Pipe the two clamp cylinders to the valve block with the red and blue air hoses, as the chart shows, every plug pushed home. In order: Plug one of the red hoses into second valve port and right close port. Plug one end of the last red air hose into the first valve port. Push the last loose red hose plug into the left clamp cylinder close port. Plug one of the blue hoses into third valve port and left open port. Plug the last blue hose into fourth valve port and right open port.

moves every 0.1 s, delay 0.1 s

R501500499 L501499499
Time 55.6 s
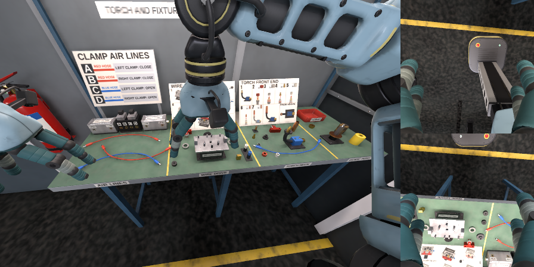C540 R501550303500600500402500480112t519434631i519566631m481566631r481434631e575514297 L426554287500600500598500520112t519566631i519434631m481434631r481566631e392507218

R500500498499499501500
R497501495497497503500
R492503489493492508500e503505503
R485504481487487514500e506509504 L501500499
R477504473481482522500e509513506
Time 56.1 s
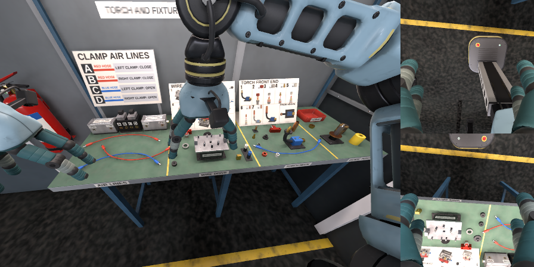C540 R500550303498600498402498479112t519434631i519566631m481566631r481434631e575514298 L427554287500600500598500520112t519566631i519434631m481434631r481566631e392506218

R470499466476478530500e512519508
R464489462473476539500e515523509
R459476462471478549500e518528510
R458459469471483558500e522532509
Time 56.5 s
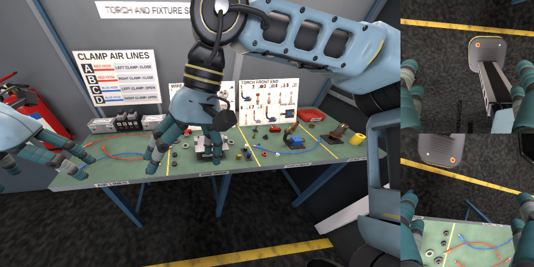C540 R490551292472591470416462461112t519434631i519566631m481566631r481434631e578519300 L427554287500600500598500520112t519566631i519434631m481434631r481566631e392507218

R459443484472492566500e525536507
R465431507474505570500e527541505
R473428538477520569500e528543502
R483437570481537561500e529542498
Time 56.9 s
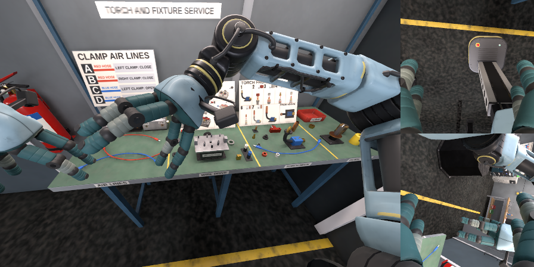C540 R475534284431542441468409473112t519434631i519566631m481566631r481434631e585529302 L427554287500600500598500520112t519566631i519434631m481434631r481566631e392507218

R493457594486550547500e528536494
R499485603492558529500e523524492
R502512596500560508500
R504537580506558487500e508494492
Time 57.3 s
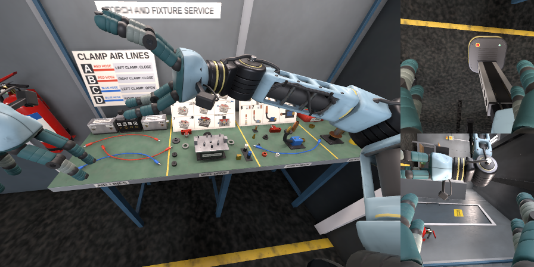C540 R469516306405487471517402491112t519434631i519566631m481566631r481434631e594540301 L426554287500600500598500520112t519566631i519434631m481434631r481566631e392507218

R511557563510553469500e505485492
R525575551508546455500e503483492
R545591542501538446500e505491493
R564602532491531442500e507502495
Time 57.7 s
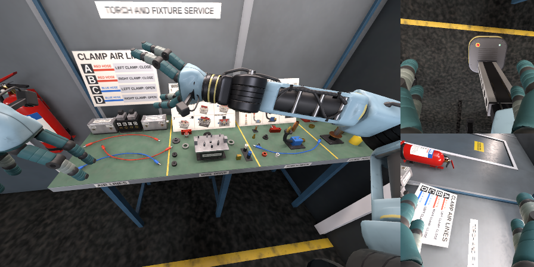C540 R470528334405498532495402479112t519434631i519566631m481566631r481434631e597538298 L427554287500600500598500520112t519566631i519434631m481434631r481566631e392507218

R578607517482523442500e509511496
R584605498474514444500e510518497
R585595479470506448500e511521496
R580581464467499453500e509522497
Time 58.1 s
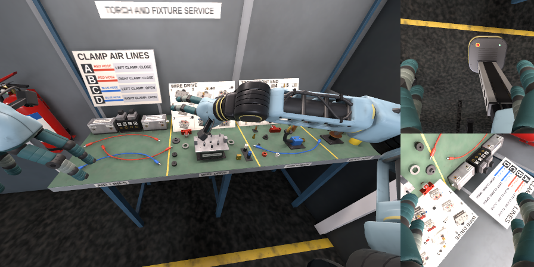C540 R495566345443559557429430502112t519434631i519566631m481566631r481434631e600541296 L426554287500600500598500520112t519566631i519434631m481434631r481566631e392507218

R573564455467493459500e508519496
R564548452468490465500e506516497
R554534455471488471500e506512497
R543522461476489478500e504511498
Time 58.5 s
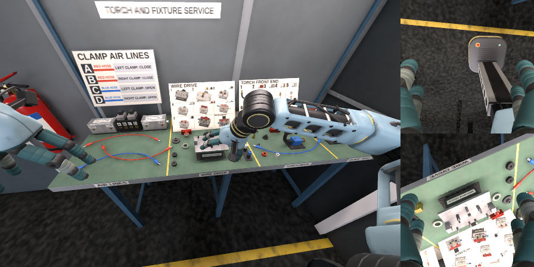C540 R521590332479594527405474515112t519434631i519566631m481566631r481434631e604548294 L426554287500600500598500520112t519566631i519434631m481434631r481566631e392507218

R533514469481491484500
R522507479487494489500
R512503488
R505501494496498497500
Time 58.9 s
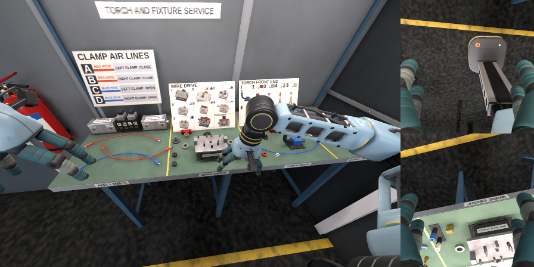C540 R533597321497600504400497507112t519434631i519566631m481566631r481434631e606551293 L426554287500600500598500520112t519566631i519434631m481434631r481566631e392507218

hold
hold
hold
hold
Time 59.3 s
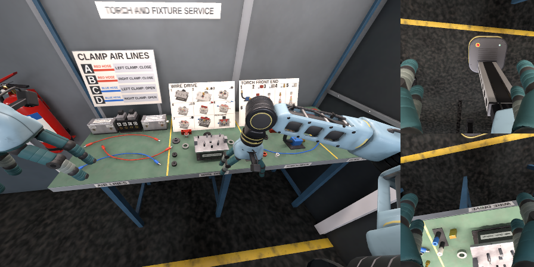C540 R535597319500600500400500505112t519434631i519566631m481566631r481434631e606551293 L426554287500600500598500520112t519566631i519434631m481434631r481566631e392507218

hold
R500499498
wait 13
L501500499501500499500
L503502501502499495500
L507504504504497487500e493508495
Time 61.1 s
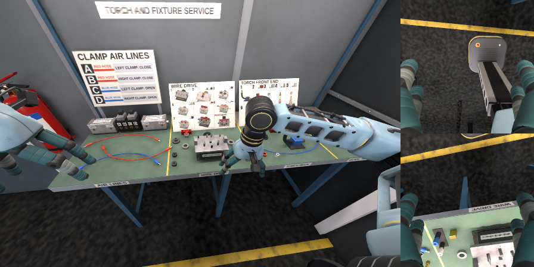C540 R535597319500600500400500505112t519434631i519566631m481566631r481434631e606551293 L427554287500600500598500520112t519566631i519434631m481434631r481566631e392507218

L512505508506494478500e489514491
L517504513508491469500e484521488
L522501519511488460500e479529486
L525495526513484452500e475538485
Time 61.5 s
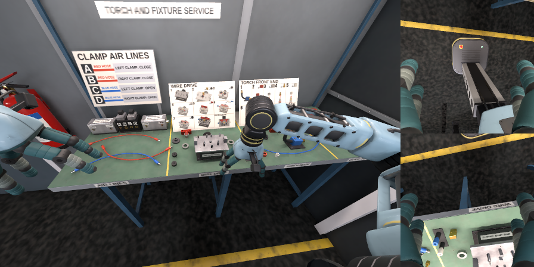C540 R535597319500600500400500505112t519434631i519566631m481566631r481434631e606551293 L430555289520598506595479524112t519566631i519434631m481434631r481566631e388510216

L525485534515479444500e473546486
L521475542514474437500e471556487
L512468549511469431500e472564493
L500467556506464427500e475572500
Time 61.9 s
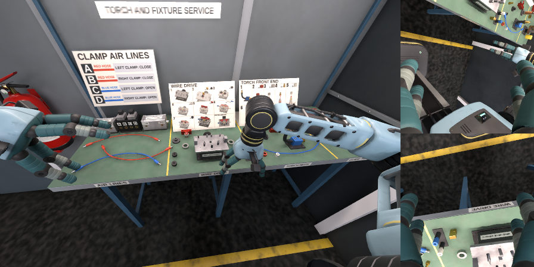C540 R535597319499600500400499505112t519434631i519566631m481566631r481434631e606551293 L440551301567568529559427534112t519566631i519434631m481434631r481566631e380524211

L489475562498461426500
L483494567487460427500
L486522568474462430500e492577532
L500552565461465436500
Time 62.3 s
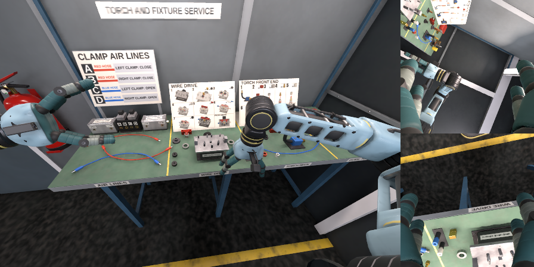C540 R535597319500600500400500505112t519434631i519566631m481566631r481434631e606551293 L439541318580510559482410539112t519566631i519434631m481434631r481566631e373548213

L521577556448471445500e506564549
L542592540438477453500e512550557
L553595520430482461500e515531559
L553588499426484469500e515511558
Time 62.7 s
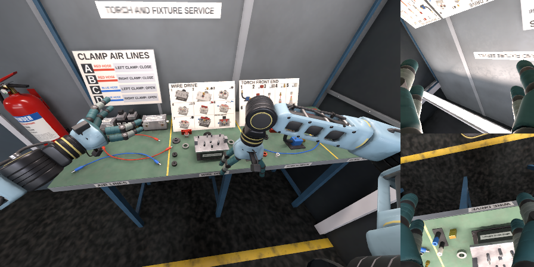C540 R535597319500600500400500505112t519434631i519566631m481566631r481434631e606551293 L440561342548498588414479547112t519566631i519434631m481434631r481566631e374570228

L544574480426484477500e513493554
L531559464429482486500e512479550
L519545452434481494500e511470544
L508532444440481503500e511465539
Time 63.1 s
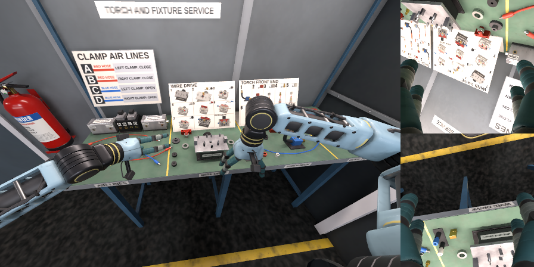C540 R535597319500600500400500505112t519434631i519566631m481566631r481434631e606551293 L454590338540554574410539520112t519566631i519434631m481434631r481566631e378571245

L498521440446482509500e511464533
L491510440453484514500e510465527
L486502444460486516500e511468523
L484495451468488517500e511471517
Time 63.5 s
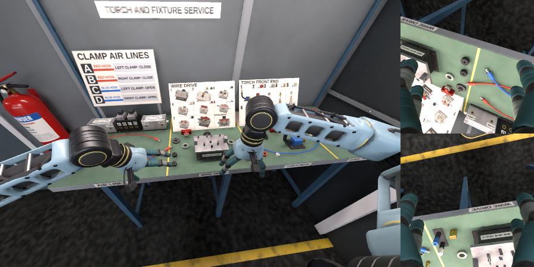C540 R535597319500600500400500505112t519434631i519566631m481566631r481434631e606551293 L455599319524591534409533475112t519566631i519434631m481434631r481566631e381560256

L484492461475490516500e508475513
L486492471482493513500e509481511
L490494481488495509500e507488508
hold
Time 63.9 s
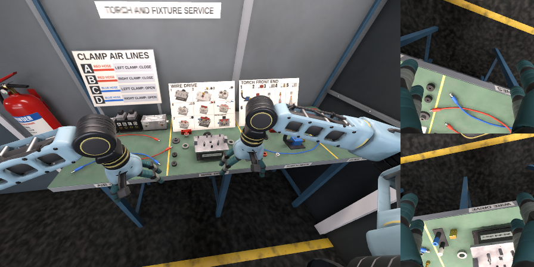C540 R535597319500600500400500505112t519434631i519566631m481566631r481434631e606551293 L450598304504600505410506457112t519566631i519434631m481434631r481566631e383551260

hold
hold
L500499499
hold
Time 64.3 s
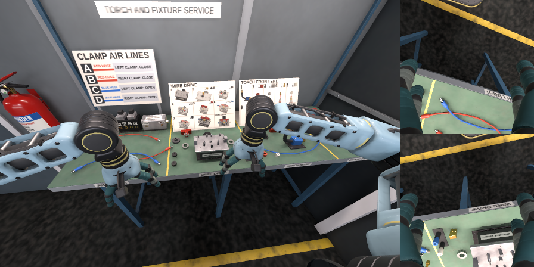C540 R535597319500600500400500505112t519434631i519566631m481566631r481434631e606551293 L448597301500600500411500455112t519566631i519434631m481434631r481566631e384549261

hold
hold
hold
L500499498
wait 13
B503503500
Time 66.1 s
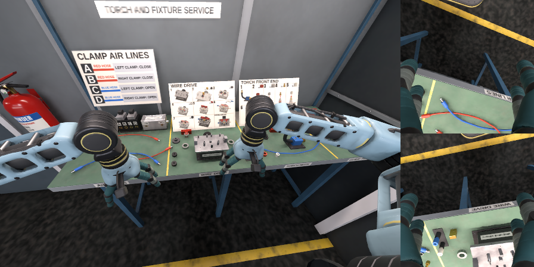C540 R535597319500600500400500505112t519434631i519566631m481566631r481434631e606551293 L449597301500600500411500455112t519566631i519434631m481434631r481566631e384549261

B508510499
B515518498
B522526496
B528533496
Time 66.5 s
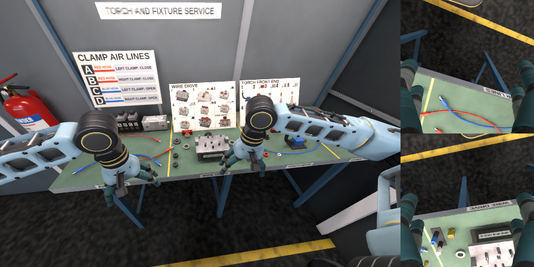C540 R534597319499600500400499505112t519434631i519566631m481566631r481434631e604551294 L448597301500600500411500455112t519566631i519434631m481434631r481566631e382550262

B534539495
B538544495
B542549494
B544553493
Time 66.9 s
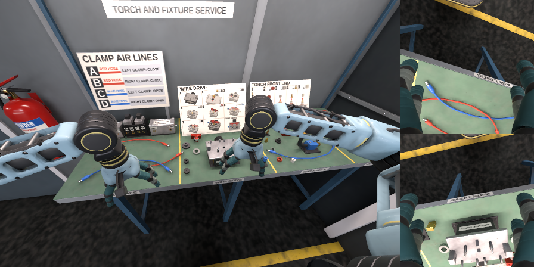C540 R534597319500600500400500505112t519434631i519566631m481566631r481434631e605551293 L448597301500600500411500455112t519566631i519434631m481434631r481566631e384550261

B547555493
B548555493
B547555493
B546554493
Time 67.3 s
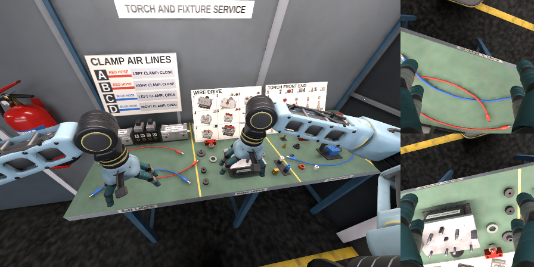C540 R535597319500600500400500505112t519434631i519566631m481566631r481434631e606551293 L449597301500600500411500455112t519566631i519434631m481434631r481566631e384549261

B544552494
B541548494
B536543495
B531537495
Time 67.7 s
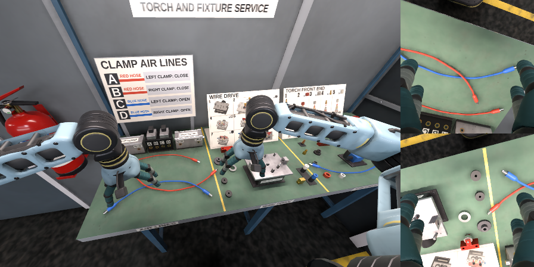C540 R535597319500600500400500505112t519434631i519566631m481566631r481434631e606551292 L449597301500600500411500455112t519566631i519434631m481434631r481566631e385549260

B526530496
B520523497
B513515498
B506508499
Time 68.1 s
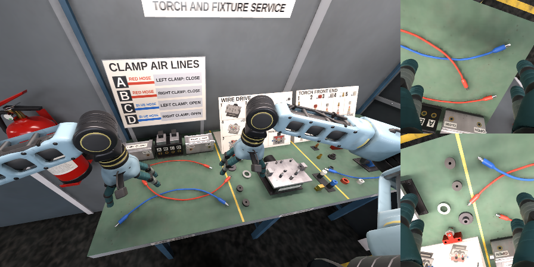C540 R535597318500600500400500505112t519434631i519566631m481566631r481434631e607551292 L449597301500600500411500455112t519566631i519434631m481434631r481566631e385549260

hold
B501501500
hold
B502502500
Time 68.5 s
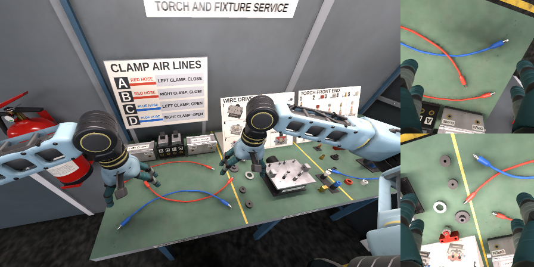C540 R535597318500600500400500505112t519434631i519566631m481566631r481434631e606551292 L449597301500600500411500455112t519566631i519434631m481434631r481566631e384549261

B503503500
B504504500
B504505499
B504505499
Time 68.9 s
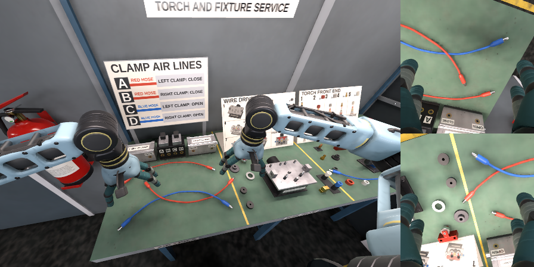C540 R535597319500600500400500505112t519434631i519566631m481566631r481434631e606551293 L449597301500600500411500455112t519566631i519434631m481434631r481566631e384549261

B505506499
B505506499
B506507499
B506507499
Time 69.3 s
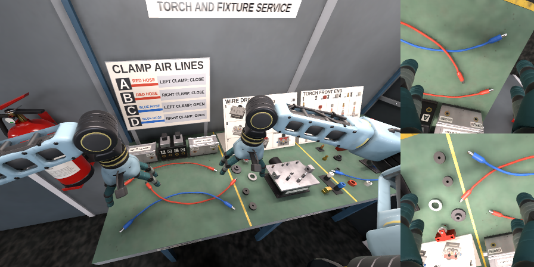C540 R535597319500600500400500505112t519434631i519566631m481566631r481434631e605551293 L448597301500600500411500455112t519566631i519434631m481434631r481566631e384549261

B507508499
B507508499
B507509499
B507509499
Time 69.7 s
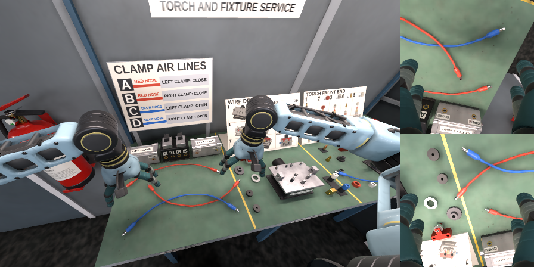C540 R535597319500600500400500505112t519434631i519566631m481566631r481434631e606551293 L448597301500600500411500455112t519566631i519434631m481434631r481566631e384549261

B507509499
B507508499
B507508499
B508509499
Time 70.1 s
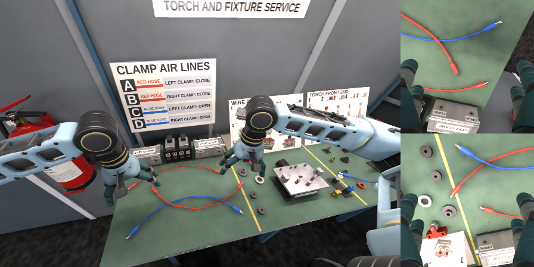C540 R535597319500600500400500505112t519434631i519566631m481566631r481434631e606551293 L449597301500600500411500455112t519566631i519434631m481434631r481566631e384549261

B508509499
B507509499
B507508499
B507508499
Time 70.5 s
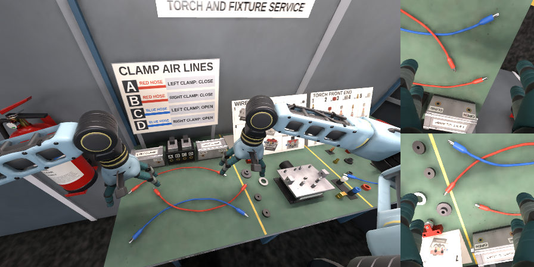C540 R535597319500600500400500505112t519434631i519566631m481566631r481434631e605551293 L448597301500600500411500455112t519566631i519434631m481434631r481566631e384549261

B506507499
B505507499
B505506499
B505506499
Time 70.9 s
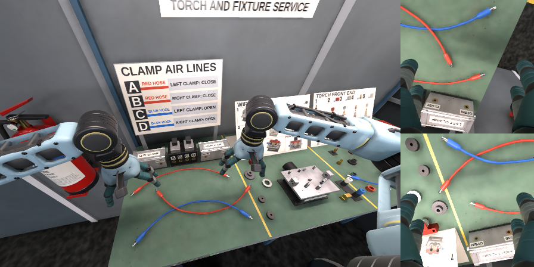C540 R535597319500600500400500505112t519434631i519566631m481566631r481434631e606551292 L449597301500600500411500455112t519566631i519434631m481434631r481566631e384549261

B505506500
B504505500
B504504500
B503503499
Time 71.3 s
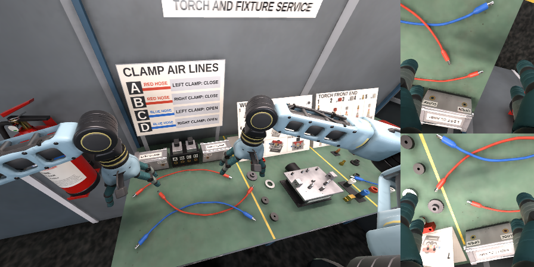C540 R535597319500600500400500505112t519434631i519566631m481566631r481434631e606551293 L449597301500600500411500455112t519566631i519434631m481434631r481566631e384549261

B502503499
B501502500
hold
hold
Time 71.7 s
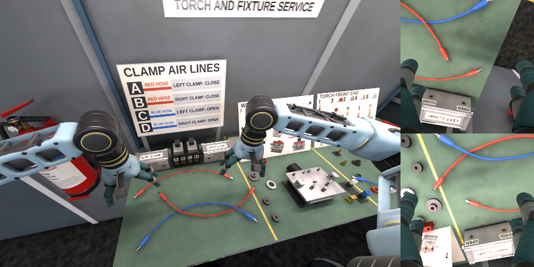C540 R535597319500600500400500505112t519434631i519566631m481566631r481434631e606551292 L449597301500600500411500455112t519566631i519434631m481434631r481566631e384549261

hold
hold
hold
hold
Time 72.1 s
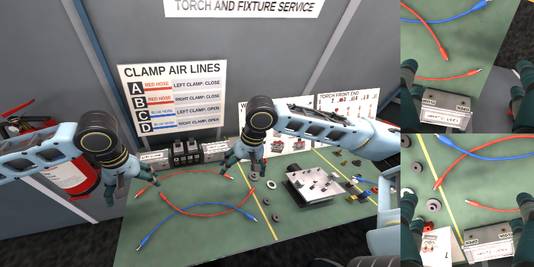C540 R535597319500600500400500505112t519434631i519566631m481566631r481434631e606551293 L448597301500600500411500455112t519566631i519434631m481434631r481566631e384549261

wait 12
R499501500500504500500t500502500i500498500m500498500r500502500 L500501500500496500500t500498500i500502500m500502500r500498500
R498503501500508500500t500512500i500488500m500488500r500512500 L500504501500492500500t500488500i500512500m500512500r500488500
R497507503500514500500 L499507503500486500500
R496509504500518500500t500511500i500489500m500489500r500511500 L499509505500482500500t500489500i500511500m500511500r500489500
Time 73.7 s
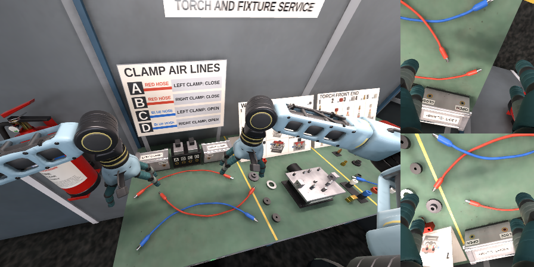C540 R534597319500600500400500509110t519437631i519563631m481563631r481437631e605551293 L449597301500600500412500452110t519563631i519437631m481437631r481563631e384550261

R495510505500522500500t500511500i500489500m500489500r500511500 L499510506500478500500t500489500i500511500m500511500r500489500
R494511506501524500500t500511498i500489500m500489500r500511500 L499511507500476500500t500489498i500511500m500511500r500489500
R494511506501524500500t500511494i500489496m500489496r500511496 L499511507501476500500t500489494i500511496m500511496r500489496
R494512506500524500500t500513486i500489490m500489490r500511490 L499511507501476500500t500487486i500511490m500511490r500489490
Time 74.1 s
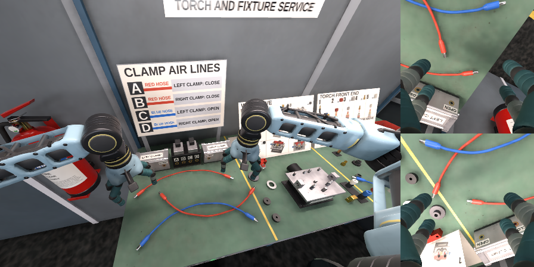C540 R533600321500600500405500532080t519453631i519549632m481549632r481451632e604552294 L448601303500600499426500433080t519547631i519451631m481451631r481549632e385551262

R495512507500524500500t500516483i500486484m500486484r500514484 L499511507501476500500t500484483i500514484m500514484r500486484
R495512507500525500500t500513486i500485484m500485484r500515484 L498512507500476500500t500487486i500515484m500515484r500485484
R496512507501524500500t500509490i500488487m500488487r500512487 L498512507500475500500t500491490i500512487m500512487r500488487
R496511507501524500500t500508495i500491491m500491491r500509491 L498512508500475500500t500492495i500509491m500509491r500491491e502502503
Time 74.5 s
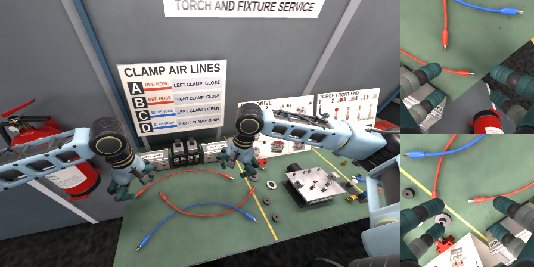C540 R531605324500600500418500557047t519471615i519533619m481533619r481467619e602553296 L448605306500600500447500415047t519529615i519466619m481466619r481533619e385553263

R496511508501524500500t500504497i500492494m500492494r500508494 L498512508501475500500t500496497i500508494m500508494r500492494
R496511508500525500500t500503499 L497511508501476500500t500497499i500503497m500503497
R496512508500525500500t500502499i500498498m500498498r500502498e494502506 L497512508501476500500t500498499i500502498m500502498r500498498
R496511508500524500500t500501499i500499499m500499499r500501499e494501505 L496512508500476500500t500499499i500502499m500502499r500499499
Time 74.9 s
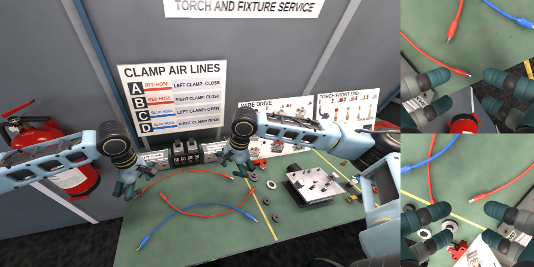C540 R530608326500600500434500575031t519477610i519524610m481524610r481476610e600555298 L447609309500600500470500405031t519523610i519476610m481476610r481524610e386554264

R496511509501524500500t500503498i500496498m500496498r500504498 L496512508500476500500t500497498i500504498m500504498r500497498
R497511508501524500500t500501500i500499500m500499500r500501500 L496512508500476500500t500499500i500501500m500501500r500499500
R497512508501524500500t500502500i500498499m500498499r500503499 L496511508501476500500t500498500i500502499m500502499r500497499
R498512509501524501500t500500501i500500501m500500501r500500501 L496511508501476500500t500500501i500500501m500500501r500500501
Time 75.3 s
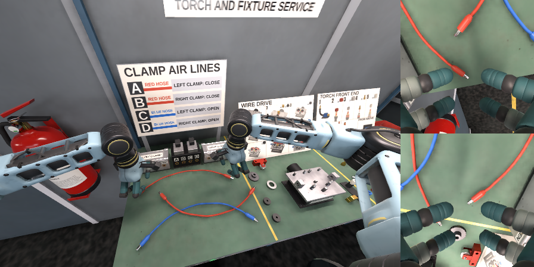C540 R528612330501600500461500592025t519479608i519521608m481521608r481479608e598555300 L446613312500600499501499400026t519521608i519479608m481479608r481521608e387555264

R497511509501524501500 L495511508501476500500
R498511509500524500500r500499501 L495512509500476500500e502501503
R498511509500524500500e493504505 L495512509500476500500e503503503
R498511509500525500500e494504504 L494511508500475500500e503504503
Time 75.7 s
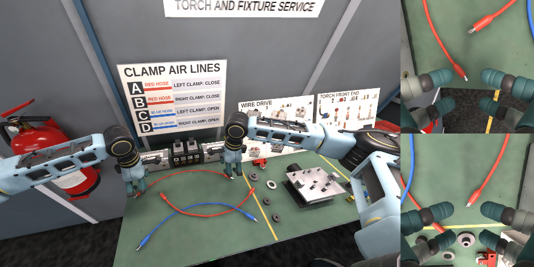C540 R527616332500600500485500599025t519480609i519521609m481521609r481479609e596557301 L445616315500600500525500403025t519520609i519479609m481479609r481521609e387557265

R498511509501525500500e494501504 L494511507501475500500e502504502
R499512508501524500500 L494511507501476500500
R500511508501522500500 L494511507501478500500
R500509507501520500500 L495510506500479500500
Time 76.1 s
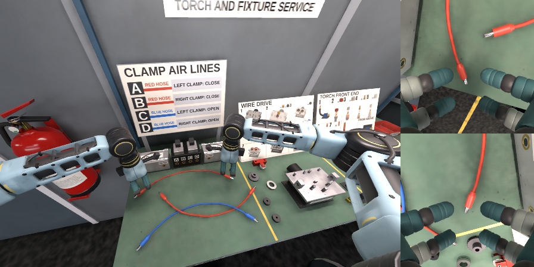C540 R526621336501600500517500599025t519480609i519521609m481521609r481479609e594558302 L443621319500600500555500416026t519520609i519479609m481479609r481521609e388558266

R500508506500517500500 L496508505500483500500
R500506504500514500500 L496506503500486500500
R500504503500510500500 L497504502501490500500
R500502501501506500500
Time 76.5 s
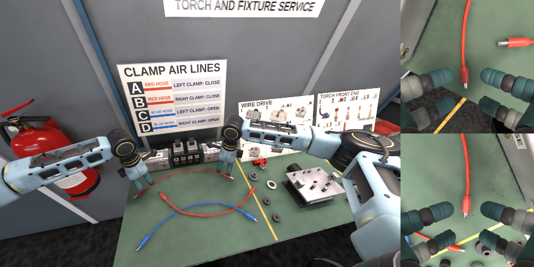C540 R526624339501600500537500593025t519480609i519521609m481521609r481479609e593560303 L441624321500600500571500430026t519520609i519479609m481479609r481521609e388560266

R500501500501503500500 L499501500501497500500
hold
hold
hold
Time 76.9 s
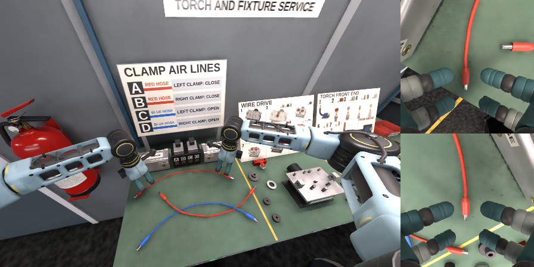C540 R526624339501600500542499591025t519480609i519521609m481521609r481479609e593560303 L441625322500600500575500434026t519520609i519479609m481479609r481521609e388560266

R499507498 L498507498
R498515498 L497516498
R498526497 L496526498
R498533498 L497532499500500500500
R500535498 L498534498
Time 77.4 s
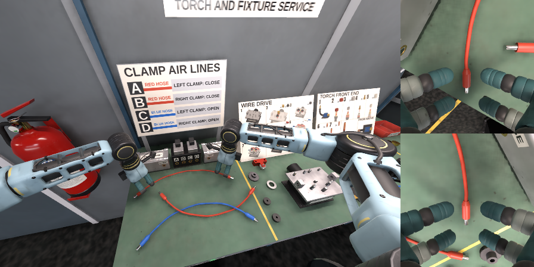C540 R526628339501600500542499591025t519480609i519521609m481521609r481479609e592562303 L440629321500600500575500434026t519520609i519479609m481479609r481521609e388562266

R500531499 L499531498
R501524499 L500525498
R501519498 L500518498
R500512499 L501512499
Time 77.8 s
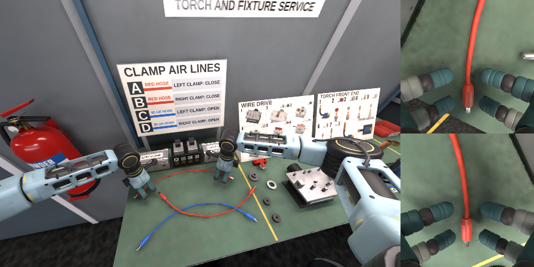C540 R526638339501600500542500591025t519480609i519521609m481521609r481479609e591566303 L439639321500600500575500434026t519520609i519479609m481479609r481521609e389566266

R500508499 L500508499
Rt500499500
Lt500501500
Rt500499501i500501501
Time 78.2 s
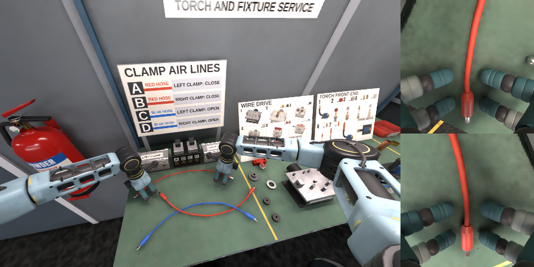C540 R526642340501600501542499591024t519480608i519520609m481520609r481479608e590567304 L439642322500600501575500434025t519520609i519479609m481479609r481521609e389568267

R500504499t500499501m500501501 Lt500501501
L500504499t500501501
hold
Rt500504501i500496501m500496501r500504501 Lt500496501i500504501m500504501r500496501
hold
Rt500504501r500504501 Lt500496501i500504501m500504501r500496501
Rt500504501i500496501m500496501r500504501 Lt500495501i500505501m500504501r500496501
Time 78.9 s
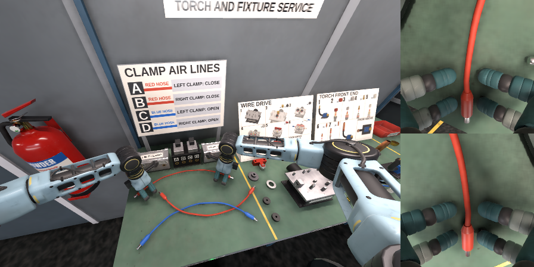C540 R525642340501600501542499591018t519483608i519517609m481517608r481482608e590568304 L439642322500600501575500434019t519517609i519482609m481482608r481518608e389568267

Rt500504501i500496501m500496501r500504501 Lm500504501r500496501
Rt500504501i500496501m500496501r500504501 Lt500496501i500504501m500504501r500496501
Rt500504501i500496501m500496501r500504501 Lt500495501i500504501m500504501r500496501
Rt500504501i500496501m500501501r500499501 Li500505501m500499501r500501501
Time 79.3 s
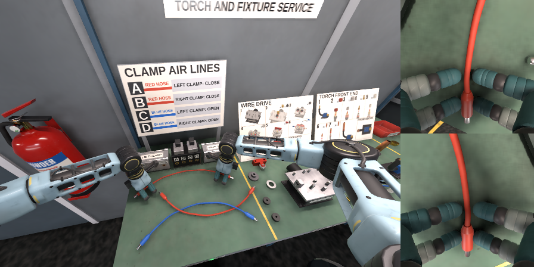C540 R525642340501600501542499591009t519488608i519513608m481514608r481486608e590568304 L439642322500600501575500434009t519512609i519487609m481486608r481514608e389568267

Rt500504501i500496501 Lt500495500i500505500
Rt500505500i500495500 Lt500495500i500505500
Lt500495500i500505500
Rt500501500i500499500 Lt500499499i500502499m500502499r500498499
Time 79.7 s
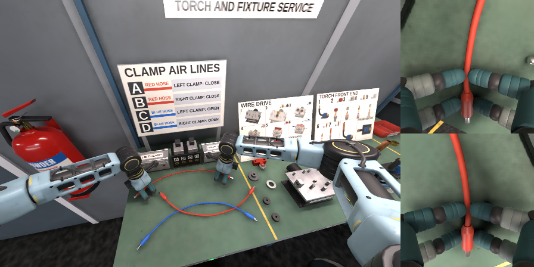C540 R525642340500600501542499591001t519492609i519510609m481514609r481486608e590568304 L439642322500600501575500434001t519507609i519490609m481486609r481514609e389568267

Rt500503498i500495497m500494497r500506497 Lt500496496i500508494m500509495r500491495
Rt500506495i500490492m500489493r500511493 Lt500492493i500513490m500514491r500486491
Rt500509493i500486489m500486490r500514490 Lt500491493i500514489m500514490r500486490
Rt500508494i500487490r500513491 Li500513490m500513491r500487491
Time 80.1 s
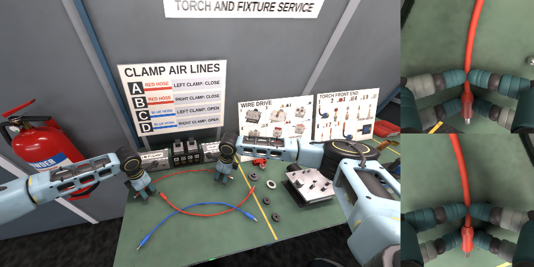C540 R525642340500600501542499591000t519493608i519509608m481512608r481488608e590568304 L439643322500600501575500434000t519507608i519491608m481488608r481512608e389568267

hold
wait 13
R500497501e498496502 L499497501
R500492502499498500500e499493502 L499492502500502500500
R499487502500493500500 L500488502500507500500
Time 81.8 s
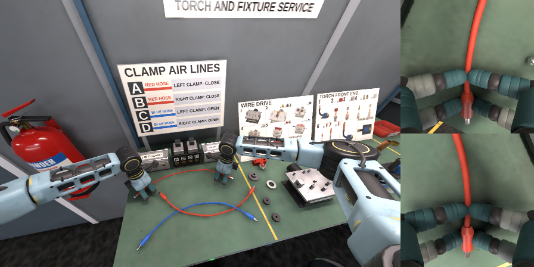C540 R526642339501600500542499591000t519493608i519509608m481512607r481488607e590567304 L439643322500600500575500434000t519507608i519492608m481488608r481512607e390568267

R499484501500487500500 L501485500500513500500e500491502
R498483500500482500500 L501483500500518500500e501488504
R498483501500478500500 L501482503500522500500e502488505
R498483505500476500500 L500483506500524500500e503492505
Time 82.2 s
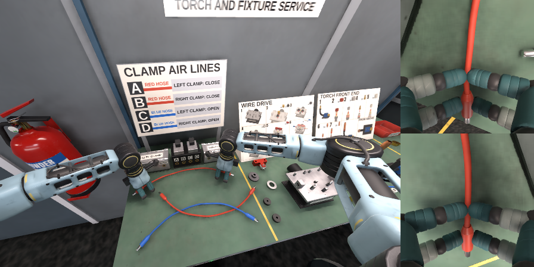C540 R525639340500600500534500594000t519493608i519509608m481512607r481488607e591565303 L439639322500600500569500427000t519507608i519492608m481488608r481512608e389565266

R498484508500475500500 L499484508500525500500
R499486510500475500500 L497486509500525500500
R499488511500475500500 L496488510500525500500
R499489512500475500500 L496489511500525500500
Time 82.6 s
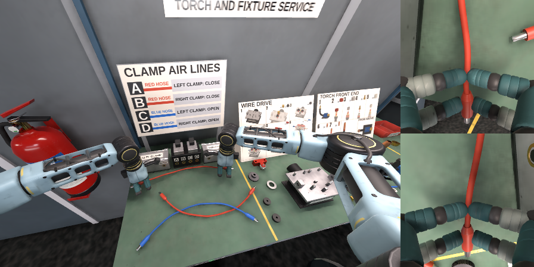C540 R525633342500600500504500600000t519493608i519508608m481512607r481488607e590563304 L439633324500600500543500410000t519507608i519492608m481488608r481512608e390563267

R498490515500475500500 L495491514500525500500
R498492519500475500500t500509493i500488490 L494493517500526500500
R497493523500474500500m500489491 L493495522500526500500
R497496527499474499500r500516488 L492498524498526501500i500512490
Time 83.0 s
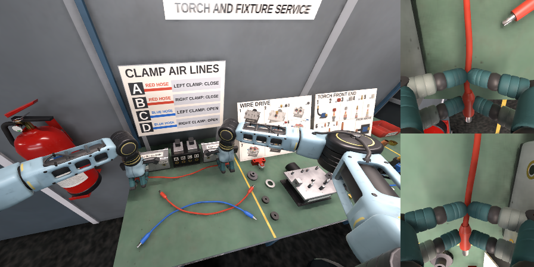C540 R524630347500600501476499597000t519493608i519508608m481508608r481485610e588562309 L437630329500600501516501401000t519507608i519492608m481490609r481513609e390562272

R498500522498474499500m500490492 L492500521498525500500
R497503514498477500500 L501502516498523499500r500485489
R495504506498479501500m500492496 L512504511499521498500m500509495e508499508
R492505499499479503500m500493497 L524505506500521497500m500508497
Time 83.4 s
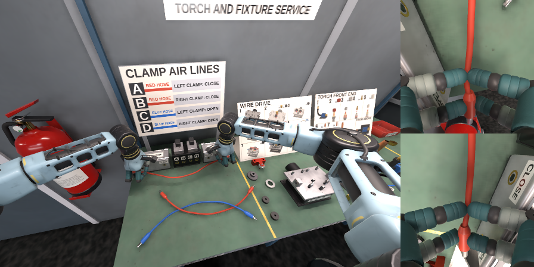C540 R524626353499600503449497586000t519493608i519508608m481507604r481485611e586561309 L436627334500600503488503401000t519507608i519492608m481492604r481515610e392561273

R491505494499477504500e504499498 L531505502501522496500r500483487
R491504491499476505500 L535504499501524495500
R491503488500476505500 L536503498502524495500
R491502487500476505500 L536501497502524495500
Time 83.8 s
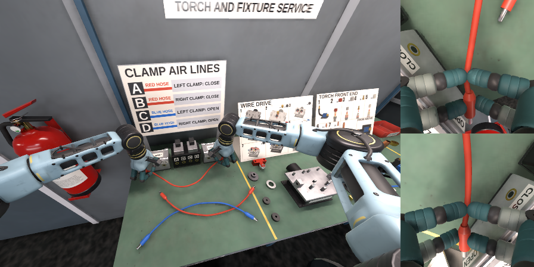C540 R522626349494600504430493571000t519493608i519508608m481508604r481485611e588561307 L445627333504600505464506407000t519507608i519492608m481492604r481514611e394561273

R492500486501476505500 L536499496503524496500
R492498485502476505500m500492495 L535497494503524496500m500509495
R492497485502476505500 L534496494504524496500
R492497487502476505500 L534497494504524495500
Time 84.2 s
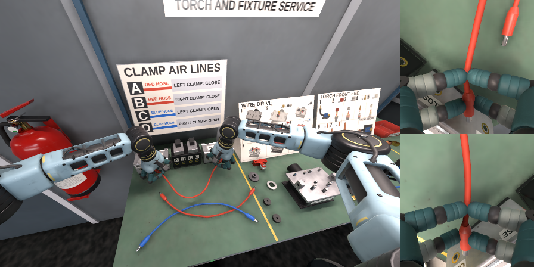C540 R519627344488599502413488549000t519493608i519507608m481508605r481486610e591561303 L457627332510599506440511421000t519507608i519492608m481491606r481514611e397562274

R492498488502475505500 L534498495504524495500e512501509
R492499489502476506500 L533499496504524495500
R492500489502476506500e503501498 L532499497504524495500
R493500489502476506500e503500498 L532498497504524495500
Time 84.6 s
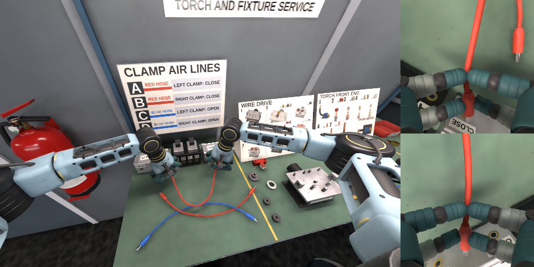C540 R517626341481598501404482522000t519493608i519507608m481508605r481486610e593562303 L468626331517598507421518441000t519507608i519492608m481491606r481514611e401562277

R493502489502476505500 L532499497504524495500
R493503490502477505500 L530502498504522496500
R494506493502479505500 L526506499504520496500
R495511497501484504500 L519513502503516497500
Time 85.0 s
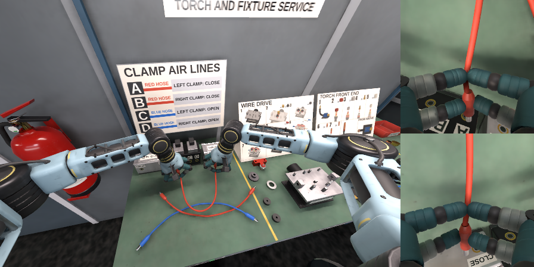C540 R514627337476597497403476495000t519493608i519507608m481508605r481486610e593562302 L478626330524597506409524465000t519507608i519492608m481491606r481514611e405564280

R497516501501489503500 L510518505503510498500
R497515506 L504518508502505499500
R497511509 L499513510501502499500
R497505510 L498507510
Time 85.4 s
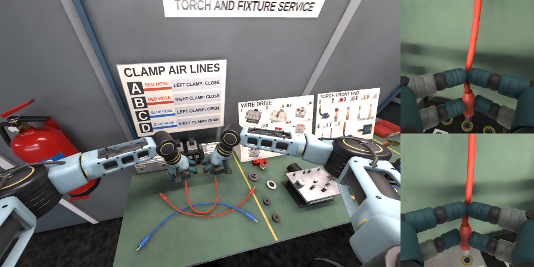C540 R513631337472596494406472480000t519493608i519507608m481508605r481486610e592565302 L483631332527596505406527480000t519507608i519492608m481491606r481514611e409567282

R498502508 L497502508
R499500505
L499499502
hold
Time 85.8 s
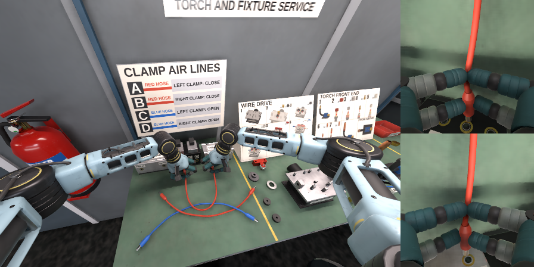C540 R512633340472596494406472479000t519493608i519507607m481508605r481486610e590566303 L483633335528596505406528480000t519507608i519492608m481491606r481514611e411568282

hold
hold
R498499499 L501498499
R496498500 L501497500
R496498502 L501497502
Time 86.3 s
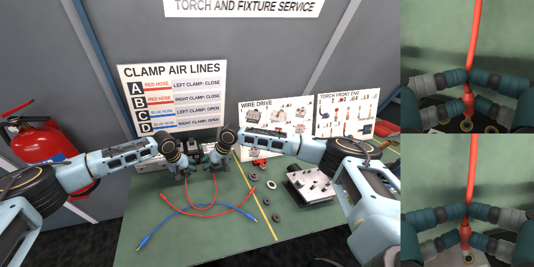C540 R512633341472596494406472480000t519493608i519507607m481508605r481486610e590566303 L483633335528596505406528480000t519507608i519493608m481491606r481514611e411568282

R497498503 L500498503
R498499504 L499499504
R498500505 L499500505
R498500505 L499500505
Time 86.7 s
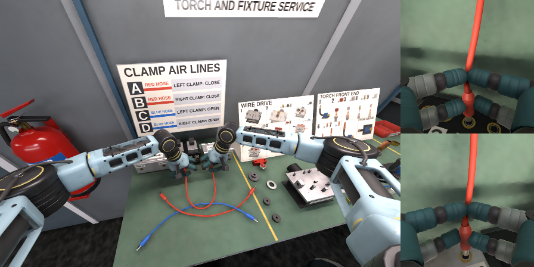C540 R511632342472596494406472480000t519493608i519507607m481508605r481486610e589566304 L483632336528596505406528480000t519507608i519493608m481491606r481514611e412568283

R498499504 L498500504
R499499502 L499499503
hold
hold
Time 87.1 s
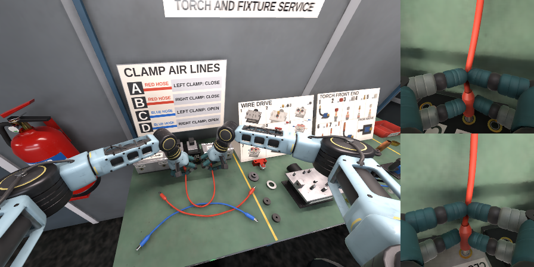C540 R511632344472596494406472480000t519493608i519507607m481508605r481486610e588566305 L483632338528596505406528480000t519507608i519493608m481491606r481514611e413568283

L499500500
hold
hold
R498500504t500511491i500486488m500489492r500519484 L499501504t500489491i500515487m500512491r500482483
R498501508i500485487m500488491r500519483 L498501508r500481483
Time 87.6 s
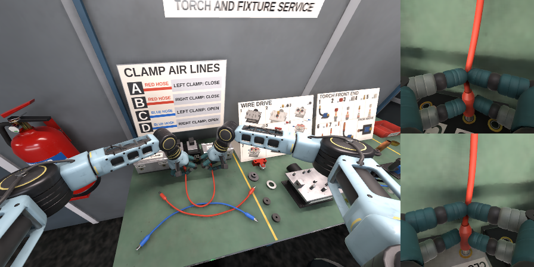C540 R511632344472596494406472480000t519493608i519507607m481508605r481486610e588566305 L483632339528596505406528480000t519507608i519493608m481491606r481514611e413568283

R497500512 L497501511i500516486m500513490
R497500515r500519483 L497501513
R496500515 L496500515
R496501516 L496501516
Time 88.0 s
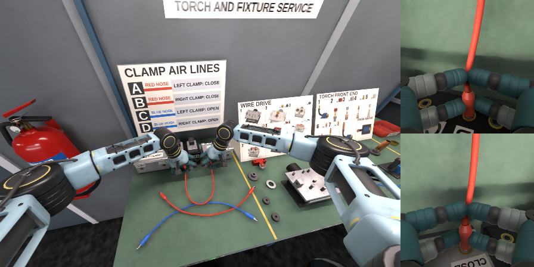C540 R510632348472596494406472480000t519493608i519507607m481508605r481486610e585567307 L482633342527596505406528480000t519507608i519493608m481491606r481513610e414569285

R497502515 L496501516500500500500
R497501512 L497501513
R498501507 L499500506
R499501502e502495500 L500501502
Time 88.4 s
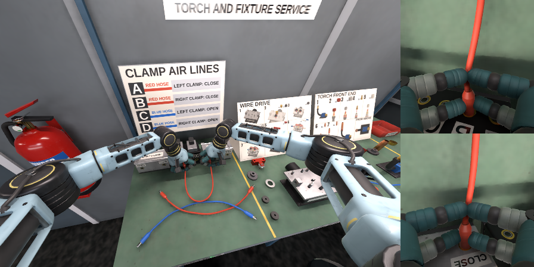C540 R509632351472596495406472480000t519494608i519507607m481508605r481486610e583567310 L481633345527596506406528480000t519507608i519493608m481491606r481513611e415569287

R500501499 L500501499
R500501497 L501501497
hold
R500501498
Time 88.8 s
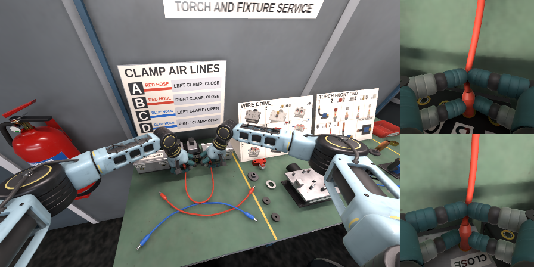C540 R510633348472596495406472480000t519494608i519507607m481508605r481486610e585566307 L482633342527596506406528480000t519507608i519493608m481491605r481513610e414569285

hold
hold
R500501499i500485488 L500500499i500515487
R500501500t500505494i500491492m500493495r500514488 L500500500t500494494i500509491m500507495r500487488
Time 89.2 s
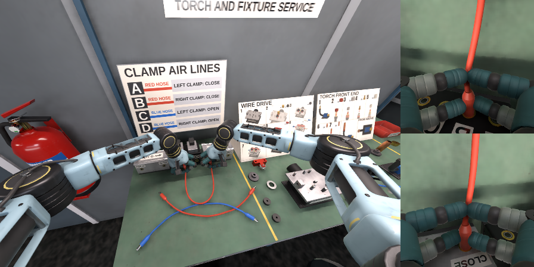C540 R510632347472596495406472480000t519494608i519507607m481508605r481486610e586566306 L482633341527596506406528480000t519507608i519493608m481491605r481513610e414569284

Rt500494499i500504499m500504501r500503495 Lt500505499i500497498m500497501r500498495
R500500500t500487501i500513502m500512504r500494499 L500499499t500510500i500487501m500489503r500507498
R501494499t500486501i500515502m500513504r500492499 L498494498t500514501i500485502m500487504r500508499e499495501
R503487498500500499500m500513505r500492500 L496487497t500512501i500487502m500487504r500508499e495490500
R507479495500502499500i500506501m500506502r500495500 L494479493500498501500t500506501i500494501m500494502r500504500
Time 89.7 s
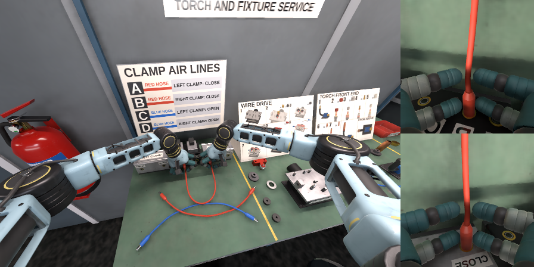C540 R510632347472596494406472480016t519483609i519516608m481516608r481483609e586566306 L482632341527596505406528480015t519516608i519484608m481484607r481518609e414569284

R511475492500505498500t500499500m500502500r500499500 L492475490499495502500t500501500r500501500
R516476487499511497500 L490476483498491504500m500501500
R521481483498516495500 L487481478497486505500
R525489479498519494500m500499500 L485489472496483507500
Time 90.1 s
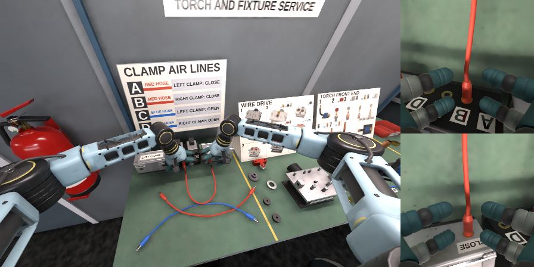C540 R513625345474596496405473484027t519478609i519521609m481522609r481478609e590562304 L480625338525597506407526475027t519521609i519478609m481478609r481522609e411564283

R528496476498521494500 L484497468495481507500
R529500473498522493500 L483502465495480508500
R530502472497522493500 L483504464495480508500
R530502472497522493500 L482505464495480508500
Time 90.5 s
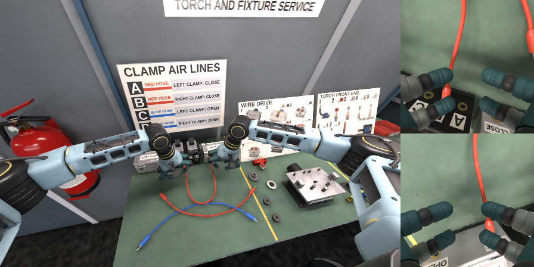C540 R522622338479598500402479507027t519479609i519521609m481521609r481479609e598560299 L475623329517598506412518456027t519521609i519478609m481479609r481521609e405561280

R531503472497522494500 L481505465495480508500
R531503473498523493500e520496480 L482505467495481507500
R531503473498523493500e520494479 L484504469495482507500
R531503474498522493500 L487504474496485506500
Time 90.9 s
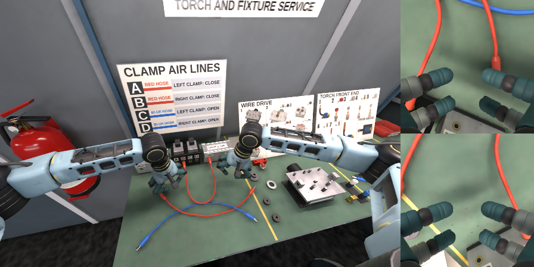C540 R533623329486599502406487533027t519479609i519521609m481521609r481479609e606559292 L469624318507600504423508436027t519521609i519478609m481479609r481521609e400560277

R531503474497522493500 L489503479497488505500
R529503476497521494500 L493502486498492503500
R527503477497519494500 L495501490498495502500
R522502481498516495500
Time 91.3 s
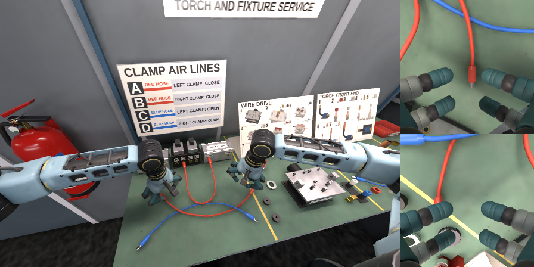C540 R542624322493600502415493553027t519479609i519521609m481521609r481479609e612558284 L465626311501600501433502426027t519521609i519478609m481479609r481521609e397560275

R517501485499512496500
R512501489499509497500
R508501493499506498500
hold
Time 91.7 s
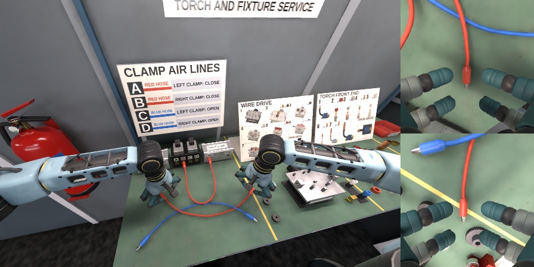C540 R550625316499600501427499568027t519479609i519521609m481521609r481479609e616558279 L464626309500600500435500424027t519521609i519478609m481479609r481521609e397560275

hold
hold
R498506499 L500506499
R496514500 L500514499e503503502
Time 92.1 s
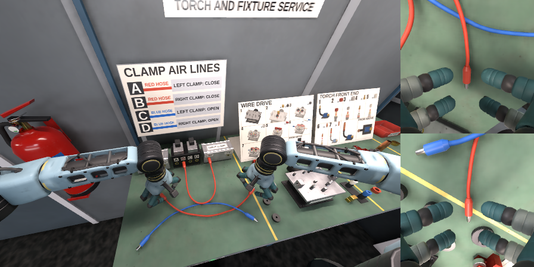C540 R551626315500600500429500570027t519479609i519521609m481521609r481479609e616558278 L465626309500600500435500424027t519521609i519478609m481479609r481521609e397560275

R496525500 L500525499500501500500
R497532500 L499532499
R498533500500501500500 L499533499
R499529500 L499530499
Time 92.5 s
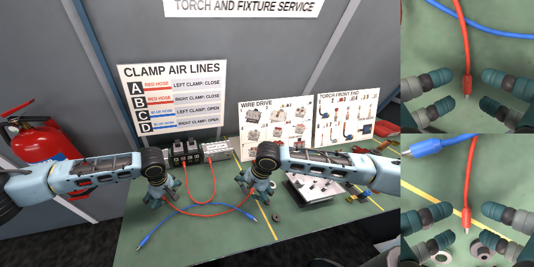C540 R550634316500600500429500570027t519479609i519521609m481521609r481479609e615560280 L465634309500600499435499424027t519521609i519478609m481479609r481521609e398562275

R499523499 L500523498
R500518498501500500500 L500517499
R500512498 L500512499
R500508498 L499508499
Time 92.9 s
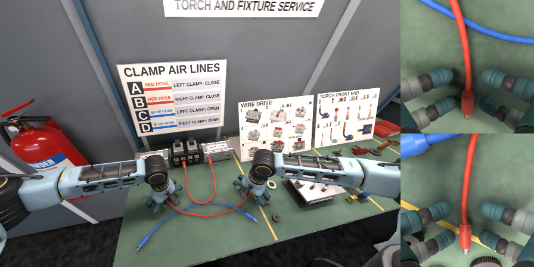C540 R550642316500600500429500571027t519479609i519521609m481521609r481479609e613562282 L465642309500600499435499424027t519521609i519478609m481479609r481521609e399566276

hold
Rt500500501i500500501 Li500500501
Rm500501501 Lr500500501
Lm500499501
Rr500499502 Lt500501501
Ri500500502
Rt500504501i500496501m500496501r500504501 Lt500496501i500504501m500504501r500496501
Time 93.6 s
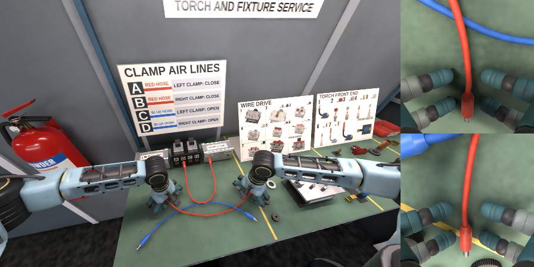C540 R550642317500600501429500571025t519479608i519521608m481521608r481480608e613563283 L465642310500600500435500424026t519521608i519479608m481479608r481521608e399567276

R499503499
Rt500504501i500496501m500496501r500504501 Lt500496501i500504501m500504501r500496501
Rt500504501i500496501m500496501r500504501 Lt500496501i500504501m500504501r500496501
R500502499t500504501i500496501m500496501r500504501 Lt500496501i500504501m500504501r500496501
Rt500504501i500496501m500496501r500504501 Lt500496501i500504501m500504501r500496501
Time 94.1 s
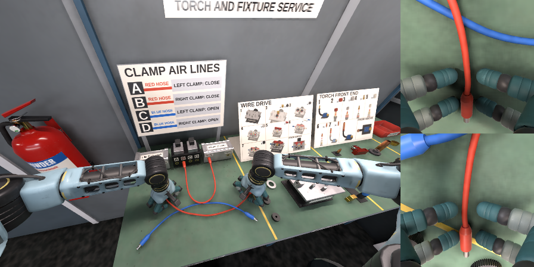C540 R550642317500600500429500571016t519484608i519516608m481516608r481484608e613563283 L465642310500600500434500424016t519516608i519483608m481484608r481516608e399567276

Rt500504501i500496501m500496501r500504501 Lt500496501i500504501m500504501r500496501
Rt500504501i500496501m500501501r500499501 Lt500496501i500504501m500499501r500501501
Rt500505500i500496500 Lt500495500i500504500
Rt500505500i500495500 L499504499500500500500t500495500i500505500
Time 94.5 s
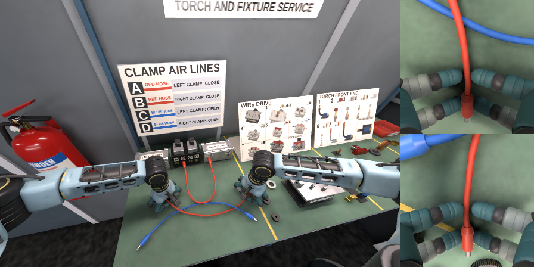C540 R550642316500600501429500571006t519489609i519512609m481513609r481487609e613563283 L465642310500600500434500424006t519511609i519488609m481487609r481513609e399567276

Rt500505500i500495500 Lt500495500
Rt500501500 Lt500500501i500501500m500501500r500499500
R500503500t500503498i500495497m500495497r500505497 Lt500497497i500506496m500506496r500494496
Rt500506495i500490493m500489493r500511493 Lt500493494i500511492m500512492r500488492
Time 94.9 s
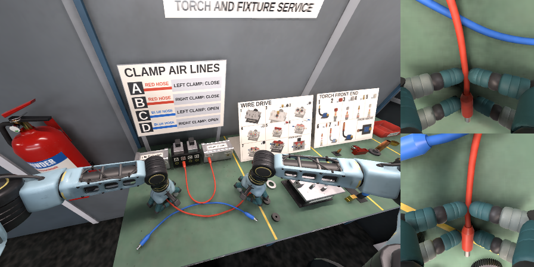C540 R550642316500600500429500571001t519492609i519509609m481515609r481486609e613563283 L464642310500600500434500425003t519508609i519489609m481486609r481514609e399567276

Rt500509493i500487489m500485490r500515490 Lt500491493i500514489m500514490r500486490
Li500513490
Li500513491
hold
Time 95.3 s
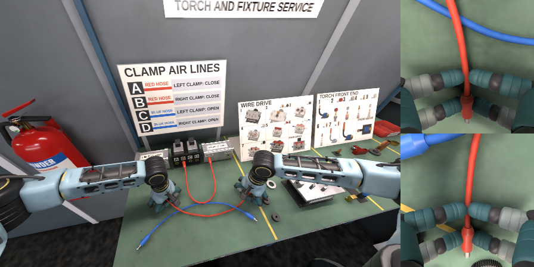C540 R550642316500600500429500571000t519493608i519508608m481512608r481488608e613563283 L465643310500600500434500425002t519508608i519490608m481488608r481512608e399567276

R500498500 L500501500
R500494501 L500499500
R499484502500498499500 L500495501
R497473504500494499500 L499489501
R487465505499489498500e493491512 L498481501500503500500
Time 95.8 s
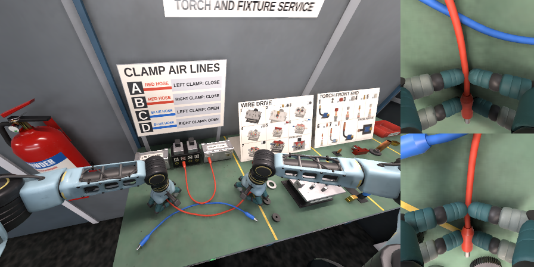C540 R550641316500600500429500571000t519493608i519508608m481512608r481488608e614562282 L465642310500600500434500425002t519508608i519490608m481488608r481512608e399567276

R474462506499484497500e482489526 L496476501500506500500
R457469507498480495500e469495541 L493474503500509500500
R444480508498478495500e455498550 L488474505500510500500
R436490507498477495500 L482476507500510500500
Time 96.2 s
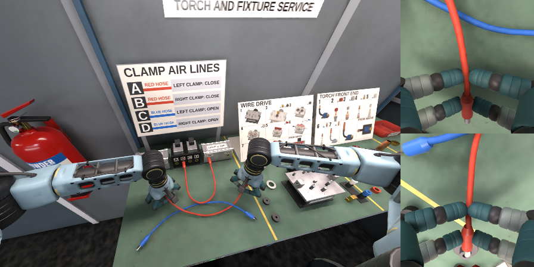C540 R543629319503600500419503559000t519493608i519508608m481512608r481488608e609559288 L464636311500600500431500428002t519508608i519490608m481488608r481512608e398564275

R432495507499477495500 L478479508500510500500
R432497506499477496500 L474485507500511500500
R432497506499476496500 L471490507500511500500
R432497507499476496500 L470494507500510500500
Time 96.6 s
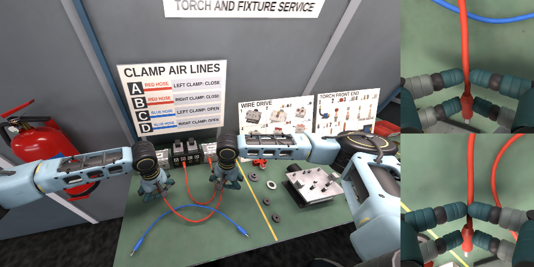C540 R522627321510599499407510535000t519493608i519508608m481512608r481488608e590561304 L457629313500600500422500437002t519508608i519490608m481488608r481512608e394560272

R432497508499476496500e425499522 L470496507500510500500
R432497509499477496500e425497515 L470497508500510500500
R433497509499477496500 L469497508500510501500e489496488
R436499509499477497500 L469497508500510501500e490493489
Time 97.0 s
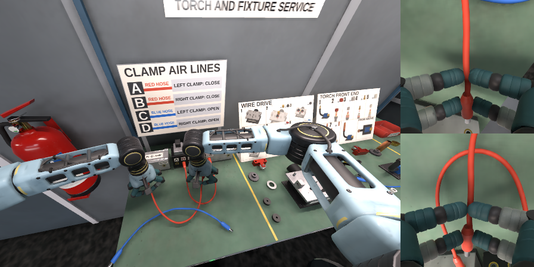C540 R500626324516599500402516508000t519493608i519508608m481512608r481488608e566561313 L448627316500600500415500447002t519508608i519490608m481488608r481512608e390559267

R440503509499478497500 L469497507500510501500
R455511509500483498500 L471498506500510500500
R471518510501488499500 L474498506500509500500
R487520511 L479498505500508500500
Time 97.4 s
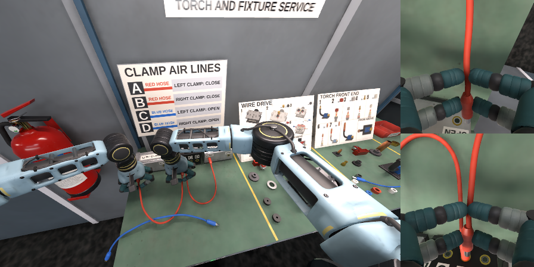C540 R480627327520598502404521484000t519493608i519508608m481512608r481488608e543561312 L437626319500600500410500457002t519508608i519490608m481488608r481512608e386557263

R496516512501497500500 L483498504500506501500
R499509512 L489498503500505501500
R500504510 L492498502
R500501506
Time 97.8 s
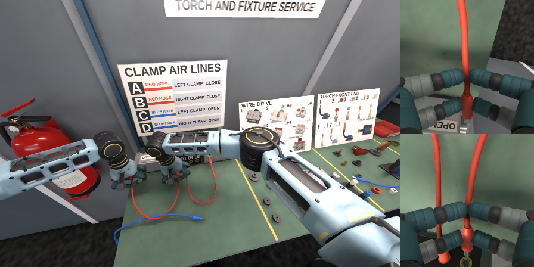C540 R476632331521598504405521478000t519493608i519508608m481512608r481488608e537564310 L430626320500600500406500465002t519508608i519490608m481488608r481512608e385557261

hold
R501499501
R502499500500500501500
hold
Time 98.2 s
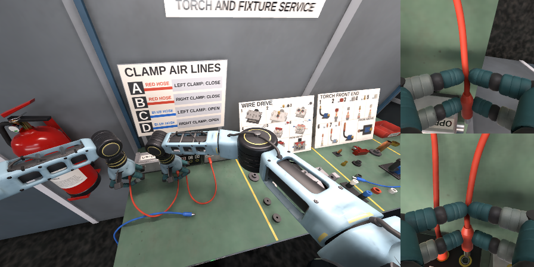C540 R476633333521598504405521478000t519493608i519508608m481512608r481488608e536564310 L429626321500600500406500466002t519508608i519490608m481488608r481512608e384557260

hold
R501500499
hold
hold
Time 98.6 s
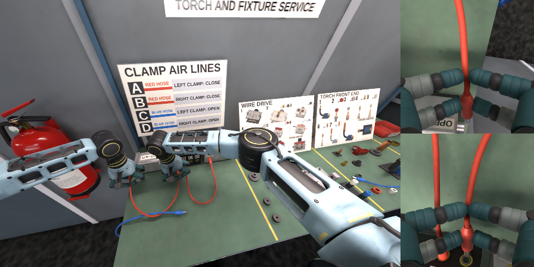C540 R476633333520598504405521478000t519493608i519508608m481512608r481488608e536564310 L429626321500600500406500466002t519508608i519490608m481488608r481512608e384557260

L502499499
hold
hold
hold
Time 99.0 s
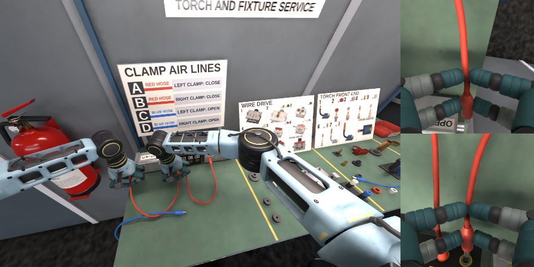C540 R476633333520598504405521478000t519493608i519508608m481512608r481488608e536564310 L429626321500600500406500466002t519508608i519490608m481488608r481512608e384557261

hold
hold
hold
hold
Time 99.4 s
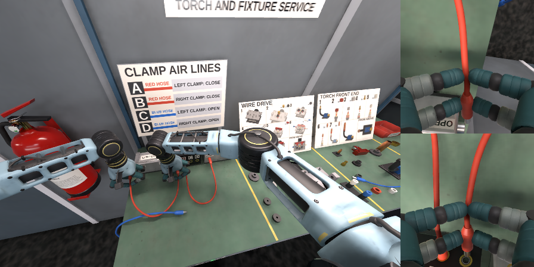C540 R476633333520598504405521478000t519493608i519508608m481512608r481488608e536564310 L429625321500600500406500466002t519508608i519490608m481488608r481512608e384557261

hold
hold
hold
hold
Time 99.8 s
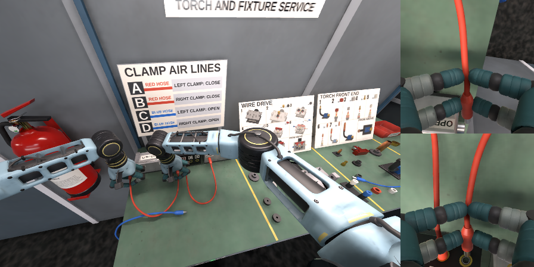C540 R476633333520598504405521478000t519493608i519508608m481512608r481488608e536564310 L429625321500600500406500466002t519508608i519490608m481488608r481512608e384557261

hold
hold
R501498502
R501498504
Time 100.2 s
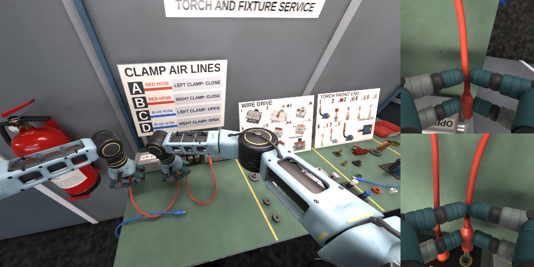C540 R476633333520598504405521478000t519493608i519508608m481512608r481488608e536564310 L429625321500600500406500466002t519508608i519490608m481488608r481512608e384557261

R501498506
R501499506
R500499505
R500499504
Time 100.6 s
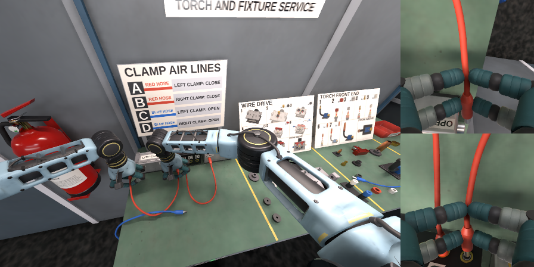C540 R475632335520598504405521478000t519493608i519508608m481512608r481488608e536564310 L429625321500600500406500466002t519508608i519490608m481488608r481512608e384557261

R501499503
hold
hold
hold
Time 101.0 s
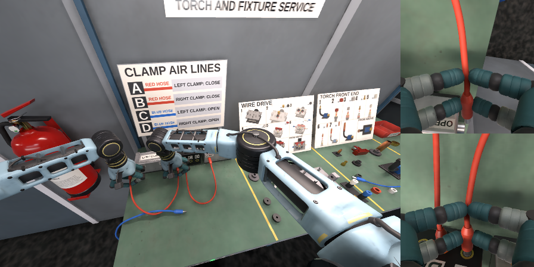C540 R475632336520598504405521478000t519493608i519508608m481512608r481488608e535564310 L429625321500600500406500466002t519508608i519490608m481488608r481512608e384557261

hold
hold
hold
hold
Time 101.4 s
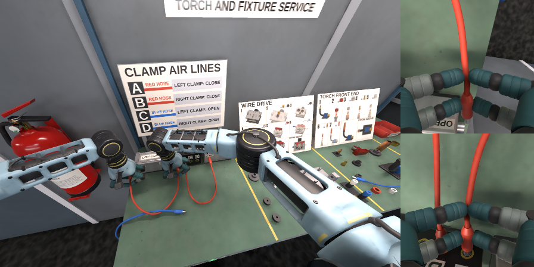C540 R475632337520598504405521478000t519493608i519508608m481512608r481488608e535564310 L429625321500600500406500466002t519508608i519490608m481488608r481512608e384557261

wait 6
R500500504t500510492i500485488m500485488r500515488
R499500507t500511491i500485487m500484487r500516487
R499501511
R498500513i500485486
R498500514
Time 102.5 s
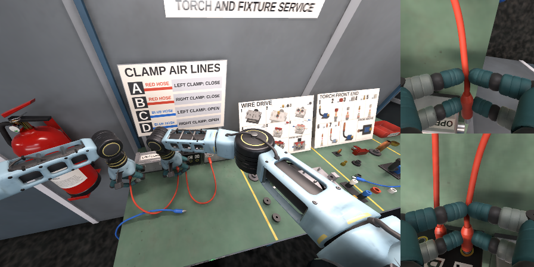C540 R475632338520598504405521478000t519493608i519508608m481511608r481488608e533565309 L429625321500600500406500466002t519508608i519490608m481488608r481512608e384557261

R498500515
R499501513
R500500510
R500500506
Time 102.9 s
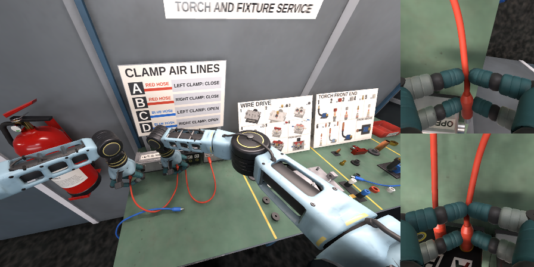C540 R474633342520598504405521478000t519493608i519508608m481511608r481488608e530565310 L429625322500600500406500466002t519508608i519490608m481488608r481512608e384557263

R501500501
R502500498
R502500497
R502500497
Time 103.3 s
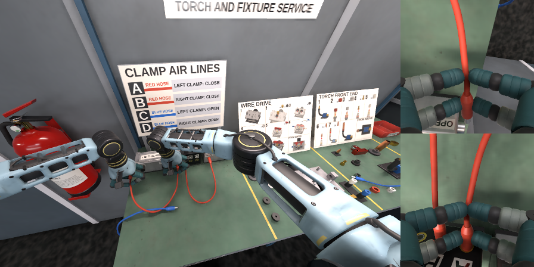C540 R474633340520598505405521478000t519493608i519508608m481511608r481488608e532565310 L429625322500600500406500466002t519508608i519490608m481488608r481512608e384557262

hold
hold
hold
hold
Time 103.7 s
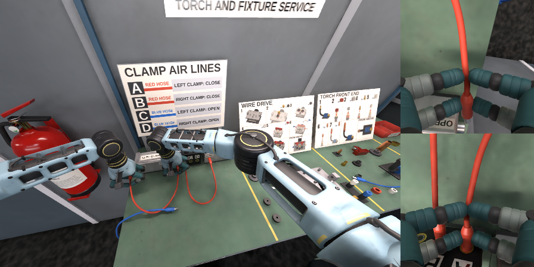C540 R475633339520598504405521479000t519493608i519508608m481511608r481488608e533565309 L429626321500600500406500466002t519508608i519490608m481488608r481512608e384557261

hold
hold
hold
hold
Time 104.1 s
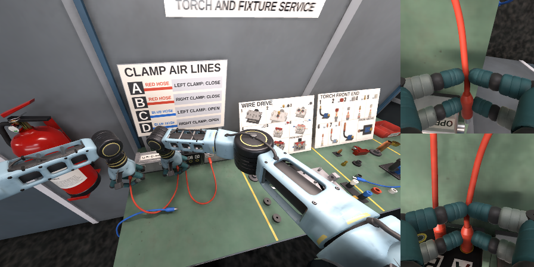C540 R475632339520598504405521478000t519493608i519508608m481511608r481488608e533565309 L429626321500600500406500466002t519508608i519490608m481488608r481512608e384557260

hold
hold
hold
hold
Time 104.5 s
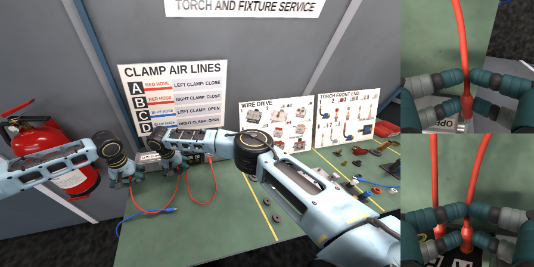C540 R475632339520598504405521478000t519493608i519508608m481511608r481488608e533565309 L429626321500600500406500466002t519508608i519490608m481488608r481512608e384557260

hold
hold
hold
hold
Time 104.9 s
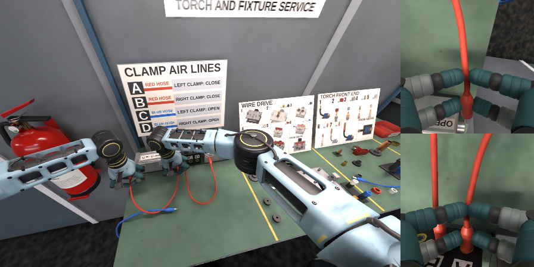C540 R475632339520598504405521478000t519493608i519508608m481511608r481488608e533565309 L429626321500600500406500466002t519508608i519490608m481488608r481512608e384557260

hold
hold
hold
hold
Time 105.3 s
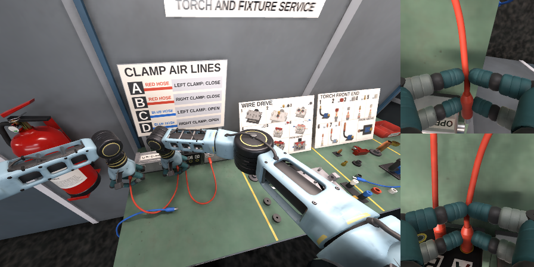C540 R475632339520598504405521478000t519493608i519508608m481511608r481488608e533565309 L429626321500600500406500466002t519508608i519490608m481488608r481512608e384557260

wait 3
Rt500508493i500487489m500487489r500514489
R501500499t500499497i500498496m500496496r500505495
Rt500490500i500510500m500507500r500494500
R501499499t500487501i500513501m500510501r500491501
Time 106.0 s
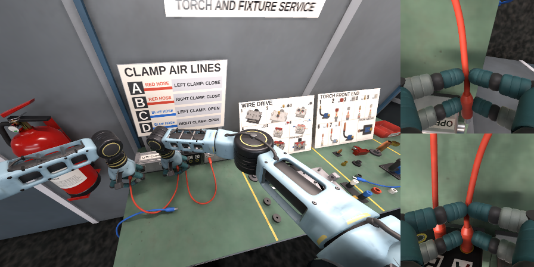C540 R475633339520598504405521478000t519492608i519508607m481512607r481488608e533565309 L429625321500600500406500466002t519508608i519490608m481488608r481512608e384557260

R500493498t500486502i500514502m500511502r500490502
R499486497t500492502i500508502m500507502
R499479494501503500500t500497501m500502501r500497501
R501475491501507500500e501486503
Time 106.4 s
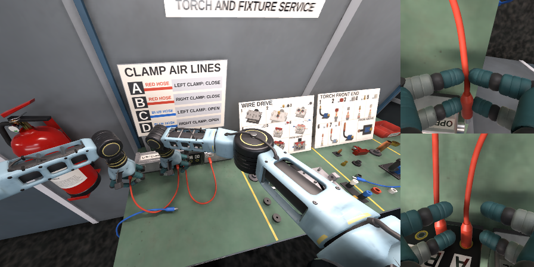C540 R474630339520598504405521478027t519478609i519521609m481522609r481478609e533564309 L429626321500600500406500466002t519508608i519490608m481488608r481512608e384557261

R506477487501513500500r500501500
R512481484501518500500
R518489482501522500500
R523495481502524500500
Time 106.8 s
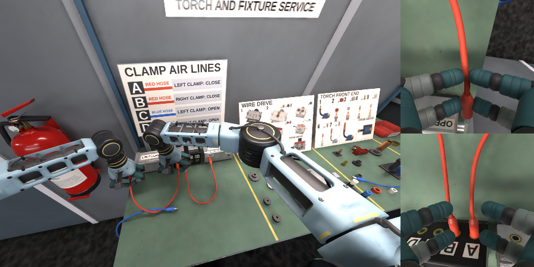C540 R476623335521598503402521493027t519478610i519521609m481521609r481479609e536560310 L429625321500600500406500466002t519508608i519490608m481488608r481512608e385557261

R526500481502525500500
R527502481502525500500 L503500499
R527503481501525500500 L511500500501502500500
R526503481501525500500 L522500501501503500500
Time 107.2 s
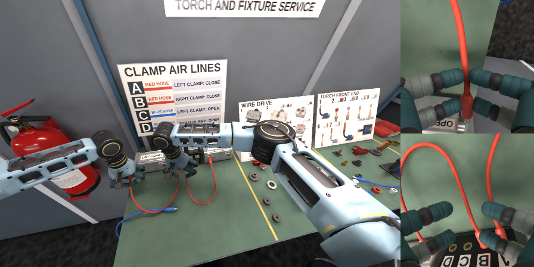C540 R483623328521598500404520521027t519478610i519521609m481521609r481479609e545560312 L430625321500600500406500466002t519508608i519490608m481488608r481512608e384557261

R526503481501526500500e526502502 L535499502500505500500
R526503482501526500500 L546499504500507500500
R527503483501526500500 L554499505500508500500
R527503483501525500500 L558500506500508500500e532501532
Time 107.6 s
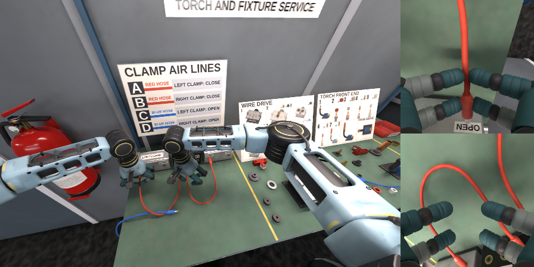C540 R492624323519598496414519548027t519478610i519521609m481521609r481479609e555561313 L441626322500600500404500472002t519508608i519490608m481488608r481512607e388557266

R527503483502525499500 L556503506500508500500e535503531
R527503483502525499500 L549508506500507500500e532504526
R527503483502525499500 L533515507501505499500
R527503483501525500500 L517520508501503499500
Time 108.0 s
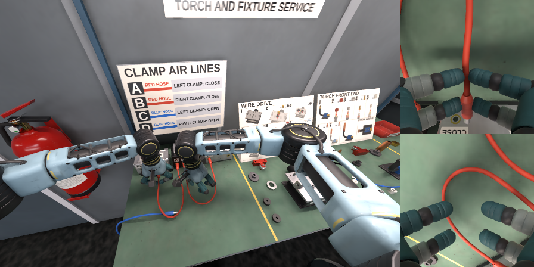C540 R500625317518598493432518571027t519478610i519521609m481521609r481479609e564562313 L458627324499600499402499480002t519508608i519490608m481488608r481512607e399558276

R526502483501525500500 L504516510
R526502484501525500500 L499511510
R526502484502525500500e529498491 L498504509
R527502484502525500500 L499501507
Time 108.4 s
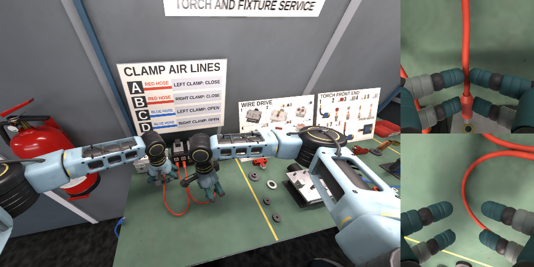C540 R507625313515598490452516586027t519478610i519521609m481521609r481479609e575563311 L460632327500600500402500482002t519508608i519490608m481488608r481512607e403561279

R528502484502525500500
R528502484501525500500
R528502485501525499500
R528502486502525499500
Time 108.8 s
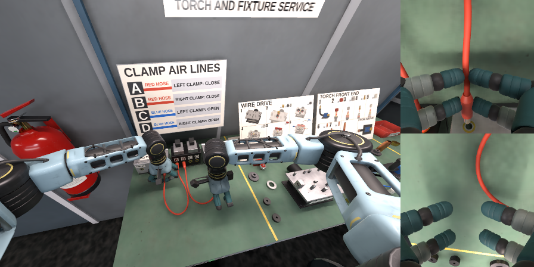C540 R517627307511599489482513597027t519478610i519521609m481521609r481479609e586563307 L460633330500600500402500482002t519508608i519490608m481488608r481512607e404561280

R528502485502525499500
R529502484502525500500
R529502484501525500500
R529502484502524500500
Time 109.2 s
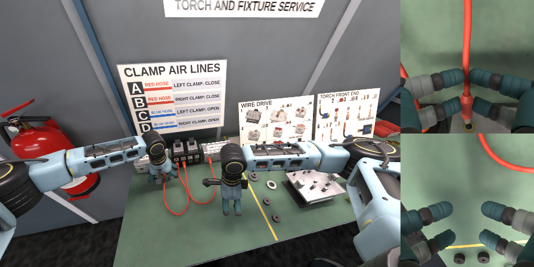C540 R527628302508599488511511599027t519478610i519521609m481521609r481479609e596563300 L460633330500600500402500482002t519508608i519490608m481488608r481512607e404561280

R527502485502523499500
R525502486501521499500
R521501488501518499500
R516501490501514500500
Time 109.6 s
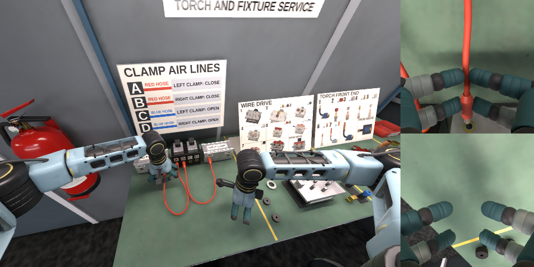C540 R536628298505599488536509593027t519478610i519521609m481521609r481479609e606563291 L460633330500600500402500482002t519508608i519490608m481488608r481512607e404561280

R511500493501510500500
R507500495500506500500
hold
R502500498
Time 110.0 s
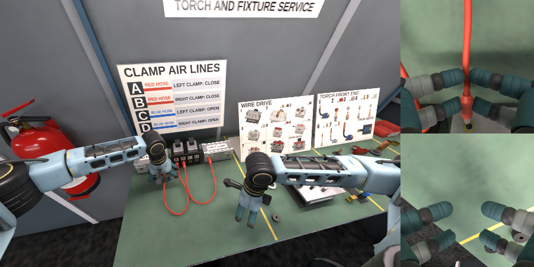C540 R539629296504599489546508588027t519478610i519521609m481521609r481479609e611562285 L460633330500600500402500482002t519508609i519490608m481488608r481512607e404561280

hold
R500500499 L499499499
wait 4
L498500499
hold
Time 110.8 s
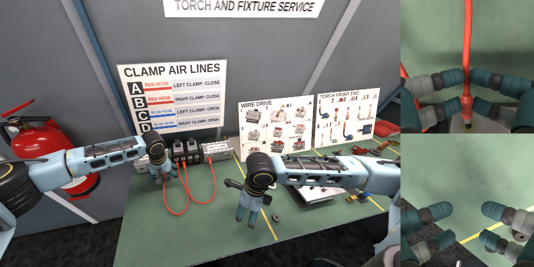C540 R540629296504599488547509588027t519478610i519521609m481521609r481479609e612562285 L460633330500600500402500482002t519509609i519490608m481488608r481512607e404561280

hold
hold
hold
L500500500503500501500
L499501501506500501500
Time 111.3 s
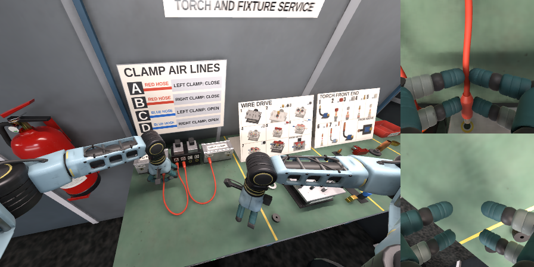C540 R540629296504599488547509588027t519478610i519521609m481521609r481479609e612562285 L459633330500600500402500482002t519509609i519490608m481488608r481512607e404561280

L499502503
L499501504
L499500505
L499499505
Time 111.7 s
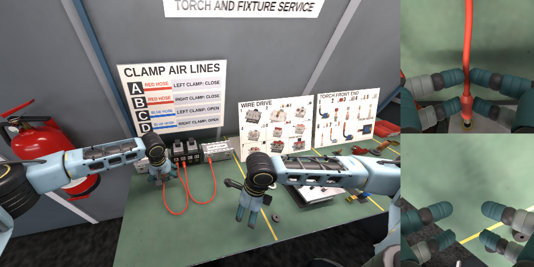C540 R540629296504599488547509588027t519478610i519521609m481521609r481479609e612562285 L459634331499600505402500482002t519509609i519490608m481488608r481512607e403561279

L499499505
L498499505
hold
hold
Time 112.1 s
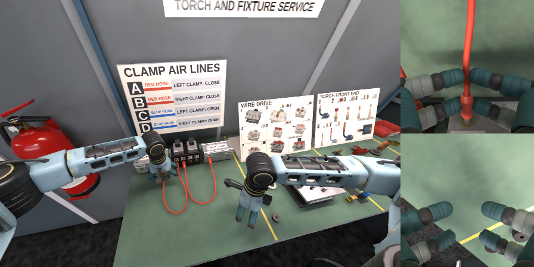C540 R540629296504599488547509588027t519478610i519521609m481521609r481479609e612562285 L459634333499600505402500482002t519509609i519490608m481488608r481512608e404562280

hold
L499500504t500490491i500515488m500514489r500486489
L498501507t500489491i500516487m500516488r500485488
L497501511t500488490m500516487r500484487
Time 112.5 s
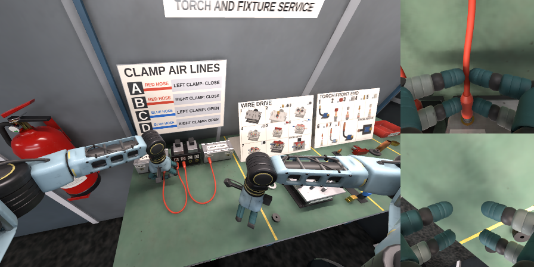C540 R540629296504599488547509588027t519478610i519521609m481521609r481479609e612562285 L458634334499600505402500482002t519509609i519490608m481488608r481512607e404562280

L497500513
L497499514
L496499514
L497500512
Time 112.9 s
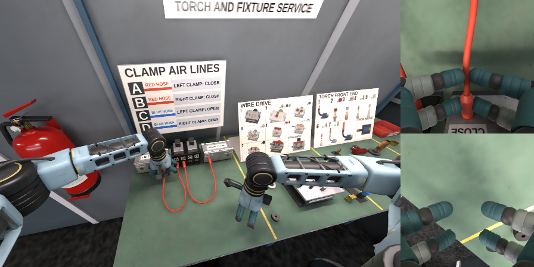C540 R540629297504599489547508588027t519478610i519521609m481521609r481479609e611562287 L458634338499600505402500482002t519509609i519490608m481488607r481512607e406562282

hold
L498500505
L499500501
L500500498
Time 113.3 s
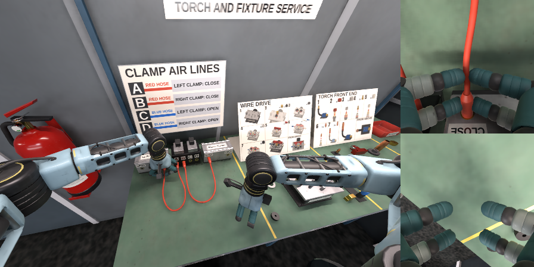C540 R540629297504599489547508588027t519478610i519521609m481521609r481479609e611562287 L458634339499600506402500482002t519509609i519490608m481488607r481512607e406563283

L500499496
hold
hold
hold
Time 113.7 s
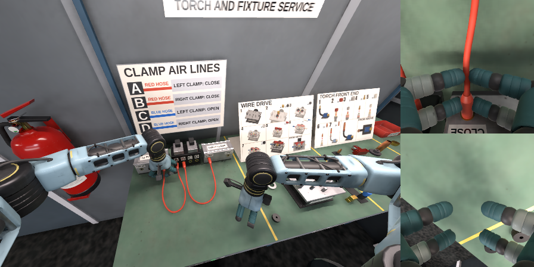C540 R540629296504599488547509588027t519478610i519521609m481521609r481479609e611562285 L458634336499600506402500482002t519509609i519490608m481488607r481512607e405562280

hold
hold
L501499497
L501499496
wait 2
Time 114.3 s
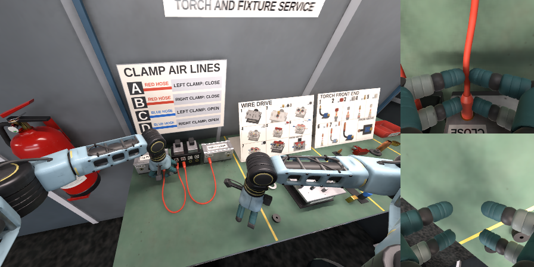C540 R540629296504599488547509588027t519478610i519521609m481521609r481479609e612562285 L458634336499600505402500482002t519509609i519490608m481488607r481512607e405562280

hold
L500499497t500490491i500514488m500514489r500486489
L500499498t500499496i500505495m500505495r500495495
Lt500509499i500493500m500495500r500505500
L500498497t500512501i500489502m500491502r500509502
L500493496t500512502i500487503m500490502r500510502
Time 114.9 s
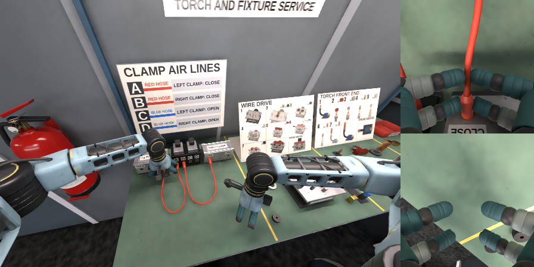C540 R540629296504599488547509588027t519478610i519521609m481521609r481479609e612562284 L458634336499600505402500482003t519510608i519490607m481488608r481512607e405562280

L500487496i500491502
L500481495500497500500t500502500i500496500m500497500r500503500
L500478493500494500500i500499500e495487498
L499479490500488500500m500501500r500499500
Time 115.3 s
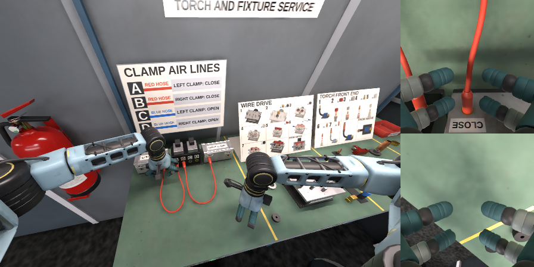C540 R540629296504599488547509588027t519478610i519521609m481521609r481479609e612562285 L458631335499600505402500482027t519522609i519479609m481478609r481521609e404561280

L497481487500483500500
L495486484500479500500
L493491482499477499500
L491496481499477499500
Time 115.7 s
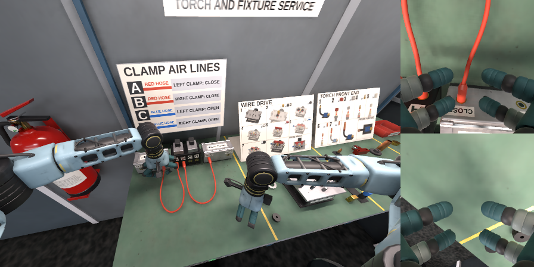C540 R540628296504599488547509588027t519478610i519521609m481521609r481479609e612562285 L458624332499600506405500468027t519521609i519478609m481479609r481521609e402557279

L490499480499477499500
L490500480499477499500
L489501480499476499500
L489501480499476499500
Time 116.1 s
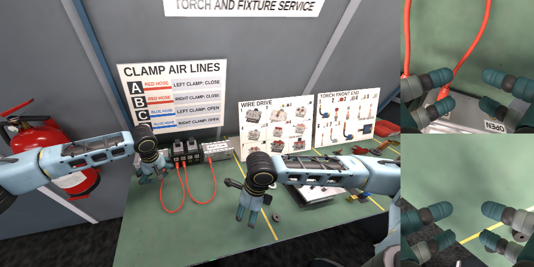C540 R540628296504599488547509588027t519478610i519521609m481521609r481479609e612562285 L455623325498600505419501442027t519521609i519478609m481479609r481521609e397557275

L489501480500476500500e489498490
L489500481500476500500
L489500481500476500500
L489500481499477499500
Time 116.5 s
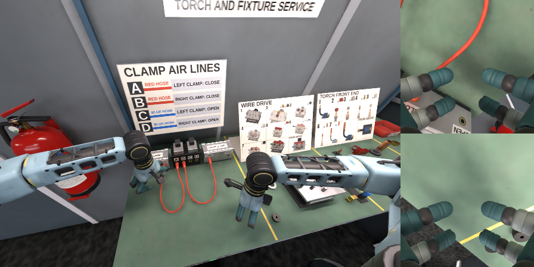C540 R540629296504599488547509588027t519478610i519521609m481521609r481479609e612562285 L452623320498600504435502424027t519521609i519478609m481479609r481521609e393557271

L489501481499477499500
L488501481499477499500
L488501482499476499500
L488501482499476499500
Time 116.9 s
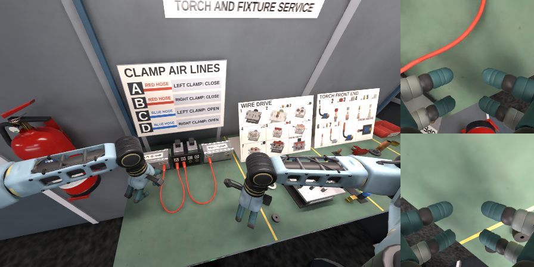C540 R540629296504599488547509588027t519478610i519521609m481521609r481479609e612562285 L448624313498600503461502408027t519521609i519478609m481479609r481521609e388558267

L488501482499476499500
L488501482500477499500
L487501482500477499500e489498484
L487501482500476500500
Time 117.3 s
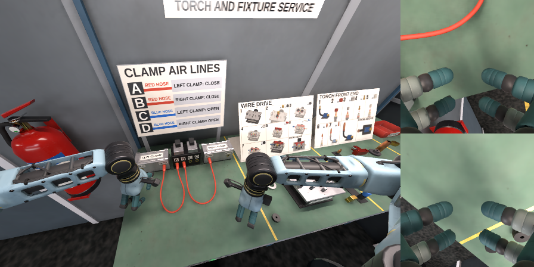C540 R540629296504599488547509588027t519478610i519521609m481521609r481479609e612562285 L444625308498600502488501401027t519521609i519478609m481479609r481521609e384558261

L486501482499476500500
L486500482499476500500
L486501482499477499500
L486501482499477499500
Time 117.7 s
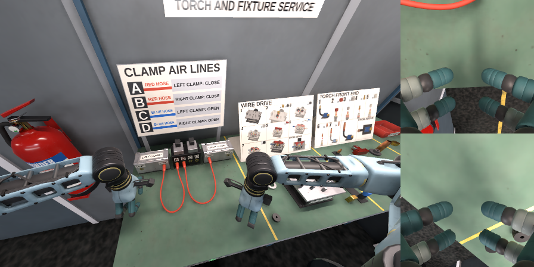C540 R540629296504599488547509588027t519478610i519521609m481521609r481479609e612562285 L440624303498600501512502401027t519521609i519478609m481479609r481521609e380558255

L486501482499477499500
L487501482499478499500
L488501484500479500500
L490501486500483500500
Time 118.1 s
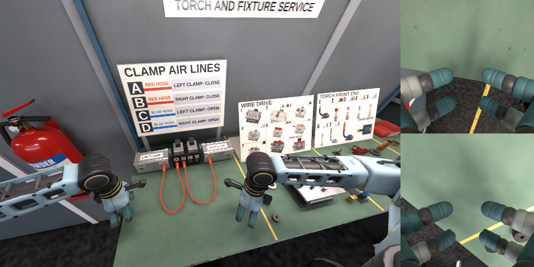C540 R540629296504599488547509588027t519478610i519521609m481521609r481479609e612562285 L435625297500600500541500409027t519521609i519478609m481479609r481521609e377558248

L492500489500487500500
L494500492500491500500
L496500495500494500500
hold
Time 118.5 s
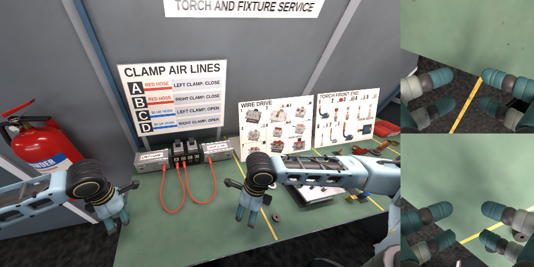C540 R540629296504599488547509588027t519478610i519521609m481521609r481479609e612562285 L432625293500600500556500417027t519521609i519478609m481479609r481521609e375558243

hold
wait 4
L501499500
hold
hold
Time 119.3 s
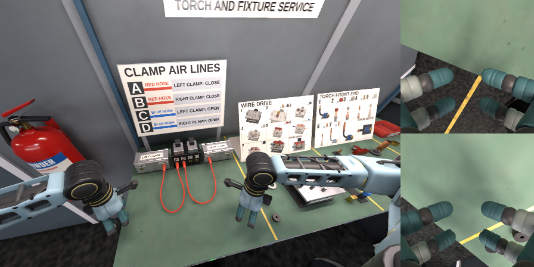C540 R540629296504599488547509588027t519478610i519521609m481521609r481479609e612562285 L432625292500600500558500419027t519521609i519478609m481479609r481521609e375558242

L500500500
hold
hold
R499498499501496500500 L498499497499504499500
R498497500501492500500 L495497494499508499500
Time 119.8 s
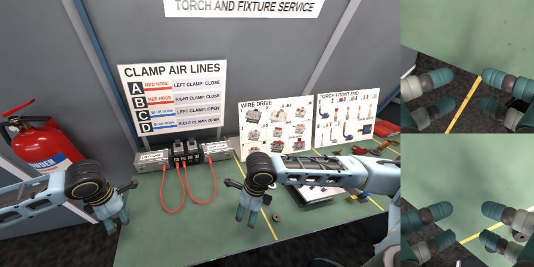C540 R540629296504599488547509588027t519478610i519521609m481521609r481479609e612562285 L432625293500600500558500419027t519521609i519478609m481479609r481521609e375558243

R496494501501486501500 L491495490499514498500
R495493501500481501500 L487494487499518497500
R495492501500478502500 L485493485499522497500
R494491501500476502500e494494508 L484493485499523497500
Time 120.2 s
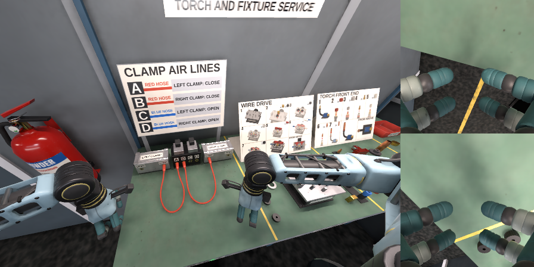C540 R539627297505599490532508594027t519478610i519521609m481521609r481479609e611562286 L429624290502600499545498411027t519521609i519479609m481479609r481521609e374558238

R494491502501476502500 L484492484498524497500
R494491502501475502500 L484492484498525496500
R495492502501475501500 L483492484498525496500
R496491501500475501500 L483492484498525496500
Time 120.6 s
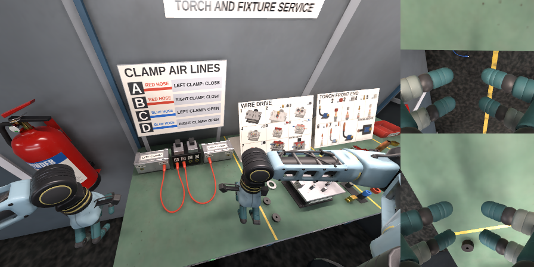C540 R537624298505600492504508600027t519478610i519521609m481521609r481479609e609560289 L423622285506600496518495402027t519521609i519479609m481479609r481521609e372557229

R496491501500475501500 L483492484498524497500
R496491502500475502500 L482492483498524497500
R496492502501475502500 L482493483498525497500
R497492502501475502500 L481492484498525497500
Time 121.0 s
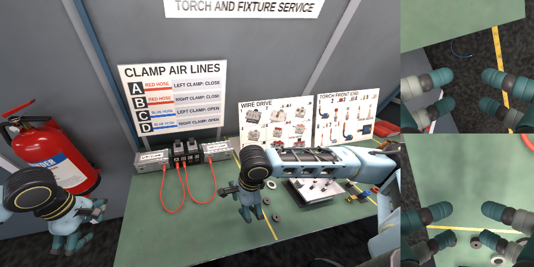C540 R536622298506600493479508597027t519478610i519522609m481521609r481479609e608560291 L418619280508599493493494400027t519521609i519479609m481479609r481521609e372556221

R497492502501475502500 L481492484498525497500
R497491502500475502500 L481492484498525497500
R497491502500475502500 L481492484498525496500
R498491502501476502500 L481492484499525496500
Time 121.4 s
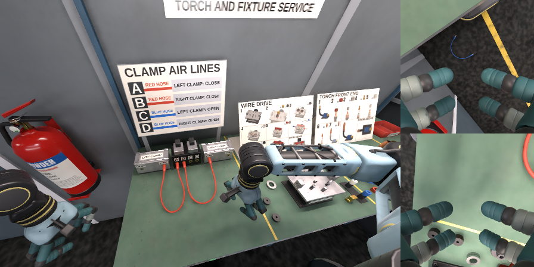C540 R534619299505600496451506587027t519478610i519522609m481521609r481479609e607559291 L412617275509599489465493407027t519521609i519479609m481479609r481521609e373555213

R498491502501475501500 L480492484499524497500
R499491502501475501500 L480492484499524497500e503501484
R499491503500475501500e499494501 L480492484498524497500e504502486
R499492503500476502500 L480492485498525497500e504503487
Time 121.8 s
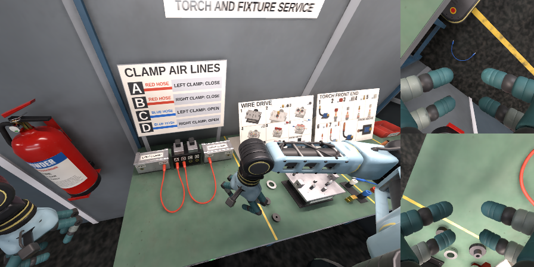C540 R534616300504600498428505570027t519478610i519522609m481521609r481479609e607558292 L405614270510598485439494421027t519521609i519479609m481479609r481521609e374555206

R499491504500476502500 L479492486498525497500e504502488
R499492504501475502500 L479492486498525497500
R499491504501475502500 L479492485498525497500
R499492504501475502500 L479492485498524497500
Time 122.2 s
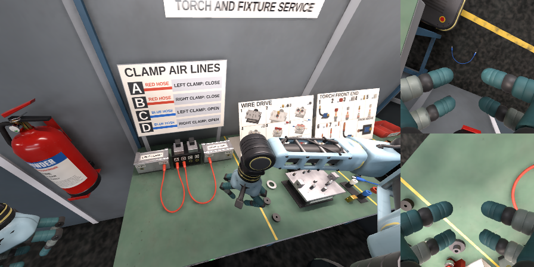C540 R533613302502600499410502543027t519478610i519522609m481521609r481479609e607556292 L397611264509598480417496444027t519521609i519479609m481479609r481521609e375556201

R500492504500477502500 L481492486498523497500
R500493504500479501500 L482493488498521498500
R500494503500482501500 L485494491499518498500
R499495502501486501500 L488496493499514499500
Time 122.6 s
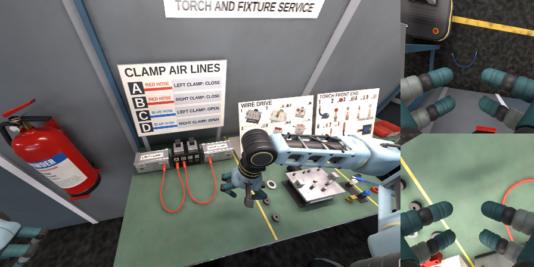C540 R533610304501600500402501518027t519478610i519522609m481521609r481479609e608555291 L390609260507597476405499468027t519521609i519479609m481479609r481521609e376555198

R500496501501490501500 L492497495499510499500
L495498496499506500500
R501499500500497500500 L498498498500503500500
hold
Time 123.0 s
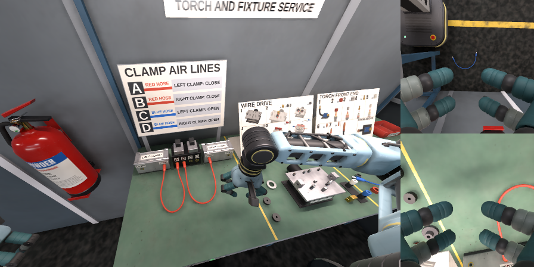C540 R532609305500600500400500507027t519478610i519522609m481521609r481479609e608555291 L387608258505597474402500479027t519521609i519479609m481479609r481521609e377555197

L500499499
hold
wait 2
B500501500
B498506499
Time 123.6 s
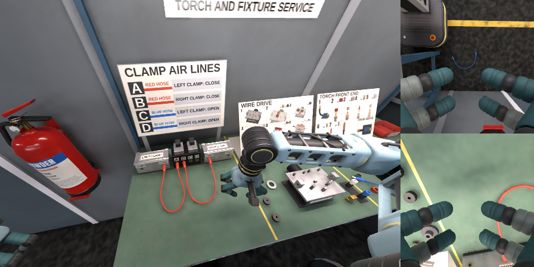C540 R532609305500600500400500506027t519478610i519522609m481521609r481479609e608555291 L387608258505597475402500479027t519521609i519479609m481479609r481521609e377555196

B496512498
B494519497
B493526496
B491533495
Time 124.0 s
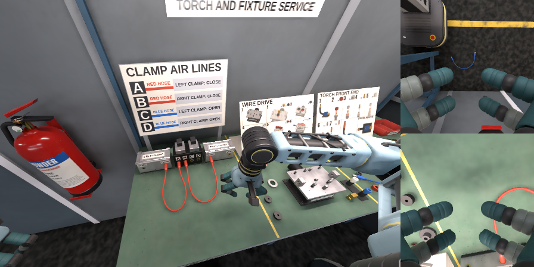C540 R532609304500600500400500506027t519478610i519522609m481521609r481479609e607555291 L387608258505597475402499479027t519521609i519479609m481479609r481521609e376555196

B489539494
B488544494
B486549493
B485554492
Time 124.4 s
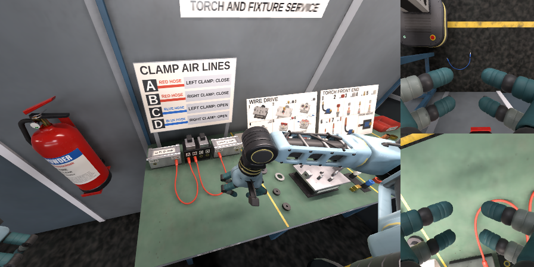C540 R532609304500600500400500506027t519478610i519522609m481521609r481479609e607555291 L387608258505597475402499479027t519521609i519479609m481479609r481521609e377555196

B484558491
B483562490
R499499499 B482565490
L500500499 B481568490
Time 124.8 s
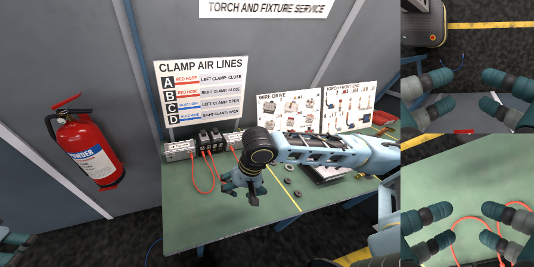C540 R532609305500600500400500506027t519478610i519522609m481521609r481479609e604555289 L387608258505597475402499479027t519521609i519479609m481479609r481521609e374555195

B480569490
B480571489
B480571489
B480571489
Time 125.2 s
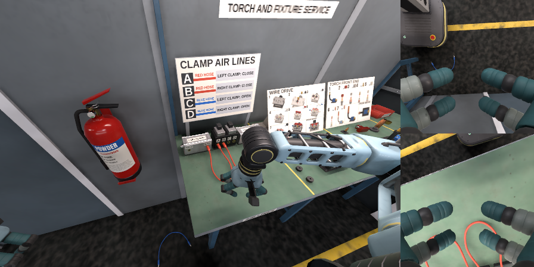C540 R532609305500600500400500506027t519478610i519522609m481521609r481479609e607555292 L387608258505597475402500479027t519521609i519479609m481479609r481521609e377555196

B480570489
B481569490
B482567490
B483565490
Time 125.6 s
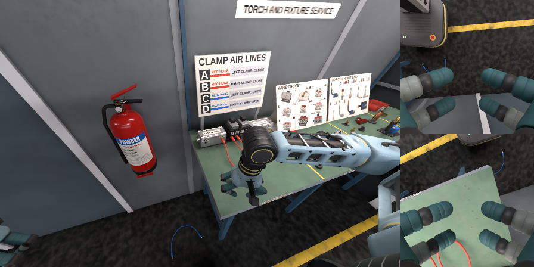C540 R532609305500600500400500506027t519478610i519522609m481521609r481479609e608555292 L387608258505597475402500479027t519521609i519479609m481479609r481521609e377555196

B483561491
B484557492
B485552492
B487548492
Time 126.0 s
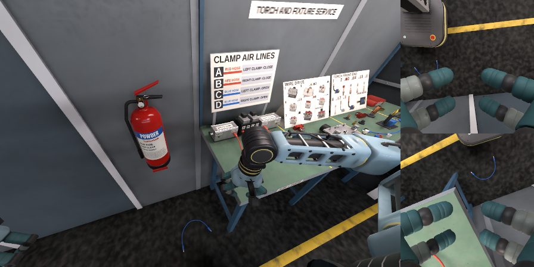C540 R533609305500600500400500506027t519478610i519522609m481521609r481479609e608555292 L387608258505597475402500479027t519521609i519479609m481479609r481521609e378555196

B488542494
B490536495
B491530495
B493524496
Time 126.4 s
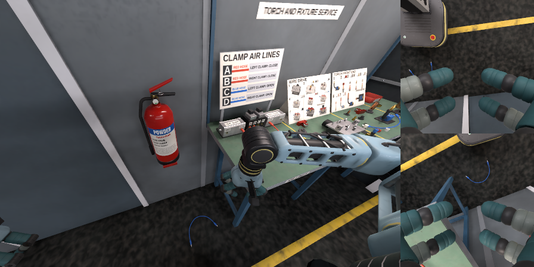C540 R533609305500600500400500506027t519478610i519522609m481521609r481479609e608555292 L387608259505597475402500479027t519521609i519479609m481479609r481521609e378555197

B495517497
B497510499
hold
hold
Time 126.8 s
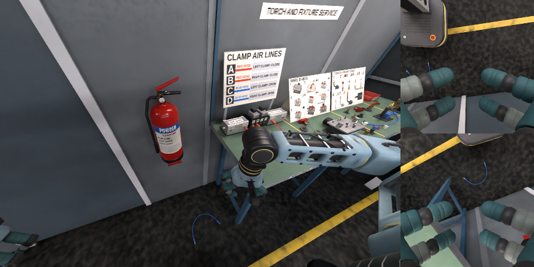C540 R533609305500600500400500506027t519478610i519522609m481521609r481479609e608555292 L387608259505597475402500479027t519521609i519479609m481479609r481521609e377555197

hold
hold
hold
hold
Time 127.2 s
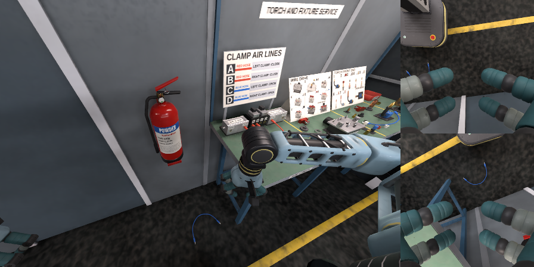C540 R532609305500600500400500506027t519478610i519522609m481521609r481479609e607555291 L387608258505597475402500479027t519521609i519479609m481479609r481521609e377555196

R500501499 L500501499
R501503499e500504500 L501503499e500504501
R501507499e500508500 L501507499e500508501
R501511499e500512500 L501511499e500513501
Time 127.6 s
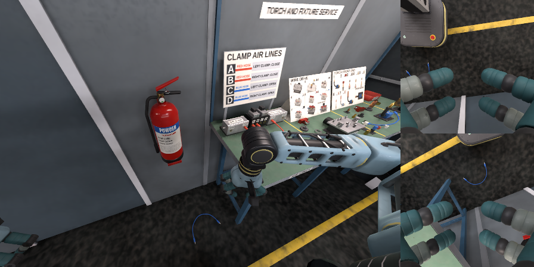C540 R532609305500600500400500506027t519478610i519522609m481521609r481479609e607555292 L387608258505597475402500479027t519521609i519479609m481479609r481521609e377555196

R501516499e500516500 L501515499e500516501
R501520499e500520500 L501519499e500519501
R501524499e500523500 L501523499e500521501
R501527499e500525500 L501527499e500523501
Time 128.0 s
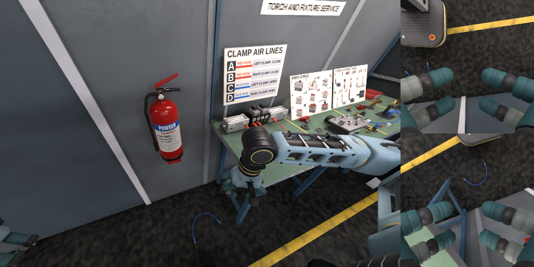C540 R532610305500600500400500506027t519478610i519522609m481521609r481479609e607556292 L387608258505597475402500479027t519521609i519479609m481479609r481521609e377556196

R501529499e500526500 L501528499e500524501
R501528500e500526500 L501528499e500525501
R501526500e500525500 L500525499e500525500
R500524499e500525500 L500524499e500525500
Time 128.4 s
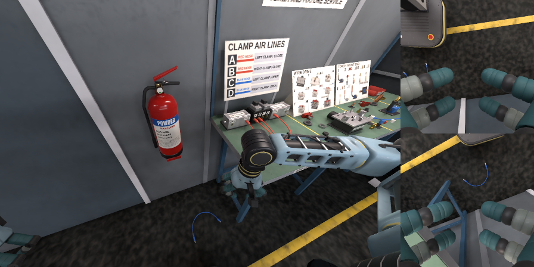C540 R533611305500600500400500506027t519478610i519522609m481521609r481479609e608556291 L387610258505597475402500479027t519521609i519479609m481479609r481521609e377555196

R500522499e500523500 L500522499e499524500
R500522499e500523500 L501522499e499523500
R501522499e500522500 L501522499e500522501
R501522499e500522500 L501522499e500522501
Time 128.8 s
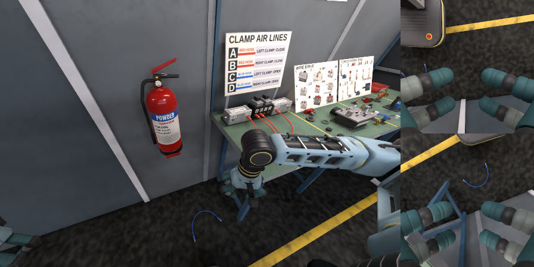C540 R532611305500600500400500506027t519478610i519522609m481521609r481479609e607556292 L387610258505597475402500479027t519521609i519479609m481479609r481521609e377556196

R501521499e500521500 L501521500e499522500
R501521499e500522500 L501521500e500522501
R501522499e500523500 L501522499e500522501
R501522499e500523500 L500521499e500522500
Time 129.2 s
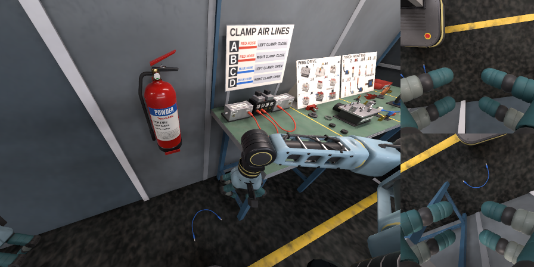C540 R532611305500600500400500506027t519478610i519522609m481521609r481479609e607556292 L387610258505597475402500479027t519521609i519479609m481479609r481521609e377556196

R501523499e500523500 L500522499e500523500
R500523499e500523501 L500523499e500523500
R500524500e499525501 L501525499e500525501
R500525500e499526501 L501525499e500526501
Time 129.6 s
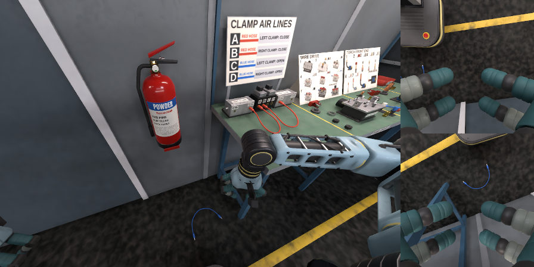C540 R533611305500600500400500506027t519478610i519522609m481521609r481479609e608556291 L387610258505597475402500479027t519521609i519479609m481479609r481521609e377555196

R501527500e500527500 L501527499e500527501
R501527499e500527500 L501527500e500527501
R501527499e500527500 L501527499e500527501
R501526499e500527500 L501526499e500527501
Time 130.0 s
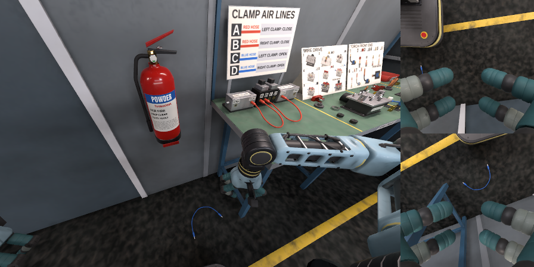C540 R532611305500600500400500506027t519478610i519522609m481521609r481479609e607556292 L387610258505597475402500479027t519521609i519479609m481479609r481521609e377555196

R501528499e500528500 L500527499e500528500
R501527499e500528500 L500526499e500529500
R500528499e500529500 L500528500e500530501
R500529499e500529500 L501528500e500529501
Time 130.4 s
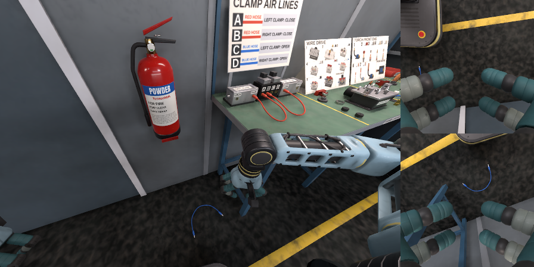C540 R533611305500600500400500506027t519478610i519522609m481521609r481479609e608556292 L387610258505597475402500479027t519521609i519479609m481479609r481521609e377555196

R500527500e500527500 L501526499e499527500
R501525500e500525500 L501524499e500524500
R501523499e500524500 L501523499e500523500
R501523499e500524500 L501524499e500523501
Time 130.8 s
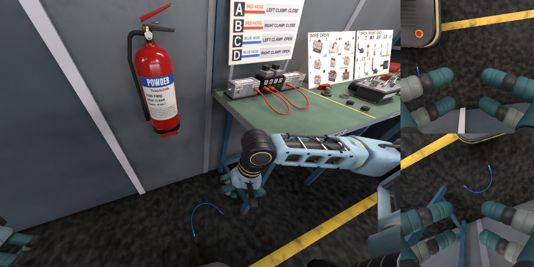C540 R532611305500600500400500506027t519478610i519522609m481521609r481479609e607556292 L387610258505597475402500479027t519521609i519479609m481479609r481521609e377556196

R500524499e500524500 L500524500e500524501
R500522500e500522500 L500522500e499523500
R500520499e500520500 L500519500e499522500
R501520499e500520500 L501519499e500521500
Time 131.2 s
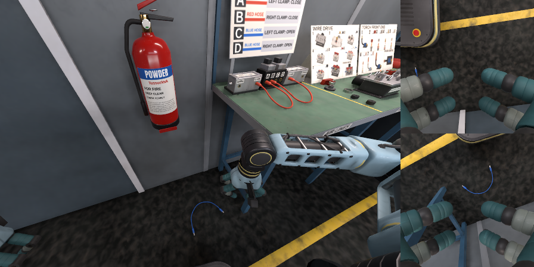C540 R532612305500600500400500506027t519478610i519522609m481521609r481479609e607556292 L387610258505597475402500479027t519521609i519479609m481479609r481521609e377556196

R501520499e500521500 L501520499e500521500
R501521500e500522500 L501521499e500521500
R500522500e500522500 L500522499e499521500
R500521499e500522500 L500521499e499522500
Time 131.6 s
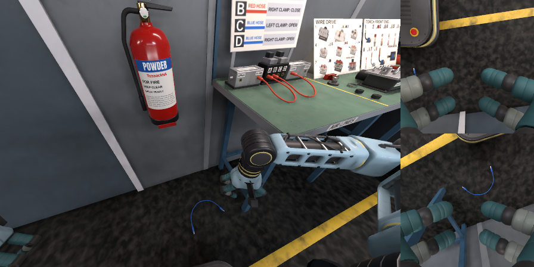C540 R532611305500600500400500506027t519478610i519522609m481521609r481479609e607556292 L387610258505597475402500479027t519521609i519479609m481479609r481521609e377556196

R500522499e500523500 L500522499e500523500
R501522499e500523500 L501521499e500523500
R501524500e500523500 L501523500e500523501
R501523500e500523500 L501522500e500522501
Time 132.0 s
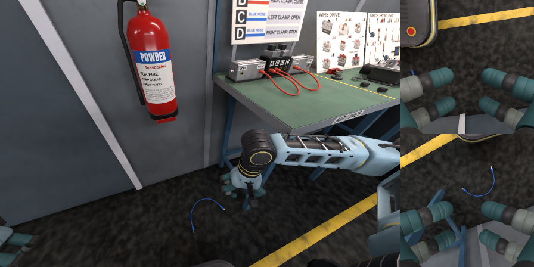C540 R532611305500600500400500506027t519478610i519522609m481521609r481479609e607556292 L387610258505597475402500479027t519521609i519479609m481479609r481521609e377556196

R500521499e500521500 L500521500e499522500
R500521499e500521500 L500521499e499522500
R500520499e500522500 L500520499e500523500
R501518499e500522500 L501519499e500523500
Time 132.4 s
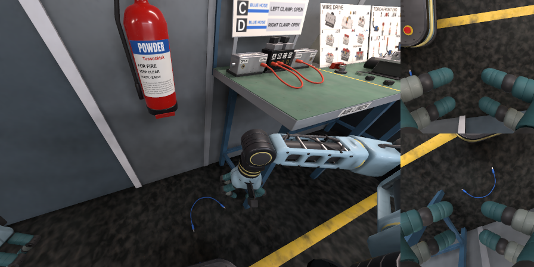C540 R532611305500600500400500506027t519478610i519522609m481521609r481479609e607557292 L387610258505597475402500479027t519521609i519479609m481479609r481521609e377557196

R501515500e500520500 L501515500e500521500
R501511499e500514500 L501511499e500515500
R500507500 Le499509500
hold
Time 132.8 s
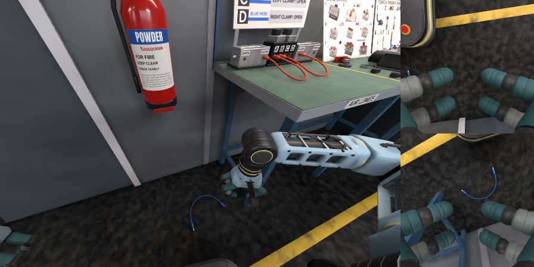C540 R532610305500600500400500506027t519478610i519522609m481521609r481479609e607556292 L387609258505597475402500479027t519521609i519479609m481479609r481521609e377556196

hold
R501500499
L500500500
hold
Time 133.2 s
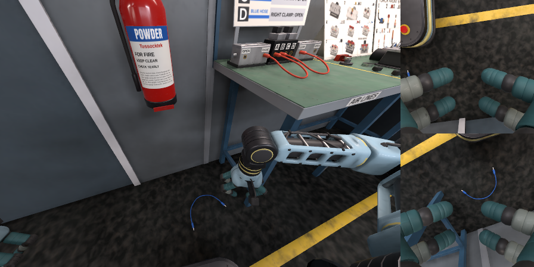C540 R532609305500600500400500506027t519478610i519522609m481521609r481479609e607555292 L387608258505597475402500479027t519521609i519479609m481479609r481521609e377555196

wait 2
R500502500 L501502499
R500506500e500504500 L501506499e500505500
R500510500e500509500 L501510499e500511500
R501515499e500515500 L500515500e500517500
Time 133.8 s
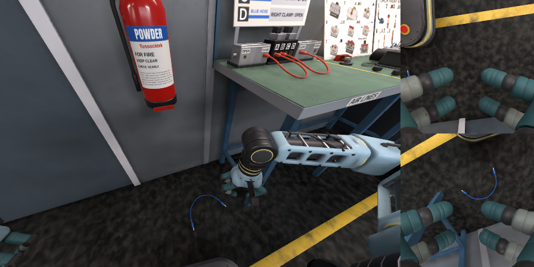C540 R532610305500600500400500506027t519478610i519522609m481521609r481479609e607556292 L387608258505597475402500479027t519521609i519479609m481479609r481521609e377555196

R501519499e500519500 L500519500e500520500
R501524499e500522500 L500524500e500521500
R500527499e500524500 L501526499e500521500
R500526500e500523500 L501525499e499521500
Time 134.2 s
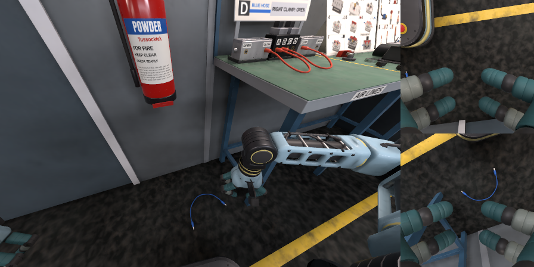C540 R533610305500600500400500506027t519478610i519522609m481521609r481479609e607556292 L387609258505597475402500479027t519521609i519479609m481479609r481521609e377556197

R500524500e500523500 L500523499e500522500
R500523500e500522500 L500523500e499522500
R500522499e500522500 L500522500e499523500
R500523499e500523500 L501523500e500523500
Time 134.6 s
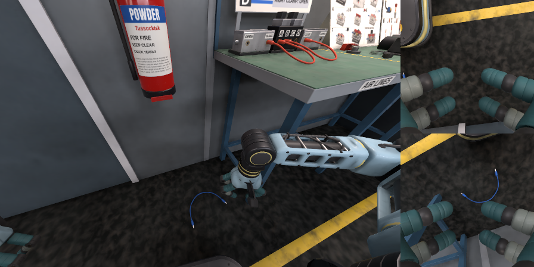C540 R532611305500600500400500506027t519478610i519522609m481521609r481479609e607556292 L387610258505597475402500479027t519521609i519479609m481479609r481521609e377556196

R501521499e500522500 L501521499e500522500
R501521500e500523500 L500521499e500522500
R501523500e500524500 L500523499e500523500
R500526500e500526500 L500525500e500525500
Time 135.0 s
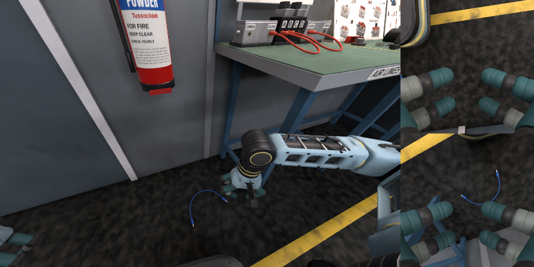C540 R532611305500600500400500506027t519478610i519522609m481521609r481479609e607556292 L387610258505597475402500479027t519521609i519479609m481479609r481521609e377556196

R500525499e500525500 L501524500e500525500
R500522499e500523500 L501522500e499523500
R501521499e500522500 L500521499e500522500
R501523500e500523500 L500523499e500523500
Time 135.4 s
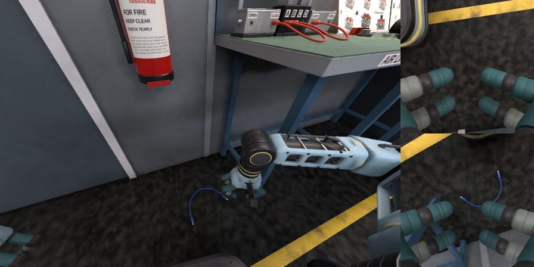C540 R532611305500600500400500506027t519478610i519522609m481521609r481479609e607556292 L387610258505597475402500479027t519521609i519479609m481479609r481521609e377556196

R500524500e500525500 L500524499e500525500
R500525500e500525500 L500525500e500525500
R500523499e500523500 L501523500e499524500
R501524499e500523500 L500523500e500523501
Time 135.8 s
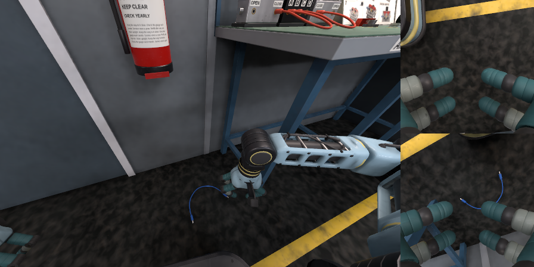C540 R532611305500600500400500506027t519478610i519522609m481521609r481479609e607556292 L387610258505597475402500479027t519521609i519479609m481479609r481521609e377555196

R501524499e500524500 L501524500e500524500
R500525500e500526500 L500525499e500525500
R500525500e500525500 L500525500e500525500
R500521500e500523500 L500521499e500523500
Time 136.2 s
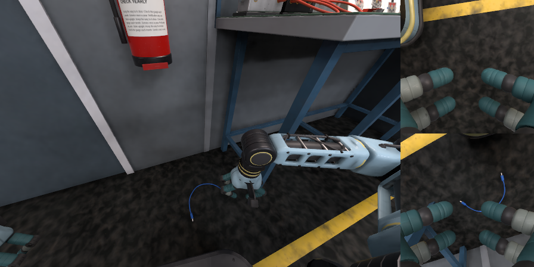C540 R533611305500600500400500506027t519478610i519522609m481521609r481479609e607556292 L387610258505597475402500479027t519521609i519479609m481479609r481521609e377555197

R500520500e500520500 L500519500e499521500
R500520499e500520500 L501520499e500520500
R500520499e500520500 L501519499e499520500
R501521499e500521500 L501520500e500521500
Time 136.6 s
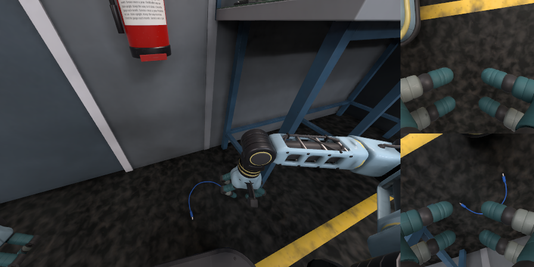C540 R532611305500600500400500506027t519478610i519522609m481521609r481479609e607556292 L387610258505597475402500479027t519521609i519479609m481479609r481521609e377556197

R501521500e500522500 L500521500e500522500
R501524500e500524500 L500524500e500524500
R500525500e500526500 L500525500e500525500
R500525500e500525500 L500524500e500525500
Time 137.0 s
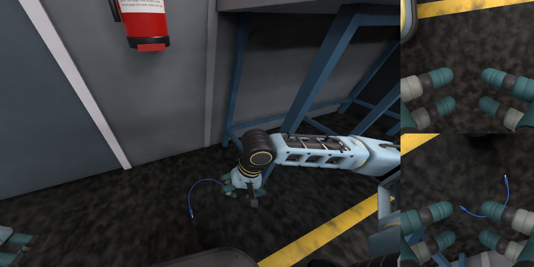C540 R533611305500600500400500506027t519478610i519522609m481521609r481479609e607556292 L387610258505597475402500479027t519521609i519479609m481479609r481521609e377555197

R500523500e500523500 L500522500e499524500
R500522500e500523500 L500522500e500523500
R500521499e500522500 L501521499e500522500
R500520499e500521500 L501520499e500521500
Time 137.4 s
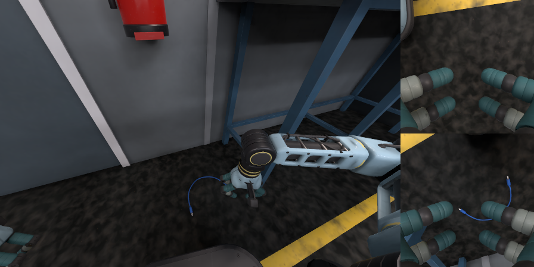C540 R532611305500600500400500506027t519478610i519522609m481521609r481479609e607557292 L387610259505597475402500479027t519521609i519479609m481479609r481521609e377557197

R500520499e500520500 L500520499e500520499
R500520500e500519500 L500520500e499519500
R500519500e500519500 L500519500e499520500
R501521500e500521500 L500520500e500521500
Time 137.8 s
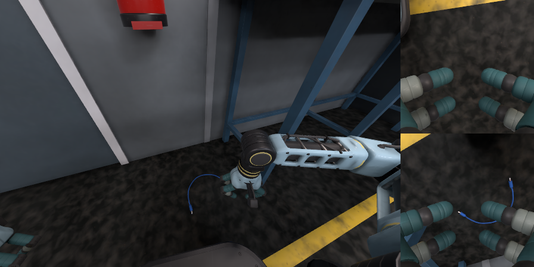C540 R532612305500600500400500506027t519478610i519522609m481521609r481479609e607557292 L387610258505597475402500479027t519521609i519479609m481479609r481521609e377557197

R501522500e500523500 L500521499e500523500
R501521500e500524500 L500521499e500525500
R500517500e500522500 L500517500e500524500
R500512500e500517500 L501512500e499518501
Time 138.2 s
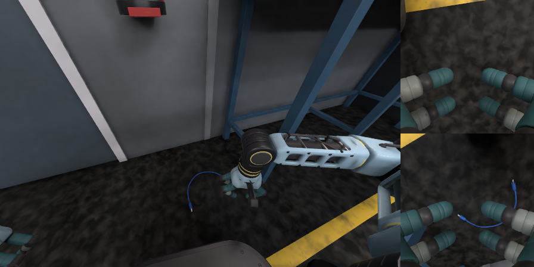C540 R533611305500600500400500506027t519478610i519522609m481521609r481479609e607556292 L387609258505597475402500479027t519521609i519479609m481479609r481521609e377555196

R500507500 L501507500e500510501
hold
hold
R500501499
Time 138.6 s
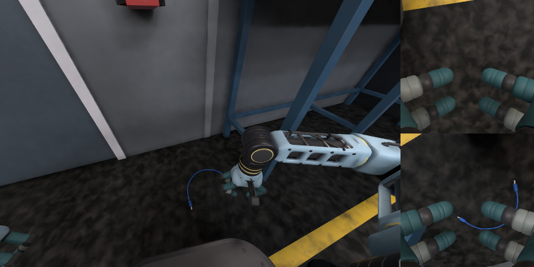C540 R532609305500600500400500506027t519478610i519522609m481521609r481479609e607555292 L387608258505597475402500479027t519521609i519479609m481479609r481521609e377555197

hold
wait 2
R501502502500503500500 L503502502500495500500
R501503504500507500500 L506504504501490500500
R501506506500511500500 L511507507501484500500
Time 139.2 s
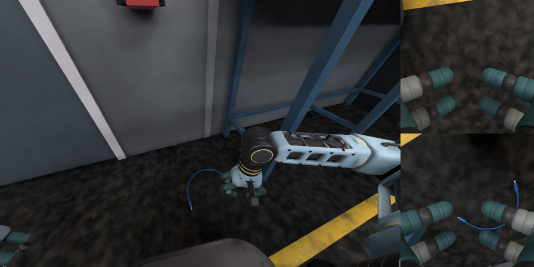C540 R532609305500600500400500508027t519478610i519522609m481521609r481479609e607555292 L387608259506597475403500477027t519521609i519479609m481479609r481521609e377555197

R501508508500514500500 L515508509502480501500
R501510510500516500500 L518510512502477501500
R501511512500517500500 L520511513502476501500
R501512513501517500500 L522513514502475501500
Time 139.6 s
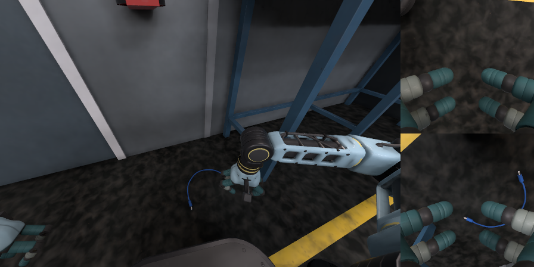C540 R533612308500600500403500523027t519478610i519522609m481521609r481479609e607556292 L392611262510597478411499455027t519521609i519479609m481479609r481521609e376555198

R502513513501517500500 L524513515502475501500
R502514514501517500500 L525514517502475501500
R502515514500517500500 L526515518502476501500
R502516515500517500500 L527516519502476501500
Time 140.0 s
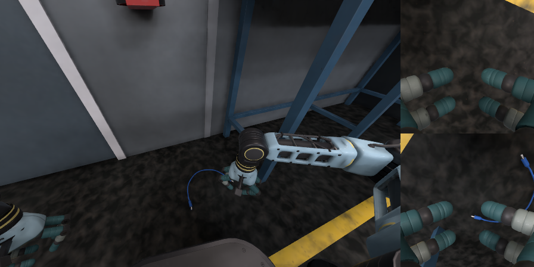C540 R533617312500600500409500542027t519478610i519522609m481521609r481479609e606558293 L400616268514598483427499432027t519521609i519479609m481479609r481521609e375555202

R502516516501517500500 L528517519502476501500
R502516517501517501500 L529518520502476501500
R502516517501516501500 L531519520502476501500
R502517517501516500500 L532519521502475501500
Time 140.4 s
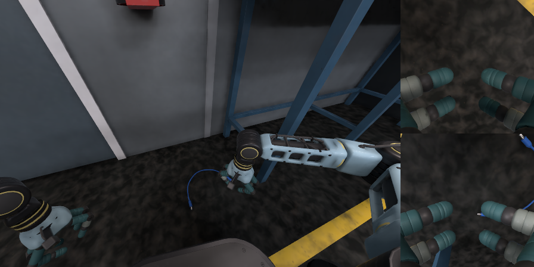C540 R534622318500600500419500559027t519478610i519522609m481521609r481479609e605560294 L410622274516598489448499414027t519521609i519479609m481479609r481521609e373556210

R502518517501516500500 L533519522502475502500
R502518518501517500500 L533519523502475502500
R503518519501517500500e494504505 L533520523502476502500
R502518519500517500500e494503505 L534520523502476501500e501506540
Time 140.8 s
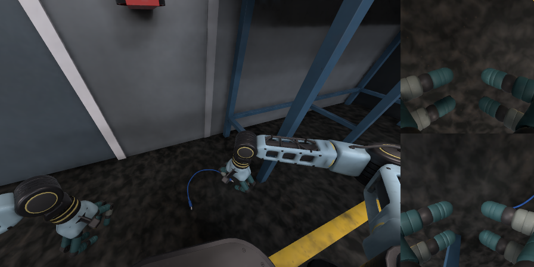C540 R534628324500600500432500573027t519478610i519522609m481521609r481479609e604562295 L421628282516599494475498403027t519521609i519479609m481479609r481521609e372557221

R502519519500517500500 L534520523502476501500
R502519519501517501500 L535519524502476502500
R502519520501517501500 L535520524501476502500
R502519520501517500500 L536520524501475502500
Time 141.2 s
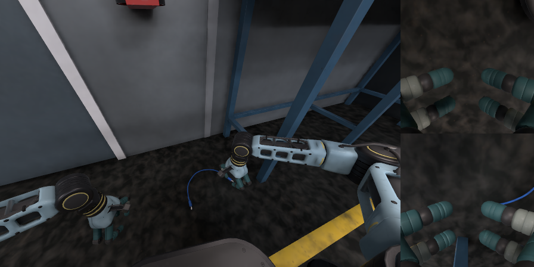C540 R535634329500600500446501584027t519478610i519522609m481521609r481479609e601564297 L430634289515599499499499400027t519521609i519479609m481479609r481521609e373560234

R502519520501516500500 L536521524501475502500
R502519519501516500500 L535520524501475502500
R501518520501517500500 L534520524501476502500
R501518519501517500500 L534520524501476501500
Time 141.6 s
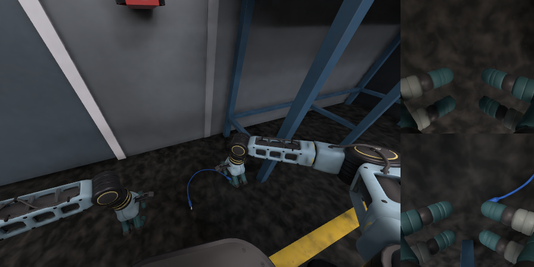C540 R535640336500600500463500593027t519478610i519522609m481521609r481479609e599566298 L442641297512599502527499404027t519521609i519479609m481479609r481521609e378564250

R501518519501517500500 L534521524500476501500
R502518519501517500500 L534520523500476501500
R502518518501517500500 L534519523500476502500e532515534
R502517518501517500500 L533519522500476502500
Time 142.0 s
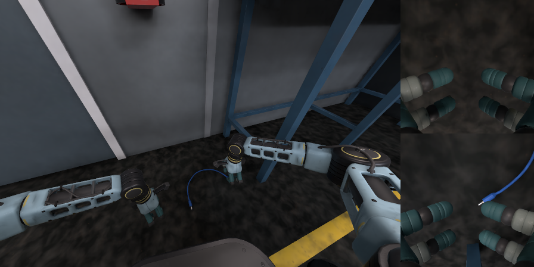C540 R535647343501600500484500599027t519478610i519522609m481521609r481479609e595569300 L455649306509600504556499417027t519521609i519479609m481479609r481521609e387571262

R501517518501516500500 L533518522500475502500
R502516517501516500500 L532518522500475501500
R502516517501516500500 L531517521500475501500
R502515516501517500500 L529517520500476501500
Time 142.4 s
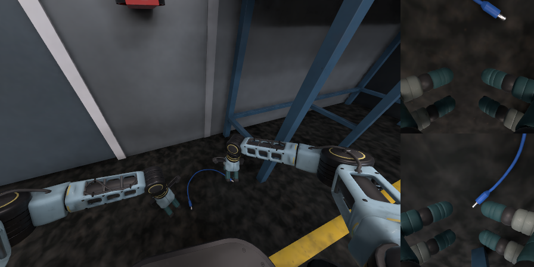C540 R536653348501600500501500600027t519478610i519522609m481521609r481479609e591572302 L464655312506600505574499433027t519521609i519479609m481479609r481521609e398576272

R502515515500517500500e487506505 L528516519500476501500
R502514514501517500500e488505505 L526515519499476501500
R502513513501517500500 L525514518499476501500
R502512513501517500500 L523513517499476501500
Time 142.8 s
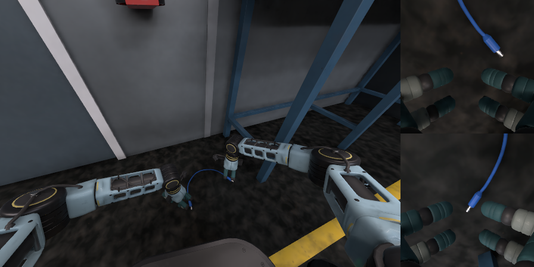C540 R537659354501600500523500597027t519478610i519522609m481521609r481479609e587575304 L475661319503600504591499460027t519521609i519479609m481479609r481521609e410581278

R502511513501517500500 L522512516500476501500
R501511512501516500500 L520511515500475501500e531508506
R501510510501516500500 L518511513499475501500e530507505
R501507508500516500500 L514508510499475500500e524506503
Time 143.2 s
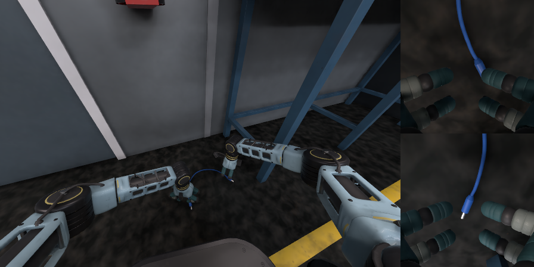C540 R537662358500600500539500592027t519478610i519522609m481521609r481479609e583577305 L481665324501600503599500483027t519521609i519479609m481479609r481521609e421585280

R501504506500517500500 L510505507499476500500e517506501
R500502503500516500500 L505502504499478500500e510504500
R500500501501515500500 L502501502499480500500
R500499500501512500500 L500500500499483500500
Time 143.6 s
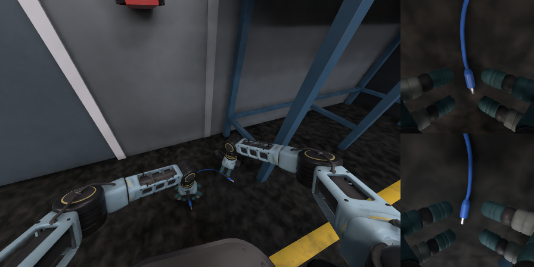C540 R537664360500600499558500582027t519478610i519522609m481521609r481479609e580578305 L485667327500600501599500514027t519521609i519479609m481479609r481521609e428587281

R500499500501509500500 L500500500500486500500
hold
R500499500500503500500 L500499500500496499500
hold
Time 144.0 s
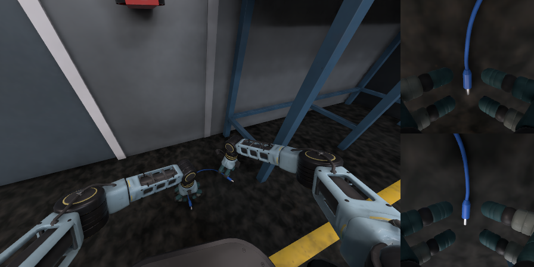C540 R537664361500600500566500576027t519478610i519522609m481521609r481479609e580579305 L485668327500600500596500529027t519521609i519479609m481479609r481521609e428588281

hold
L500500500500500500500
hold
hold
hold
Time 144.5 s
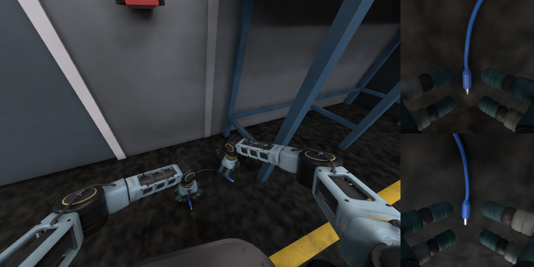C540 R537664361500600500566500575027t519478610i519522609m481521609r481479609e580579305 L485668327500600500596500529027t519521609i519479609m481479609r481521609e428588281

hold
hold
L500499500
R500499500
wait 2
R500509500500501499500 L499508500500499500500
R500520500500503499500 L499517500
R500532500500504500500 L499527500500498500500
R499535499500504500500 L499529500
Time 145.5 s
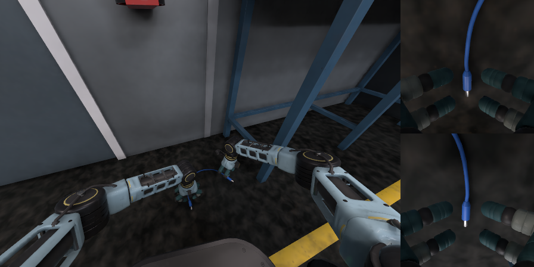C540 R537666361501600500567500575027t519478610i519522609m481521609r481479609e579580305 L485669327500600500596500530027t519521609i519479609m481479609r481521609e429589281

R500532499501503500500 L499527500
R500526499 L500521501
R500518499 L500515501
R499511499 L500509501
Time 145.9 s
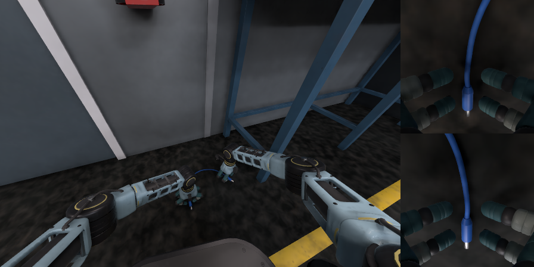C540 R537678361501600500570500572027t519478610i519522609m481521609r481479609e573586304 L484679327500600499595500531027t519521609i519479609m481479609r481521609e434593279

R500505500
R500502500
hold
Ri500499500
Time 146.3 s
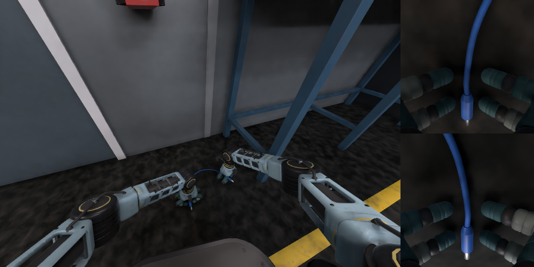C540 R537681361500600500570500572026t519479609i519521609m481521609r481479609e572587304 L484681328500600500595500531026t519521609i519479609m481479609r481521609e435594279

hold
Rt500501500
Rt500505500i500495500m500495500r500505500 Lt500495500i500505500m500505500r500495500
L500502499
Rt500505500i500495500m500495500
Rt500505500i500495500m500495500r500505500 Lt500495500i500505500m500505500r500495500
Rt500505500i500495500m500495500r500505500 L499502500i500504501m500504501r500496501
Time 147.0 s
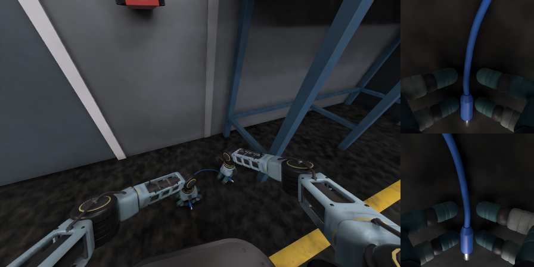C540 R537681361500600500570499572016t519484609i519516609m481516609r481484609e571587304 L485681328500600500595500531017t519516608i519483608m481484608r481516609e435594279

Rt500505500i500495500 Lt500496501i500504501m500504501r500496501
Rt500504501i500495501r500500501 Lt500496501i500504501m500500501r500498501
Rt500505500i500495500m500501500 Lt500496500i500504500r500501500
Rt500505500i500495500 L499502499t500495500i500505500m500499500
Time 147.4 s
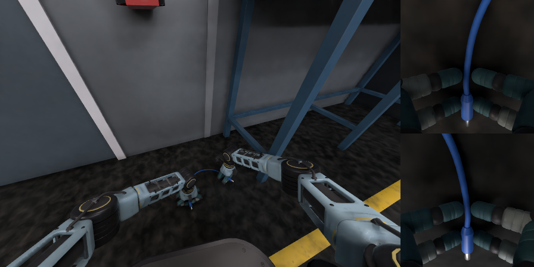C540 R537681361501600500570499572005t519490609i519511609m481513609r481486609e571587304 L485681328500600500595500531007t519511609i519488609m481486609r481513609e435594279

Rt500505500i500495500 Lt500495500i500505500
Rt500500499i500499500m500499500r500501500
Rt500504496i500494495m500493496r500507496 Lt500499499i500502499m500503499r500497499
Rt500507494i500488491m500487492r500512492 Lt500495496i500508494m500509495r500491495
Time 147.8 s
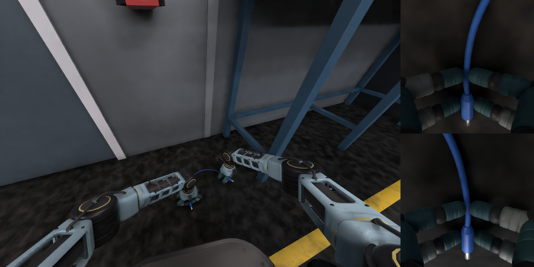C540 R537681361500600501570499572002t519491610i519510610m481514609r481486609e572587304 L485681328500600500595500531003t519508610i519490609m481486609r481515609e435594279

Rt500510492i500486488m500485489r500514489 Lt500492493i500513490m500513491r500487491
Ri500486489m500486490r500513490 Lt500491493i500514489m500513490r500486490
Rt500509493
Li500513490m500512491
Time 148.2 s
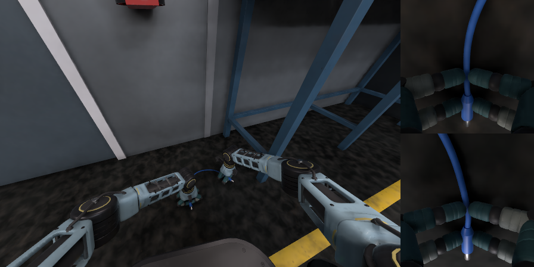C540 R537681361500600501570499572001t519492608i519509608m481512608r481488608e571587304 L485681328500600500595500531001t519508608i519491608m481488608r481512608e435594279

R500499499 L499499499r500488491
R500496499 L499494499
R500491499 L499487499
R500483500 L500476500500501500500e487488505
R500475499500499500500 L499468499500505500500
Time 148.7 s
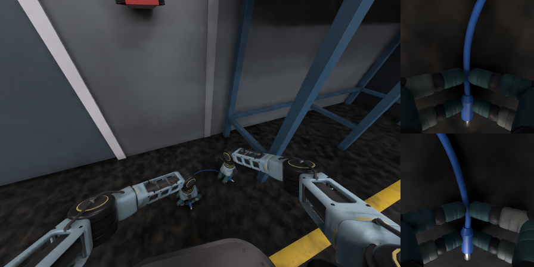C540 R537680360501600500570499572001t519492608i519509608m481512608r481488608e572587304 L484680327500600500595500531001t519508608i519491608m481488608r481512608e434593279

R499468498500496500500e517482503 L498463498500511500500
R498463495500492500500e519479503 L496461496500517500500
R498460491499488500500 L493460493500522500500
R497459486499485500500i500487490 L490460490499524500500
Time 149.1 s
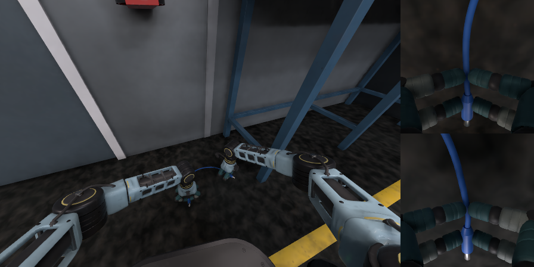C540 R537670359501600501566499575001t519492608i519509608m481512608r481488608e578582305 L484667327500600501598500519001t519508608i519491608m481488608r481512608e428588281

R497460482499484500500 L487461487499525500500
R496461478499484500500 L484463484499524500500
R495462474499484500500 L481465482499524500500
R495463471499484500500 L480466481499524500500e470480496
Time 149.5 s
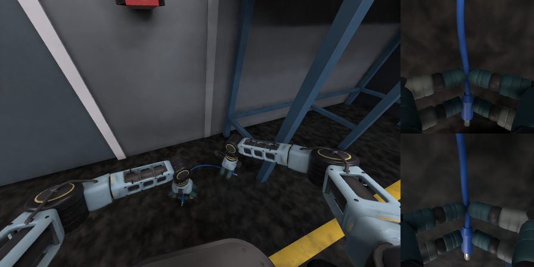C540 R536657354500600501552499586000t519492608i519508608m481512608r481488608e586575304 L480655322500600501600500491001t519508608i519491608m481489608r481512608e418583281

R495464471499484500500 L480466480499525501500
R496465470499484500500 L480466480499525501500
R495466470499484500500 L480466479499525501500
R496466470499484499500e514483494 L480466479499525500500
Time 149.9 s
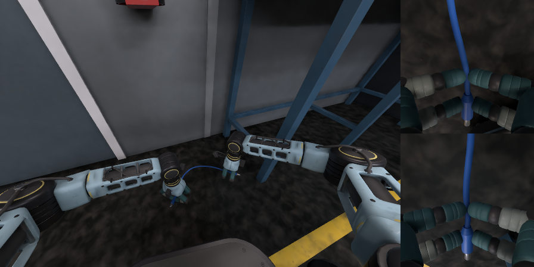C540 R534644344500600501535499594000t519492608i519508608m481512608r481488608e594570301 L473643316500600501593500464001t519508608i519491608m481489608r481512608e408576279

R496466470499484499500 L479466479499525500500
R496466470499484499500 L479466479499525500500
R496466470499484500500 L479466478499525500500
R496465470499484500500 L479466478499524500500
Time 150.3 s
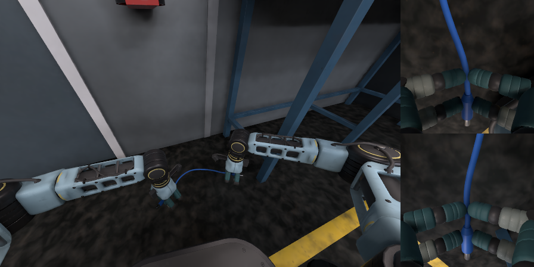C540 R533633334501600501518499598000t519492608i519508608m481512608r481488608e599565298 L466632309501600501579500439001t519508608i519491608m481489608r481512608e399570275

R496465470499484500500 L479466477499524501500
R496465469499484500500 L479467478499524501500
R496465470499484500500 L479467477499525501500e479481481
R496465470499484500500 L479467477499525500500e481480480
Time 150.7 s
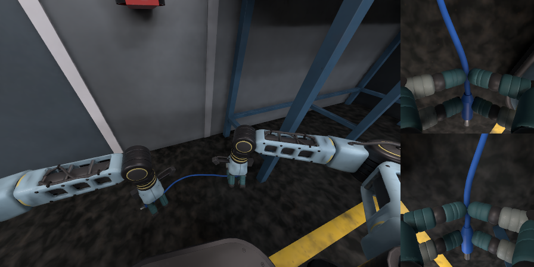C540 R532622324500600501500499600000t519492608i519508608m481512608r481488608e602561296 L460621301500600501560500420001t519508608i519491608m481489608r481512608e391564269

R496465470499484499500 L478466476499525500500
R497466470499484499500 L478466477499525500500
R497466470499484499500 L477467477499525501500i500512491
R498466471499484500500 L477467477499525501500
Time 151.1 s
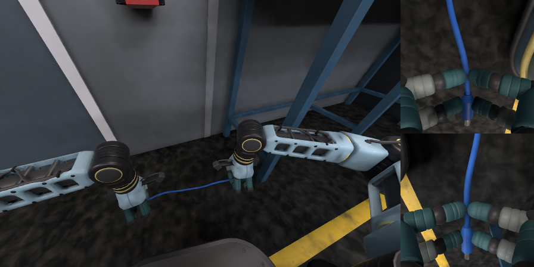C540 R531611315500600501484499599000t519492608i519508608m481512608r481488608e604557294 L453611294501600501538500407000t519508608i519491607m481489607r481512608e384558261

R497465471499484500500 L477466477499525501500
R498467473499484500500 L478467478499523501500
R498472476499486500500e499487500 L481472481499520501500
R498478480499489500500 L485478485499516500500
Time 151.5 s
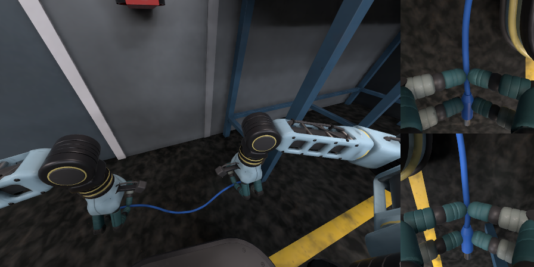C540 R530599305500600501464499593000t519492608i519508608m481512608r481488608e605554294 L445599286500600501508501400000t519508608i519491608m481489607r481512608e378554252

R498484486499492499500 L489484489499512500500
R498489491 L493489493499508500500
R499494495
hold
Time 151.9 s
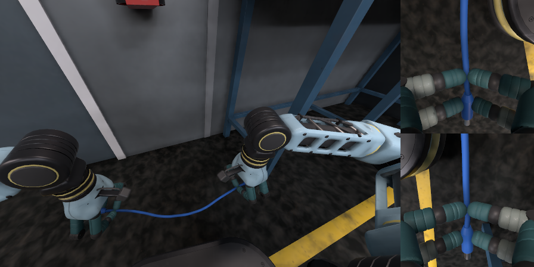C540 R530594300500600501456499590000t519492608i519508608m481512608r481488608e605551294 L441594282501600500494500400000t519508608i519491608m481489607r481512608e376552245

hold
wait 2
R500498500 L500498500
R500495500e501495499 L500495500e499493500
R500490500e501490499 L500490500e499489500
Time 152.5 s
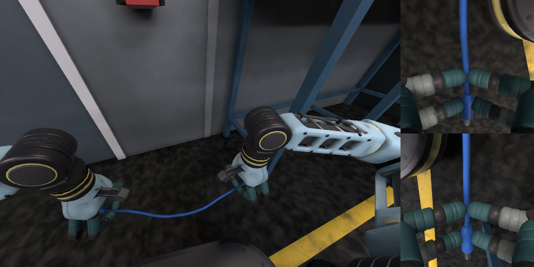C540 R530593300501600501456500590000t519492608i519508608m481512608r481488608e605551294 L441593282500600500494500400000t519508608i519491608m481489607r481512608e376552245

R500485499e501485499 L500485500e499484500
R500481499e500482500 L500481499e500481500
R500476499e500479500 L500477499e500478501
R500472500e500475500 L500472499e500475501
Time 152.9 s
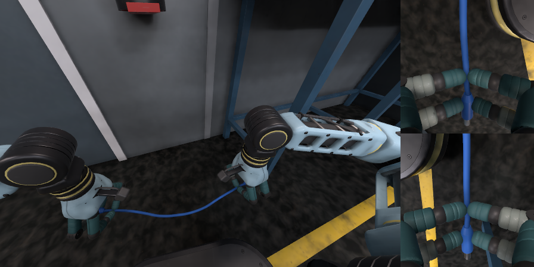C540 R530593300500600501456500590000t519492608i519508608m481512608r481488608e605550294 L441593282500600500494500400000t519508608i519491608m481489607r481512608e376551245

R500469500e500473500 L500469500e500474502
R500470500e500472500 L500470500e500473501
R500471500e500473500 L500471500e500473501
R500473500e500474500 L500473499e500473500
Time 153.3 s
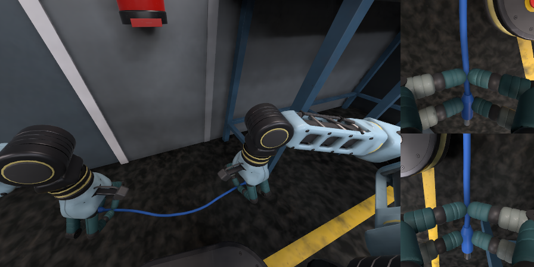C540 R530592300500600501456500590000t519492608i519508608m481512608r481488608e605551294 L441592282500600500494500400000t519508608i519491608m481489607r481512608e376552245

R500475500e500475500 L500474499e500475500
R500476499e500476500 L500476499e500476500
R500475499e500476500 L500475500e500476501
R500474499e500475500 L500475500e500475501
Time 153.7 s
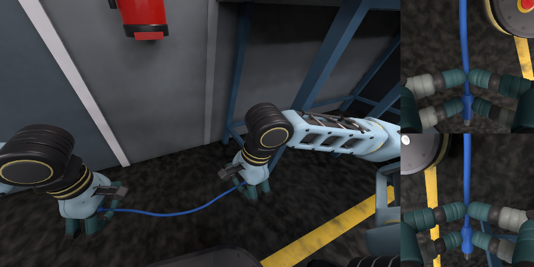C540 R530592300501600501456500590000t519492608i519508608m481512608r481488608e605550294 L441592282500600500494500400000t519508608i519491608m481489607r481512608e376551245

R500473500e500474500 L500473500e500473501
R500472500e500472500 L500472499e500472500
R500472500e500473500 L500472499e500472500
R500473499e500474500 L501473499e500473500
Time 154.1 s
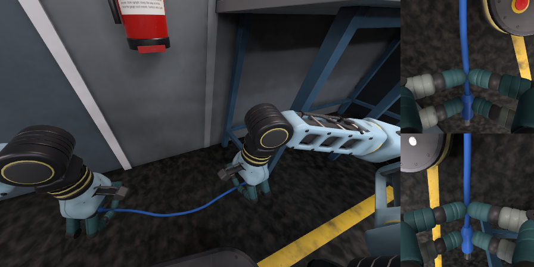C540 R530592300501600501456500590000t519492608i519508608m481512608r481488608e604551294 L441592282500600500494500400000t519508608i519491607m481489607r481512608e376552245

R500476499e500477500 L501476500e500476501
R500478499e501478500 L500478500e500478501
R500475500e501475500 L500475500e500476500
R500475500e501476500 L500475499e500476500
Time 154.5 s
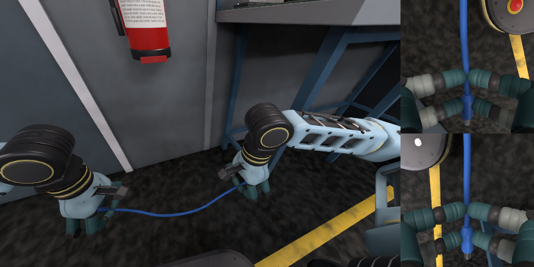C540 R530592300501600501456500590000t519492608i519508608m481512608r481488608e604550294 L441592282500600500494500400000t519508608i519491607m481489607r481512608e376550245

R500474500e500476500 L500474499e500476500
R500479499e500479500 L500478499e500479500
R500480499e500480500 L500480500e500480501
R500479499e501479500 L500479500e500479501
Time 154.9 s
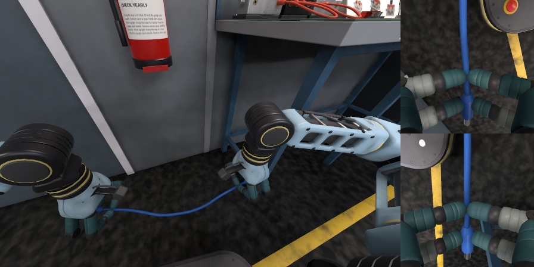C540 R530591300501600501456500590000t519492608i519508608m481512608r481488608e604550294 L441591282500600500494500400000t519508608i519491607m481489607r481512608e376551245

R500474499e501476500 L500475500e500475501
R500473499e501474500 L500473499e500473500
R500472500e500473500 L500472499e500473500
R500475500e501475500 L501475499e500475500
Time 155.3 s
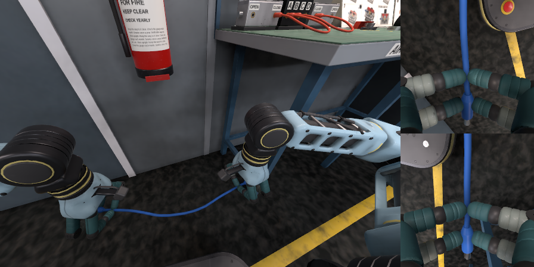C540 R530592300500600501456500590000t519492608i519508608m481512608r481488608e605551294 L441592282500600500494500400000t519508608i519491607m481489607r481512608e376552245

R500476500e500477500 L501477499e500477501
R500478499e501478500 L500478500e500478501
R500475499e501475500 L500474500e500475500
R500477499e501477499 L500476500e499476501
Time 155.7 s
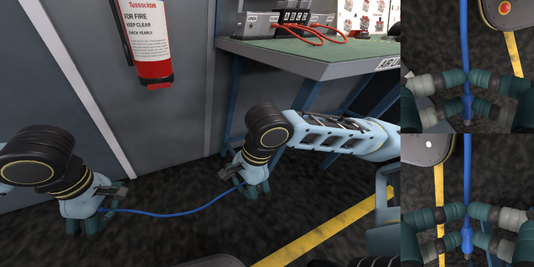C540 R530592300501600500456500590000t519492608i519508608m481512608r481488608e604551294 L441592282500600500494500400000t519508608i519491607m481489607r481512608e376552245

R500475499e500476500 L500475499e500476500
R500477499e500478500 L500477499e500478501
R500476500e500477500 L500476499e500477501
R500475500e501476500 L500475499e500476500
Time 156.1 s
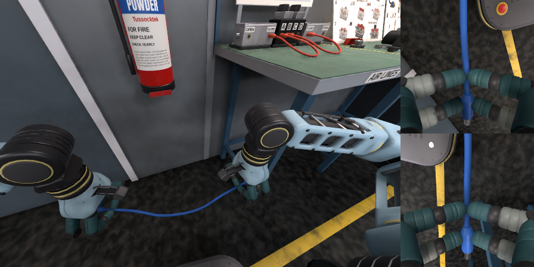C540 R530592300501600501456500590000t519492608i519508608m481512608r481488608e605551294 L441592282500600500494500400000t519508608i519491607m481489607r481512608e376551245

R500476500e501477500 L500477499e500477500
R500477499e501477499 L500477499e500476501
R500477499e501477500 L500477499e500477501
R500478499e501476499 L501478500e499475501
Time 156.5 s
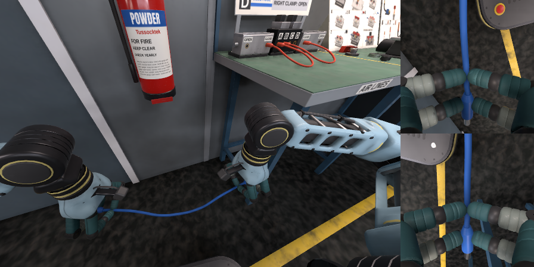C540 R530592300500600501456500590000t519492608i519508608m481512608r481488608e605551294 L441592282500600500494500400000t519508608i519491607m481489607r481512608e376552245

R500480499e501478500 L501481500e499477500
R500485499e501483499 L500485500e500481501
R500489499e501488500 L500489499
Rm500488491
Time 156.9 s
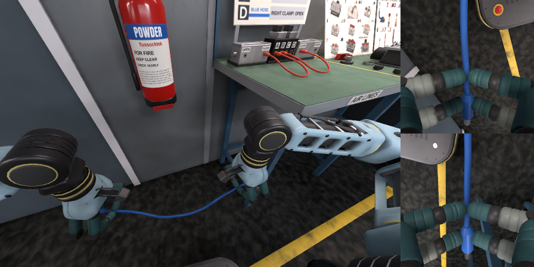C540 R530594300501600501456500590000t519492608i519508608m481511608r481488608e605551294 L441594282500600500494500400000t519508608i519491607m481489607r481512608e376552245

hold
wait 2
R500498500 L500498499
R500496500e500498500 L500496499e500497501
R500492500e500494500 L500492499e500493501
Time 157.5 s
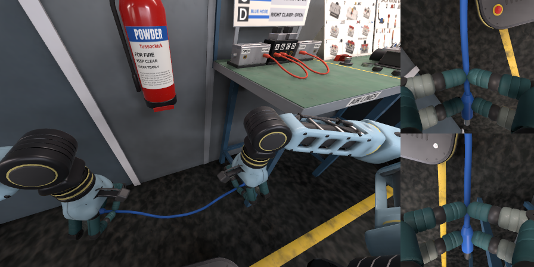C540 R530594300501600501456500590000t519492608i519508608m481512608r481488608e605550294 L441594282500600500494500400000t519508608i519491607m481489607r481512608e376551245

R501488499e501489499 L500488500e500489501
R501484499e501484499 L500484500e500485501
R500480499e501480499 L500480499e500480501
R500476499e500477500 L500476499e500478501
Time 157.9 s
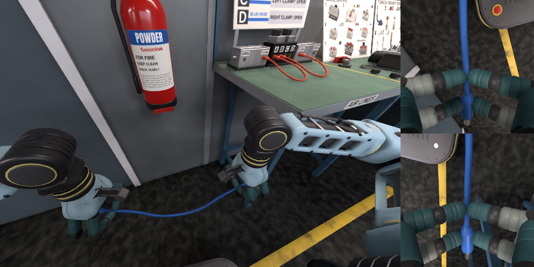C540 R530593300501600501456500590000t519492608i519508608m481512608r481488608e605550294 L441593282500600500494500400000t519508608i519491607m481489607r481512608e376551245

R500472499e500474500 L500472499e500474501
R500468499e500472500 L500468499e500472501
R500470499e500474500 L501470499e500473502
R500471500e500474500 L501472499e500474502
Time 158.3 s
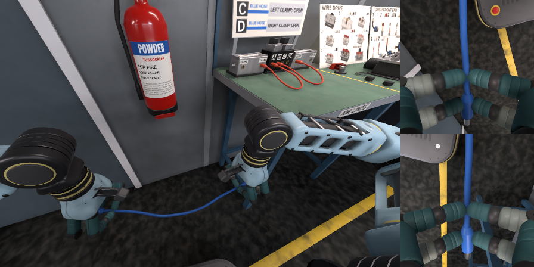C540 R530593300500600500456500590000t519492608i519508608m481512608r481488608e605550294 L441593282500600500494500400000t519508608i519491607m481489607r481512608e376551245

R500472499e500474500 L501473499e500474502
R500473500e500473500 L500472500e500472501
R500471499e500472500 L500471500e500472501
R500473499e500473500 L500472499e500473500
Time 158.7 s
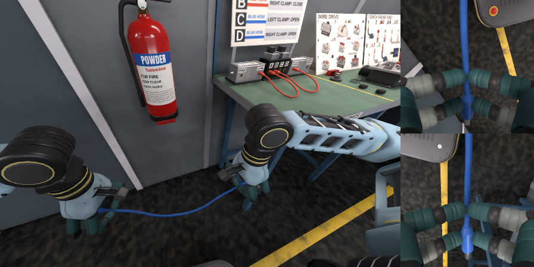C540 R530592300500600501456500590000t519492608i519508608m481512608r481488608e605550294 L441592282500600500494500400000t519508608i519491607m481489607r481512608e376551245

R500474499e500475500 L500474499e500475500
R500477499e500478500 L500477499e500478501
R500475499e500477500 L500476499e500477501
R500476499e501477500 L500477499e500477500
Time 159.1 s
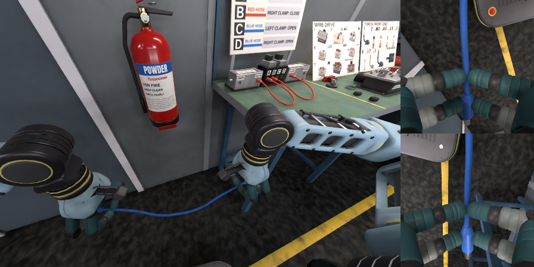C540 R530592300501600501456500590000t519492608i519508608m481512608r481488608e605549294 L441592282500600500494500400000t519508608i519491607m481489607r481512608e376550245

R500477499e501478500 L500477499e500477500
R500478499e501479500 L500477499e500478501
R500476499e501476500 L500475499e500476501
R500473499e501473500 L501473499e500473501
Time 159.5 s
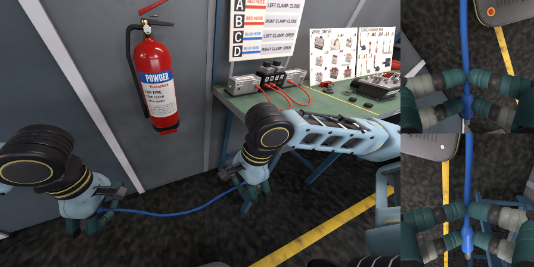C540 R530592300500600501456500590000t519492608i519508608m481512608r481488608e605550294 L441592282500600500494500400000t519508608i519491607m481489607r481512608e376551245

R500472499e501473500 L501472499e500472501
R501472499e501473499 L500473499e500473500
R501475499e500476500 L500475499e500476500
R500475499e500476500 L500476499e500476501
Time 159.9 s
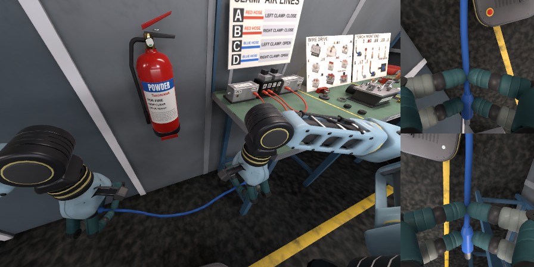C540 R530592300500600501456500590000t519492608i519508608m481512608r481488608e605550294 L441592282500600500494500400000t519508608i519491607m481489607r481512608e376551245

R500475499e500475500 L500475499e500475501
R500472499e500473500 L500472499e500473501
R500472499e500473500 L500472499e500472500
R500474499e500475500 L500474499e500474501
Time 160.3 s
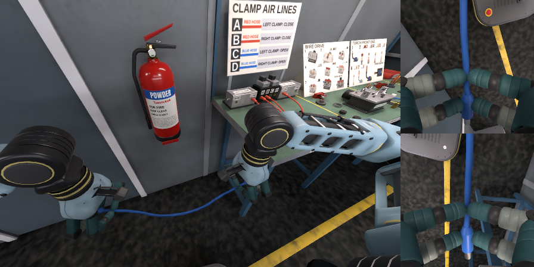C540 R530592300501600500456500590000t519492608i519508608m481512608r481488608e605550294 L441592282500600500494500400000t519508608i519491607m481489607r481512608e376551245

R500474499e500475500 L501474499e500474501
R500476499e500476500 L501475500e500476502
R500474499e500475500 L501473499e500475501
R500476499e500477500 L500476499e500477501
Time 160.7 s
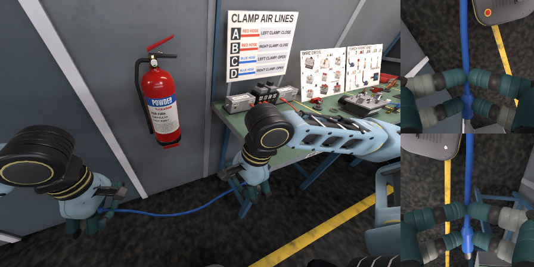C540 R530592300501600501456500590000t519492608i519508608m481512608r481488608e605550294 L441592282500600500494500400000t519508608i519491607m481489607r481512608e376551245

R500476499e500477500 L500476499i500512491e499476500
R500475499e500476500 L500475499e500475501
R500475499e501475500 L500475499e500475500
R500475499e500476500 L500476499e500476501
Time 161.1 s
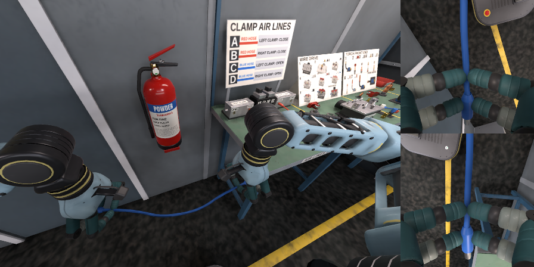C540 R530592300501600501456500590000t519492608i519508608m481512608r481488608e605550294 L441592282500600500494500400000t519508608i519491607m481489607r481512608e376551245

R501474499e501475500 L500475499e500475500
R501472499e501473500 L500472499e500473501
R500471499e501471499 L500470499e500471501
R500474499e500474500 L500473499e500474501
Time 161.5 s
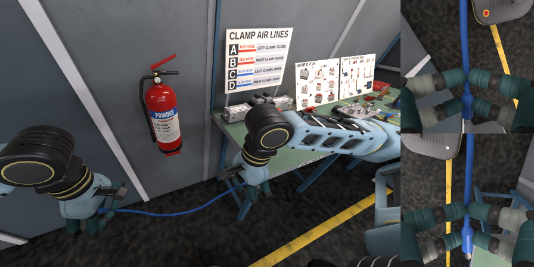C540 R530592300501600500456500590000t519492608i519508608m481512608r481488608e605550294 L441592282500600500494500400000t519508608i519491607m481489607r481512608e376551245

R500474499e500475500 L501474499e500474501
R500476499e500477500 L501477499e500476501
R500477499e500478500 L501478499e500478501
R500479499e500480500 L500479499e499481501
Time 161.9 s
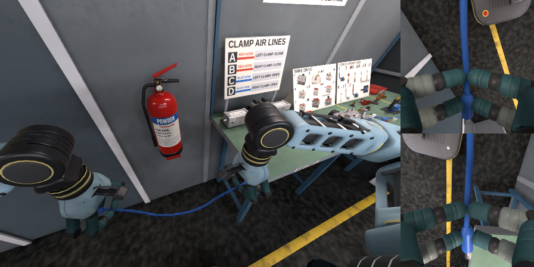C540 R530592300501600501456500590000t519492608i519508608m481512608r481488608e605550294 L441592282500600500494500400000t519508608i519491607m481489607r481512608e376550245

R500478499e501478500 L500478499e500478501
R500479499e501477500 L500478499e500476500
R500481499e501478499 L500480499e499476500
R501484499e501482499 L500484499e499482500
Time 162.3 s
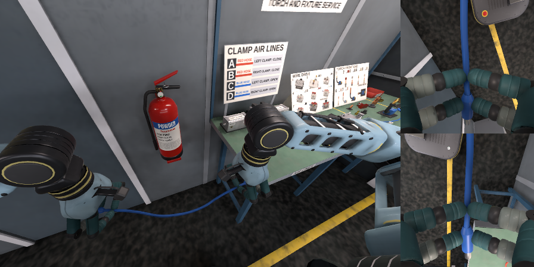C540 R530592300500600500456500590000t519492608i519508608m481512608r481488608e605550294 L441593282500600500494500400000t519508608i519491607m481489607r481512608e376551245

R501488499e501487499 L500488499e500487501
R500492499
hold
hold
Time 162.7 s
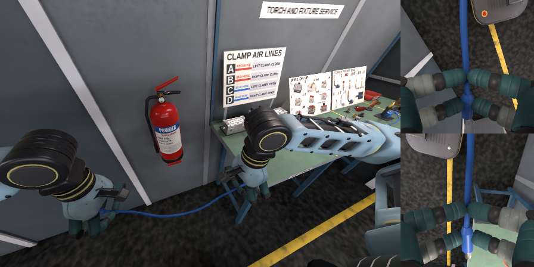C540 R530594300501600501456500590000t519492608i519508608m481512608r481488608e605551294 L441594282500600500494500400000t519508608i519491607m481489607r481512608e376551245

hold
hold
B500499500
B501494501
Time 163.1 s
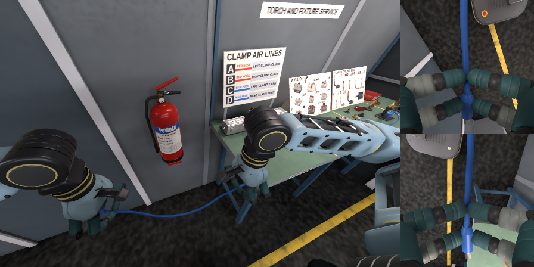C540 R530594300501600501456500590000t519492608i519508608m481512608r481488608e605550294 L441594282500600500494500400000t519508608i519491607m481489607r481512608e376551245

B503487502
B506480503
L504498500 B507473504
B509466505
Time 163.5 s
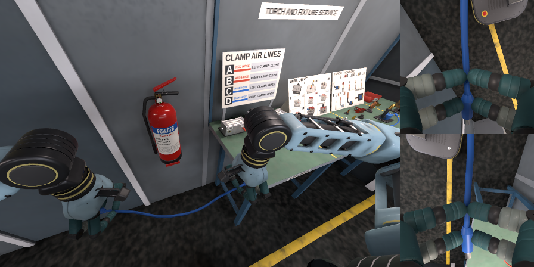C540 R530593300501600501456500590000t519492608i519508608m481512608r481488608e605551294 L442594282501600500494500400000t519508608i519492607m481489607r481512608e376551245

B510459506
B512454507
B513449508
B515444508
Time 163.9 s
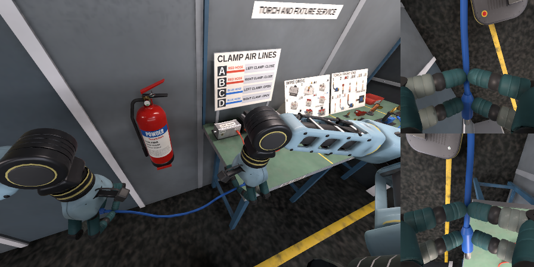C540 R530593300501600501456500590000t519492608i519508608m481512608r481488608e603551293 L441594282500600500494500400000t519508608i519492607m481489607r481512608e374551244

B516439509
B517435510
B518432510
B519430510
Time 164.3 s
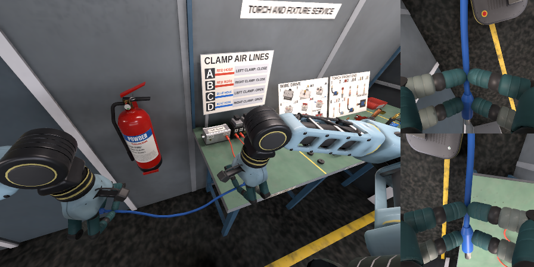C540 R530593300501600501456500590000t519492608i519508608m481512608r481488608e605550294 L441594282500600500494500400000t519508608i519492607m481489607r481512608e376551245

B519428511
B519427511
B519427511
B520427511
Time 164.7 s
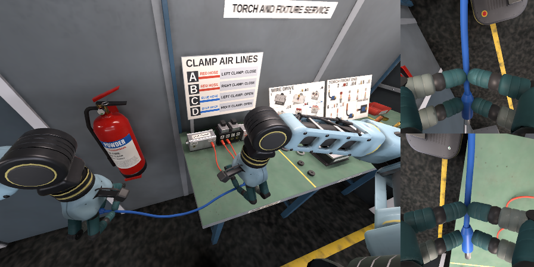C540 R530594300501600501456500590000t519492608i519508608m481512608r481488608e601550292 L441594282500600500494500400000t519508608i519492607m481489607r481512608e372551243

B519428511
B519430511
B518432510
B517435510
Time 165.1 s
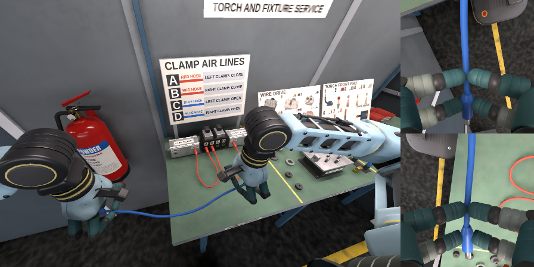C540 R530594300500600500456500590000t519492608i519508607m481512608r481488608e601550292 L441593282500600500494500400000t519508608i519492607m481489607r481512608e372551243

B516439509
B515444508
B514448508
B512454507
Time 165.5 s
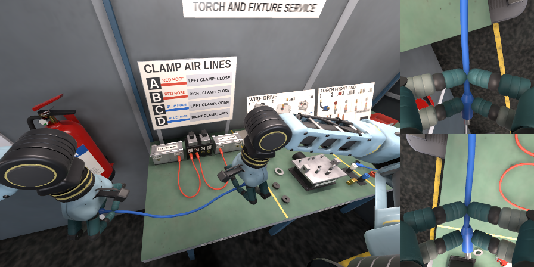C540 R529594300500600500456500590000t519492608i519508607m481512608r481488608e602550292 L441593282500600500494500400000t519508608i519492607m481489607r481512608e373551244

B510459506
B508466505
B507472504
B506479503
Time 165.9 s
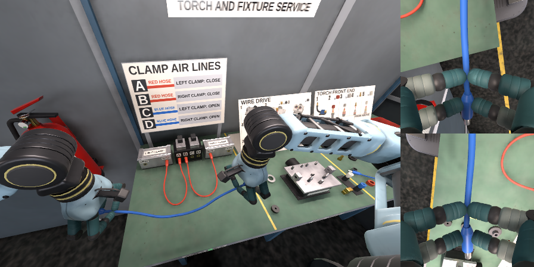C540 R529594300500600500456500590000t519492608i519508607m481512608r481488608e603550293 L441593282500600500494500400000t519508608i519492607m481489607r481512608e374551244

B504486502
hold
hold
hold
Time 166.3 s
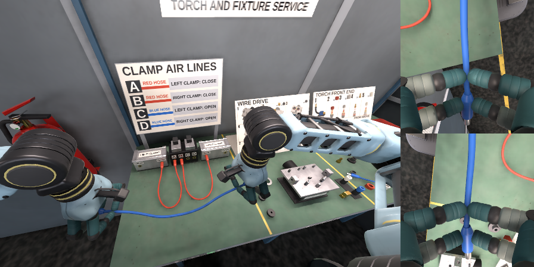C540 R529594300500600500456500590000t519492608i519507607m481512608r481488608e604550293 L441593282500600499494499400000t519508608i519492607m481489607r481512608e375551244

hold
hold
hold
hold
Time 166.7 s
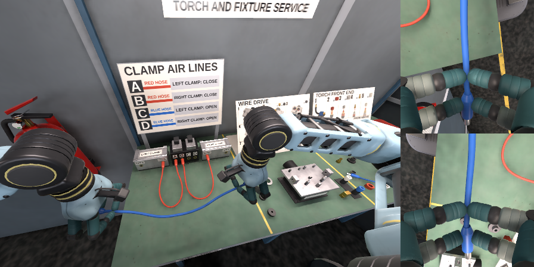C540 R530593300501600501456500590000t519492608i519507607m481512608r481488608e605550294 L441594282500600500494500400000t519508608i519492607m481489607r481512608e376551245

hold
hold
R495503501500496501500 L499503503500504500500
R489506505501492502500 L499506508500509500500
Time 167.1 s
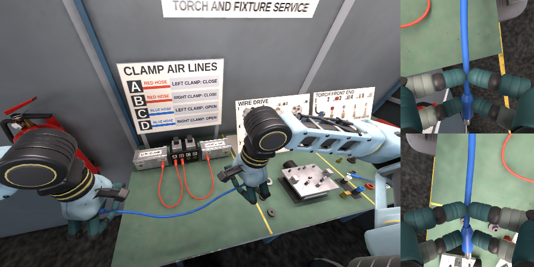C540 R530593300501600501456500590000t519492608i519507607m481512608r481488608e605550294 L441594282500600500494500400000t519508608i519492607m481489607r481512608e376551245

R482511510501486502500 L499511514500515500500
R477514514501481503500 L498515518500519500500
R473517516501478504500 L497517521500522500500
R471518517502476505500 L496518523500524500500r500488491
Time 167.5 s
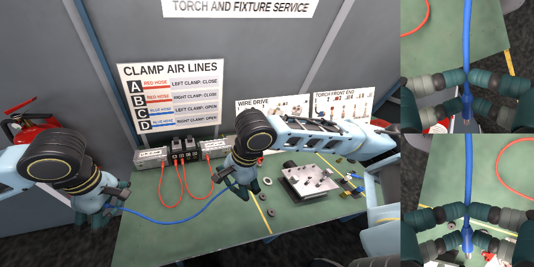C540 R524597303498600501442498581000t519492608i519507607m481511608r481488608e601552297 L441597287500600499477499403000t519508608i519492607m481489607r481512608e376553247

R470518518502476505500 L497519523501525499500
R471518518502475505500 L497519524501525499500
R471518519502475505500 L497519524501525499500
R471518519502475505500 L496519524501525500500
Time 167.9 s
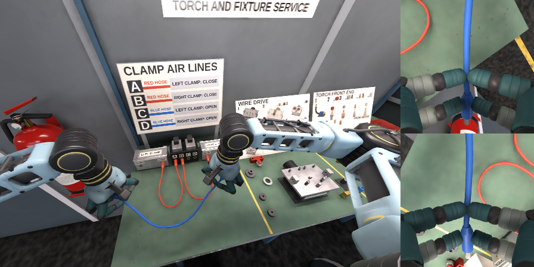C540 R514603310493600500422494562000t519492608i519507607m481511608r481488608e594555302 L439604295501600499450499413000t519508608i519492607m481489607r481512608e378556250

R471518519502476505500 L496520524501525500500
R471518519502476505500 L496520524501525500500
R471518519503475505500e479507510 L496520525501525500500
R471519520503475505500 L495519525501525500500
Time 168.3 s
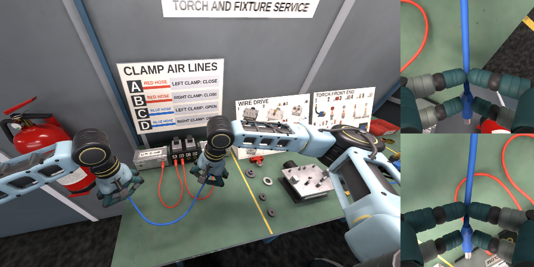C540 R504610316488599499408489538000t519492608i519507607m481511608r481488608e587559306 L438611303501600498428499431000t519507608i519492607m481489607r481512608e380559253

R472520521503475505500 L494520525500525500500
R472521522502475505500 L494520525500525500500e508503513
R474522522502475505500 L494522525501525499500
R477524521502476505500 L494522523501525499500
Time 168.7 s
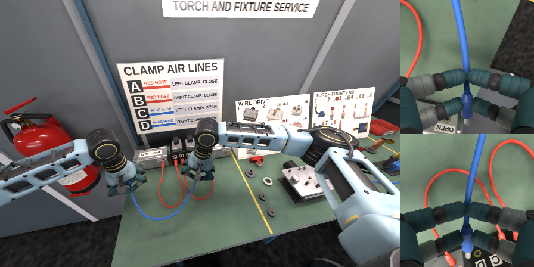C540 R495616323484599497402484510000t519492608i519507607m481511608r481488608e579562309 L436618312500600497411499454000t519507608i519492607m481489607r481512608e382561257

R483523519502479505500 L495521519501522500500
R489522515502482504500 L496518514501518500500
R494519512502488503500 L498516510501512500500
R498516508 L498514507
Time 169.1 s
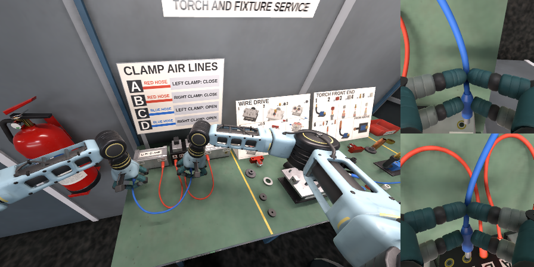C540 R489624329480598494403480486000t519492608i519507607m481511608r481488608e573566311 L434625318501600498403500478000t519507608i519492607m481489607r481511608e385563261

R500510505 L499509504
R501505502
hold
hold
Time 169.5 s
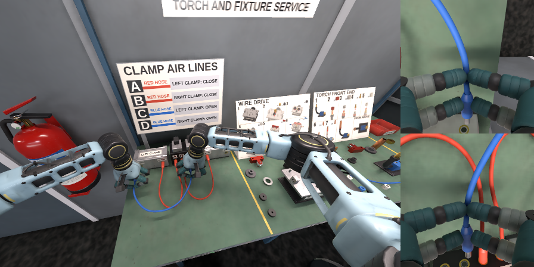C540 R488628331480598494404479483000t519492608i519507607m481511608r481488608e572568311 L433628320501600498402500481000t519507608i519492607m481489607r481511608e386564261

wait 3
L502499499
R502499499
hold
hold
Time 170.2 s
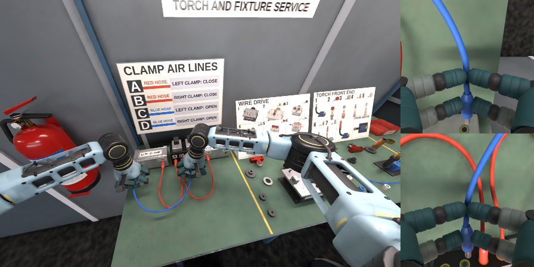C540 R488628331480598494404479483000t519492608i519507607m481511608r481488608e572568311 L433628320501600498402500481000t519507608i519492607m481489607r481511608e386564261

hold
R500500499
hold
R500503501 L501503502
R500507505 L500508507
R500511510 L500512511
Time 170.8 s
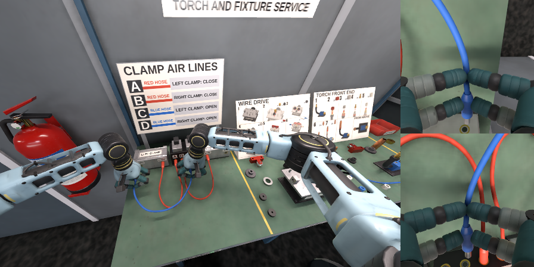C540 R488628332480598494404479483000t519492608i519507607m481511608r481488608e572568311 L434628320501600498402500481000t519507608i519492607m481489607r481511608e386564262

R499512514 L499513515
R499510515 L499510515
R498506514 L499506514
R499503512500500500500 L499503512
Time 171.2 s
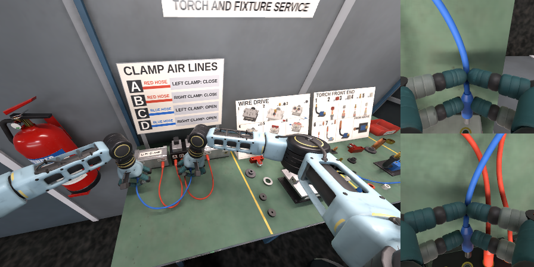C540 R488632336480598494404479483000t519492608i519507607m481511608r481488608e569570311 L433632325501600498402500481000t519507608i519492607m481489607r481511608e388566264

R499501509 L499501510
R499500506 L500500507
L500499503
hold
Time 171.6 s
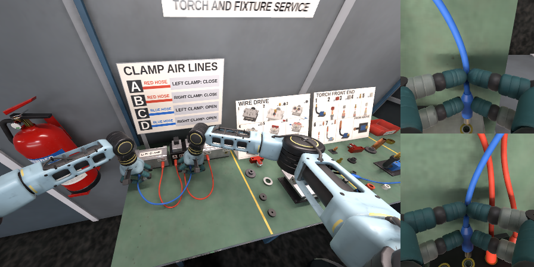C540 R487633339480598493404479483000t519492608i519507607m481511608r481488608e567570311 L433633329501600498402500481000t519507608i519492607m481489607r481511608e390567267

hold
hold
R501498502 L501498500
R501497505 L501497501
R500497505 L501496502
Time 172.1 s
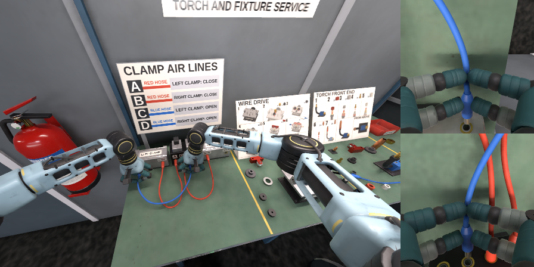C540 R487633340480598494404479483000t519492608i519507607m481511608r481488608e567570311 L432633329501600498402500481000t519507608i519492607m481489607r481511608e390567267

L500497502
R500499502 L500499503
R500499503 L499499504i500512491
R500499504 L499499505
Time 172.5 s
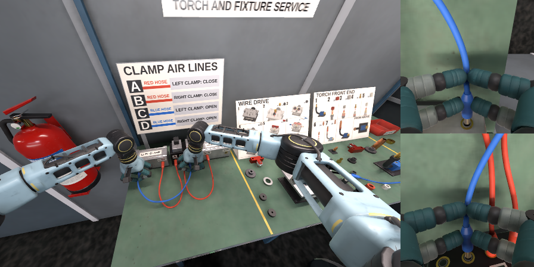C540 R487632342480598493404479483000t519492608i519507607m481511608r481488608e566570311 L432632330501600498402500481000t519507608i519492607m481489607r481511608e391566267

R499499504 L500499504
R500500503 L500499503
Ri500489492
hold
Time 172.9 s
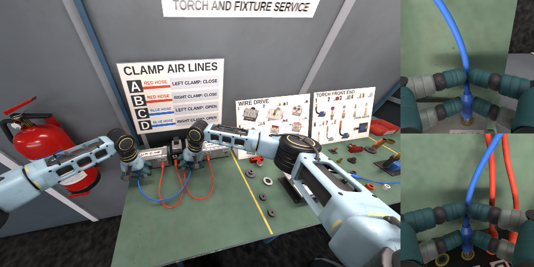C540 R487632343480598493404479483000t519492608i519507607m481511608r481488608e565570311 L432632332501600498402500481000t519507608i519492607m481489607r481511608e392566268

L500500500
hold
hold
hold
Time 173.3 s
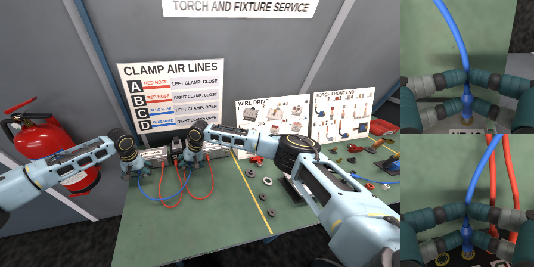C540 R487632344480598494404479483000t519492608i519507607m481511608r481488608e565570312 L432632332501600498402500481000t519507608i519492607m481489607r481511608e392567269

R499500504t500511492i500486489m500485488r500516488 L499500504t500490492i500515488m500515488r500485488
R499500508t500511491i500485488m500485487r500516487e492497502 L499501508i500515487
R498500512 L498501512r500485487
R498500515m500485487r500516487 L498501514i500515487
R497500515 L497500515
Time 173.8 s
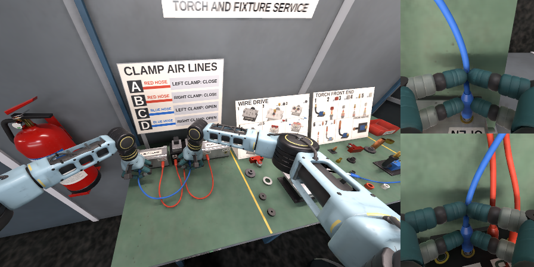C540 R486632346480598493404479483000t519493609i519507607m481511608r481488608e563570313 L432632334501600498402500481000t519507608i519492607m481489607r481511607e393567270

R497501517 L497500516
L497501515
L497501511
R499501507m500485487 L498502505r500486488
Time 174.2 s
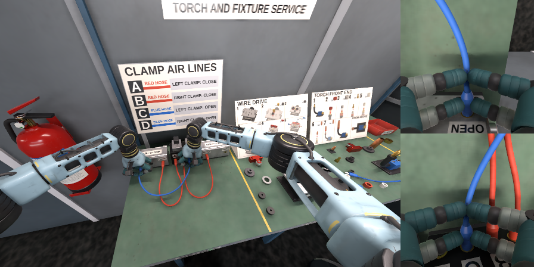C540 R485632350480598494404479483000t519493609i519507607m481510608r481488608e560570315 L431632338501600499402500481000t519507608i519492607m481490607r481510607e394567274

R500501502 L499502500t500489491r500485488
R501501499 L500502498
R501501498 L500502496
R501501498
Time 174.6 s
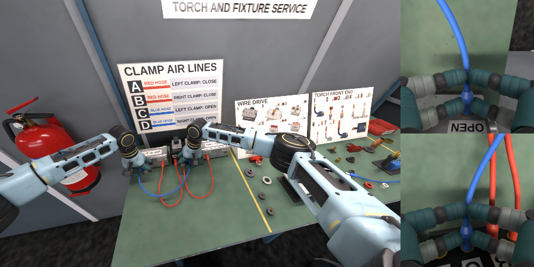C540 R485632348479598494404479483000t519493609i519507607m481510608r481488608e562570313 L431632337501600499402500481000t519507608i519492607m481490607r481510607e393567272

hold
L500501497
Le501497502
hold
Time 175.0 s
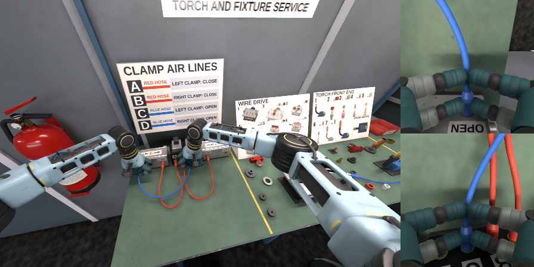C540 R486632346479598494404479483000t519493609i519507607m481510608r481488608e563569312 L431632335501600499402500481000t519507608i519492607m481490607r481510607e393567270

hold
hold
hold
Rt500509492i500487490m500487489r500515488 L500501498t500491493i500513489m500512490r500487490
R501501500t500500496i500497496m500496495r500506494 Lt500500497i500504495m500504496r500496496
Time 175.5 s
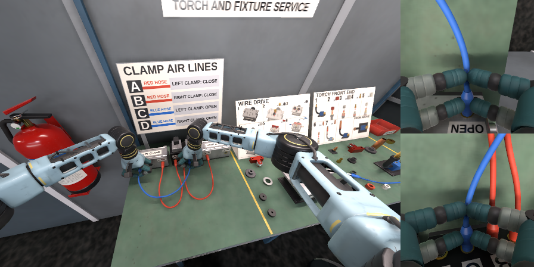C540 R486632346479598494404479483000t519493609i519507607m481510608r481488608e563569312 L431632335501600499402500481000t519507608i519492607m481490607r481510607e393566270

Rt500490500i500510501m500506500r500495500 Lt500510501i500492501m500493501r500506501
R501500500t500487500i500514502m500510501r500491501 Lt500514501i500487501m500489502r500511502
R502494499t500487502i500516503m500511502r500490502 L500496498t500514502i500486502m500488503r500512503
R503486498t500493501i500510502r500492502 L501488497t500507501
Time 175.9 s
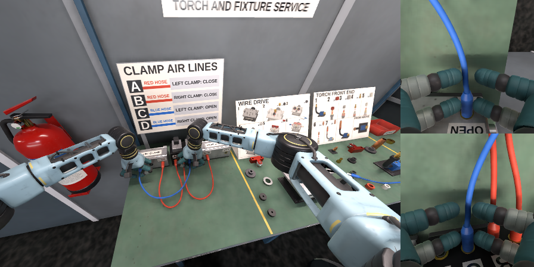C540 R486632346480598494404479483016t519483608i519515608m481516608r481483608e563569312 L431632335501600498402500481017t519517609i519485608m481484608r481516608e393566270

R507475496500500499500i500504501m500504501r500497501 L502478495i500496501m500496501r500503501
R512467493501500498500m500501500 L502470491t500499500m500499500
R521460489501500497500t500501500m500499500 L503462485i500501500m500501500
R530457486501499496500e527477498 L504456479500500501500
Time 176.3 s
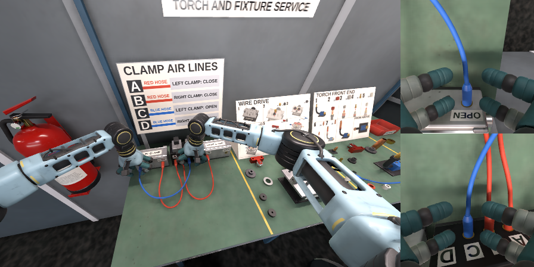C540 R489624345481598494403480483027t519478609i519522609m481522609r481479609e565567312 L432625333501600499402501481027t519521609i519478609m481478609r481522609e392564269

R540458481501499495500 L506453472
R548462478501499494500 L508453465
R553465475501499493500 L509455460500500500500
R556466475501499493500 L510457458
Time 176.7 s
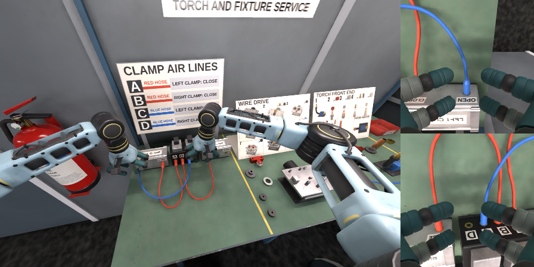C540 R501611339486599497403485482026t519479609i519522609m481521609r481479609e577560310 L434610324500600500402500481026t519521609i519479609m481479609r481521609e387559265

R556467474501499493500 L509460459
R556468475501500493500 L508464462e492485487
R553470476501500493500 L506470468499500500500
R548473478501500493500 L505476474
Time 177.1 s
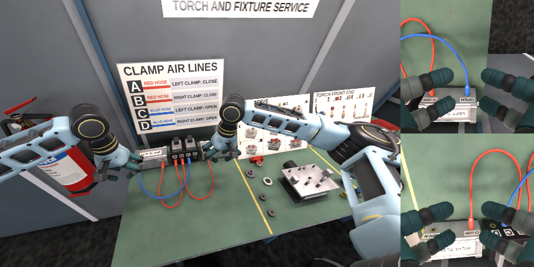C540 R520601332492600499402493481026t519479609i519522609m481521609r481479609e592555304 L436598311500600500402500481026t519521609i519479609m481479609r481521609e383555259

R539478481 L503484481
R531483484500499495500 L502490488
R522488489 L501494493
R514492493
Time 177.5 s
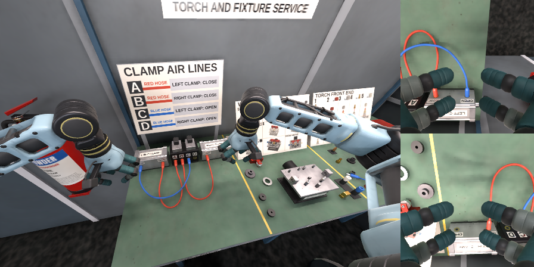C540 R531594327497600501402497481026t519479609i519522609m481521609r481479609e602553297 L437593306500600500402500481026t519521609i519479609m481479609r481521609e381552256

R507495496
hold
R501499498
L500500499
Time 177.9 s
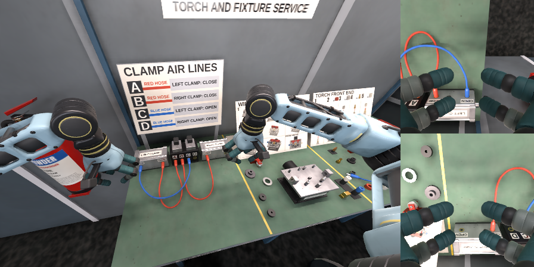C540 R535592325499600500402499480026t519479609i519522609m481521609r481479609e604552294 L437592305500600500402500481026t519521609i519479609m481479609r481521609e381552256

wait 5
L500500498
hold
hold
hold
B500499500
B500497500
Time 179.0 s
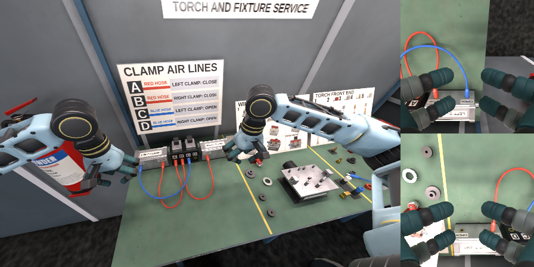C540 R535592325499600500402499480026t519479609i519522609m481521609r481479609e604552294 L437592305500600500402500481026t519521609i519479609m481479609r481521609e381552256

B499493500
B498489500
B497484500
B497479500
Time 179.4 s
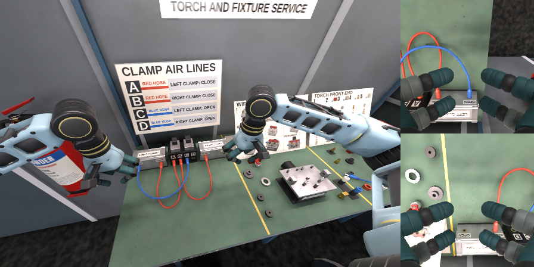C540 R535592325500600500402500480026t519479609i519522609m481521609r481479609e604552294 L437593305500600500402500481026t519521609i519479609m481479609r481521609e381552256

B496474500
B495470500
B494465500
B493461500
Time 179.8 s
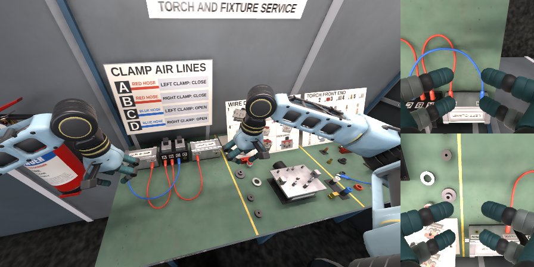C540 R535592325499600500402499480026t519479609i519522609m481521609r481479609e603552294 L437593305500600500402500481026t519521609i519479609m481479609r481521609e380552256

B493457499
B492453499
B492449500
B491446500
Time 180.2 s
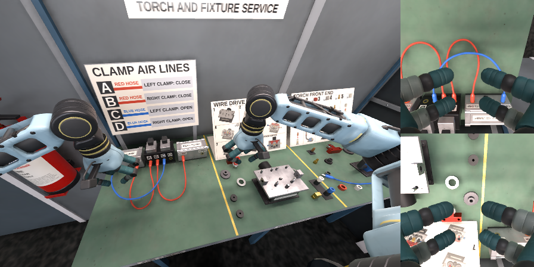C540 R535592325499600500402500480026t519479609i519522609m481521609r481479609e602552294 L437593305500600500402500481026t519521609i519479609m481479609r481521609e379552256

B490443500
B490439499
B490436500
B489434499
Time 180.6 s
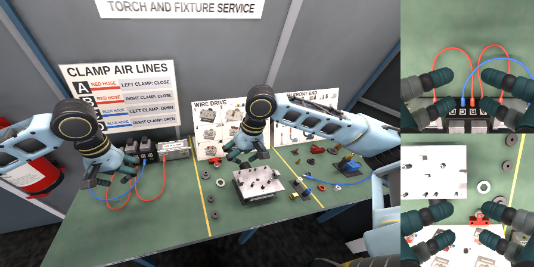C540 R535592325499600500402500480026t519479609i519522609m481521609r481479609e601552295 L437592305500600500402500481026t519521609i519479609m481479609r481521609e378552256

B488432500
B488430499
B488428500
B488427499
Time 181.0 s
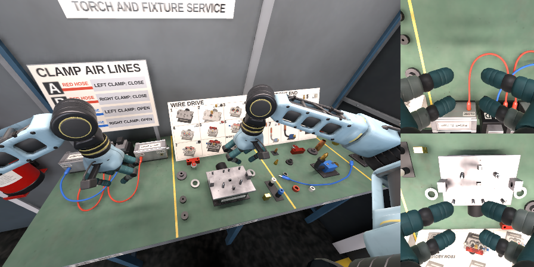C540 R535592325499600500402499480026t519479609i519522609m481521609r481479609e600552294 L437592305500600500402500481026t519521609i519479609m481479609r481521609e377552256

B488426500
B488425500
B487425500
B487425499
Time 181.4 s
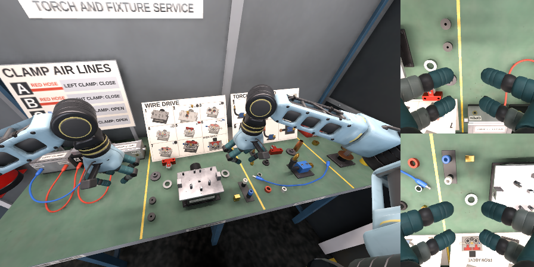C540 R535592325499600500402499480026t519479609i519522609m481521609r481479609e600552294 L437592305500600500402500481026t519521609i519479609m481479609r481521609e377552256

B487425499
B488425500
B488426500
B488427499
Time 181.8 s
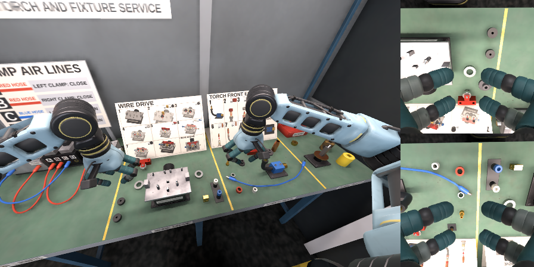C540 R535592325499600500402499480026t519479609i519522609m481521609r481479609e600552294 L437592305500600500402500481026t519521609i519479609m481479609r481521609e377552256

B488429499
B488431500
B489433500
B489435500
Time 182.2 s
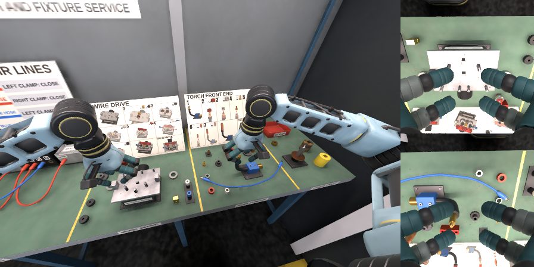C540 R535592325499600500402499480026t519479609i519522609m481521609r481479609e600552294 L437592305500600500402500481026t519521609i519479609m481479609r481521609e377552256

B490438499
B490441499
B491444500
B491447500
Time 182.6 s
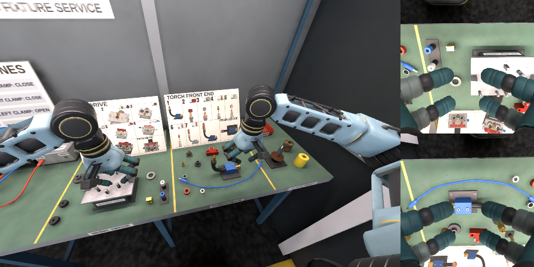C540 R535592325499600500402499480026t519479609i519522609m481521609r481479609e601552294 L437592305500600499402500481026t519521609i519479609m481479609r481521609e378552256

B492451500
B492455499
B493459500
B494462500
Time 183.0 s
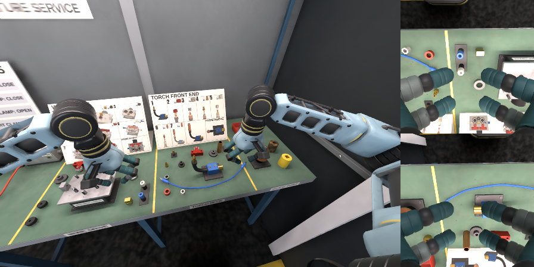C540 R535592325499600500402499480026t519479609i519522609m481521609r481479609e603552295 L437592305500600500402500481026t519521609i519479609m481479609r481521609e380552256

B495467500
B495472500
B496477500
B497481500
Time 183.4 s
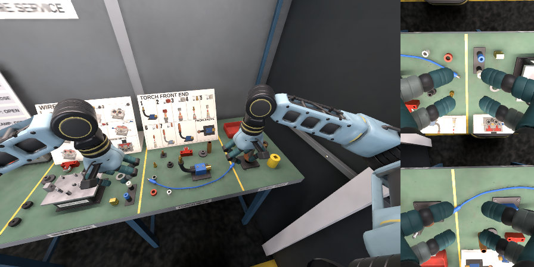C540 R535592325499600500402499480026t519479609i519522609m481521609r481479609e602552294 L437592305500600499402500481026t519521609i519479609m481479609r481521609e379552256

B498486500
B498491500
B499495500
hold
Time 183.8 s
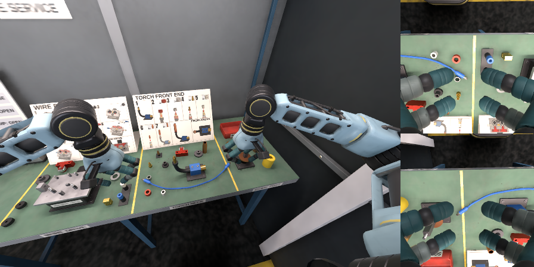C540 R535592325499600500402499480026t519479609i519522609m481521609r481479609e603552294 L437592305500600499402500481026t519521609i519479609m481479609r481521609e380552256

hold
hold
hold
hold
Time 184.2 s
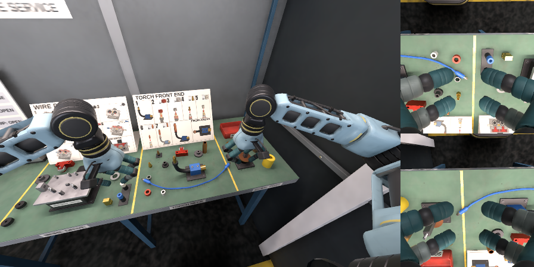C540 R535592325499600500402499480026t519479609i519522609m481521609r481479609e604552294 L437592305500600500402500481026t519521609i519479609m481479609r481521609e381552256

R500504501500503500500 L503504501500496500500t500498500i500502500m500502500r500498500
R499509504500507500500 L505509504500492500500t500498499i500503499m500503499r500497499
R497515509500512500500 L507516509500486500500t500499500i500501500m500501500r500499500
R496519512500515500500 L509521512500482500500t500498499i500504498m500503498r500496498
R496522514501517500500 L511525514500479500500t500500501i500500501m500500501r500500501
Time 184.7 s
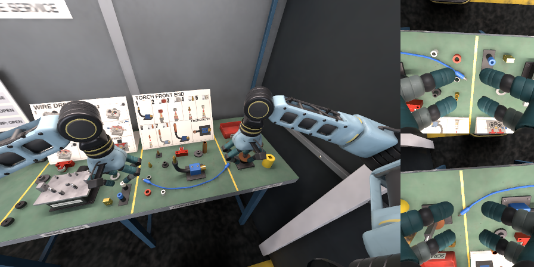C540 R535595326499600500401499486026t519479609i519522609m481521609r481479609e603553295 L439595307500600499404500473022t519519609i519481609m481481609r481519609e382553258

R496524515501519500500 L512527515501478500500
R496525516501520500500 L512527515501477500500i500499501m500499501r500501501
R496525516500520500500 L512527515501476500500
R496525516500520500500 L512527516501476500500
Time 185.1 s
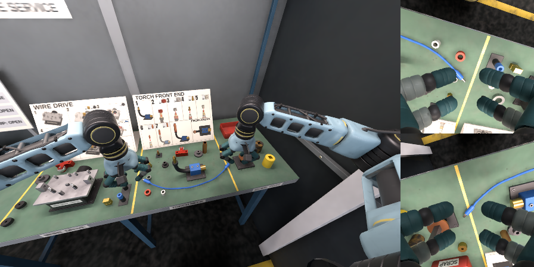C540 R533603331500600500400500507026t519479609i519522609m481521609r481479609e601555297 L442604311500600499413500451022t519519609i519481609m481481609r481519609e385556262

R496525516501520500500 L512528516501476500500
R496526517501520500500 L512528517501476500500
R495525517501519500500 L512528517501476500500
R495525517501519500500 L512528517501476500500e516510515
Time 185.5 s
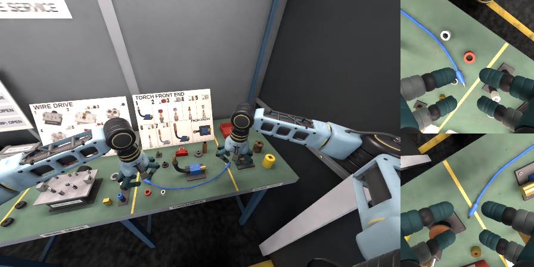C540 R532610336500600500404500527026t519479609i519522609m481521609r481479609e598558299 L446612317500600499428499431022t519519609i519481609m481481609r481519609e389560267

R495525517501519500500 L512528517501477500500e516510514
R496524516501519500500 L510525517501478500500e515508513
R496521515501517500500e490506506 L509523515501480500500
R497517512501514500500 L507519512501483500500
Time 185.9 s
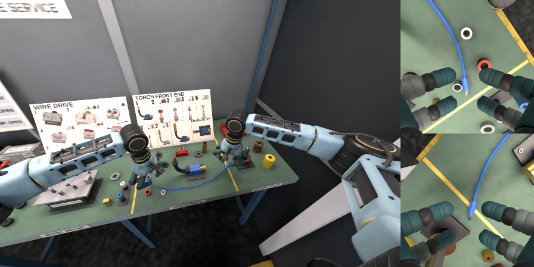C540 R530620343500600500414501550026t519479609i519522609m481521609r481479609e594562302 L450622323500600499451499413022t519519609i519481609m481481609r481519609e394564272

R498513510501511500500 L506515509501486500500
R498509506501508501500 L504510506501490500500
R499506503501505501500 L503507503501494500500
hold
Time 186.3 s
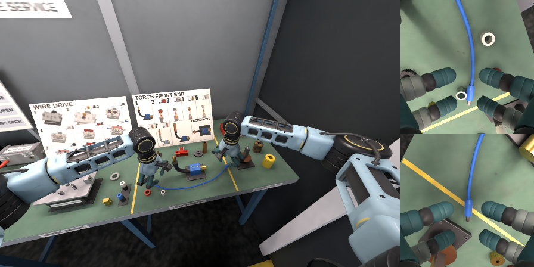C540 R529625347501600500421500561026t519479609i519522609m481521609r481479609e591563303 L452628327500600499466499406022t519519609i519481609m481481609r481519609e398566274

R500501500
hold
hold
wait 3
R499499498 L499499499
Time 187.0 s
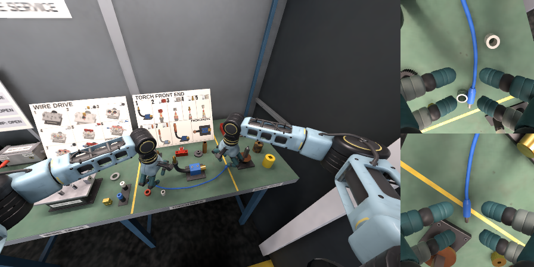C540 R529626348500600501423499564026t519479609i519522609m481521609r481479609e591563303 L453629328500600500470500405022t519519609i519481609m481481609r481519609e398566275

hold
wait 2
R500506499500501500500
R500514499
R500526500
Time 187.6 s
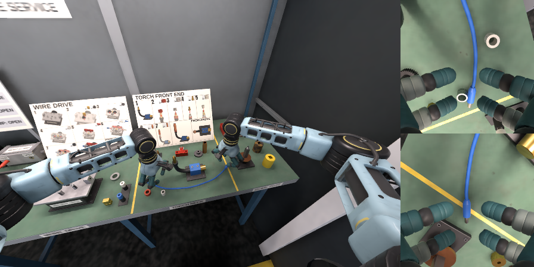C540 R529626348500600501423499564026t519479609i519522609m481521609r481479609e591564303 L453629328500600500470500405022t519519609i519481609m481481609r481519609e398566275

R501532500
R501533500500501500500
R501530499
R500523499
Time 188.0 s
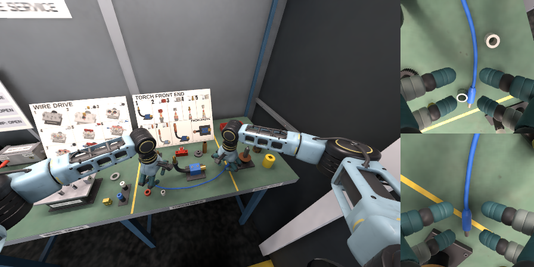C540 R529636348500600500424500565026t519479609i519522609m481521609r481479609e590567303 L453629328500600500470500405022t519519609i519481609m481481609r481519609e398566275

R500518499
R500512499
R500507498
hold
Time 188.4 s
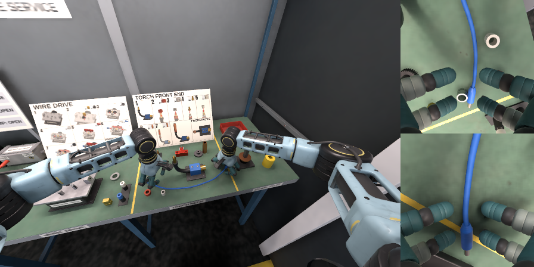C540 R529642348500600500424500565026t519479609i519522609m481521609r481479609e589570303 L453629328500600500470500405022t519519609i519481609m481481609r481519609e398566275

hold
R500504499t500504501i500496501m500496501r500504501
hold
Rt500504501i500496501m500496501r500504501
Rt500504501i500496501m500496501r500504501
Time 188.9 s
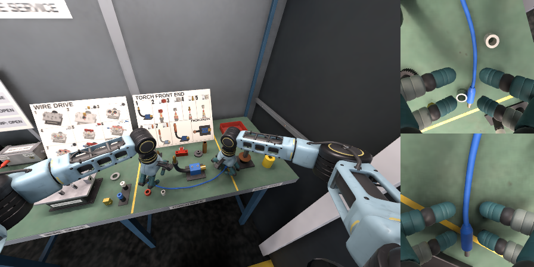C540 R529643348500600501424499565020t519482608i519519608m481518608r481482608e589570304 L453629328500600500470500405022t519519609i519481609m481481609r481519609e398566275

Rt500504501i500496501m500496501r500504501
R501504499t500504501i500496501m500496501r500504501
Rt500504501i500496501m500496501r500504501
Rt500504501i500496501m500501501r500499501
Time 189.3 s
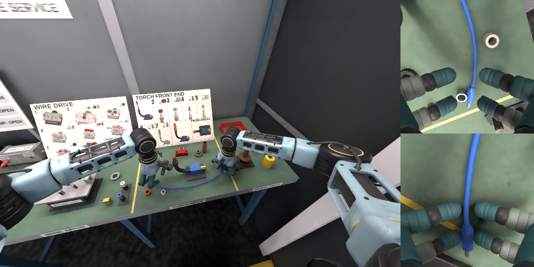C540 R529643348500600501424499565012t519487608i519515608m481514608r481486608e589570304 L453629328500600500470500405022t519519609i519481609m481481609r481519609e398566275

Rt500504501i500496501
Rt500505500i500495500
Rt500505501
Rt500501500i500495500
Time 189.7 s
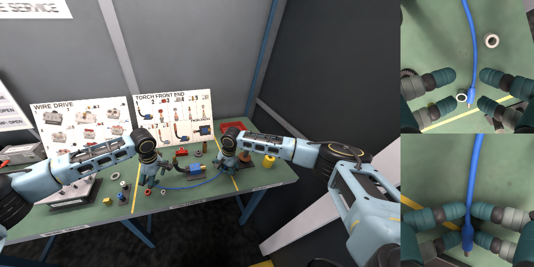C540 R529643349500600501424499565002t519492609i519510609m481514609r481486608e589570304 L453629328500600500470500405022t519519609i519481609m481481609r481519609e398566275

Rt500503498i500495497m500495498r500505498
Rt500506495i500490493m500489493r500511493
Rt500509493i500486489m500485490r500515490
hold
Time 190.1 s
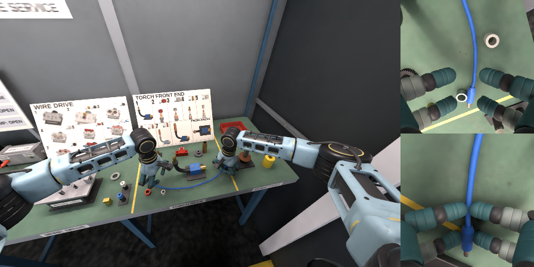C540 R529643348500600500424499565000t519493608i519509608m481513608r481488608e589570304 L453629328500600500470500405022t519519609i519481609m481481609r481519609e398566275

R501501498m500487491r500512491
R501498498
R502494497500501499500
R502490496500503500500
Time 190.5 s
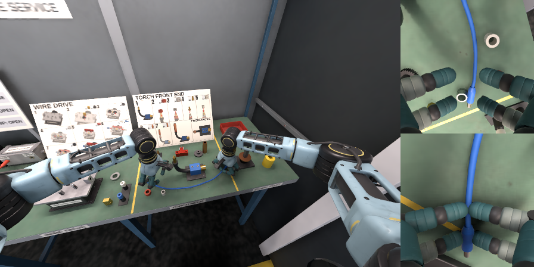C540 R529643348500600500424500565000t519493608i519509608m481512608r481488608e589570303 L453629328500600500470500405022t519519609i519481609m481481609r481519609e398566275

R504487493500506500500
R506488490500508500500
R507490488500509500500
R508493487500510500500e510494495
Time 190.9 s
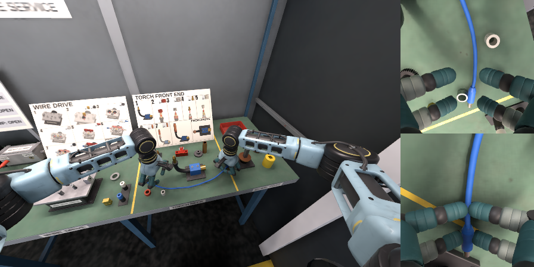C540 R530640346500600500428500569000t519493608i519509608m481512608r481488608e591569302 L453629328500600500470500405022t519519609i519481609m481481609r481519609e398566275

R508495486500510500500
R509496486500510500500
R512496484500512500500
R518496481499516500500
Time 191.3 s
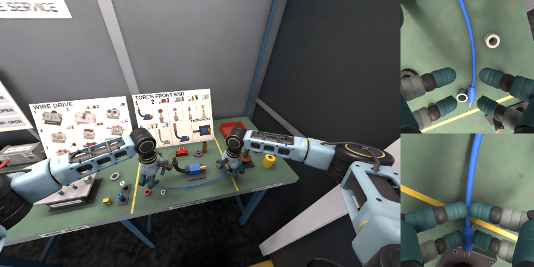C540 R533638343500600501435499576000t519493608i519509608m481512608r481488608e595567300 L453629328500600500470500405022t519519609i519481609m481481609r481519609e398566275

R521497481499518500500
R520498484499516500500
R516499488500512500500
R513499491500509499500
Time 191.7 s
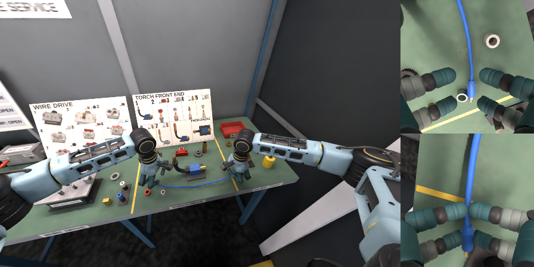C540 R539637337500600501451499587000t519493608i519508608m481512608r481488608e602566295 L453629328500600500470500405022t519519609i519481609m481481609r481519609e398566275

R510500493500507499500
R509499495499506500500
R507499496499505500500
R506499497500504500500
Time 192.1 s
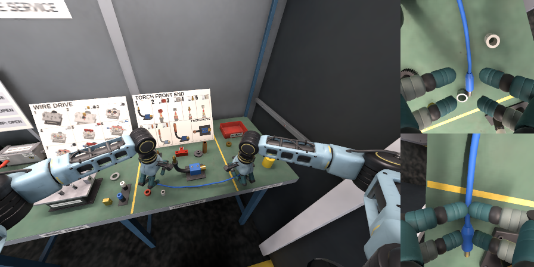C540 R543637334500600500460500591000t519493608i519508608m481512608r481488608e605566292 L453629328500600500470500405022t519519609i519481609m481481609r481519609e398566275

R504499497
hold
hold
hold
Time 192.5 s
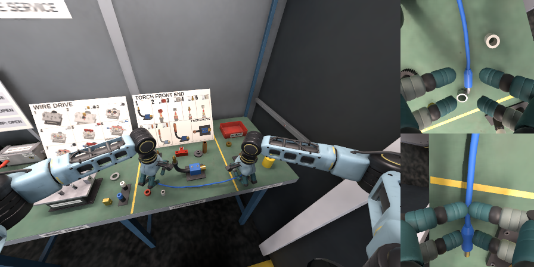C540 R545637334500600500463500593000t519493608i519508608m481512608r481488608e606565291 L453629328500600500470500405022t519519609i519481609m481481609r481519609e398566275

L500503499499498500500
L500506500499496500500
L500510500498494500500
L500513500497493500500
L500521500497492501500
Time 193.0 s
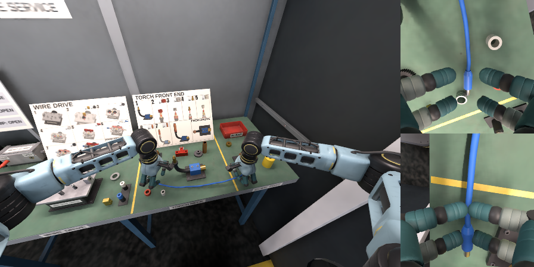C540 R545637334500600500463500593000t519493608i519508608m481512608r481488608e606565291 L453631328500600498473498404022t519519609i519481609m481481609r481519609e399567275

L500527500497491501500
L500527500
L500521499499496500500
L500515498
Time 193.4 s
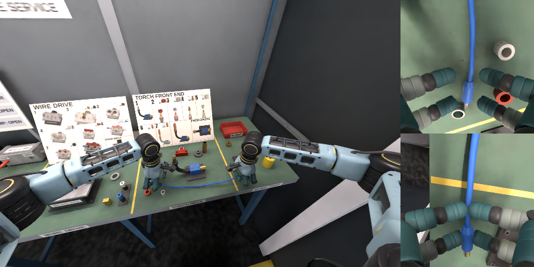C540 R545637334500600500463500593000t519493608i519508608m481512608r481488608e606565291 L453637329499600495481495402022t519519609i519481609m481481609r481519609e402571276

L499511498
L499508498
L500505499
hold
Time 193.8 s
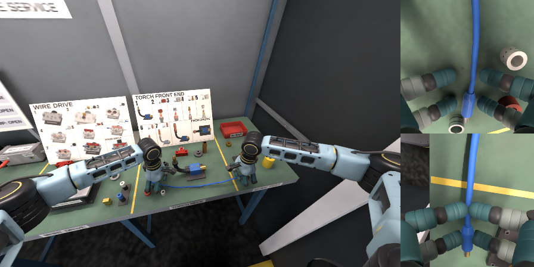C540 R545637334500600500463500593000t519493608i519508608m481512608r481488608e606565291 L453643329499600494484494402021t519519609i519482609m481481609r481519609e402573276

Li500499501
Lm500499502
Li500498502
Lm500498502
hold
Lt500495500i500503502m500503502r500495500
hold
Lt500495500i500504501m500504501r500495500
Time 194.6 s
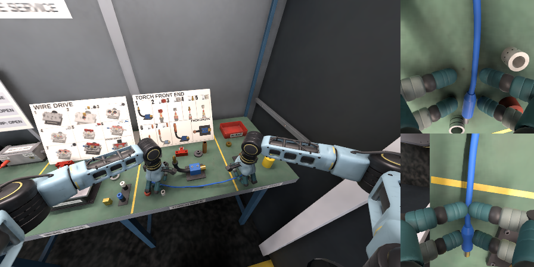C540 R545637334500600500463500593000t519493608i519508608m481512608r481488608e606566291 L453643329499600495484495401020t519519609i519482608m481482608r481519609e402573276

Lt500495500i500504501m500504501r500495500
Lt500495500i500504501m500504501r500500499
Lt500495500i500504501m500502501r500501500
Lt500495500i500504501m500498501
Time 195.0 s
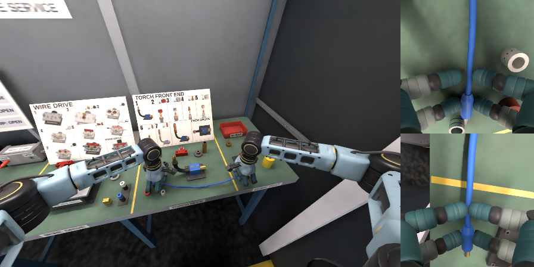C540 R545637334500600500463500593000t519493608i519508608m481512608r481488608e606566291 L453643329499600495484495402008t519512609i519488608m481487608r481514609e402573276

Lt500495500i500504501
Lt500495500i500504501
Lt500499500i500500501m500499501
Lt500497497i500505497m500506498r500494497
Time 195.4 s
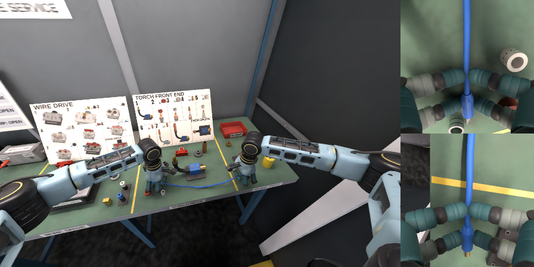C540 R545637334500600500463500593000t519493608i519508608m481512608r481488608e606566291 L453643329499600495483495402001t519508610i519491609m481486608r481515609e402573276

Lt500493494i500510492m500512493r500488493
Lt500490492i500514489m500514490r500485489
Lt500491493i500513490r500487490
Lr500488491
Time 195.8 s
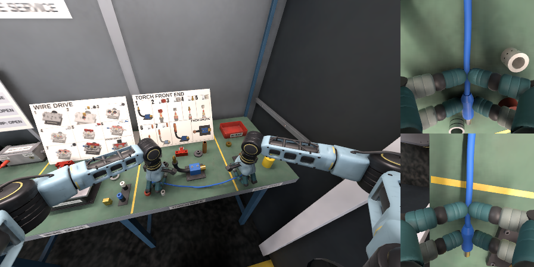C540 R545637334500600500463500593000t519493608i519508608m481512608r481488608e606566291 L453643329500600494483494402000t519508608i519492608m481489607r481512608e402573276

Lm500512492
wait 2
R499496499 L499498499
R499492499 L499492499i500512491
R499485499 L499482499
R500478498 L499470499
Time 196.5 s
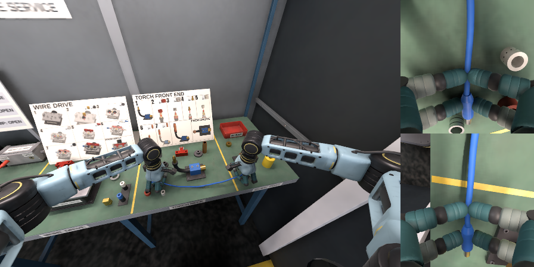C540 R545635334500600500463500593000t519493608i519508608m481512608r481488608e606565291 L453642328499600494483494402000t519508608i519492608m481489607r481512608e402573276

R500470498 L499458499
R500463498 L500448499e496477503
R499457499 L500440499e496472503
R500454499 L500437499
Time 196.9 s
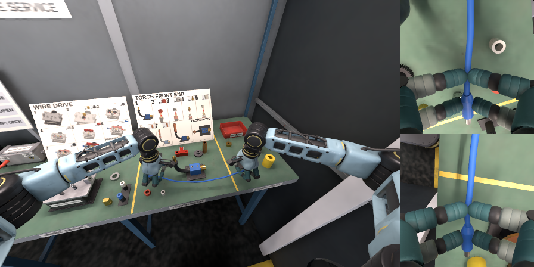C540 R545625334500600501463499593000t519493608i519508608m481512608r481488608e607563290 L453628329499600495483495402000t519508608i519492608m481489608r481512608e400568276

R500451499 L499435496500496500500
R499451497 L499437489501493500500
R496452493499501500500e498484504 L498445475502489500500
R493454489 L497455461503489500500
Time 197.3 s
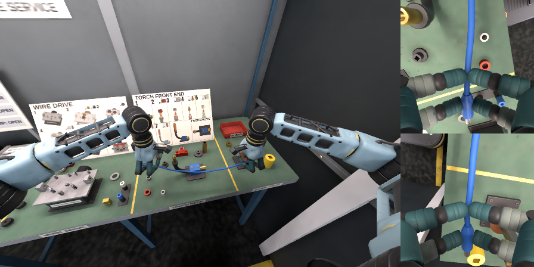C540 R545610333500600501463499593000t519493608i519508608m481512608r481488608e608559290 L453607327500600496488496401000t519508608i519492608m481489608r481512608e399559276

R490461485 L496467455503489500500
R490470484 L495477457502491500500
R491479486 L496485467501493500500
R494487490 L498491476
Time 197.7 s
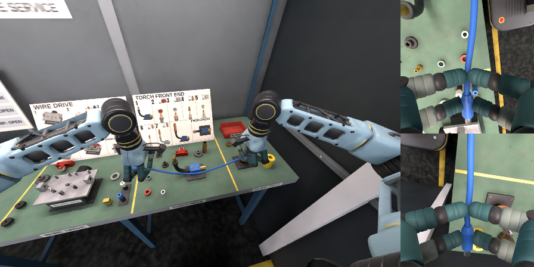C540 R542597329500600501464499593000t519493608i519508608m481512608r481488608e608554291 L452597314500600501500501400000t519508608i519492608m481489608r481512608e392555270

R496493494 L499495486499497500500
hold
hold
hold
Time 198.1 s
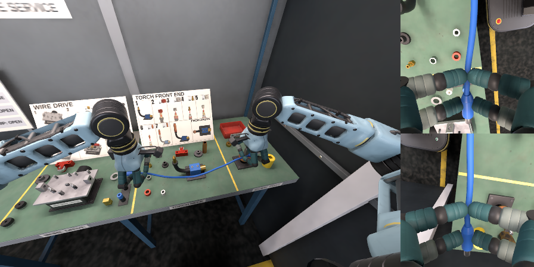C540 R541595327500600500464500593000t519493608i519508608m481512608r481488608e607553291 L452595310500600500503500400000t519508608i519492608m481489608r481512608e389554267

hold
B500501500
R500499499 B501505500
B502510500
B503516500
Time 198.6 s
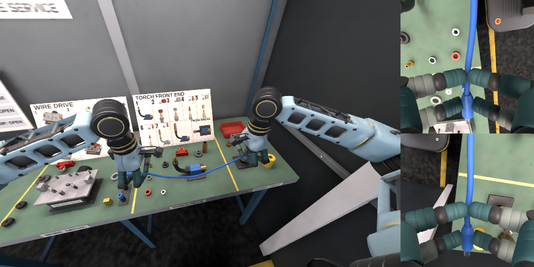C540 R541595327500600500464500593000t519493608i519508608m481512608r481488608e606553291 L451595309500600500503500400000t519508608i519492608m481489608r481512608e389554268

B504521500
B506527500
B507532500
B507538500
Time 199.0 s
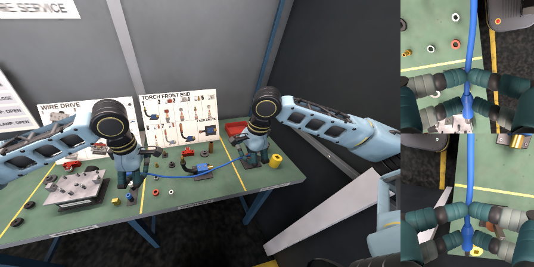C540 R541595328500600500464500593000t519493608i519508608m481512608r481488608e608553292 L451595310500600500503500400000t519508608i519492608m481489608r481512608e390554267

B508543500
B509547500
B511551500
B511555500
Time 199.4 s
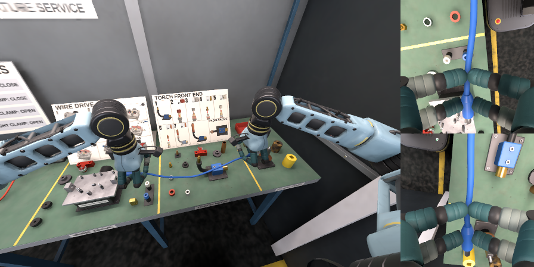C540 R541595327500600500464500593000t519493608i519508608m481512608r481488608e606553291 L451595309500600500503500400000t519508608i519492608m481489608r481512608e388554267

B512559500
B512563500
B513566500
B514569499
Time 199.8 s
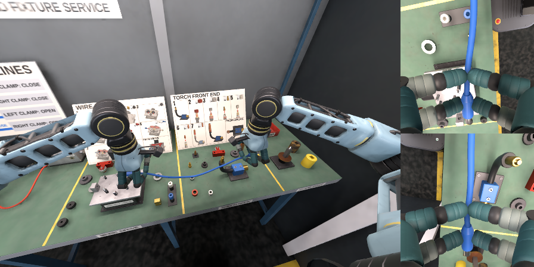C540 R541595327500600500464500593000t519493608i519508608m481512608r481488608e610553291 L451595309500600500503500400000t519508608i519492608m481489608r481512608e392554267

B515571500
B515574500
B515575500
B515576499
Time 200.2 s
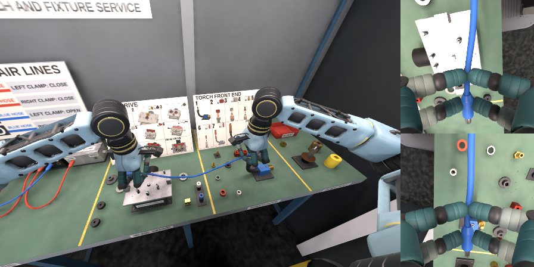C540 R541595327500600500464500593000t519493608i519508608m481512608r481488608e611553291 L451595309500600500503500400000t519507608i519492608m481489608r481512608e393554267

B515577500
B515577500
B515577500
B515577500
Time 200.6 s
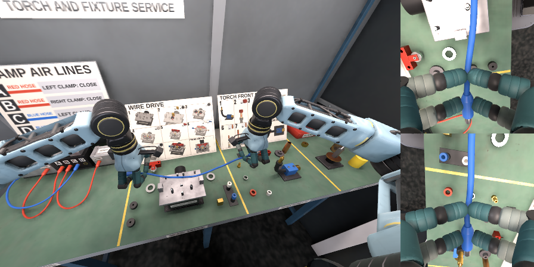C540 R541595327500600500464500593000t519493608i519508608m481512608r481488608e607553291 L452595309500600500503500400000t519507608i519492608m481489608r481512608e389554268

B515576500
B515575500
B515573500
B514571500
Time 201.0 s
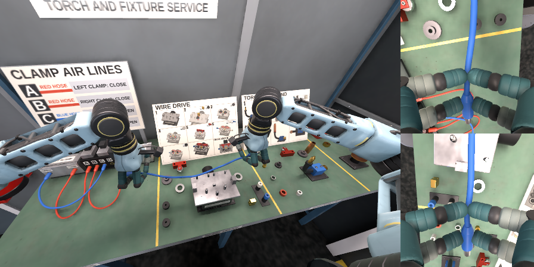C540 R541595327500600500464500593000t519493608i519508608m481512608r481488608e611553291 L452595309500600500503500400000t519507608i519492608m481489608r481512608e393554268

B514568500
B513566500
B513562500
B512559500
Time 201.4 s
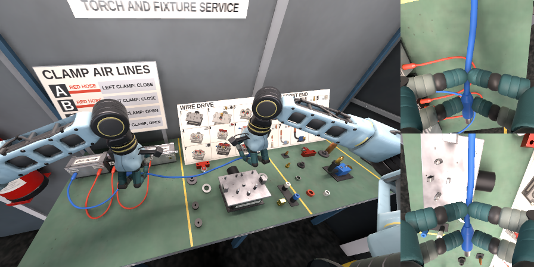C540 R541595327500600500464500593000t519493608i519508608m481512608r481488608e611553291 L452595309500600500503500400000t519507608i519492608m481489608r481512608e393554268

B511555500
B510551499
B509546499
B508542500
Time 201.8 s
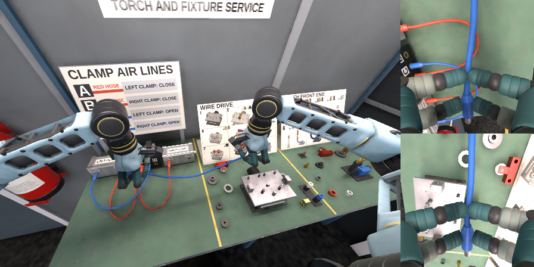C540 R541595327500600500464500593000t519493608i519508608m481512608r481488608e610553291 L452595309500600500503500400000t519507608i519492608m481489608r481512608e392554267

B507537500
B506531500
B505526500
B504521500
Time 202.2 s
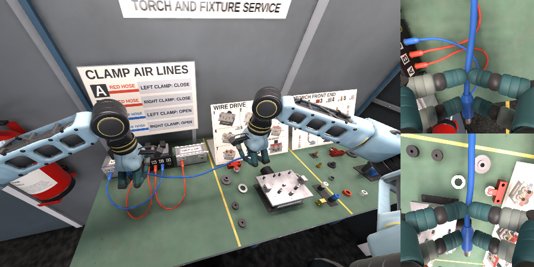C540 R541595327500600500464500593000t519493608i519508608m481512608r481488608e609553291 L452595309500600500503500400000t519507608i519492608m481489608r481512608e391554268

B503515500
B502509500
hold
hold
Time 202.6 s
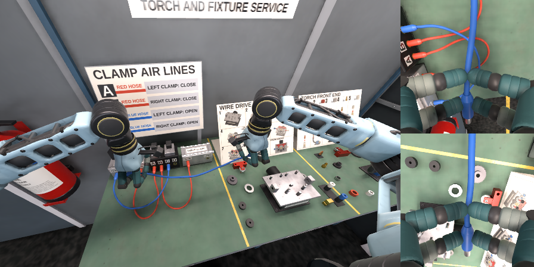C540 R541595327500600500464500593000t519493608i519508608m481512608r481488608e608553291 L452595309500600500503500400000t519507608i519492608m481489608r481512608e390554268

hold
hold
hold
hold
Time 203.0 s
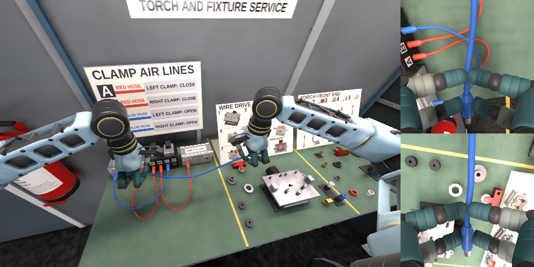C540 R541595327500600500464500593000t519493608i519508608m481512608r481488608e607553291 L451595309500600500503500400000t519507608i519492608m481489608r481512608e389554268

R496502499500496500500 L502503500500504500500
R492506498500492500500 L506506500499508501500
R488510498500486500500 L511510502498514501500
R484513498500482500500 L514513503498518502500
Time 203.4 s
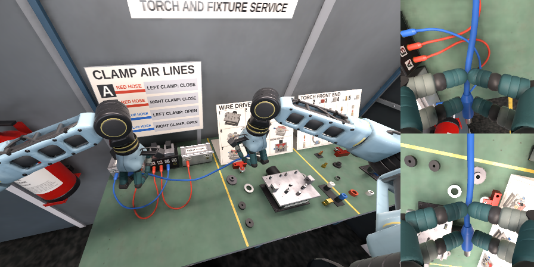C540 R540596327500600500459500591000t519493608i519508608m481512608r481488608e607554292 L453596310499600499498499400000t519507608i519492608m481489608r481512608e390555268

R482515499500479500500 L515515505498522502500
R481516499501477500500 L516516505498524502500
R481516499501476500500 L516517505497524502500
R481516499501475501500 L517517505497524502500
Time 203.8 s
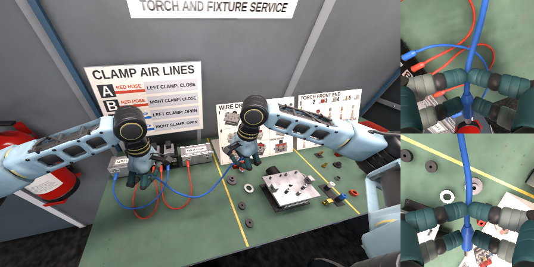C540 R534601327501600500438500579000t519493608i519508608m481512608r481488608e603555295 L458601311497600496473496404000t519507608i519492608m481489608r481512608e394556273

R481516498500475501500 L517517506497524502500
R481517499500476500500 L516517506498525502500
R481517499500476500500 L516517506498525502500
R481517499500476500500 L515517506498524502500
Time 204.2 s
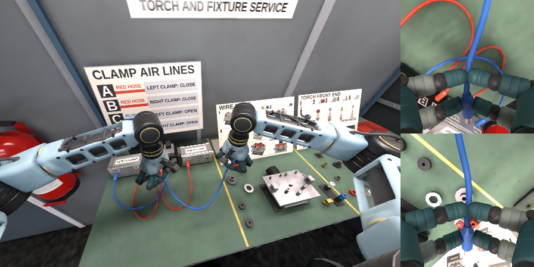C540 R528607327500600500419500558000t519493608i519508608m481512608r481488608e599558299 L463607314493600494448491415000t519507608i519492608m481489608r481512608e401559278

R482516500501476500500e485505510 L515517506497524502500
R482516500501476501500e486504509 L515517506497524502500
R482517501501476501500e485505509 L515517506497524502500
R482517501500476500500e485506509 L514517507498524502500
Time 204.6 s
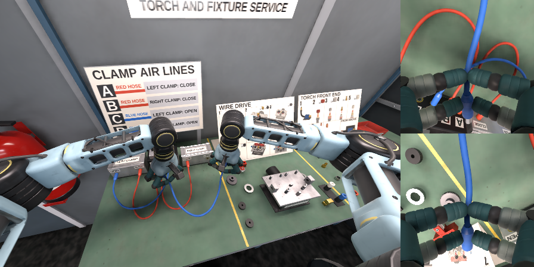C540 R523612328500600500407500536000t519493608i519508608m481512608r481488608e594560302 L467612316489599493429487431000t519507608i519492608m481489608r481512608e407561281

R483518502500476500500e484506509 L513517508498524502500
R484518503500476500500 L512518508498525502500
R485519504501476501500 L510519509498525502500
R488520505501476501500 L507520509498524502500e516501506
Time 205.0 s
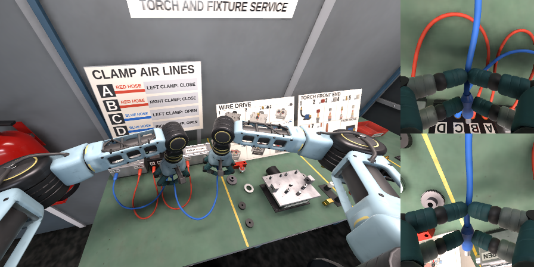C540 R516619329500600500400500506000t519493608i519508608m481512608r481488608e589561305 L472619319484598494411483457000t519507608i519492608m481489608r481512608e414562284

R491519505501479500500 L504518508498521502500e512501504
R495517505500483500500 L501516507498517502500
R497515505500489500500 L499514506499511501500
R498513505 L498513505500506500500
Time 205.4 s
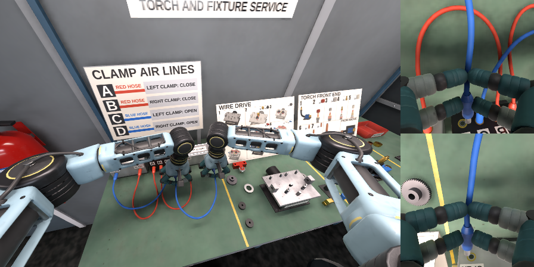C540 R514625331500600500402500482000t519493608i519508608m481512608r481488608e585564306 L473625322480598495404479480000t519507608i519492608m481489608r481512608e418563286

R499509504501498500500 L498510503
hold
hold
hold
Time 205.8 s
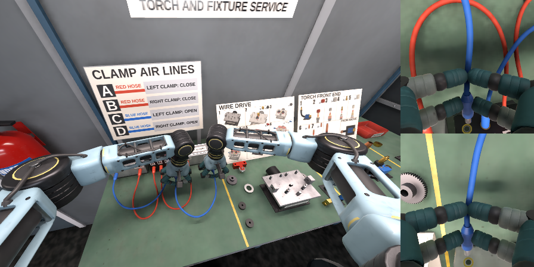C540 R513628333500600501402500479000t519493608i519508608m481512608r481488608e584565306 L473628324480598496404480483000t519507608i519492608m481489608r481512608e419564286

hold
hold
hold
R499499499
R498499499
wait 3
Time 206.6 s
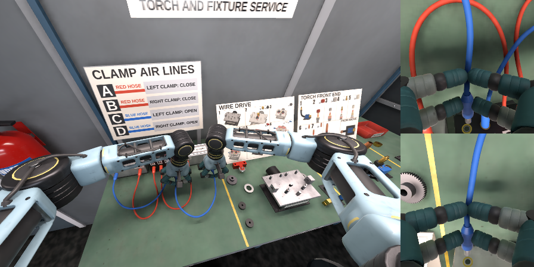C540 R513628333500600501402500479000t519493608i519508608m481512608r481488608e584565307 L473628324480598496404480483000t519508608i519493608m481489608r481512608e419565286

hold
R499504504 L499504503
R498509509 L498509508
R497513514500499500500 L497513513
R496512516 L496512515
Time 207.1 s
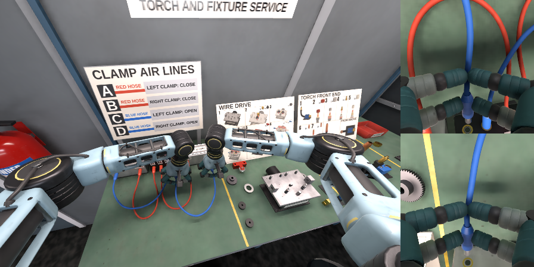C540 R513630335500600501402500479000t519493608i519508608m481512608r481488608e583566307 L473630326480598496404480483000t519508608i519493608m481489608r481512608e420565287

R496508515 L496509515
R496504513 L496505513
R497501510 L497502510
R498500507 L498500508
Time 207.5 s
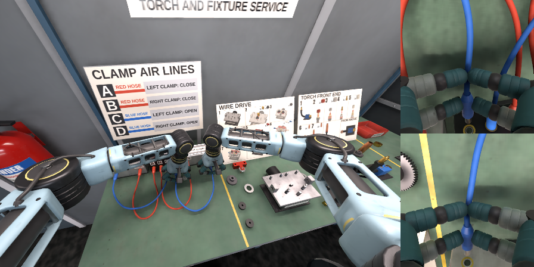C540 R511633340500600500402500478000t519493608i519508608m481512608r481488608e580567308 L471633330480598495404480483000t519508608i519493608m481489608r481512608e422567287

L499499505500499501500
R499499501 L499499502
hold
L499499499501500500500
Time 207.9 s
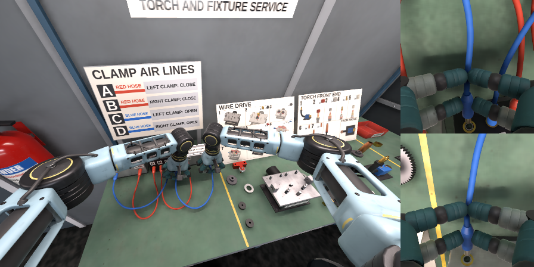C540 R511633341500600500402500478000t519493608i519508608m481512608r481488608e579568308 L471633332480598495404479482000t519508608i519493608m481489608r481512608e424567287

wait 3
L500500498
hold
R500499502 L499499500
R499499504 L499498502
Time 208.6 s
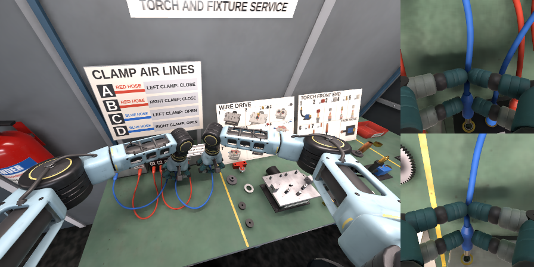C540 R511633341500600501402500478000t519493608i519508608m481512608r481488608e579568308 L471633332480598496404479482000t519508608i519493608m481489608r481512608e424567287

R499499506 L499498504
R498500506 L499499504
R498499505 L498499504
R498499504 L498499504
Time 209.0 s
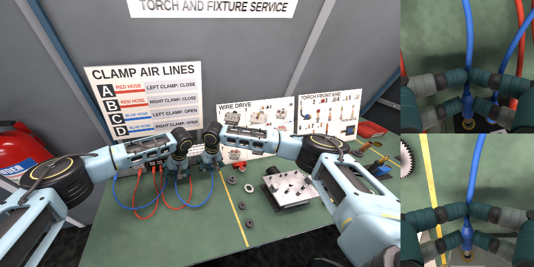C540 R511633343500600501402500478000t519493608i519508608m481512608r481488608e578568309 L471633334480598496404479482000t519508608i519493608m481489608r481512608e424566287

R499499503
hold
hold
hold
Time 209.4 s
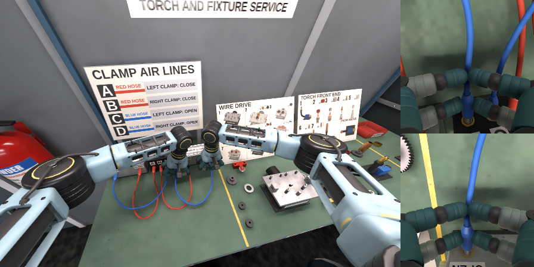C540 R510633345500600501402500478000t519493608i519508608m481512608r481488608e577568309 L470633335480598496404479482000t519508608i519493608m481489608r481512608e425566288

Rr500512491
hold
L499500500
hold
hold
L499500499
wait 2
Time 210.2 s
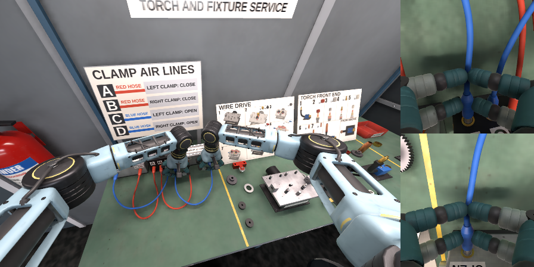C540 R510633345500600501402500478000t519493608i519508608m481512608r481488608e577568309 L470633336479598496404479482000t519508608i519493608m481489608r481512608e425567288

R499500503t500510492i500486489m500486489r500514489 L498500503t500490492i500513489m500514489r500486489
R498500508t500511491i500485487m500484488r500516488 L497500507t500489491i500515487m500515487r500485487
R497501511m500484487r500516487 L496500511m500516487
R496501514 L496500514r500485487
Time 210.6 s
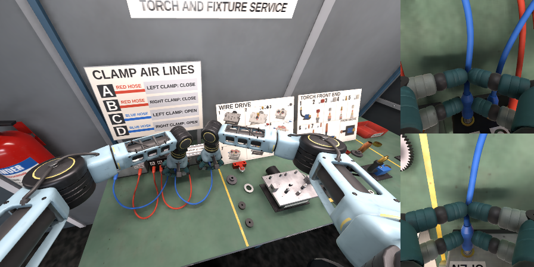C540 R510633346500600501402500478000t519493608i519508608m481511608r481489608e576568310 L470633336479598496404479483000t519507608i519493608m481489608r481512608e425567288

R496501515 L496501515
R496500516 L496501515
R496501514 L495501514
R497501511 L496501511
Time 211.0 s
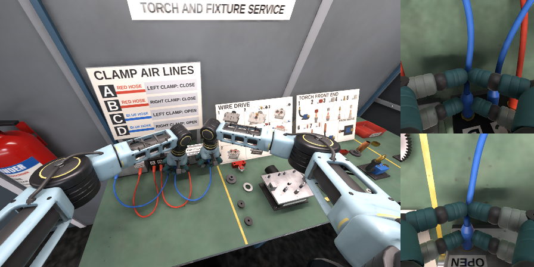C540 R509633351500600501402500478000t519494608i519508608m481511608r481489607e573568313 L469633341479598496404479483000t519507608i519493608m481489607r481512607e427567291

R498501506 L497501505
R499501501m500485488r500515488 L498501501
R500501498499500500500t500509493i500488490m500488491r500513491 L499501498
R500501497t500507495i500490493m500490494r500510494 L500501496
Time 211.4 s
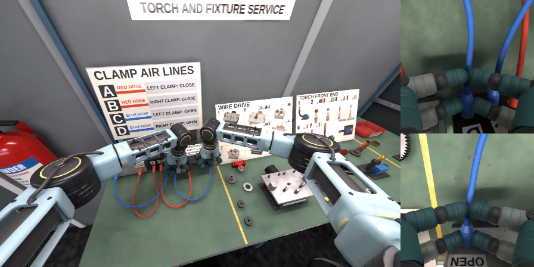C540 R509633350500600502402500478000t519494608i519508608m481511608r481489608e573568312 L469633341479598497404479483000t519507608i519493608m481489607r481512607e427567290

R500501497t500506495i500491494m500491494r500509494
Rt500507495i500490493r500510493
Ri500490492m500490493r500511493
Rt500508494i500489492m500489493r500512492 L499500497499500500500
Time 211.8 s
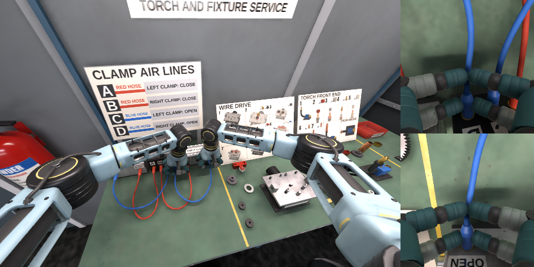C540 R510633348499600501402500478000t519493609i519508608m481511608r481488608e575568310 L470633338480598496404479482000t519507608i519493608m481489607r481512607e426567288

Ri500489491m500489492
Rt500509493i500488490m500488491r500513491
Rt500507494i500490492m500490493r500511492 Lt500491492i500513489m500514489r500487489
R500501499t500498498i500499497m500497497r500503497 L499500498t500499496i500503495m500505495r500495495
Rt500490499i500509500m500506500r500494500 Lt500510500i500491500m500494500r500505500
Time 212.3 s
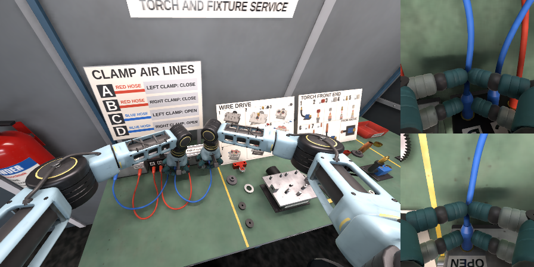C540 R510633347499600501402500478000t519493609i519508608m481511608r481488608e576568309 L470633338480598496404479483000t519507608i519493608m481489607r481512607e426567288

Rt500488500i500513501m500510501r500491501 Lt500513501i500486502m500490502r500509502
R500497499t500487501i500514502m500510502r500490502 L501497498t500514502i500485502m500490502r500510502
R500490498t500493501i500508501 L502491498t500507501i500491502m500491502
R501480495m500503501r500497501e503489501 L504481496r500503500e501489502
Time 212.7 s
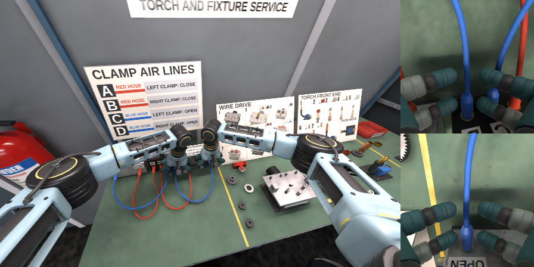C540 R510633348500600501402500478023t519480609i519520609m481520609r481480609e576568309 L470633338480598495404479483024t519521609i519480609m481480609r481520609e426567288

R502472492 L504471493500500499500t500499500m500499500r500501500
R503464485m500499500r500501500 L498464487501499498500m500501500
R504457477 L488461479501499496500m500502500
R507455466 L473464470501499496500
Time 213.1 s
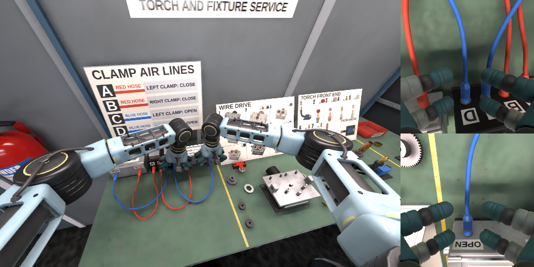C540 R511624345499600501402500478026t519479609i519521609m481521609r481479609e578564309 L470624335481598496404481482026t519521609i519479609m481478609r481522609e424563288

R508458456 L460470464500499495500
R510463450 L452477460500499495500
R510468449 L448481459500499495500e440493464
R510473455 L447482459500499495500e441492457
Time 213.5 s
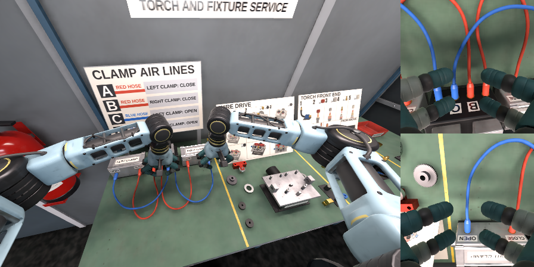C540 R514610331499600502402500478026t519479609i519521609m481521609r481479609e585560307 L458614324487599498403487481026t519521609i519479609m481479609r481522609e407559281

R508478462e512491494 L446483460500499495500
R506484472e508491496 L446483460500499495500
R504489481 L445483459500498495500
R502494488498500500500 L447484460500498495500
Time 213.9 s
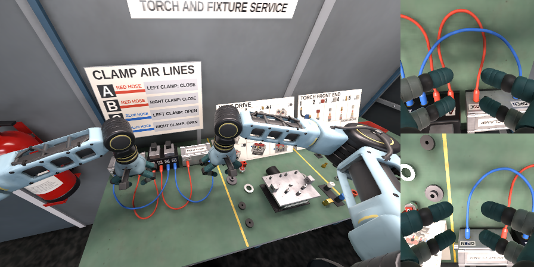C540 R516603320499600502402500478026t519479609i519521609m481521609r481479609e591557305 L441609312493600500402493480026t519521609i519479609m481479609r481522609e388557266

L450486462500499496500
L457488467499499496500
L465490473
L474493480499499498500
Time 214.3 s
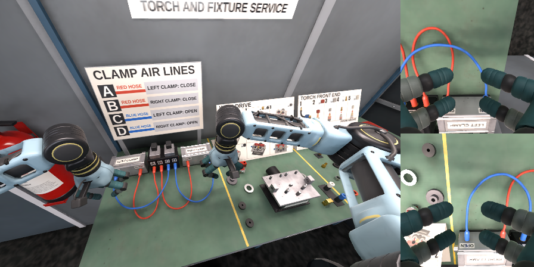C540 R517602318499600500402499478026t519479609i519521609m481521609r481479609e592556304 L425604300498600500402499479026t519521609i519479609m481479609r481522609e376556245

L483495487
L490497492
hold
hold
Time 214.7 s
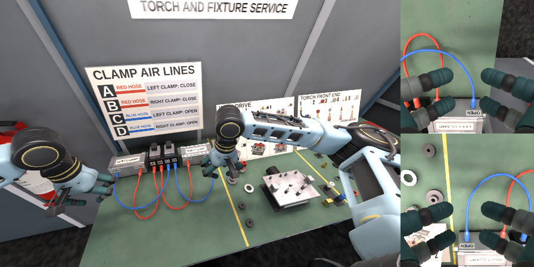C540 R517602318499600500402499478026t519479609i519521609m481521609r481479609e592556304 L419603296500600500402500478026t519521609i519479609m481479609r481522609e373555236

L500499499500500500500
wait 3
L501500499
L502500499
R502500499
hold
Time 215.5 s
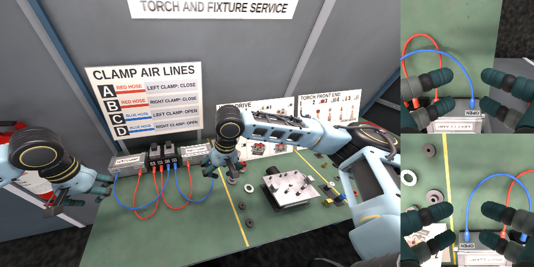C540 R517602318499600500402499478026t519479609i519521609m481521609r481479609e591556304 L419603295500600500403500478026t519521609i519479609m481479609r481522609e373555235

hold
hold
hold
hold
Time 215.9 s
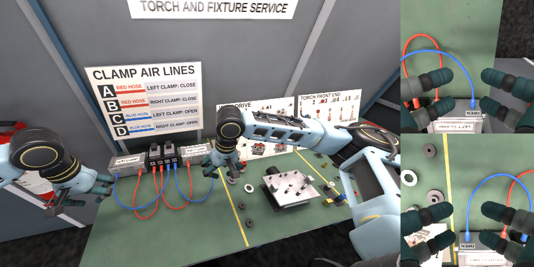C540 R517603318499600500402499478026t519479609i519521609m481521609r481479609e592556304 L419603295500600500402500478026t519521609i519479609m481479609r481522609e373555235

hold
hold
hold
hold
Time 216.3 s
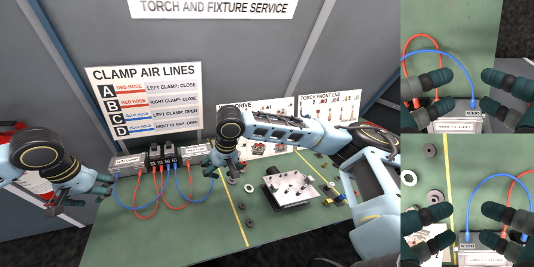C540 R517603318499600500402499478026t519479609i519521609m481521609r481479609e592556304 L419603295500600500402500478026t519521609i519479609m481479609r481522609e373555235

hold
hold
hold
hold
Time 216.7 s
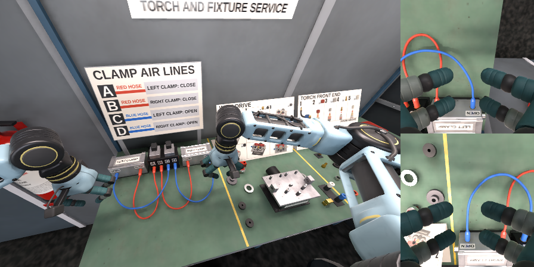C540 R517603318499600500402499478026t519479609i519521609m481521609r481479609e592556304 L419603295500600500402500478026t519521609i519479609m481479609r481522609e373555235

done
